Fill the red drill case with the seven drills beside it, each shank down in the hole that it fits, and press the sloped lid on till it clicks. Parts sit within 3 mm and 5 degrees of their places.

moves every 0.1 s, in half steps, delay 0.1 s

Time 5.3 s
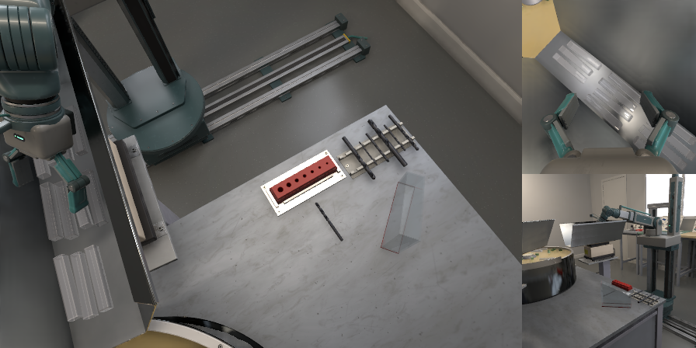C568 R410616292478579443409504541096e413577347

hold
R500498500
R500496500
R499480502
R499458502499502497500
R501426505499506495500
R503396506498508492500
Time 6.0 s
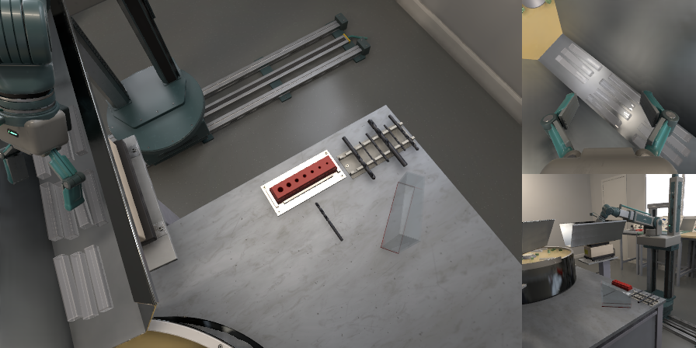C568 R410612292478579443409504541096e412575347

R509374512498512487500
R518360520498518483500
R535358532498524476500
R554366543496530470500
R581386556495536465500
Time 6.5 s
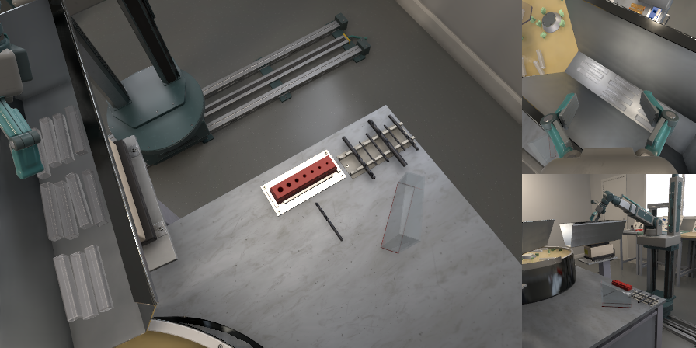C568 R414586296481580444416515551096e414553348

R606410568495540460500
R627440576496542459500
R641468580498542460500
R650496580499544458500
R653518579501544459500
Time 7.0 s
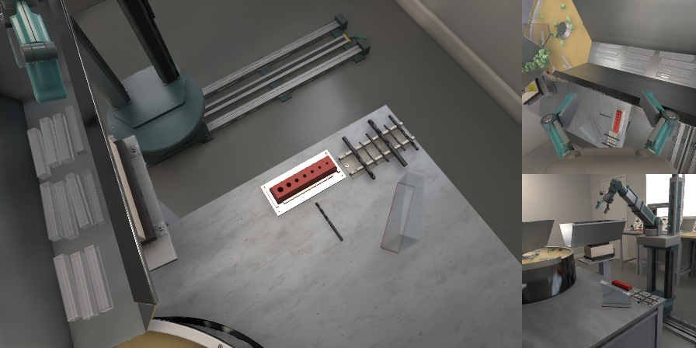C568 R437571310488583446440538571096e429536357

R652540577501544459500
R648558572502542460500
R644576567502542460500
R639590564502542460500
R634600559504542461500
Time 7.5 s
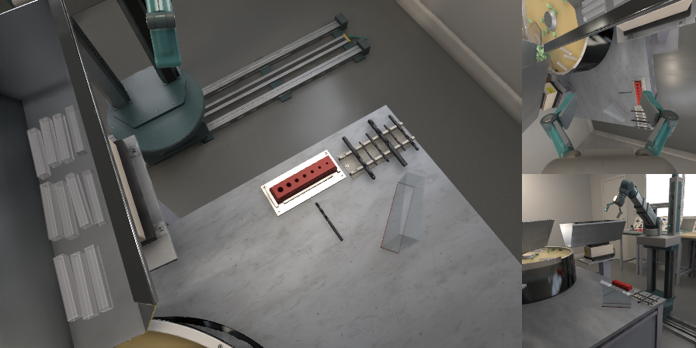C568 R468580325495586448477549584096e452541368

R629606556504542461500
R622616548506542462500
R612626542506542462500
R604636535508542463500
R598642531508542463500
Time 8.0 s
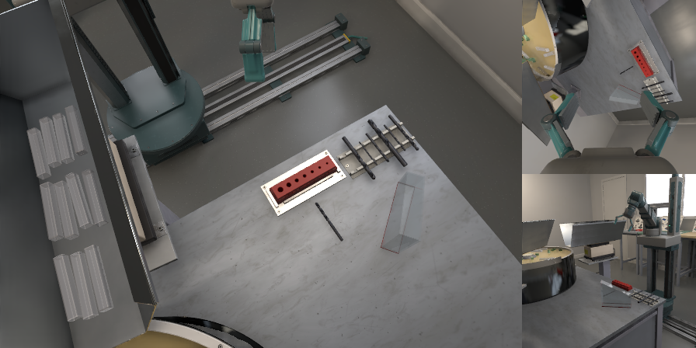C568 R493603335503587451517548586096e470559376

R591648527507540465500
R585652521508540466500
R576658516508540466500
R568660510510538467500
R559662506510538467500
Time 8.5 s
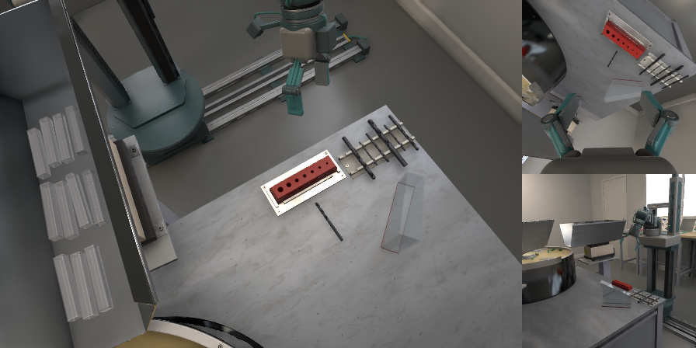C568 R511635339510588453552535578096e483585379

R555660504511536469500
R546644504509532473500
R540620502509526477500
R527582502506520482500
R515548502
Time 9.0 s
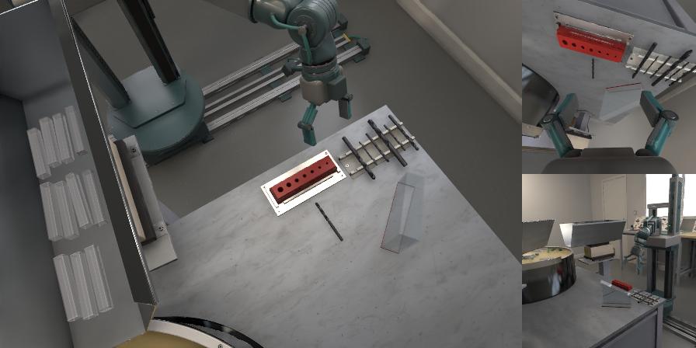C568 R522664340517588455574519564096e490611378

R506522501
hold
hold
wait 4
R506504501501502498460
R518508506501502498460
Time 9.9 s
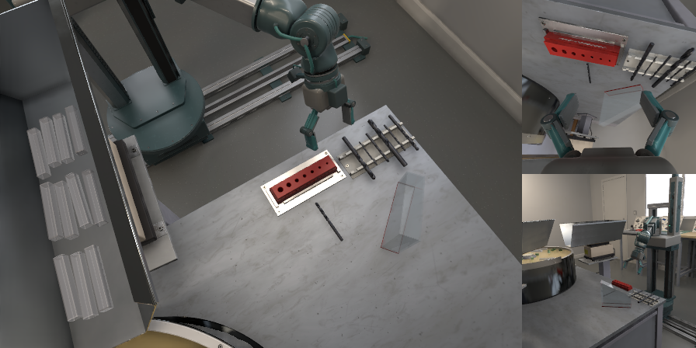C568 R523669340518588455577515562096e491617378

R544520516503506495460
R572530528502510492460
R601546538504514489460
R621558547505516487460
R627568548506516485465
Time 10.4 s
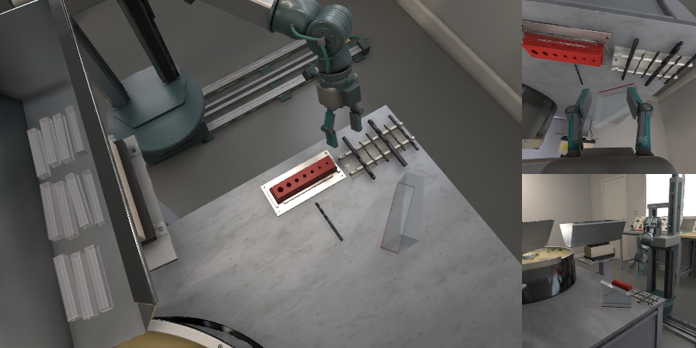C568 R533673344519588456581511558051e500621380

R625574547506516485500
R604570540505514487500
R581558531503510490500
R551540520502506492500
R526522511
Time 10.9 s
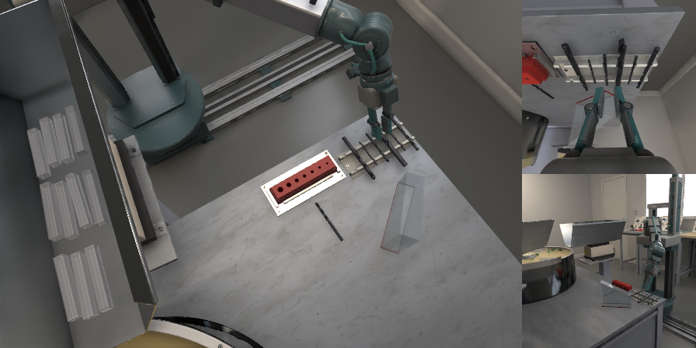C568 R557687352523587457587502549016e521633386

hold
R503502502
hold
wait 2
R500502500
R501508498
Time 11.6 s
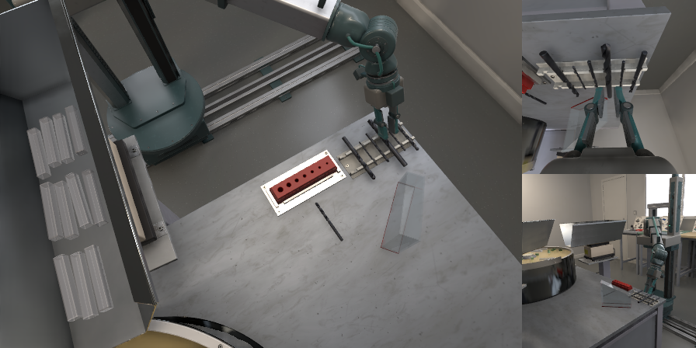C568 R560690354524587457588500548016e523636387

R502520497
R503532495
R504540493
R504542493
R504534493
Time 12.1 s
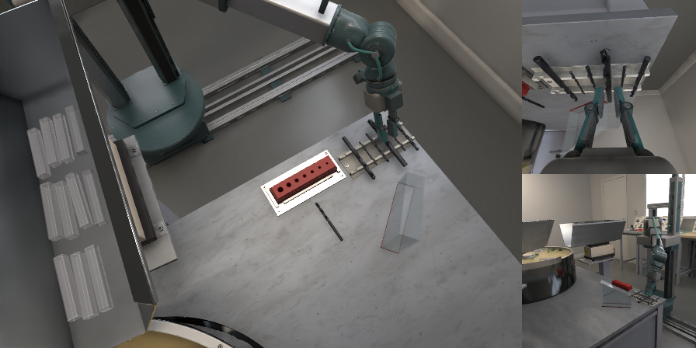C568 R560694353524587457588500548016e524640387

R503522495
hold
hold
hold
R500500500499498502484
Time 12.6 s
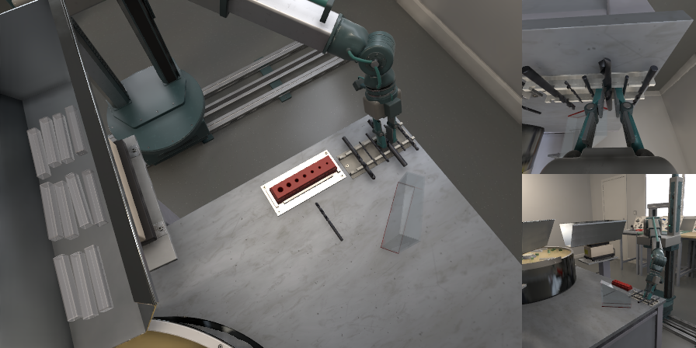C568 R561699352524587457588500548016e525644386

hold
hold
R500500500500500500500
hold
hold
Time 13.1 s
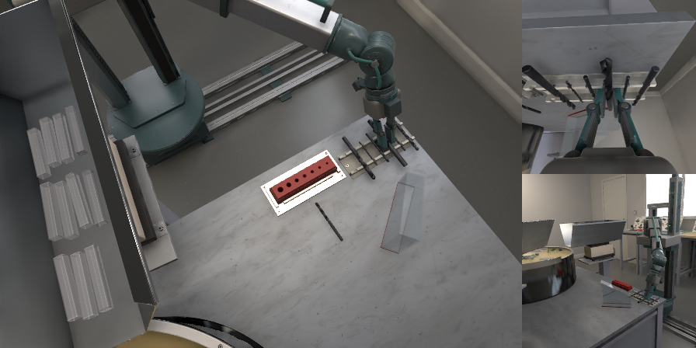C568 R561699352524587457587501549011e525644386

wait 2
R502498501
R502496501
R499486502
R496474500499498502500
R482462492497490510500
R466458483491480520500
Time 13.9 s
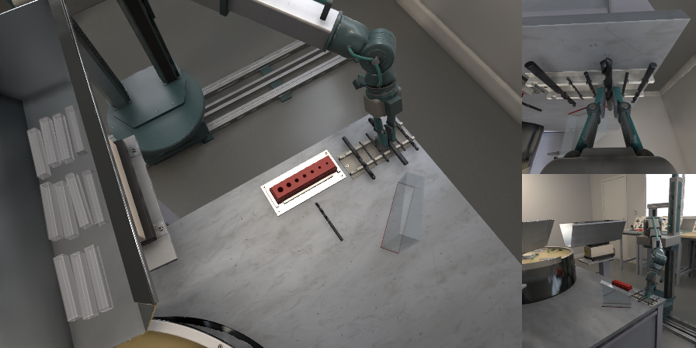C568 R561696352523587457587501549011e525642386

R444460472484468535500
R424464463477456547500
R411468458475448559500
R404468454475444564500
R404466454477444568500
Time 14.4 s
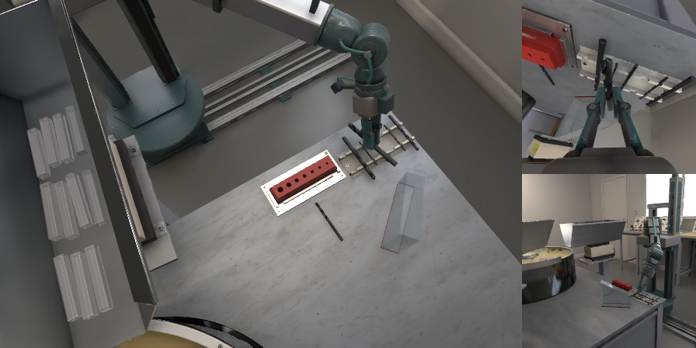C568 R547689346511586450566531568011e519636384

R406464455480444570500
R408462456483444573500
R410460455486444575500
R414460457489446575500
R416460458491448576500
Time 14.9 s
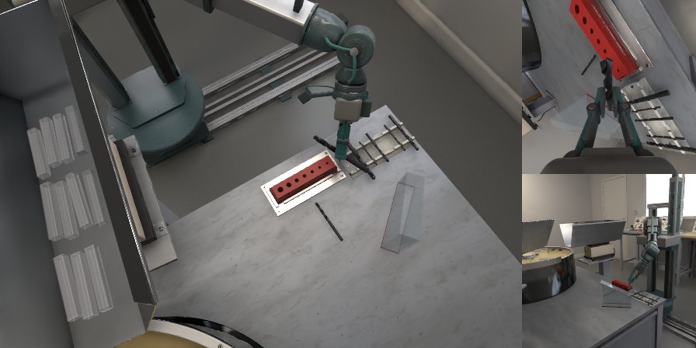C568 R528681336491580440511560579011e511632381

R417462459494450578500
R419464460498452580500
R423468462499454581500
R426472464504454581500
R428478465506456582500
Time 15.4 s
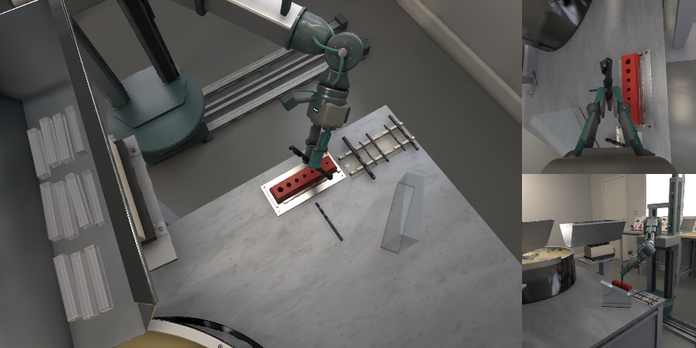C568 R511674328472568432451551571011e506631378

R431484467508460581500
R437492468509464577500
R446498473508470570500
R460506481507478552500
R475510488503486534500
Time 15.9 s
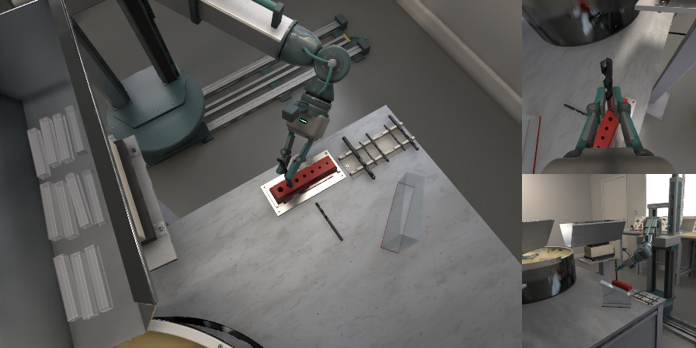C568 R498672322458553426417510555011e501636376

R488508493502494517500
R495506497
hold
hold
hold
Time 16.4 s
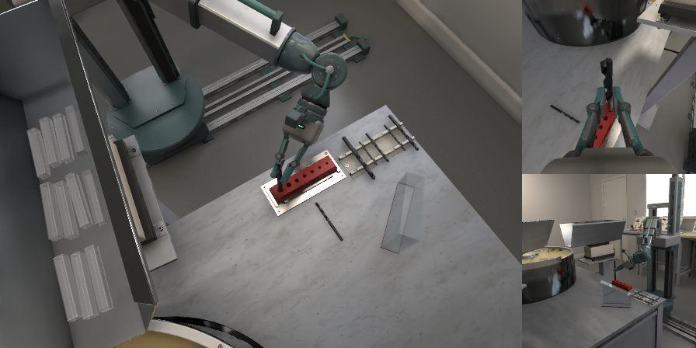C568 R496673321455549425414500551011e500639375

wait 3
R500502500
R502506501
R502510501
R502512501
R500514500
R500514500
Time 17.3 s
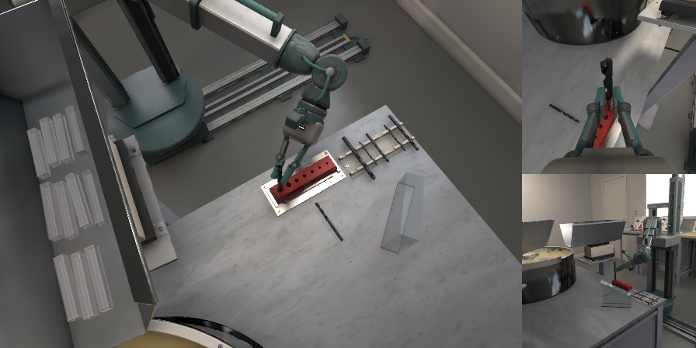C568 R496675321455549425414500551011e500641375

R500516500
R500514500
R500512500
R500512500
R500514500
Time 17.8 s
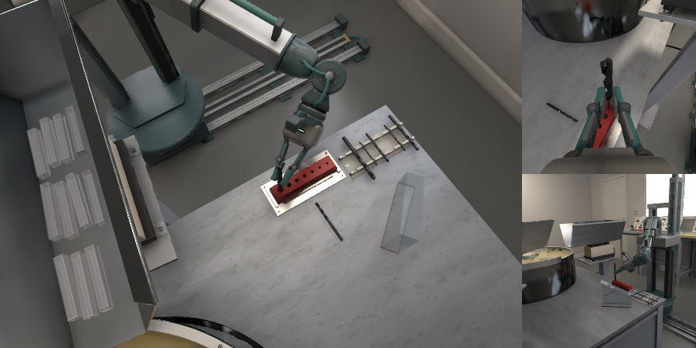C568 R496678321455549425414500551011e500643375

R500514500
R500514500
R500514500
R500514500
R500512500
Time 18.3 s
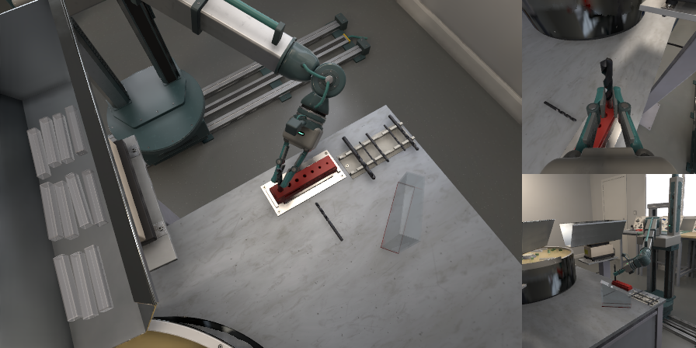C568 R496681321455549425414500551011e500646375

hold
hold
hold
R500500500500500500510
R500500500500500500507
hold
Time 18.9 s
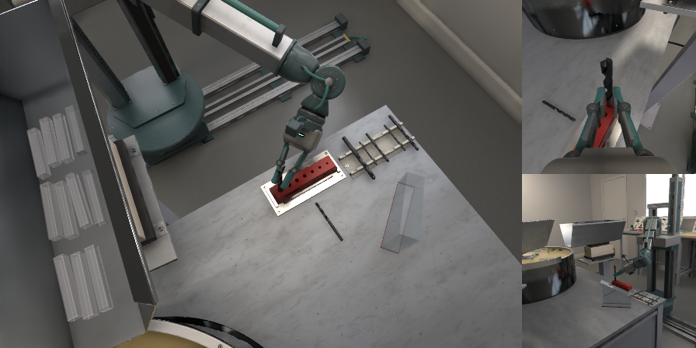C568 R496682321455549425414500551011e500647375

hold
hold
R501498503
R502498504
R509492512503498499500
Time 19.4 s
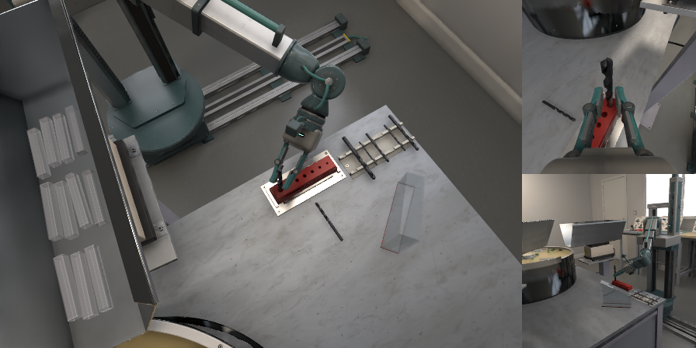C568 R496682321455549425414500551018e500647375

R519488523506498501500
R536486533520492505500
R552490537535488507500
R568498535555480509500
R579504532568472510500
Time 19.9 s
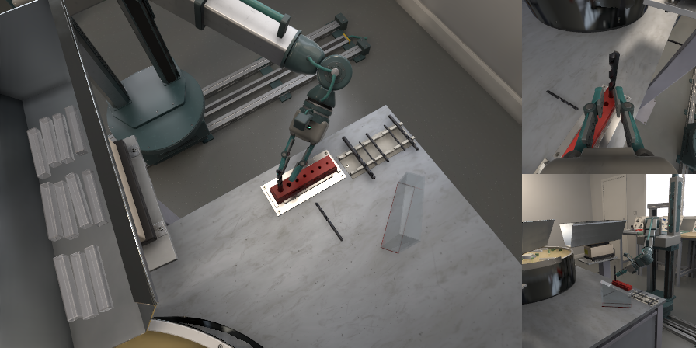C568 R501680325457555429413494548018e504643377

R585508529578464508500
R589510526582460506500
R591514527582456502500
R591516527582454499500
R592520528580450493500
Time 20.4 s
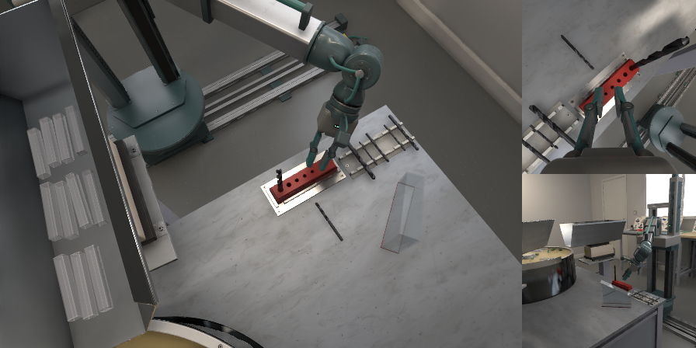C568 R518681331467584457406471516018e515630368

R591522527578450490500
R589528526575448483500
R584532526569450480500
R573530522560456480500
R557526517548466481500
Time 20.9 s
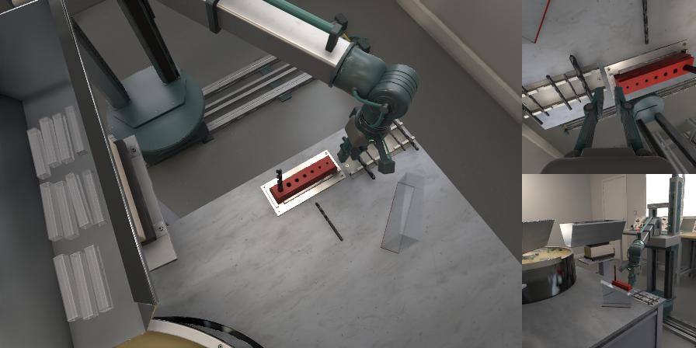C568 R536686337482598498407483468018e525627351

R537518512530478488500
R521510508516488493500
hold
R502502501
R500502500503500499500
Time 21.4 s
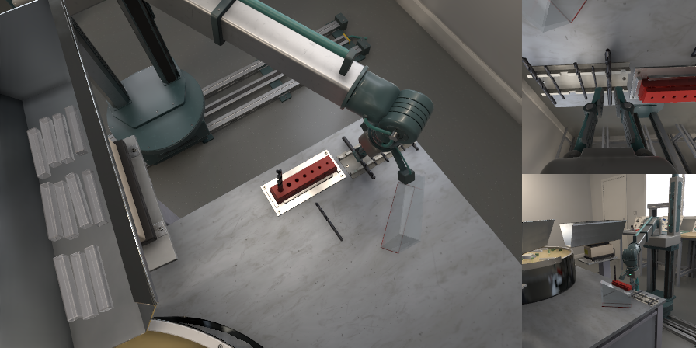C568 R544690339489598517413499451018e530631343

hold
hold
hold
R500502500
R500508500
R497520501
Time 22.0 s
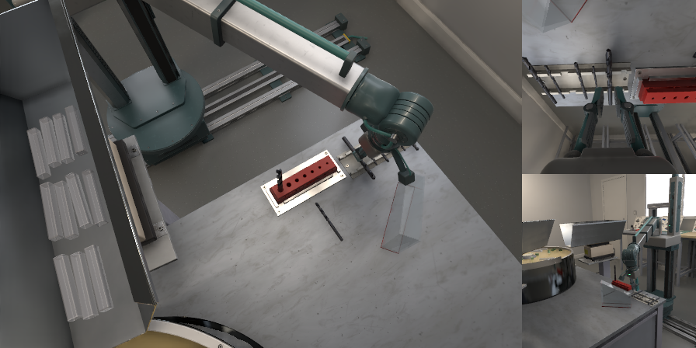C568 R544690339490598519413500451018e529631342

R496534502
R495544504
R497546505
R498536503
R499524502
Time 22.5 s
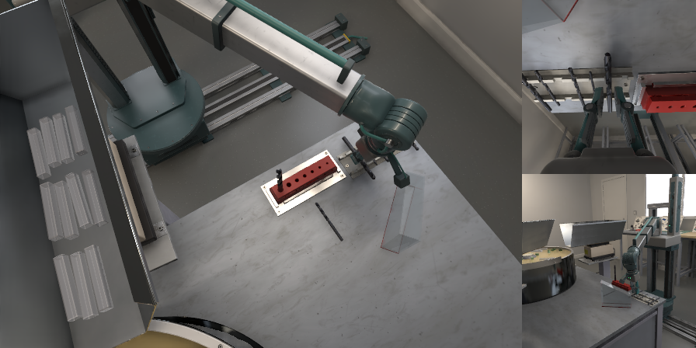C568 R544696340490598519413500451018e529637343

hold
hold
hold
R500500500498500499482
hold
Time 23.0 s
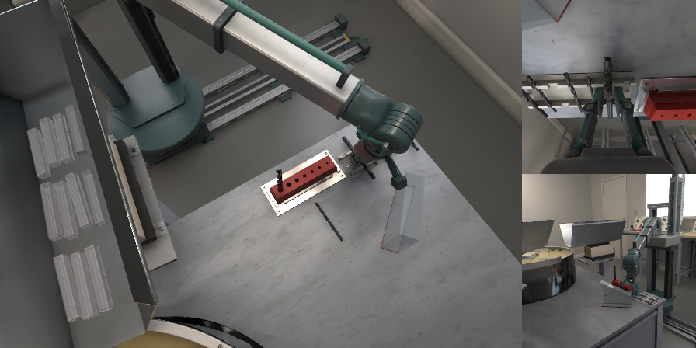C568 R544699340490598519413500451018e529639343

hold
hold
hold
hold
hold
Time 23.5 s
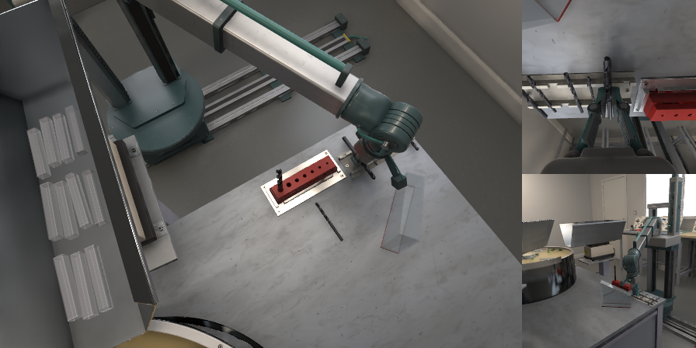C568 R544699340490598518413500451008e529639343

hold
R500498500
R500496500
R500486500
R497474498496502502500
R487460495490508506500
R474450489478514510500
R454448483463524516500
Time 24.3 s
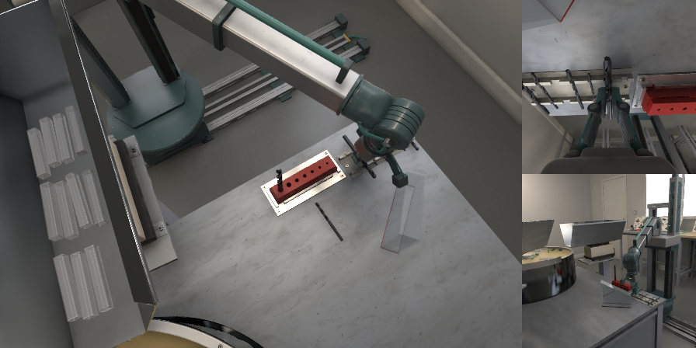C568 R543696340489598516412498452008e528636344

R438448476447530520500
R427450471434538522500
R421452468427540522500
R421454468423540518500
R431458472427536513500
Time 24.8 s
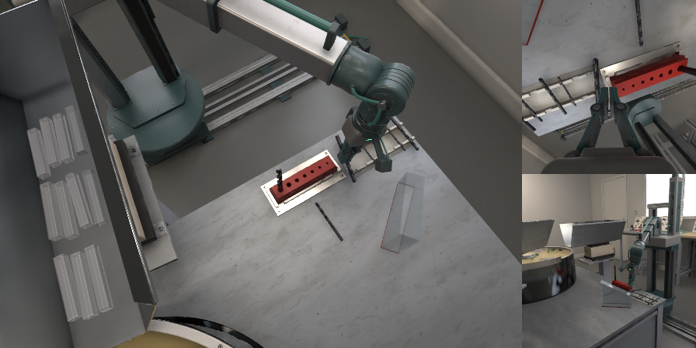C568 R531685335476596485406474477000e523628356

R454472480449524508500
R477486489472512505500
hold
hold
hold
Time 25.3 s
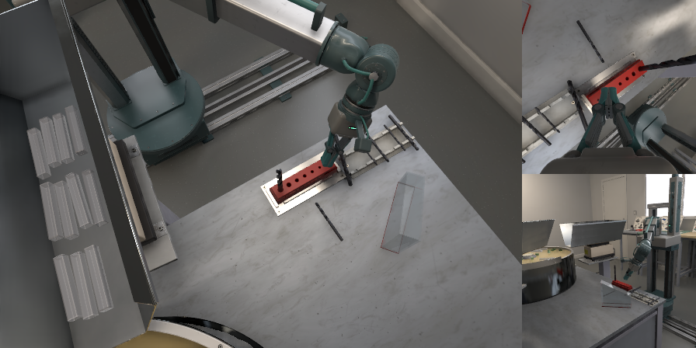C568 R522680331466585460407464503000e519628366

R500500500502500501516
R502502501504500500500
R508504502516500500500
R516506505529500498500
R527510506548500498500
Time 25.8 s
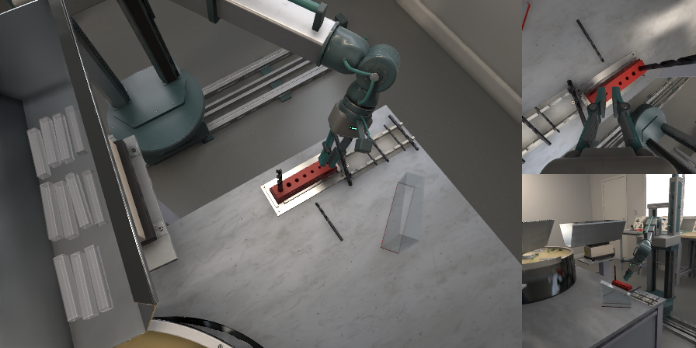C568 R522680331466586462407464502015e520628365

R535514511564500498500
R541516512574500497500
R543518513579498495500
R543522513580498493500
R541526512578498492500
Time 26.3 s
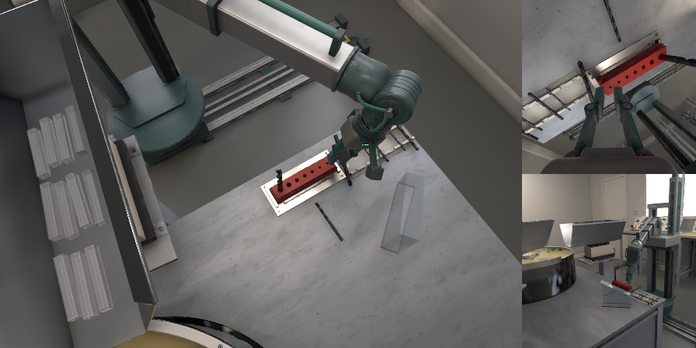C568 R529683334468595500406468488016e526626347

R538528510569500494500
R530524508556500495500
R519516504537500496500
R510508503
R503504502508500498500
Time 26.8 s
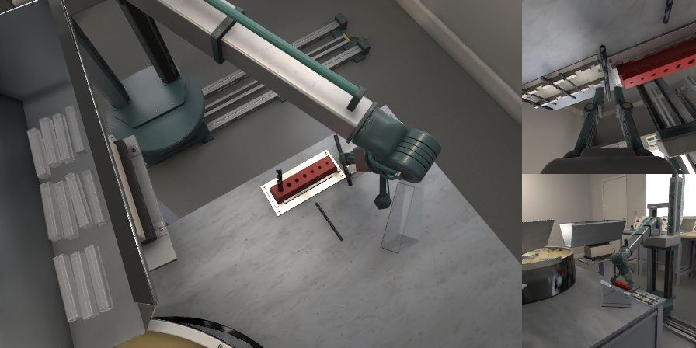C568 R536688335472587541405481475016e532635327

hold
hold
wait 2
R500502500
R499508502
R496520507499498502500
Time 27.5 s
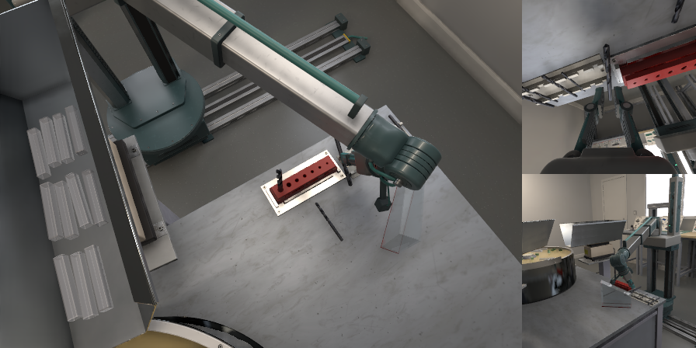C568 R536689336473585545405483474016e532636325

R491532511500498504500
R489540515500496504500
R489542515500496504500
R491532511
R495520509499498502500
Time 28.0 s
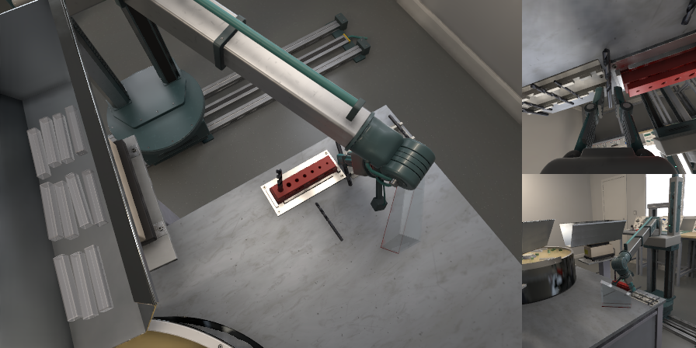C568 R535695338470585544406481473016e532642327

R498510503
hold
hold
R499504502500500500484
hold
hold
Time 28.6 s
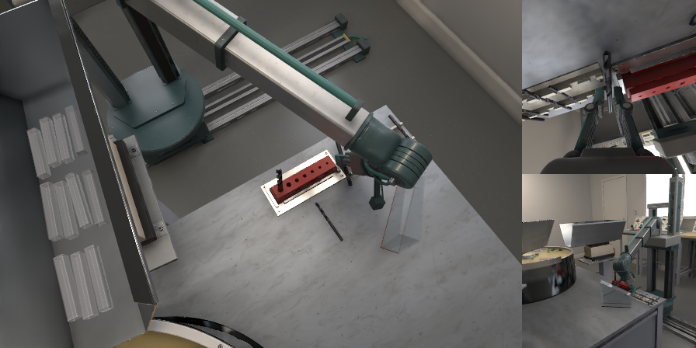C568 R534697339469585543406480472016e532644329

hold
hold
hold
hold
hold
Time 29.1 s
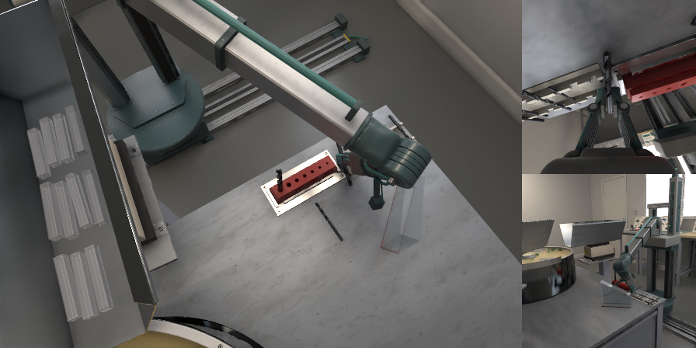C568 R534697339469585543406480472009e532644329

hold
R500496500
R498486499
R497474498496500502500
R489458496486502504500
R482448492473506507500
R466444487454510512500
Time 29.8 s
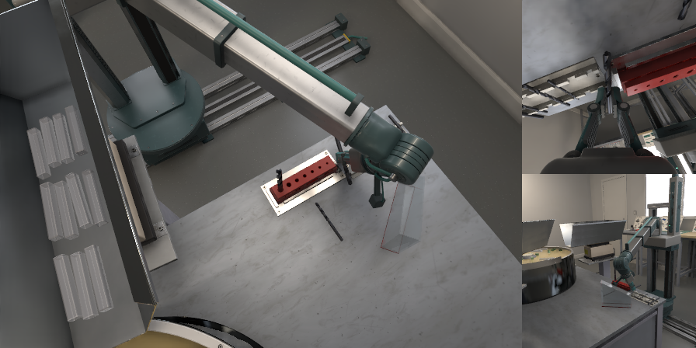C568 R533693338468586540406477473009e532641329

R454446480437512517500
R444450477424516519500
R441450475416516518500
R441454475412518516500
R442456476411516513500
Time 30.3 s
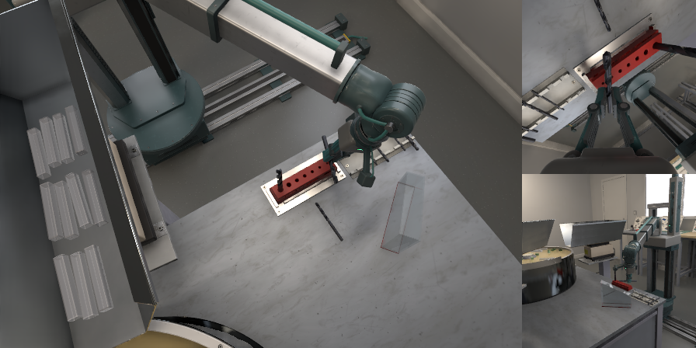C568 R523682334460591501409460498009e526628345

R445462475410516508500
R445466475409514505500
R447474476408514502500
R449480477408512502500
R450488478409510498500
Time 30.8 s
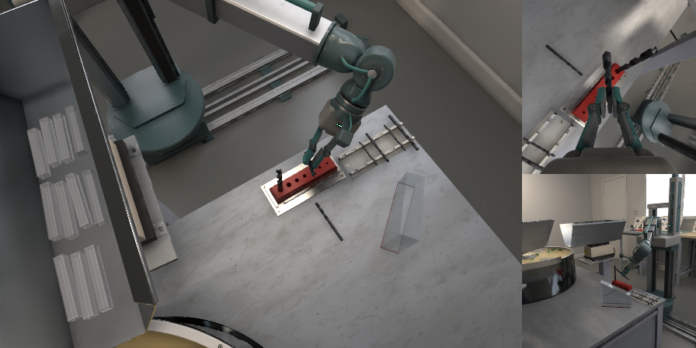C568 R512675329452574453413465534009e518629366

R453494477410506496500
R456504479415504495500
R464512482425502494500
R475516488445500496500
R483516493464500498500
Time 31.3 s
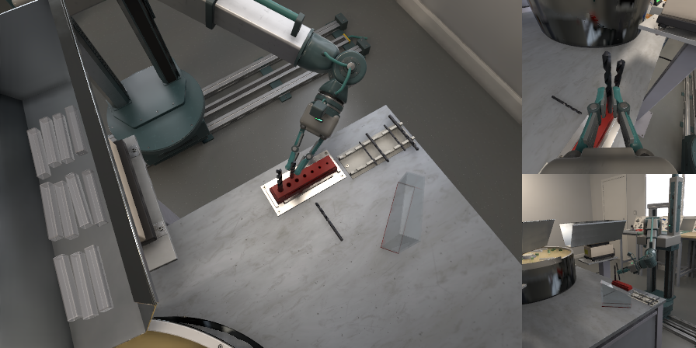C568 R503675325450536421414493551009e510646380

R493512496482500499500
R497508498
hold
hold
hold
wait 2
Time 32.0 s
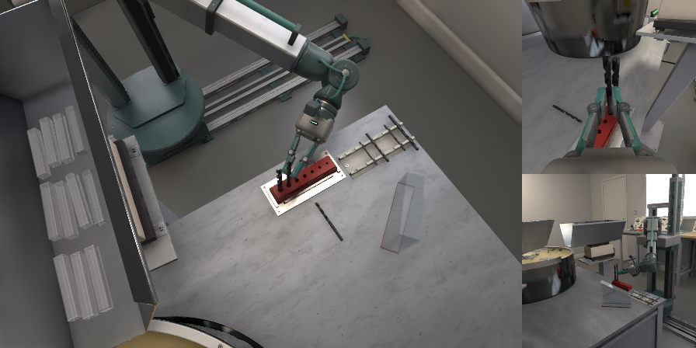C568 R501677324451528417414500551009e508654382

hold
R500502500
R500506500
R500510500
R500512500
R500514500
R500514500
R500516500
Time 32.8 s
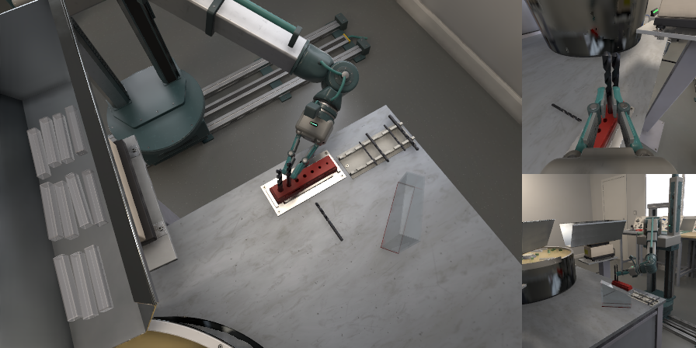C568 R501679324451527417414500551009e508656382

R500514500
R499514502
R499514502
R500514500
R500514500
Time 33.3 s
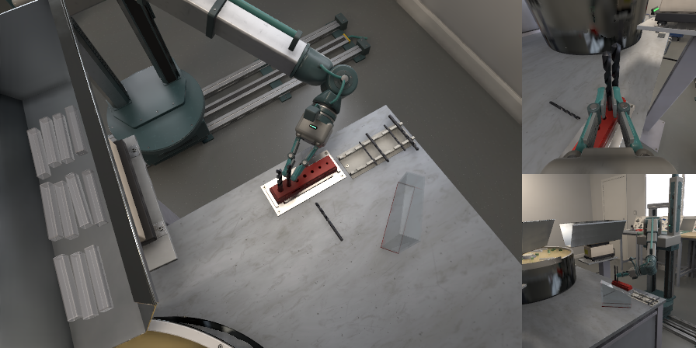C568 R501682324451527417414500551009e508658382

R500514500
R500514500
R500514500
R500512500
hold
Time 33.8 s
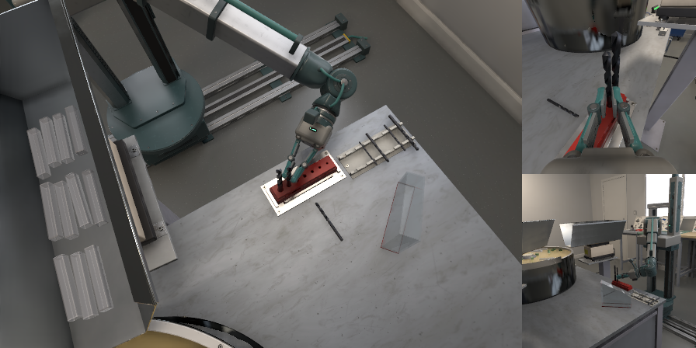C568 R501685324451528417414500551009e508661382

hold
hold
R500500500500500500510
R500500500500500500506
hold
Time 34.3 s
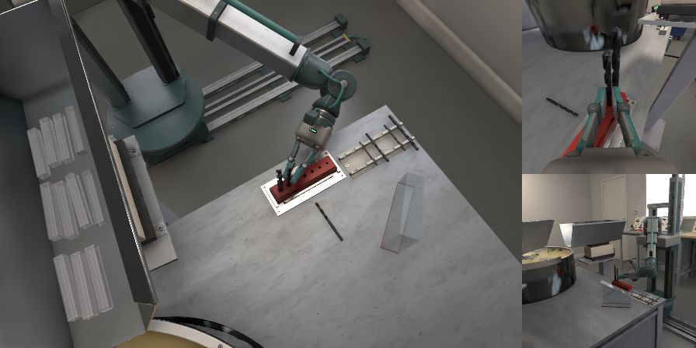C568 R501686324451528417414500551012e508662382

hold
hold
hold
R502498504
R511492513502500501500
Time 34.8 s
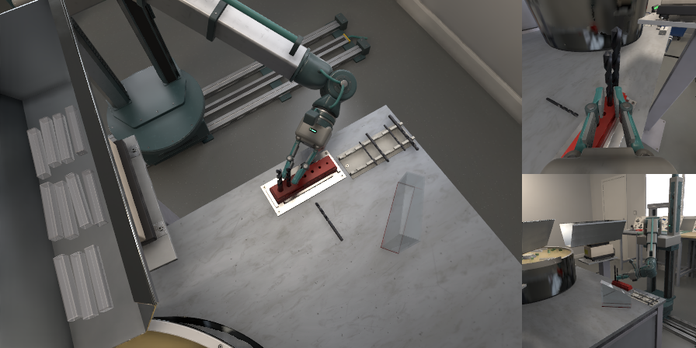C568 R501686324451528417414500551015e508662382

R523486525506498501500
R543484537521498503500
R564486544539494504500
R587492546560492507500
R603498546576488509500
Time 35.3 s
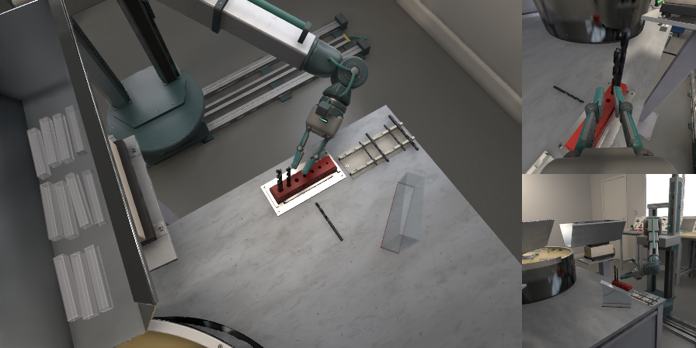C568 R509684330452538421413491549015e513656385

R613502545586482508500
R618502543589478506500
R618504543590474504500
R620504544591472499500
R620506544590468497500
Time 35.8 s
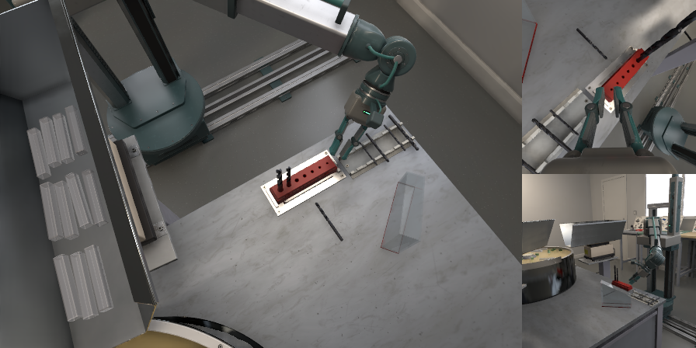C568 R532684339458575450409464523015e531638379

R620508544588466491500
R620512544589464487500
R618516543586464483500
R616520544584464479500
R612522542579464476500
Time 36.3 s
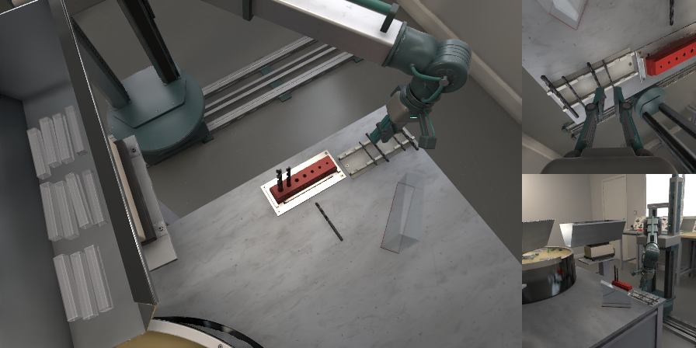C568 R557686348471596495407471478015e549629364

R597520536567468476500
R576516528553476480500
R547512518536484486500
R524508510521492491500
hold
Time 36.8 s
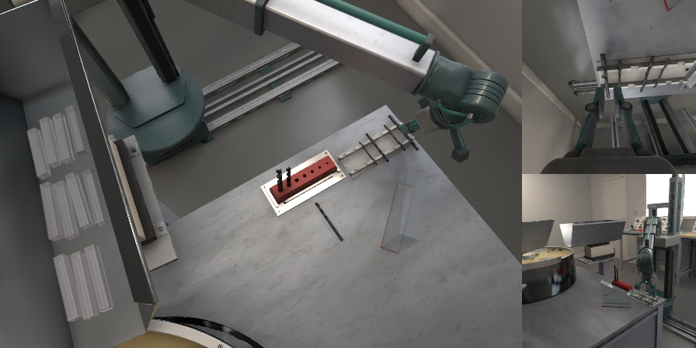C568 R574689355482594529411498454015e561632350

hold
R500502500
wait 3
R500502500
R500508500
R499520502
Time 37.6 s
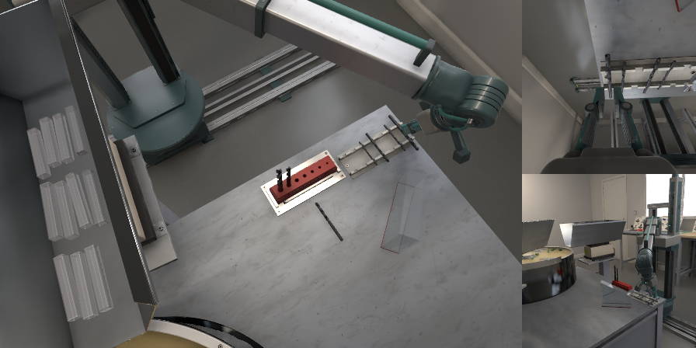C568 R574690355483593532412500453015e562633348

R498532503500498500500
R497542505
R497542505
R496534502
R496522502
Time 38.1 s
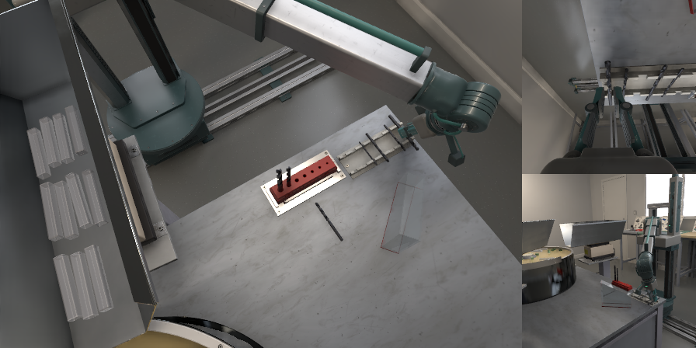C568 R574696356483593532412500452015e562639349

hold
R500504500
R500500500500498500485
hold
R500500500
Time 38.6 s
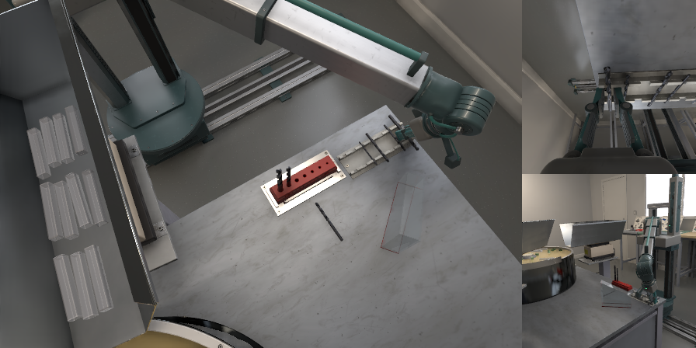C568 R573699356483593532412500452015e561642349

hold
hold
hold
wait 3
R500496500
R498486499
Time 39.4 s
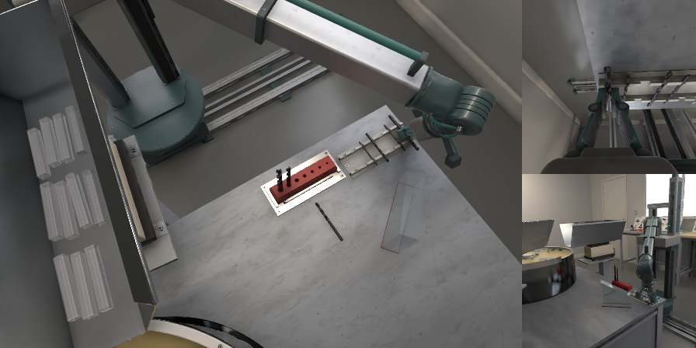C568 R573699356483593532413500452007e561642349

R495474497497502501500
R480460491488506505500
R459450483476512509500
R429448471459520515500
R404448458445528519500
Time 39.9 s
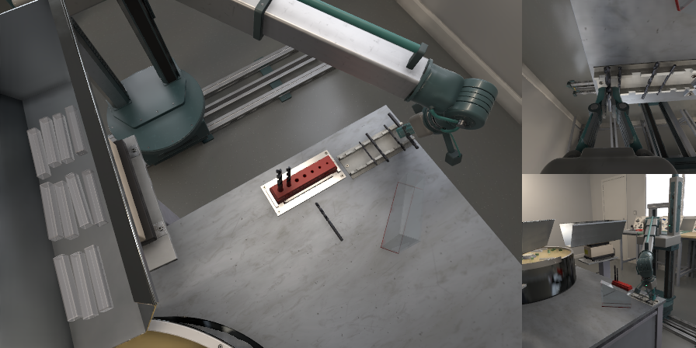C568 R571693355481594527411496454007e559636351

R386452450432534521500
R377454445426538520500
R377456445421538517500
R379458446419538513500
R382460448418536510500
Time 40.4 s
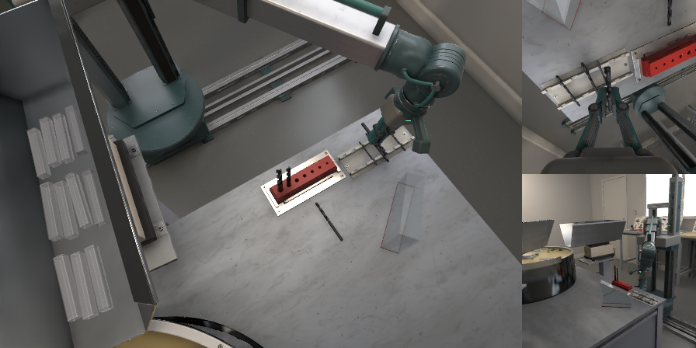C568 R549683345470595490406469484007e543627362

R387464448415536506500
R390470450416532502500
R395476453415530499500
R399482455413526494500
R404488458414524492500
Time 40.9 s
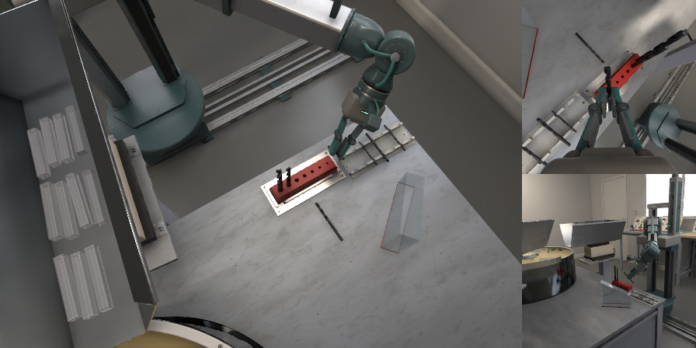C568 R525677335459575448409469527007e526631375

R413496463420518491500
R426504469429514491500
R447510476447510492500
R467514485466506494500
R483510493483504497500
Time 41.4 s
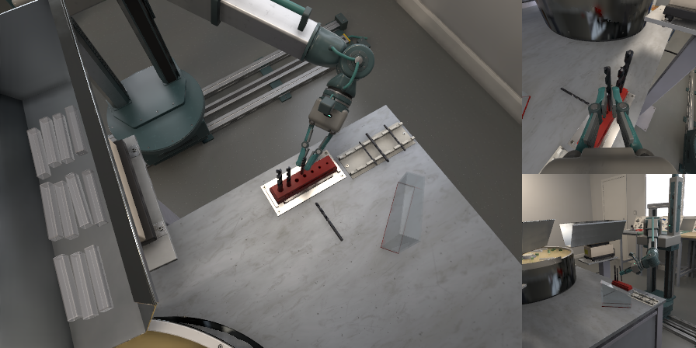C568 R508676328453542422413495550007e512646382

R492508498
hold
hold
hold
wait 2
R500502500
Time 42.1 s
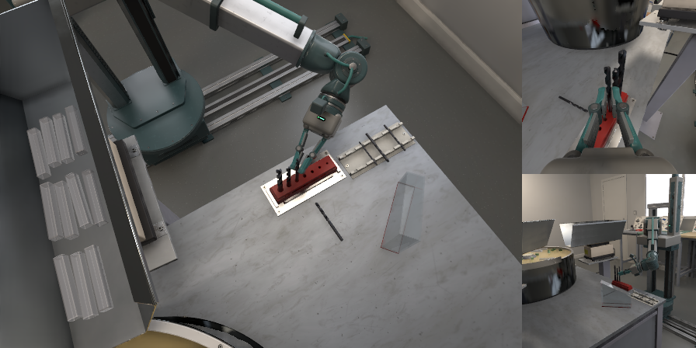C568 R506677327452536420414500551007e511650382

hold
R500506500
R500510500
R500512500
R500514500
R500514500
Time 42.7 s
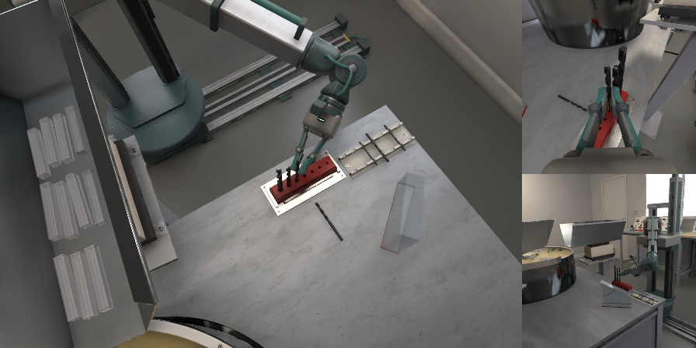C568 R506679327452536420414500551007e511651382

R500516500
R500516500
R500514500
R500514500
R500514500
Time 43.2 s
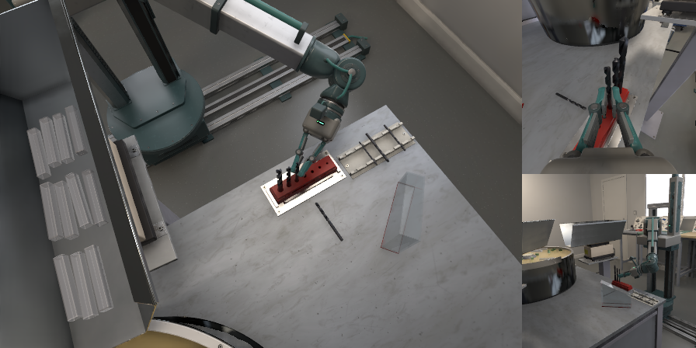C568 R506682327452536420414500551007e511654382

R500514500
R500514500
R500514500
R500514500
R500512500
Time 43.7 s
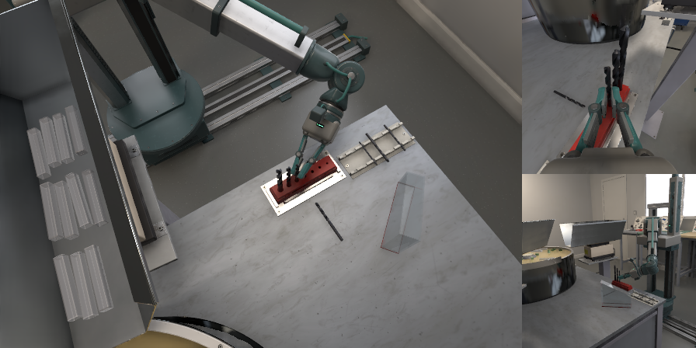C568 R506685327452536420414500551007e511656382

hold
hold
hold
R500500500498500499510
R500500500498500499509
hold
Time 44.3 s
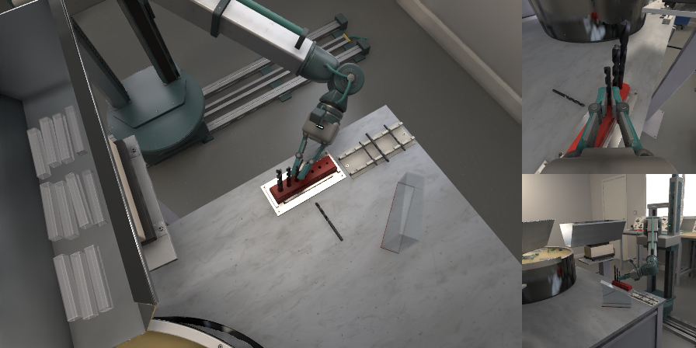C568 R506686327452536420414500551007e511658382

hold
hold
R502500501
R502498504
R509492512
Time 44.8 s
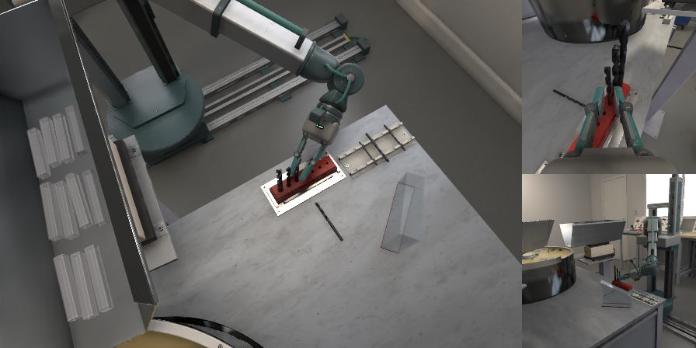C568 R506686327452536420414501551016e511658382

R518486520
R534480522500502493500
R545480519499504486500
R545484503497512466500
R537492489495518449500
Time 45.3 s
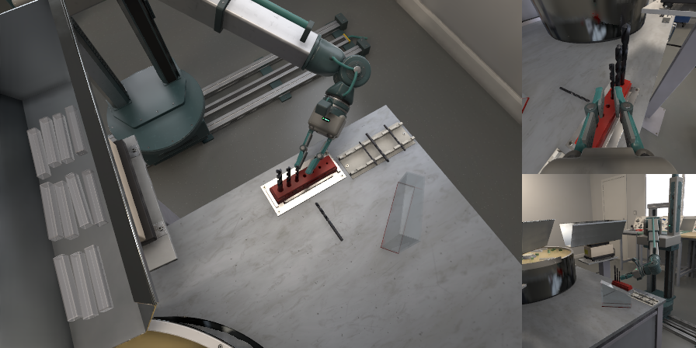C568 R510683330453537420415503552016e515655385

R526500476495524430500
R516504468495530421500
R512504463495534416500
R509504464498538416500
R511504465500542417500
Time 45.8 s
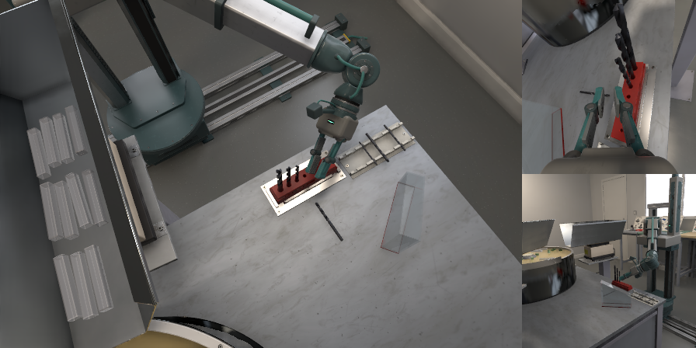C568 R516683325461554426435541564016e516646378

R509504464502544418500
R511506465505548420500
R509508464506550422500
R511508465509554424500
R509510464511556425500
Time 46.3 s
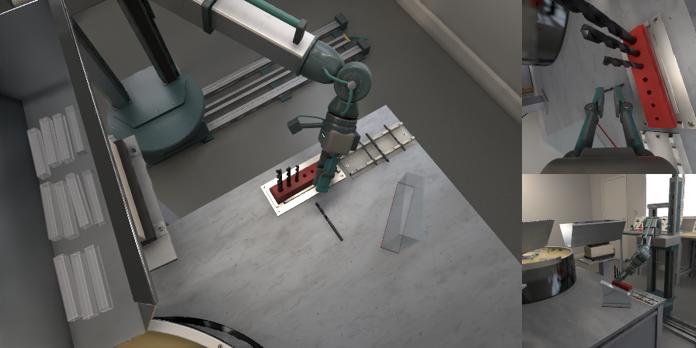C568 R518684318476574437491563577016e510637367

R511512465514558427500
R509514464518560429500
R511516465520560433500
R509518464524562435500
R508520466526562439500
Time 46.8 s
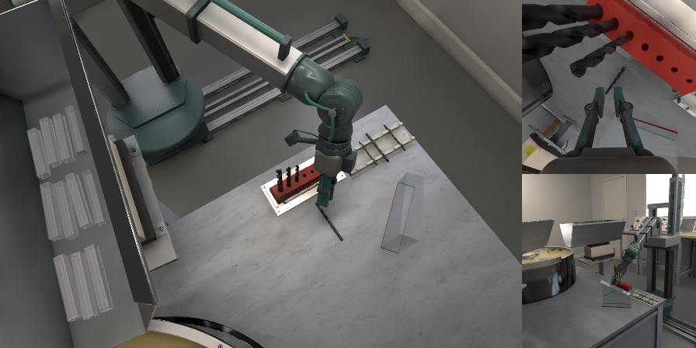C568 R520687311494587451552545573016e503633353

R509522468526562443500
R507520472525554452500
R508516479521542464500
R505510484514528476500
hold
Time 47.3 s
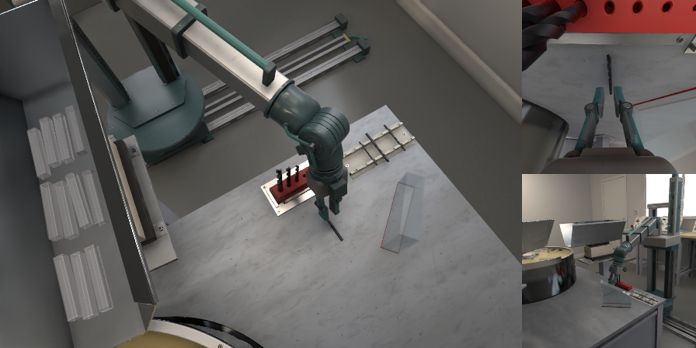C568 R522691304512593465588507548016e496634340

R500502496503506495500
hold
hold
R500500500
hold
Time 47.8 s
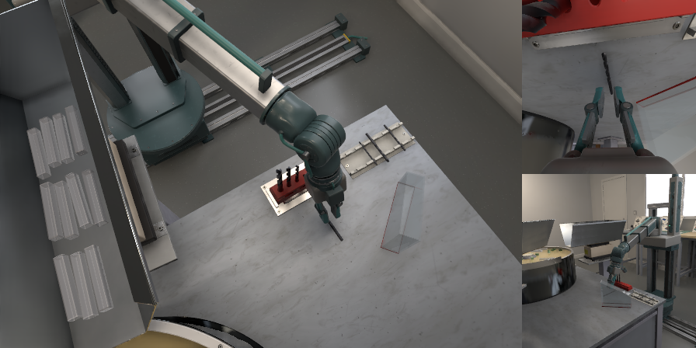C568 R522691303515593467591500542016e495634338

hold
R500504500
R501508498
R502520497
R503532495
R502542492
R502544492
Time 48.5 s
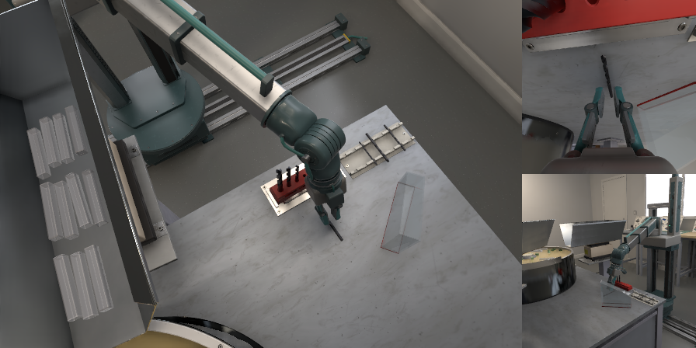C568 R522695303515593467591500542016e495636338

R501536494
R502522497
hold
hold
R500502500500500500484
hold
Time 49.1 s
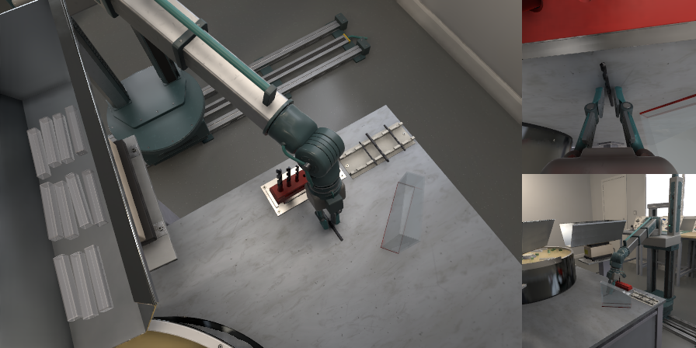C568 R523700302515593467591500542016e496642336

hold
hold
hold
hold
hold
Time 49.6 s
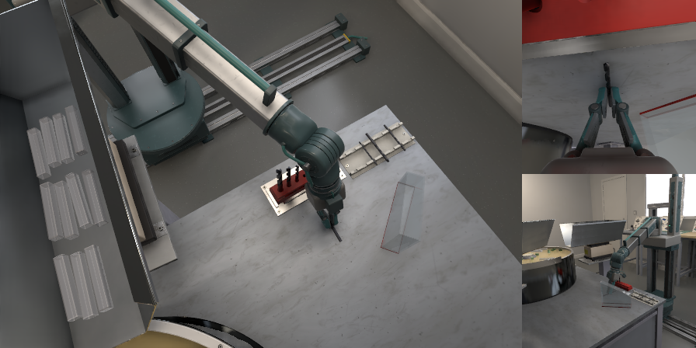C568 R523700302515593467591500542006e496642336

hold
R500500500
R500496500
R499484502
R500472504498496503500
R504462514494486510500
R508458523488474521500
R509464536480460535500
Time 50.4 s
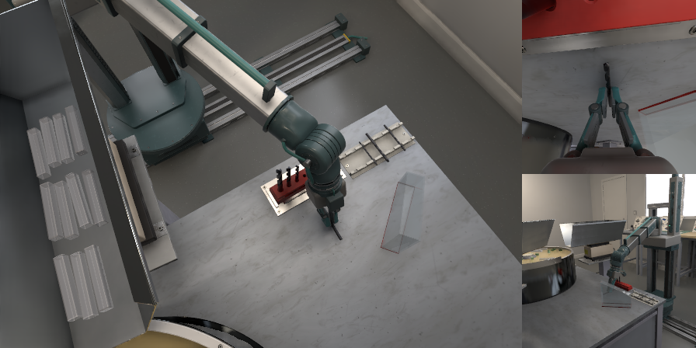C568 R522697302514593467590502544006e496639337

R510470547476448546500
R510474554472440556500
R510476554474438561500
R507474552476438565500
R505472551480438567500
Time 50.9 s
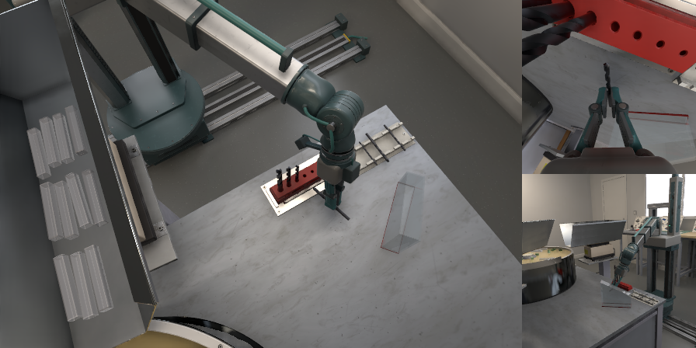C568 R525690312499589454563536569006e505635352

R500470548482440571500
R494470545484442572500
R490470541487444574500
R485472538491446576500
R481472533493448579500
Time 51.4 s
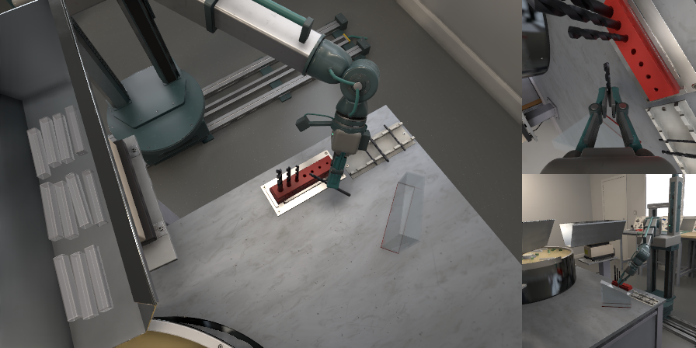C568 R524685321480577439504563578006e514636368

R476474530495452580500
R472476525497456581500
R468480523500458583500
R464484518502462584500
R462488517504464585500
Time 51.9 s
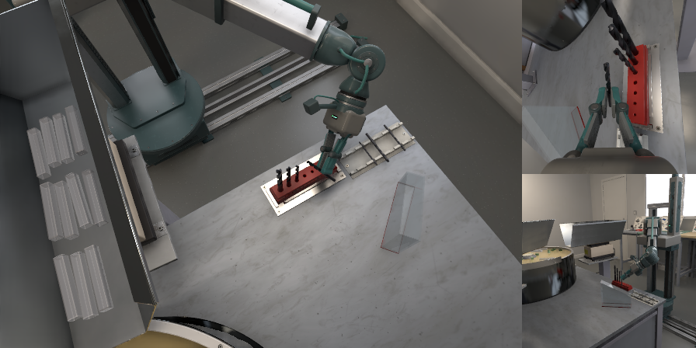C568 R519679327464559428445549567006e518641379

R462494513506470582500
R466500510506474573500
R475506507505482556500
R483512506502490536500
R492510502501494519500
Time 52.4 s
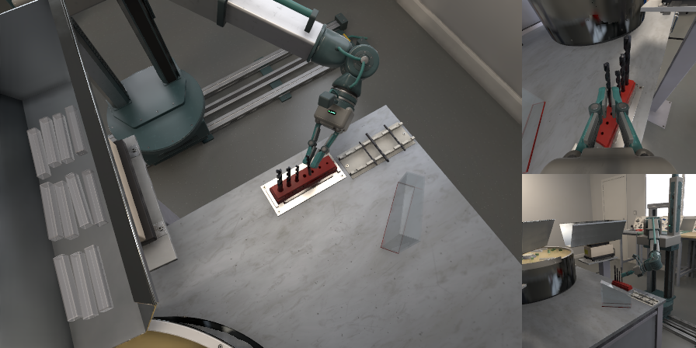C568 R512678330454539421416507553006e516649385

R497508501500498507500
hold
hold
hold
hold
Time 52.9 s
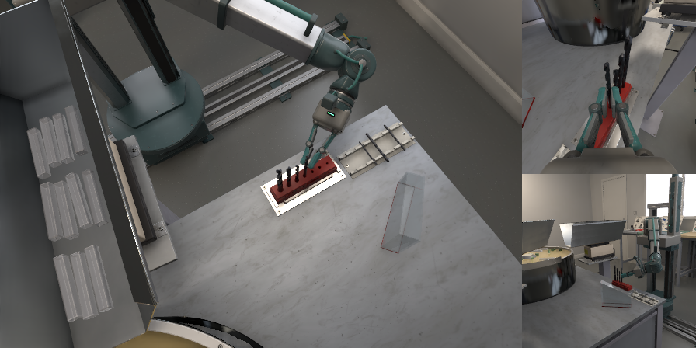C568 R511680331452536420414500551006e516653386

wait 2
R500502500
R500506500
R501510498
R501512498
R500514500
R500514500
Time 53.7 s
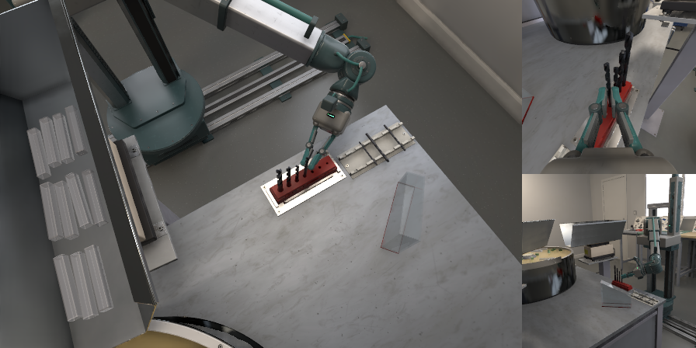C568 R511681330452536420414500551006e516654386

R500514500
R500514500
R500514500
R500514500
R500512500
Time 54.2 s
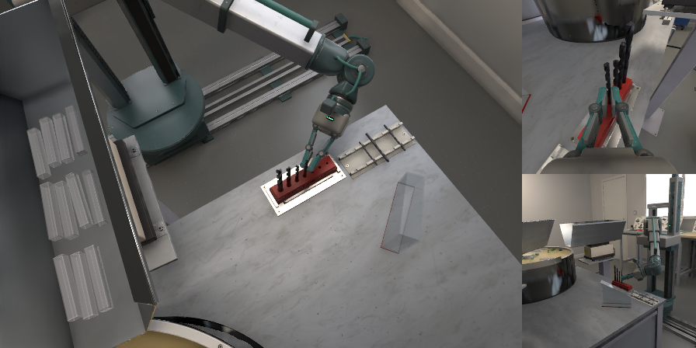C568 R511684330452536420414500551006e516656386

R500514500
R500514500
R500514500
R500514500
R500512500
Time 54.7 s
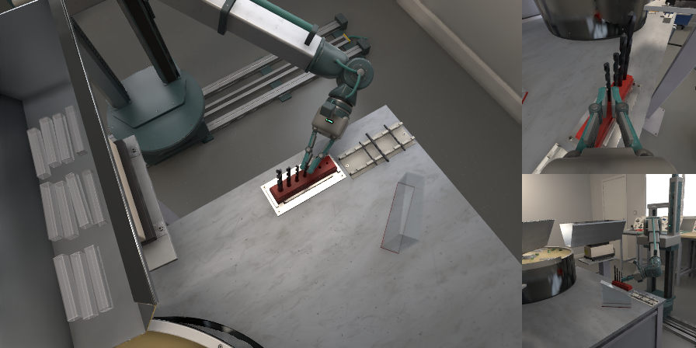C568 R511687330452536420414500551006e516659386

hold
hold
hold
R500500500500500500510
R500500500500500500507
hold
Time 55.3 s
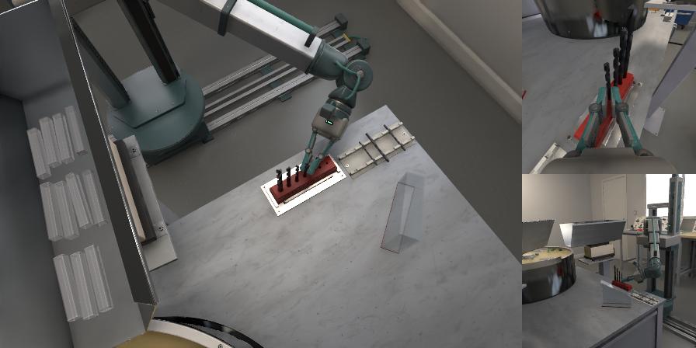C568 R511688330452536420414500551006e516660385

hold
hold
R502500501
R502498504
R509492512502500501500
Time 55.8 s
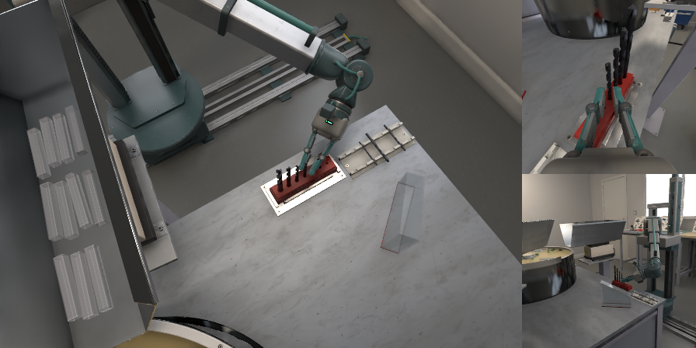C568 R511688330452536420414500551013e517660385

R516486521506498501500
R530482529519496504500
R542484531532492505500
R555488529552488507500
R564494525567484509500
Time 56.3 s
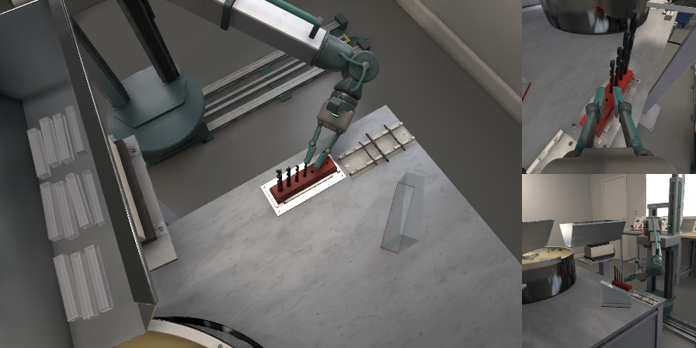C568 R515686334453542422413495549013e520655388

R570498520577478510500
R573498517581474508500
R573498517583470504500
R572500519582466502500
R572502519581462496500
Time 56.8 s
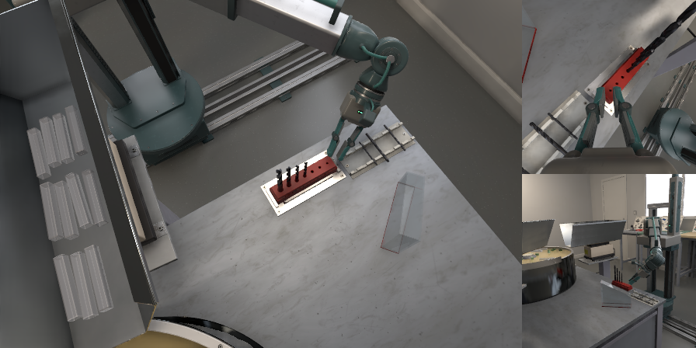C568 R529685339460574446408469526013e529638379

R572504519578460492500
R571508518578460490500
R572510519577458487500
R572514516575458483500
R569518517570460478500
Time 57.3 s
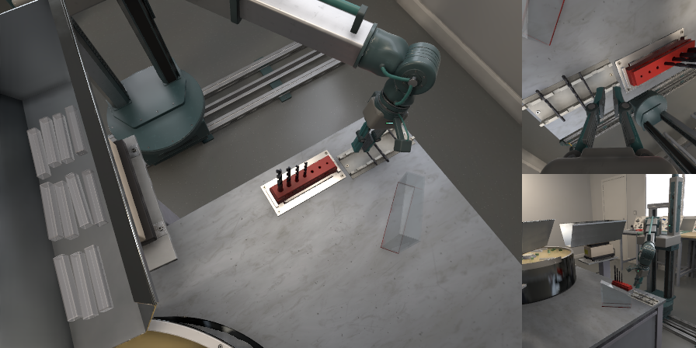C568 R544686343474595485406471482013e537629362

R559518514559466479500
R547516511548472481500
R528512507530482488500
R514506504518490492500
hold
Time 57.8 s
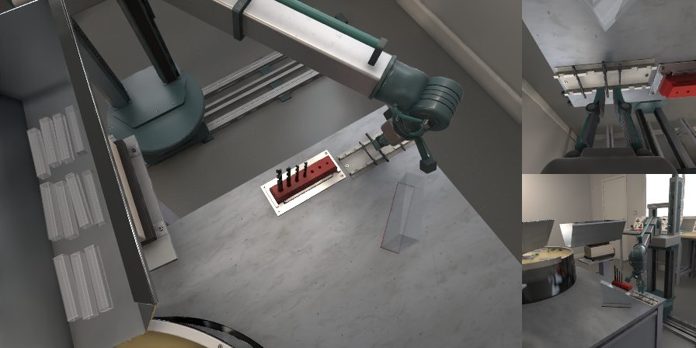C568 R556689345486597520412497453013e542631347

hold
hold
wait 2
R500504500
R500508500
R499522502
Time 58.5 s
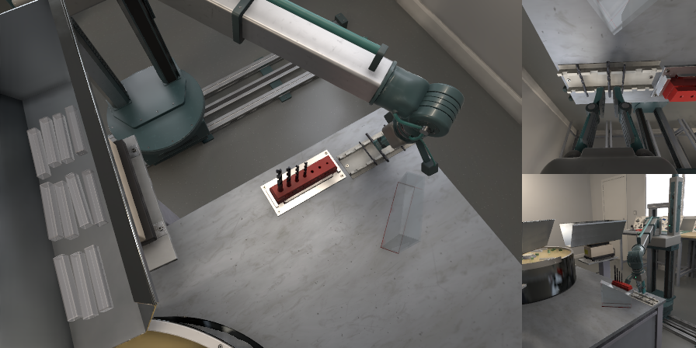C568 R557690345488597523413500452013e542631345

R500534504
R499544506
R499544506
R497534505
R498522503
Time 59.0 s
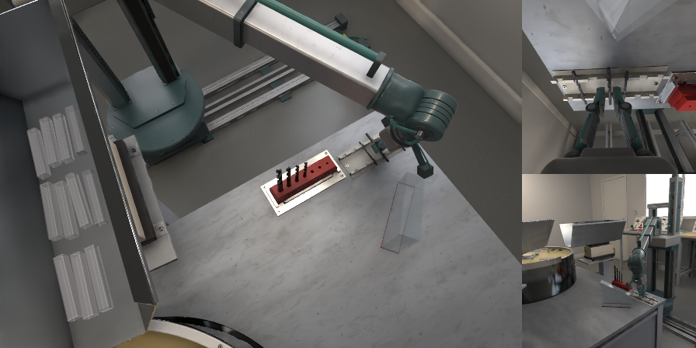C568 R556696346488597523413500452013e542637346

hold
R500504500
hold
R500500500500500500487
R500500500
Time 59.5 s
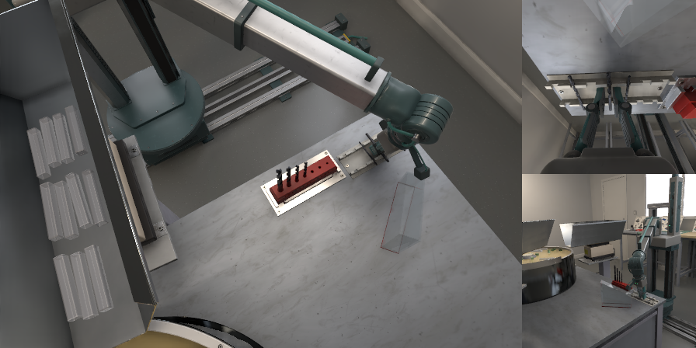C568 R556699347488597523413500452013e542640346

hold
hold
hold
hold
hold
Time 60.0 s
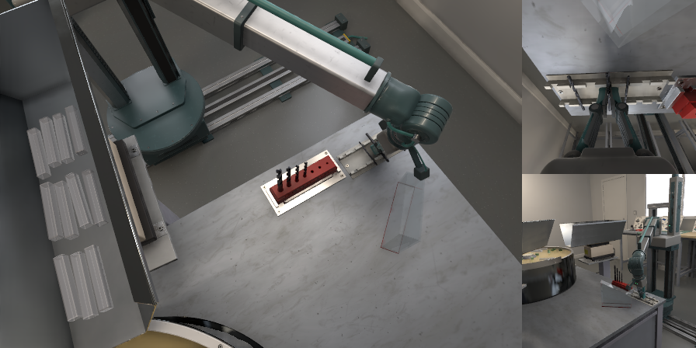C568 R556699347487597523413500451005e542640346

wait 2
R502496501
R500486500
R498474499497502501500
R489460496488506505500
R476452490476512509500
R456452484460522516500
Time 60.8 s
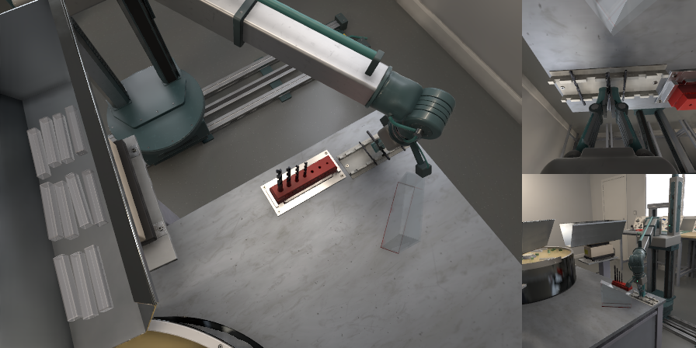C568 R555695346487597520412497453005e542637347

R441454478447530520500
R430458473434536522500
R426460473426540520500
R426464473423540518500
R426466473420540514500
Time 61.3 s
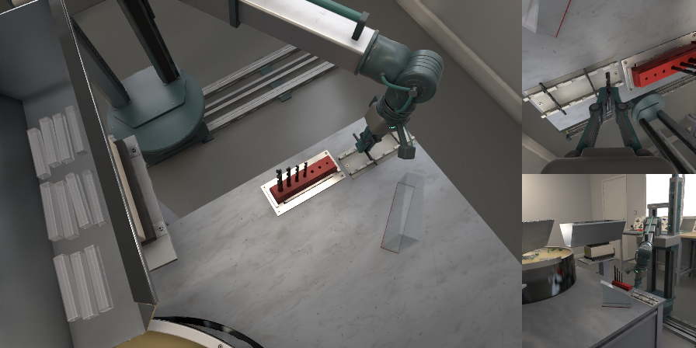C568 R543686342474595485406471481005e536629360

R430468473418538510500
R432472474415536506500
R433476475415532504500
R437480477412528500500
R439486478412526495500
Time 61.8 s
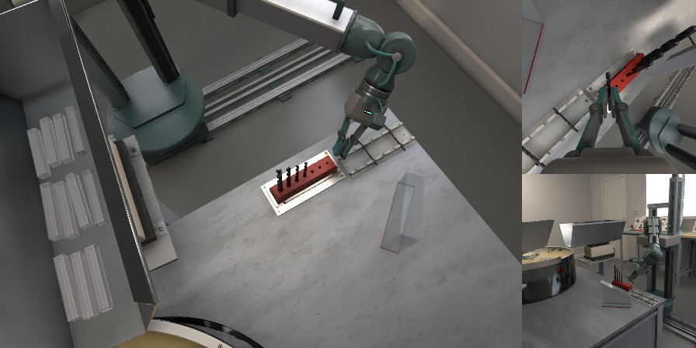C568 R528680336459572444409467525005e530633377

R442492480413522494500
R447500483419518492500
R455506486429512491500
R468510488448508493500
R479512492465504496500
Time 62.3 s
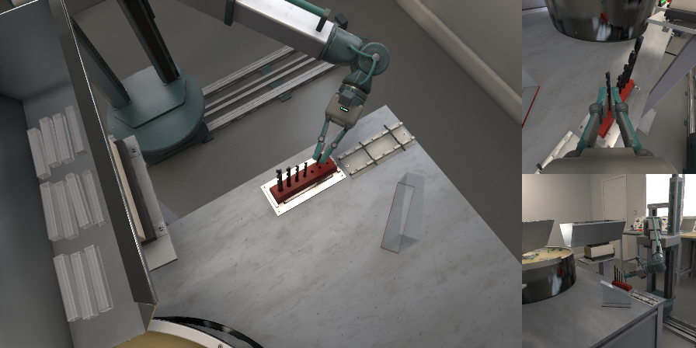C568 R517679333452534419413494549005e523651387

R489510496
hold
hold
R500502500
hold
hold
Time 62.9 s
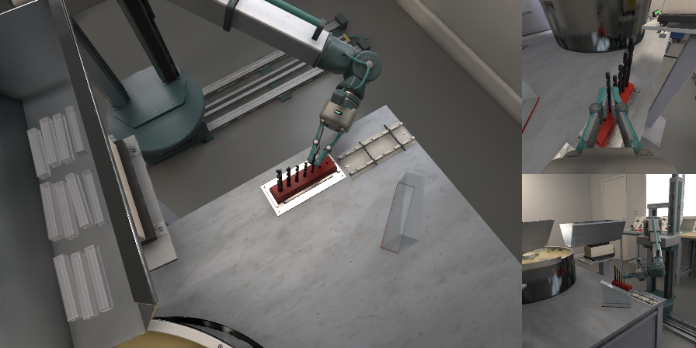C568 R515680332451526417414500551005e521658388

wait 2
R500502500
R500504500
R500508500
R500512500
R500514500
R500514500
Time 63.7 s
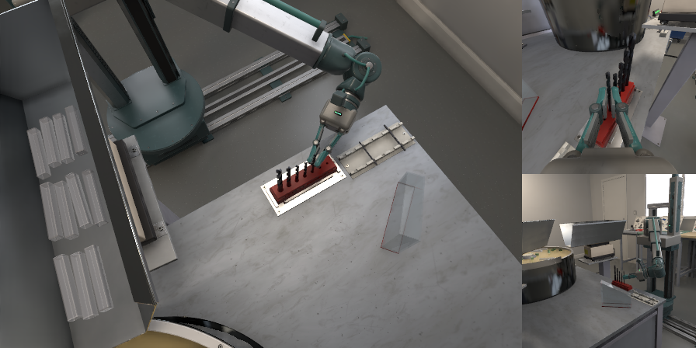C568 R515682332451526417414500551005e521659388

R500514500
R500514500
R500514500
R500514500
R500514500
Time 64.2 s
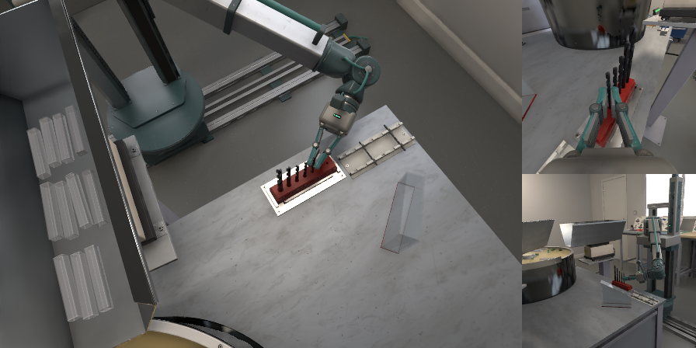C568 R515685332451526417414500551005e521662388

R500514500
R500514500
R500514500
R500514500
R500514500
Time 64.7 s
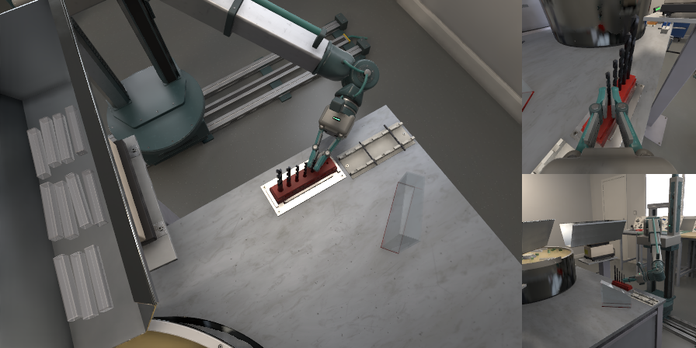C568 R515688332451526417414500551005e521665388

hold
hold
hold
hold
R500500500500500500510
R500500500500500500506
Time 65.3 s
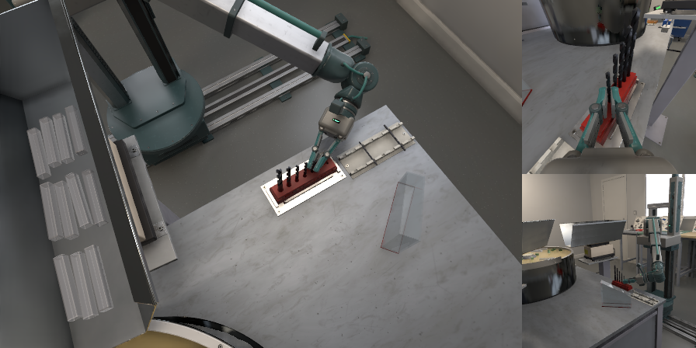C568 R515689332451526417414500551005e521666388

hold
hold
R502500501
R502498504
R507494511
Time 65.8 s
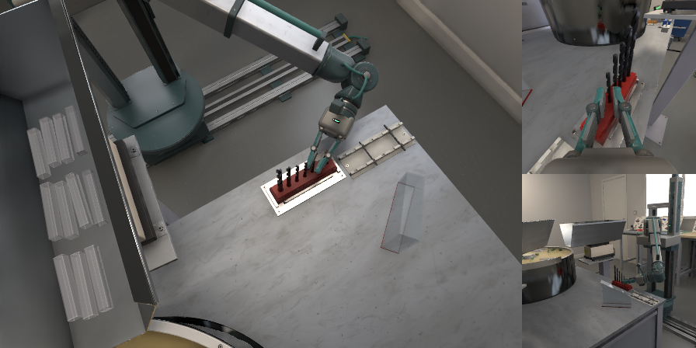C568 R515689332451526417414500551012e521666388

R514488520504500500500
R530484529517498503500
R545484533534496506500
R562486533553494508500
R572492530571490509500
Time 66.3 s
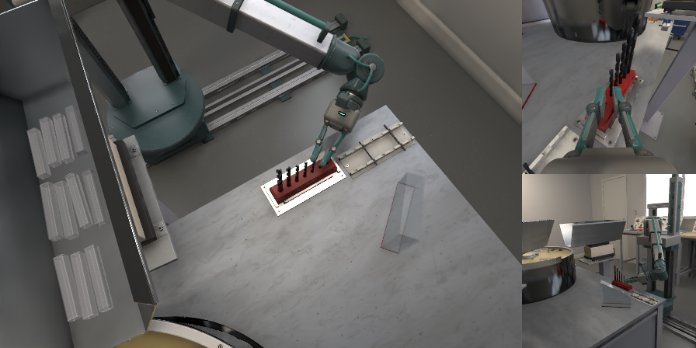C568 R519687336451531418413495550012e524661391

R580494526583486509500
R584496523588480507500
R584498523589476506500
R585498524591472502500
R585500524591470499500
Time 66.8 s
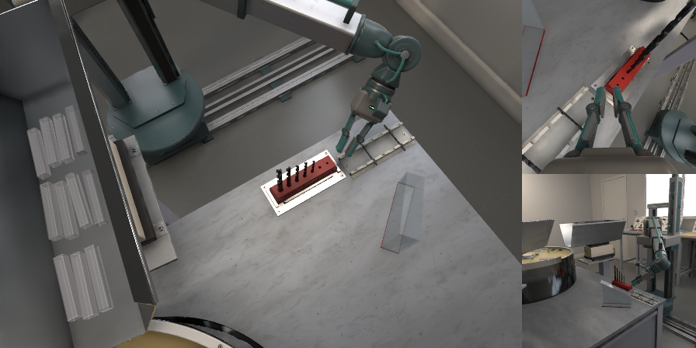C568 R535686341456568442410467529012e537642383

R585500524589468494500
R585504524587466490500
R585508524587464486500
R585512524584462482500
R584514523582462478500
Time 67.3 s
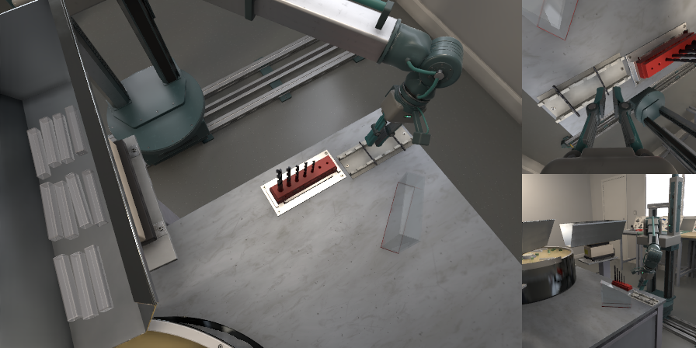C568 R553686346468593485407466485012e549630365

R575516523574466476500
R562514517561472478500
R543512513543480481500
R526508508525488489500
R511506504513494494500
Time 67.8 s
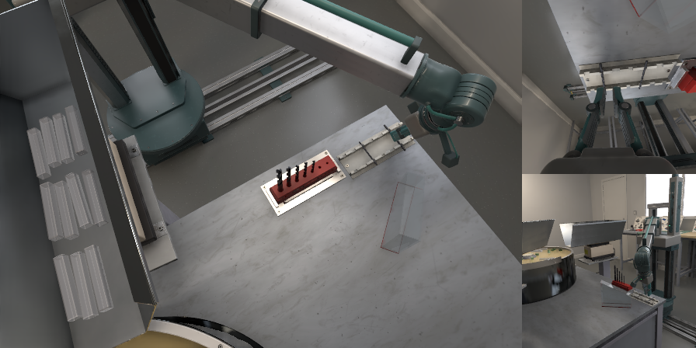C568 R567689350481595526412495453012e556632347

R503502502505498499500
hold
R500500500
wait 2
R500504500
R499508502
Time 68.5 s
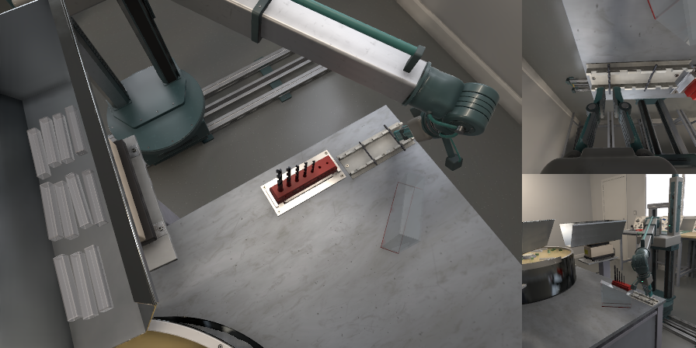C568 R569689351482593531413500451012e557633345

R498520503
R497532505
R496542507
R497544505
R497534505
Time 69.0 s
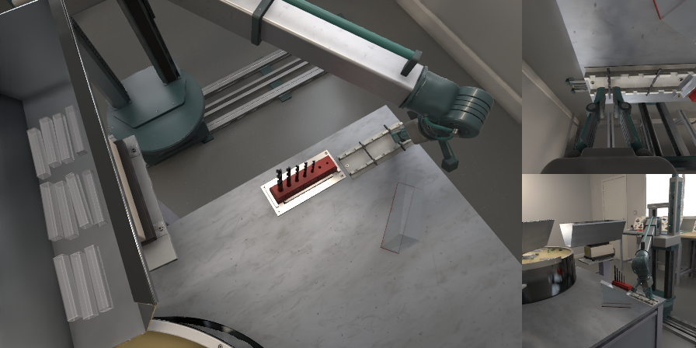C568 R568694352482593531413500451012e557637346

R498522503
R499512502
hold
hold
R500500500500500500488
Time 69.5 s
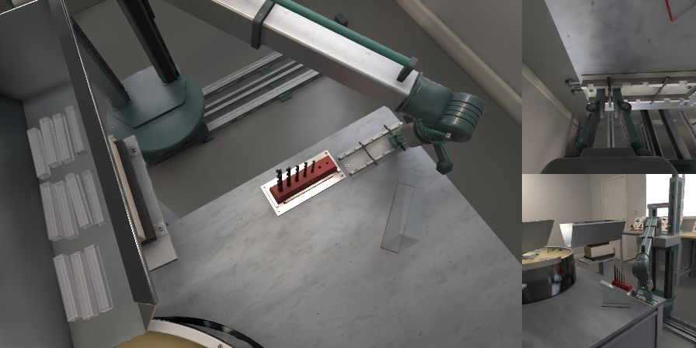C568 R568699352482593531413500451012e556642346

hold
hold
hold
hold
hold
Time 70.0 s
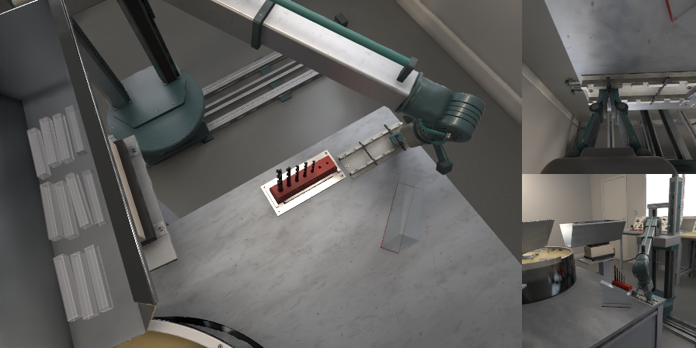C568 R568699352482593531413500451004e556642346

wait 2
R500498500
R500496500
R498486499500502500500
R497474498497502501500
R485460494488506505500
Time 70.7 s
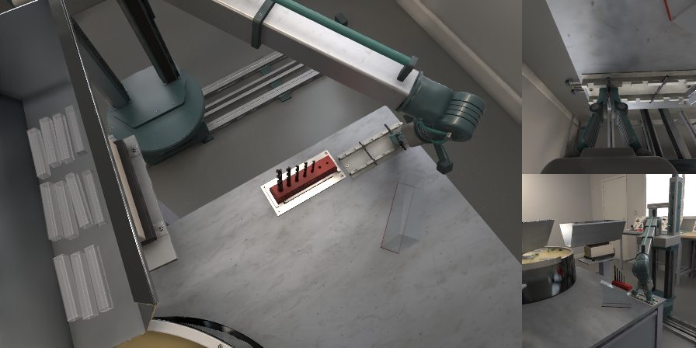C568 R568698352482593531413500451004e556641346

R470452487478512510500
R449452480461520515500
R430454473445528519500
R419458469432534521500
R412462468423538520500
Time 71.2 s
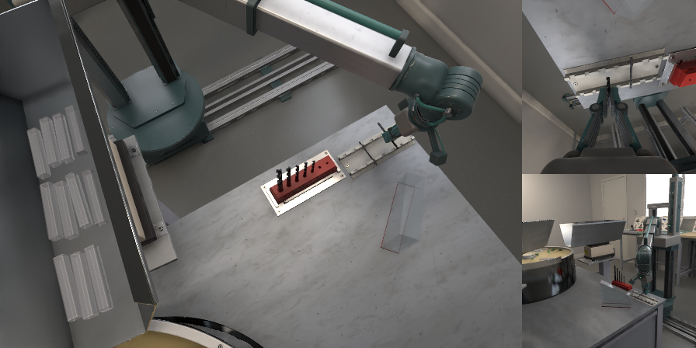C568 R559688349477597512408482465004e552631352

R413464466421538517500
R415466467419538513500
R417468468418536510500
R420472470415534506500
R422476471416532502500
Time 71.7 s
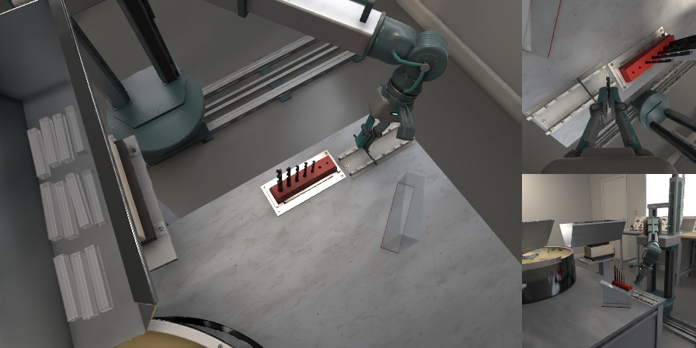C568 R542681342464587468407464506004e541628369

R424482472413530498500
R427488474413526494500
R432492477413524491500
R439500478420518491500
R448506482430514489500
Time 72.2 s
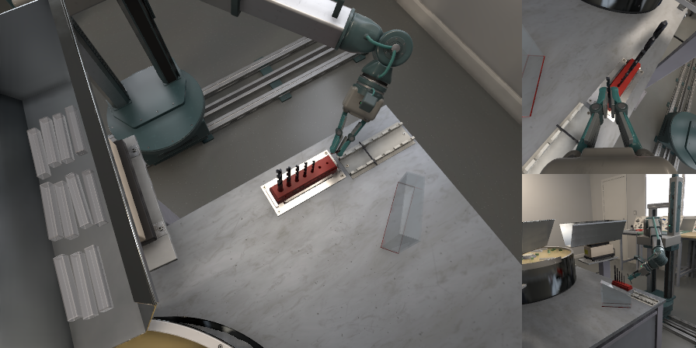C568 R526678337455557431412482543004e530639384

R463510488447510492500
R476514493466506494500
R488512497483504497500
hold
hold
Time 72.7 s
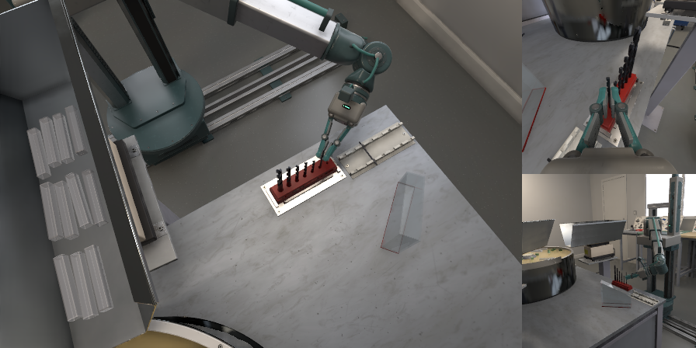C568 R520680335452536420414500551004e524653389

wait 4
R500502500
hold
R501506498
R501510498
R498514499
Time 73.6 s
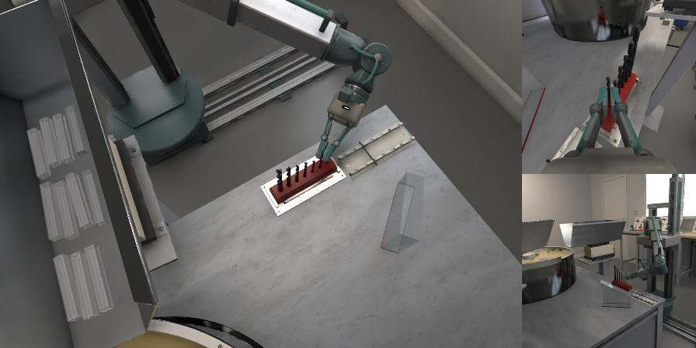C568 R520681335452536420414500551004e524654389

R498514499
R500514500
R500514500
R500514500
R500514500
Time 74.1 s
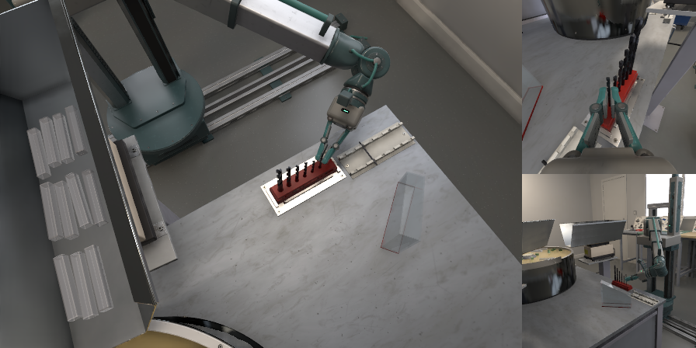C568 R520684335452536420414500551004e524656389

R500514500
R500514500
R500514500
R500514500
R500514500
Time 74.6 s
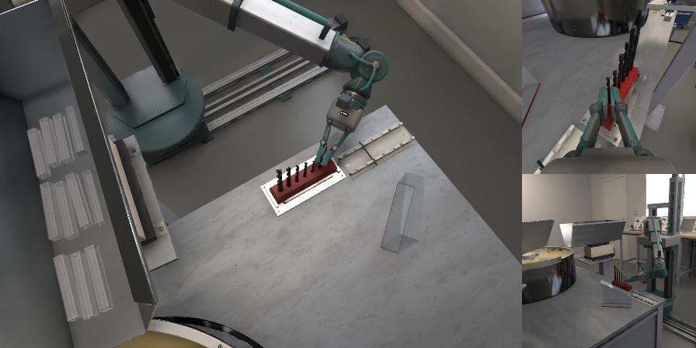C568 R520687335452536420414500551004e524659389

R500514500
R500512500
hold
hold
hold
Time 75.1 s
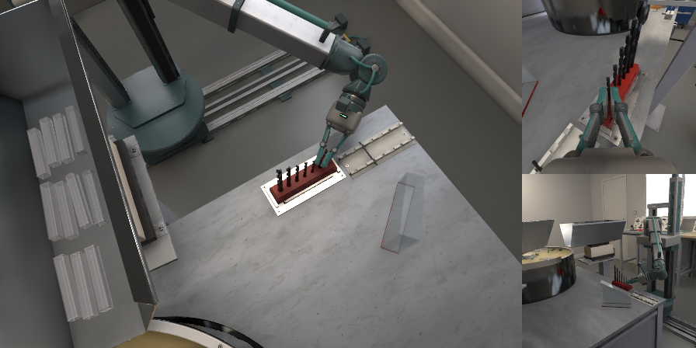C568 R520689335452536420414500551004e525661389

hold
R500500500500500500510
R500500500500500500506
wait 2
R502500501
R502498504
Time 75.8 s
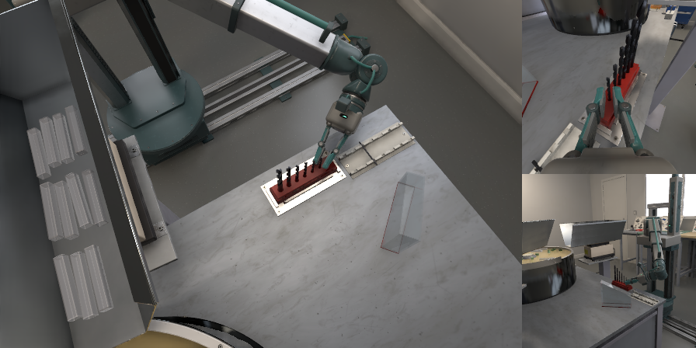C568 R520689335452536420414500551012e525661389

R507494511499500497500
R515486522499502495500
R522482529498506480500
R529482530496510463500
R530486524495516444500
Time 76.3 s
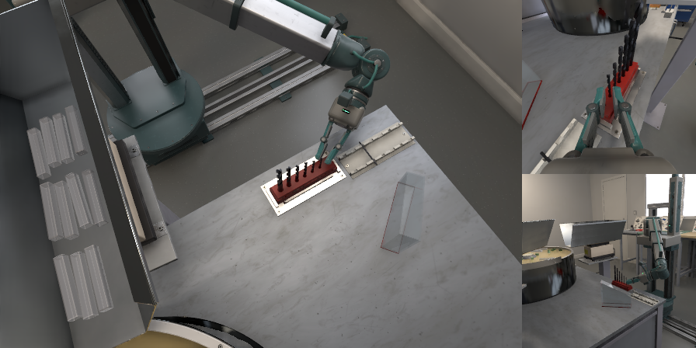C568 R522688337453537420415503552012e526659391

R530492520496522428500
R530496515494528418500
R532496512496534415500
R531496511499538414500
R531498511501540415500
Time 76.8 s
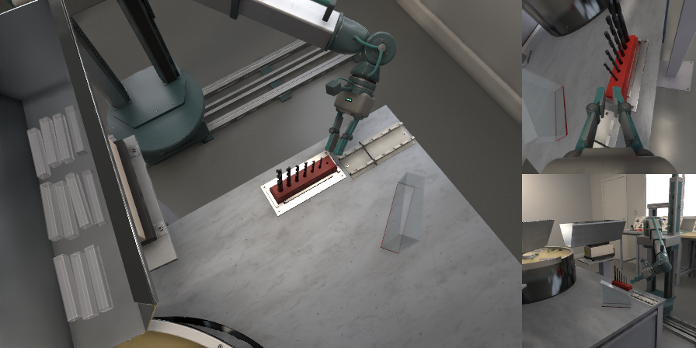C568 R528686342463555425436543563012e526649393

R531498511503542416500
R531498511506546418500
R532500509509548420500
R532500509511550421500
R532502512515552423500
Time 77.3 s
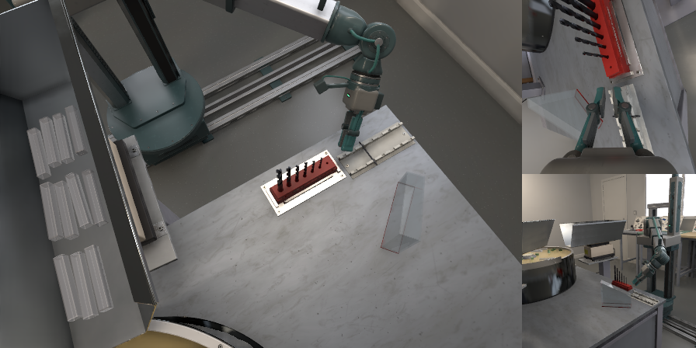C568 R534685344480573435492565576012e523639390

R532506512518554425500
R532508512522556427500
R531510511525558429500
R531510511526560432500
R531512511528560435500
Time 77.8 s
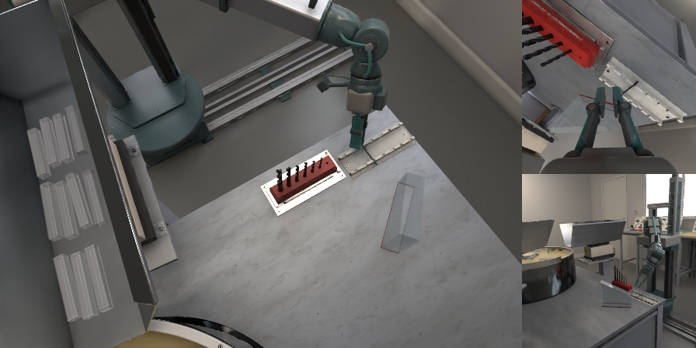C568 R541687346500586449552544573012e518634385

R529514510529554443500
R523512509525544452500
R516510505519532467500
R510506503511518481500
R505502503506508490500
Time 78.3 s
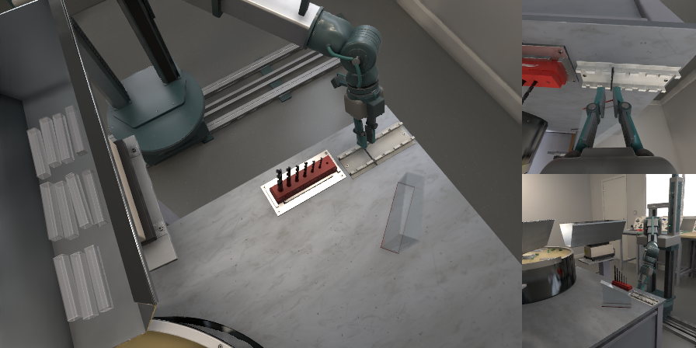C568 R546689348518590461585505552012e514633380

hold
hold
R500500500500500500500
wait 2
R500504500
R501508498
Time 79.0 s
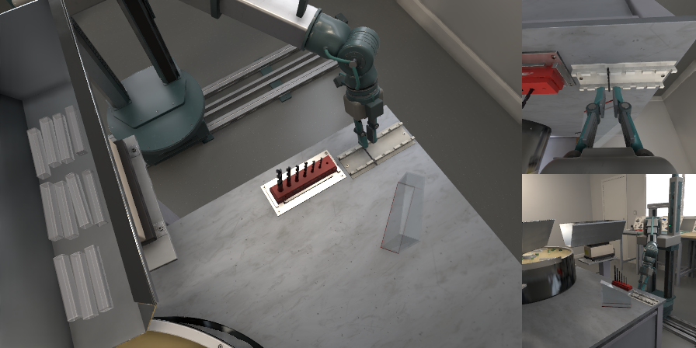C568 R547689348521591463587500549012e513634380

R502520497
R504532493
R505542491
R505544491
R503534495
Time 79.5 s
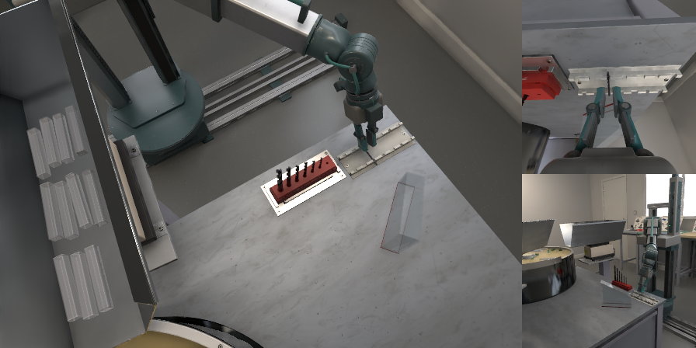C568 R548694347521590463587500549012e514637379

R502522497
hold
hold
hold
R500500500500500500488
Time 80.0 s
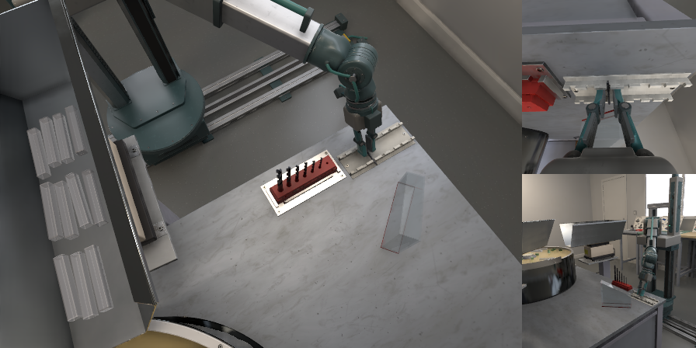C568 R548699346521590463587500549012e514642378

hold
hold
hold
hold
hold
hold
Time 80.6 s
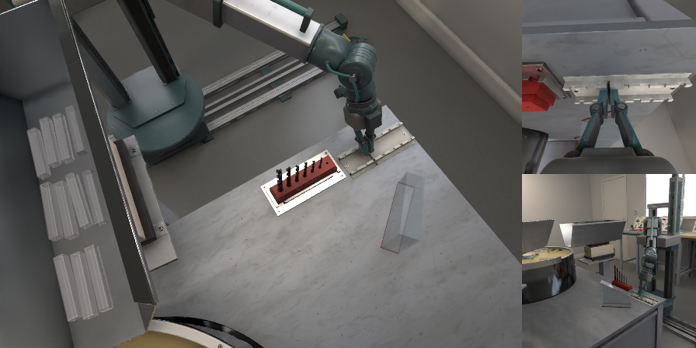C568 R548698346521590463587500549003e514642378

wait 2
R500496500
R498486499
R498474499498498503500
R492464498494490510500
R489460496489480519500
R479464492483466534500
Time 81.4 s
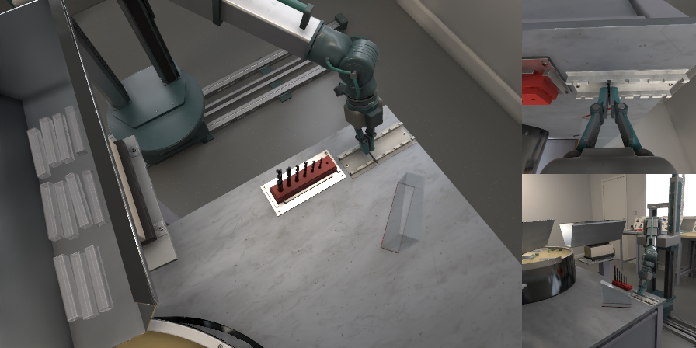C568 R548695346520590462586502550003e514639378

R471470490478454545500
R465476489474446557500
R463478488474442561500
R464478486474440566500
R464476486477442568500
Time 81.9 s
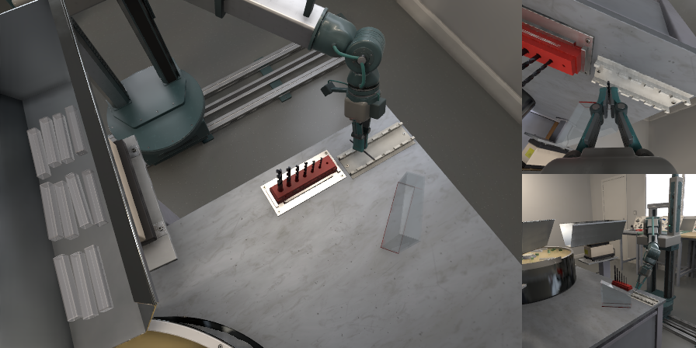C568 R542689344505588453561535571003e517634381

R466476487480442570500
R468476488484444572500
R470476487486446575500
R470476487490448577500
R470478487492450578500
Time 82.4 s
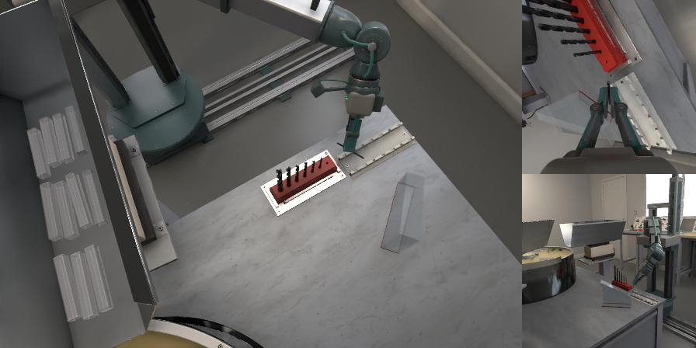C568 R535684342486578440504561579003e520635386

R472480488496452579500
R474482489498454580500
R476486490500456583500
R476490490502460584500
R477494491505464584500
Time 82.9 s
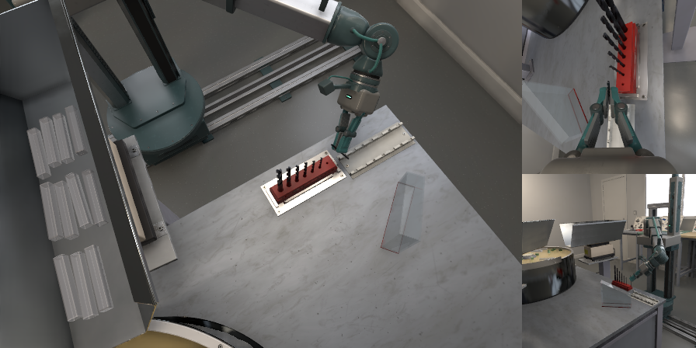C568 R529680339468563429445548568003e524639389

R480498491505468579500
R483504493507474571500
R487510495507480552500
R493512496503488534500
R497510498502494517500
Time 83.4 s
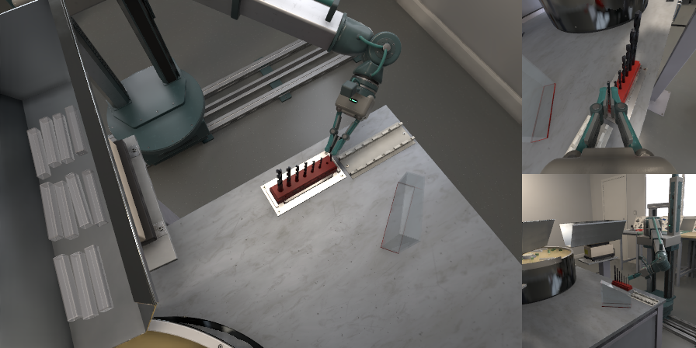C568 R525680338455545423416507553003e528648390

R498508499
hold
hold
hold
hold
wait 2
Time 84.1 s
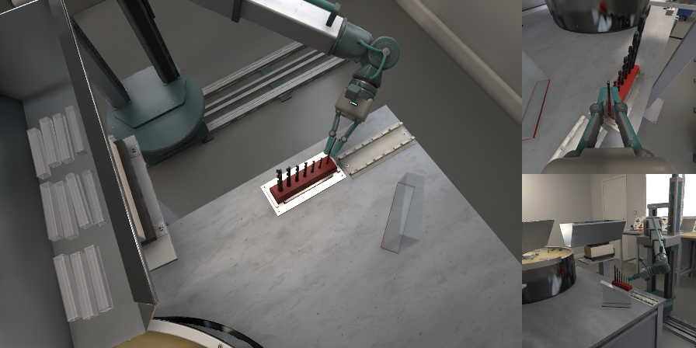C568 R524681338454542422414500551003e528651390

R500502500
R500506500
R500510500
R500512500
R500514500
R500514500
R500514500
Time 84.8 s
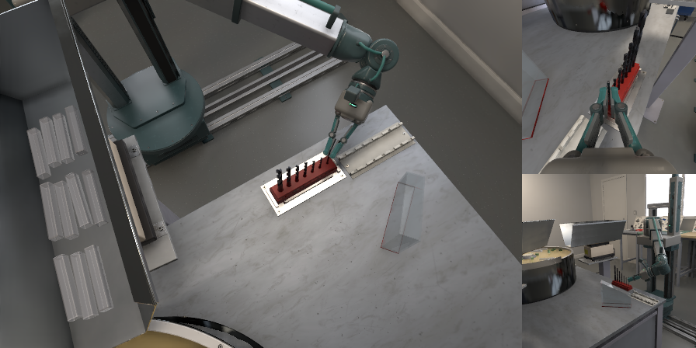C568 R524683338454542422414500551003e528653390

R500514500
R500514500
R500514500
R500514500
R500514500
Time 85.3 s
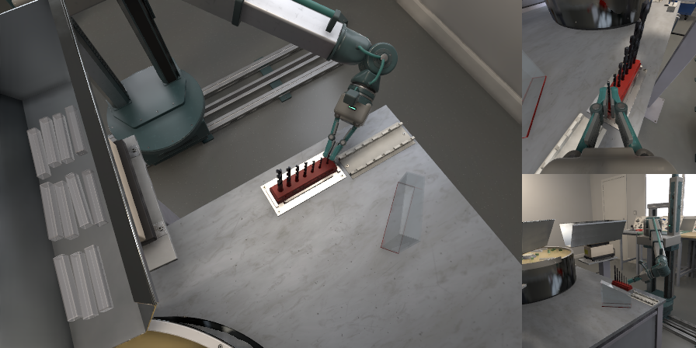C568 R524686338454542422414500551003e528655390

R500516500
R500516500
R500514500
R500512500
hold
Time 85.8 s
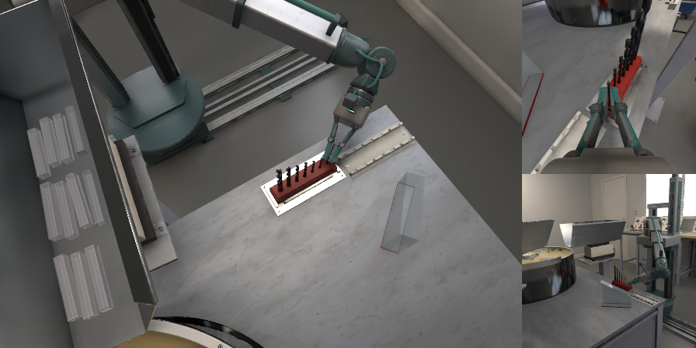C568 R524689338454542422414500551003e528658390

hold
hold
R500502500500500500510
R500502500500500500507
hold
hold
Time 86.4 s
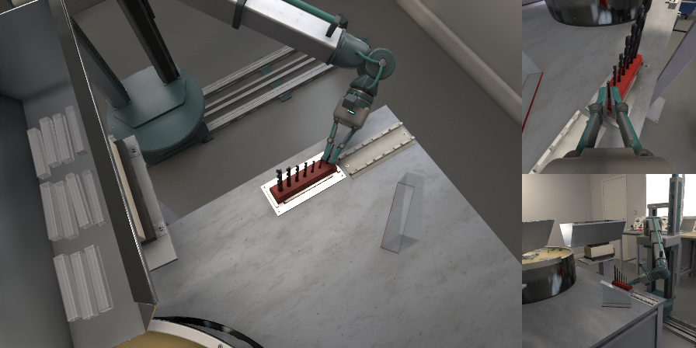C568 R524690338454542422414500551009e528659390

R502498501
R502494504
R507484508
R513470514503498499500
R526454511508498498500
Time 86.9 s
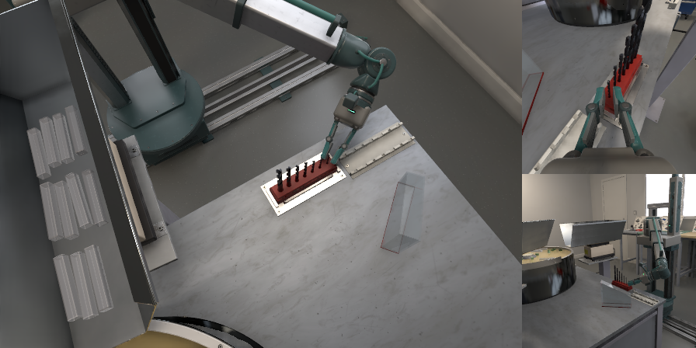C568 R525689338454542422414500551013e529658391

R542440499515498495500
R562434473525496489540
R581432443537492484540
R597440417547490479540
R607448400553488476540
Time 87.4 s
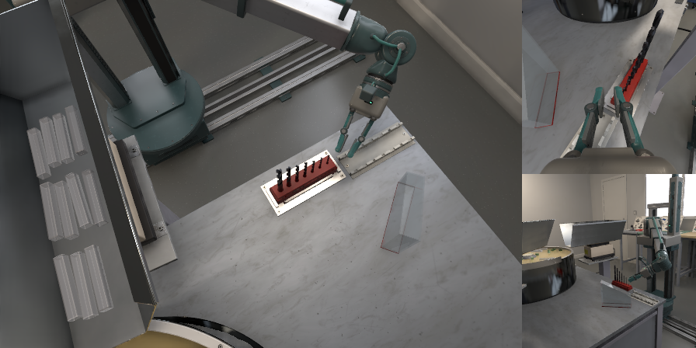C568 R534678336458554427413498549020e535642386

R610460395556486472530
R611472393556486472500
R601484401550486474500
R586494416541488477500
R562500441529490482500
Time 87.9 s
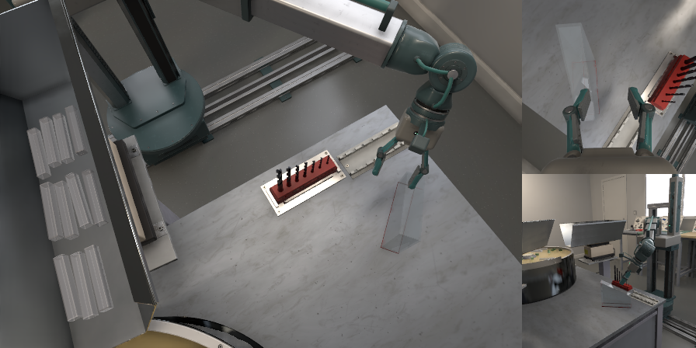C568 R556670315476584451409498540062e547621355

R536502466518494489500
R516502484
hold
R501500498501500498500
hold
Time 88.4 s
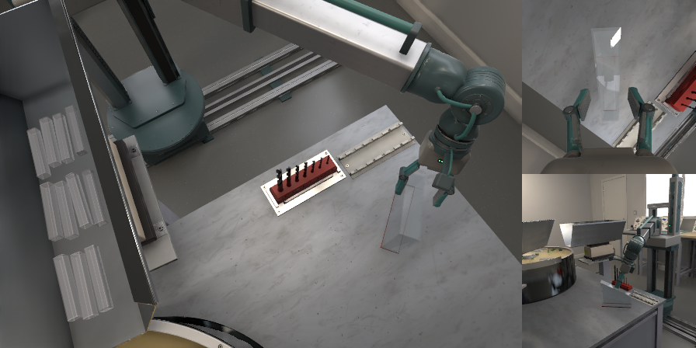C568 R564670307485591462407500536062e551617341

hold
hold
R501504498500500500492
R500510496
R497528489
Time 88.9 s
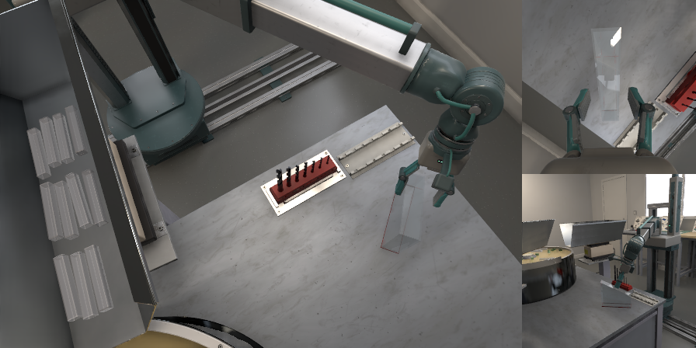C568 R564670307485591462407500536060e551617341

R492544482
R491558476
R490560473
R493546480
R495530488
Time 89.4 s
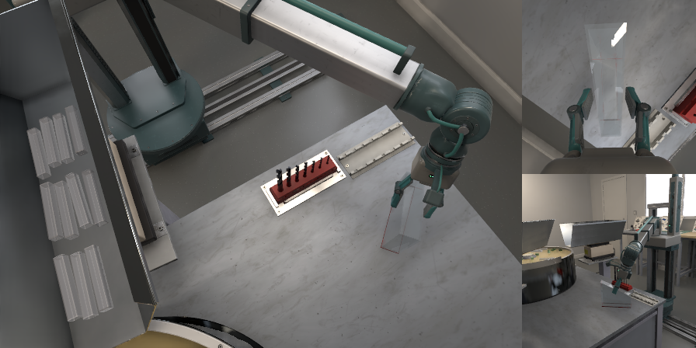C568 R563680303485591462407500536054e550624338

hold
R499504497
hold
R498500499500500500460
R500500500500500500460
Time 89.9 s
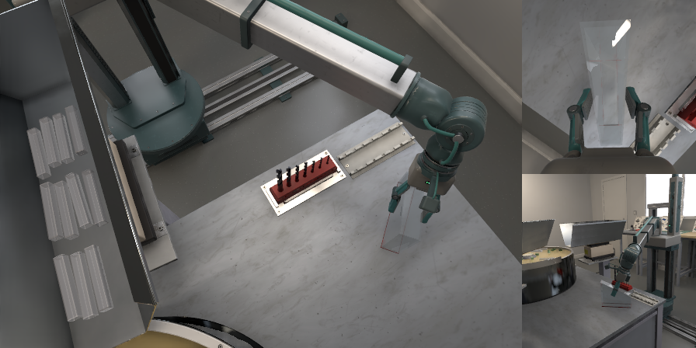C568 R562682302485591462407500536054e549628336

R500500500500500500460
R500500500500500500460
R500500500500500500460
hold
hold
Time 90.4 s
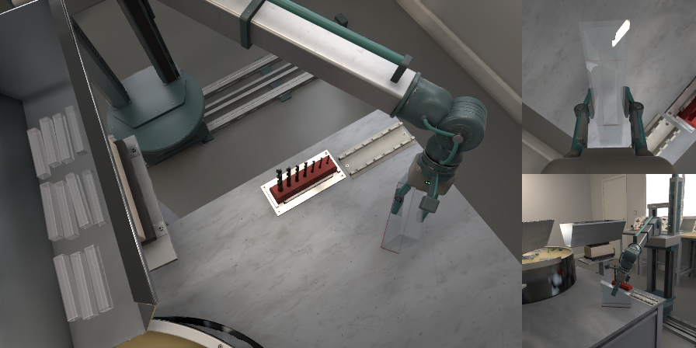C568 R562682302485591462407500536039e549628336

hold
R500494500
R500484500
R497456501
R494426503500504500500
R482392508500512500500
R467372513500520500500
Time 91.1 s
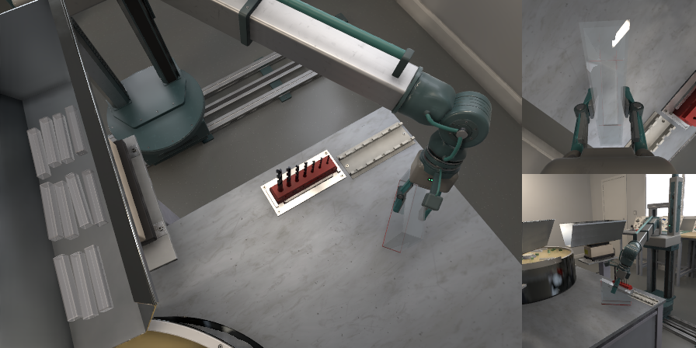C568 R562677302485591462407500537039e549623336

R445364523500530500500
R424368532500538500500
R401384542499542502500
R387400548499544502500
R374420554499546502500
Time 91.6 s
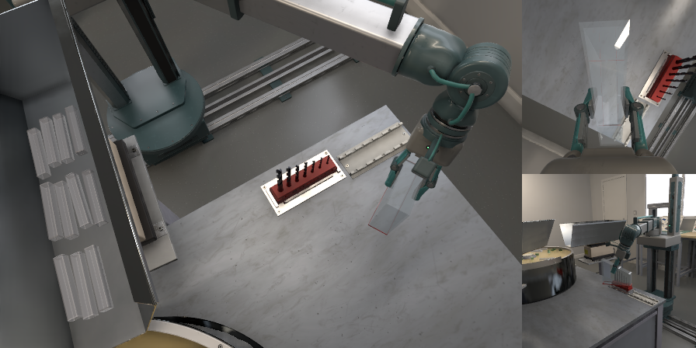C568 R550651307478591466416500555039e542599339

R365438558500546500500
R358456561502544501500
R357472563502542501500
R368492555502538501500
R389514549500532500500
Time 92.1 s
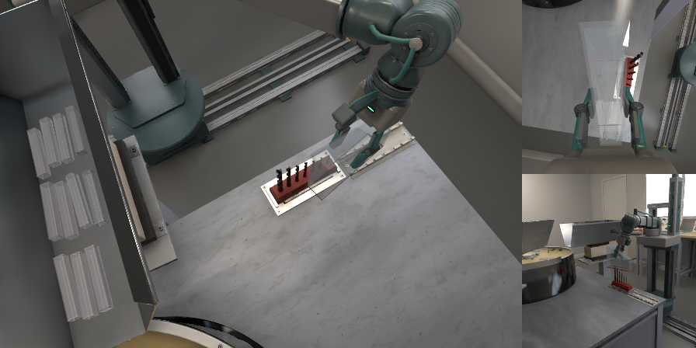C568 R523638319468591475438500578039e520588347

R421548533499522502500
R453578521
R479602509501506503500
R494618503
R497618501
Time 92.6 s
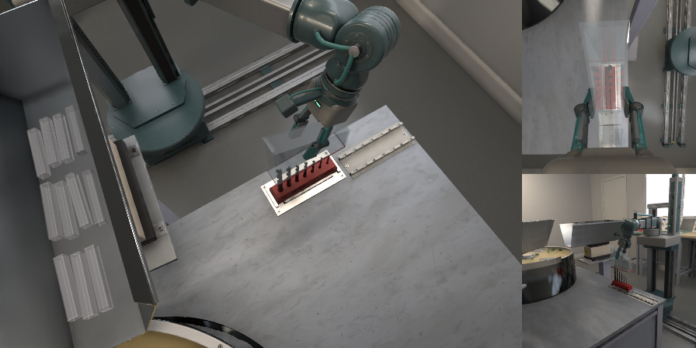C568 R507648326464591480450500587039e507598352

R500608500
R500584500
R500558500
R500532500
R500516500
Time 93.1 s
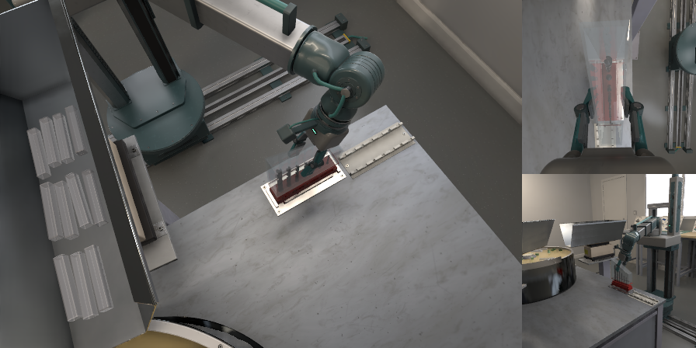C568 R507669326464591480451499587039e507615351

hold
hold
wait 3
R499500502
R499502502499500497500
R499506502
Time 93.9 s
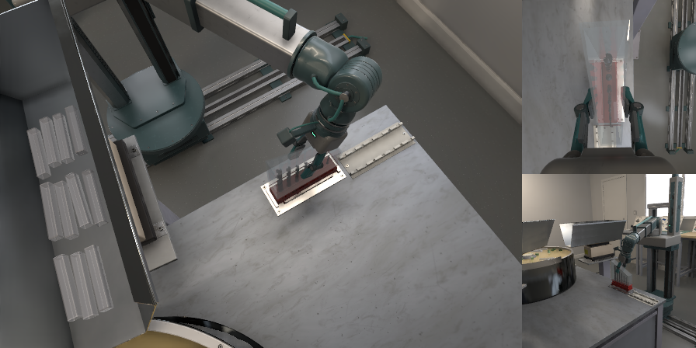C568 R507671326464591480451500587039e507617351

R500510500
R500512500
R500514500
R500514500
R500514500
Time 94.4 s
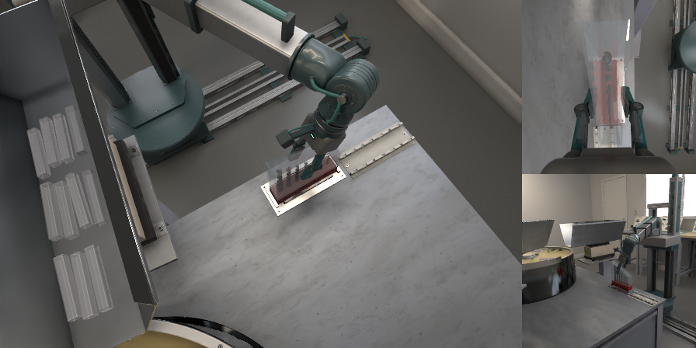C568 R507673326465591480451500587039e506619352

R500514500
R500514500
R498520499
R498524499
R498528499
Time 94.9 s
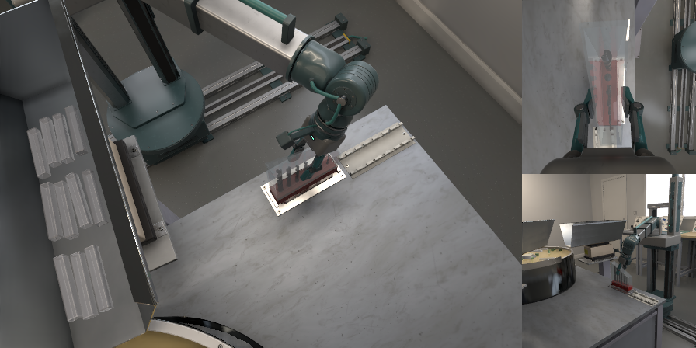C568 R506674326465591480451500587039e506620351

hold
hold
R500516500
R500506500
R500500500
R500496500
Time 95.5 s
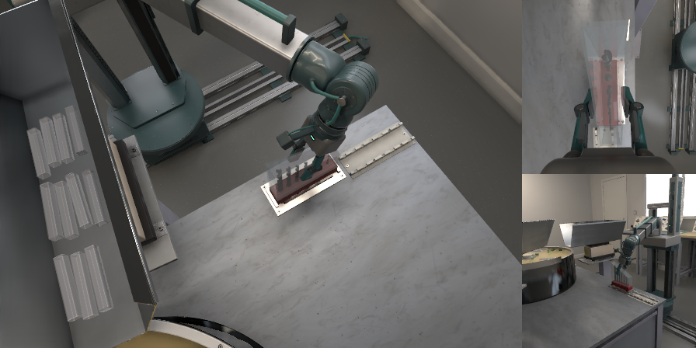C568 R507674326465591480451500587039e506620351

R500494500
hold
hold
R499496502
R499500502500500500521
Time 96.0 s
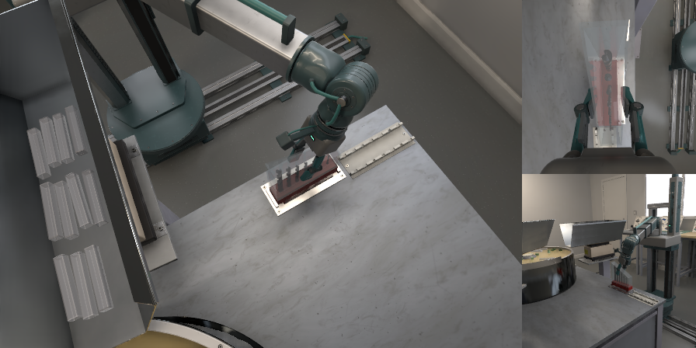C568 R506674326465591480451500587039e506620352

hold
hold
hold
hold
R500502500
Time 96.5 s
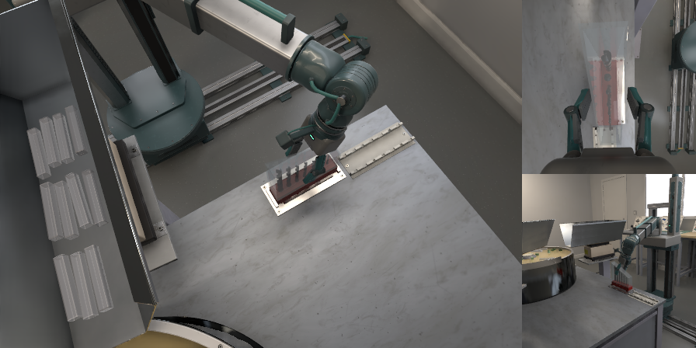C568 R506674326465591480451500587060e506620352

hold
R502500501
R503494502
R509478505
R516458509
R519434518
R516416528
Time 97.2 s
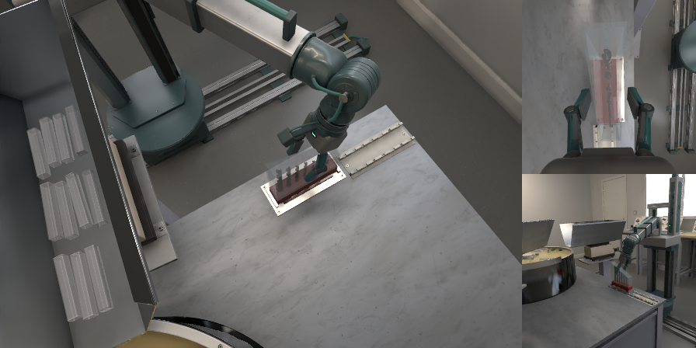C568 R508672327465591480451500587060e507618352

R494412543
R469416554
R451432557
R447450552
R460470537
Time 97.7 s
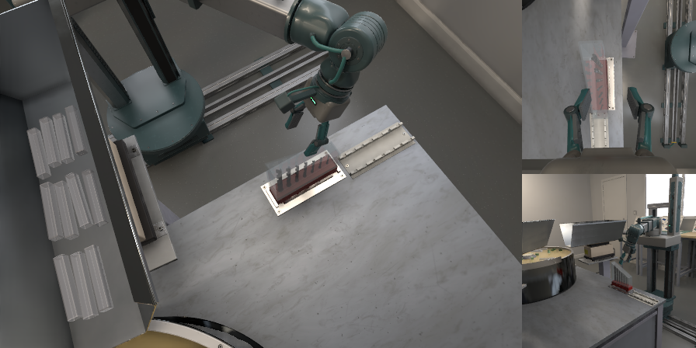C568 R506655335465591480451500587060e504603360

R476484521
hold
hold
hold
hold
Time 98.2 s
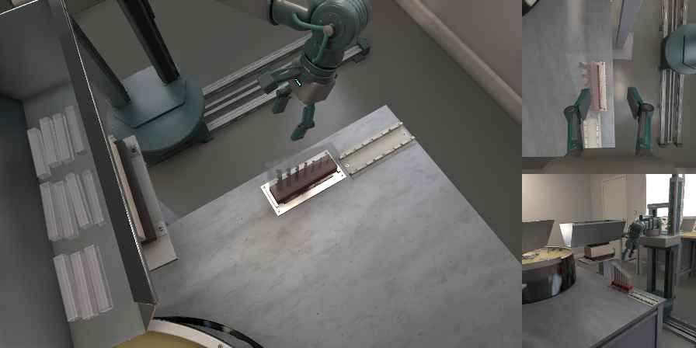C568 R500651340465591480451500587060e499600365

hold
hold
hold
hold
hold
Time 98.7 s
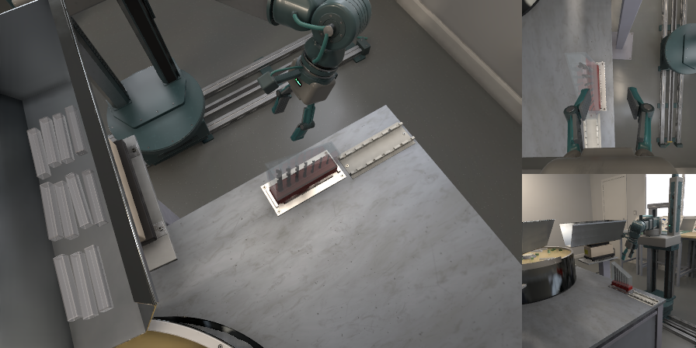C568 R500651340465591480451500587060e499600365

hold
hold
hold
hold
hold
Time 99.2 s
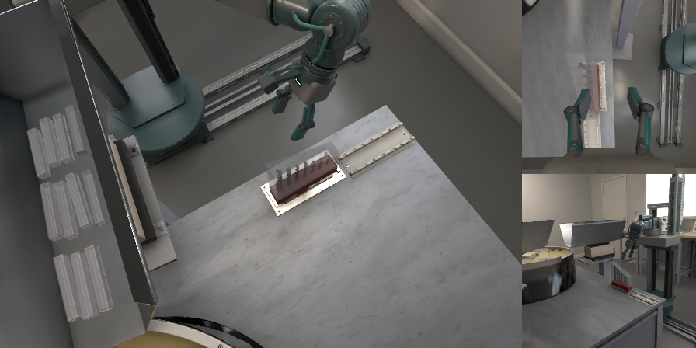C568 R500651340465591480451500587060e499600365

done
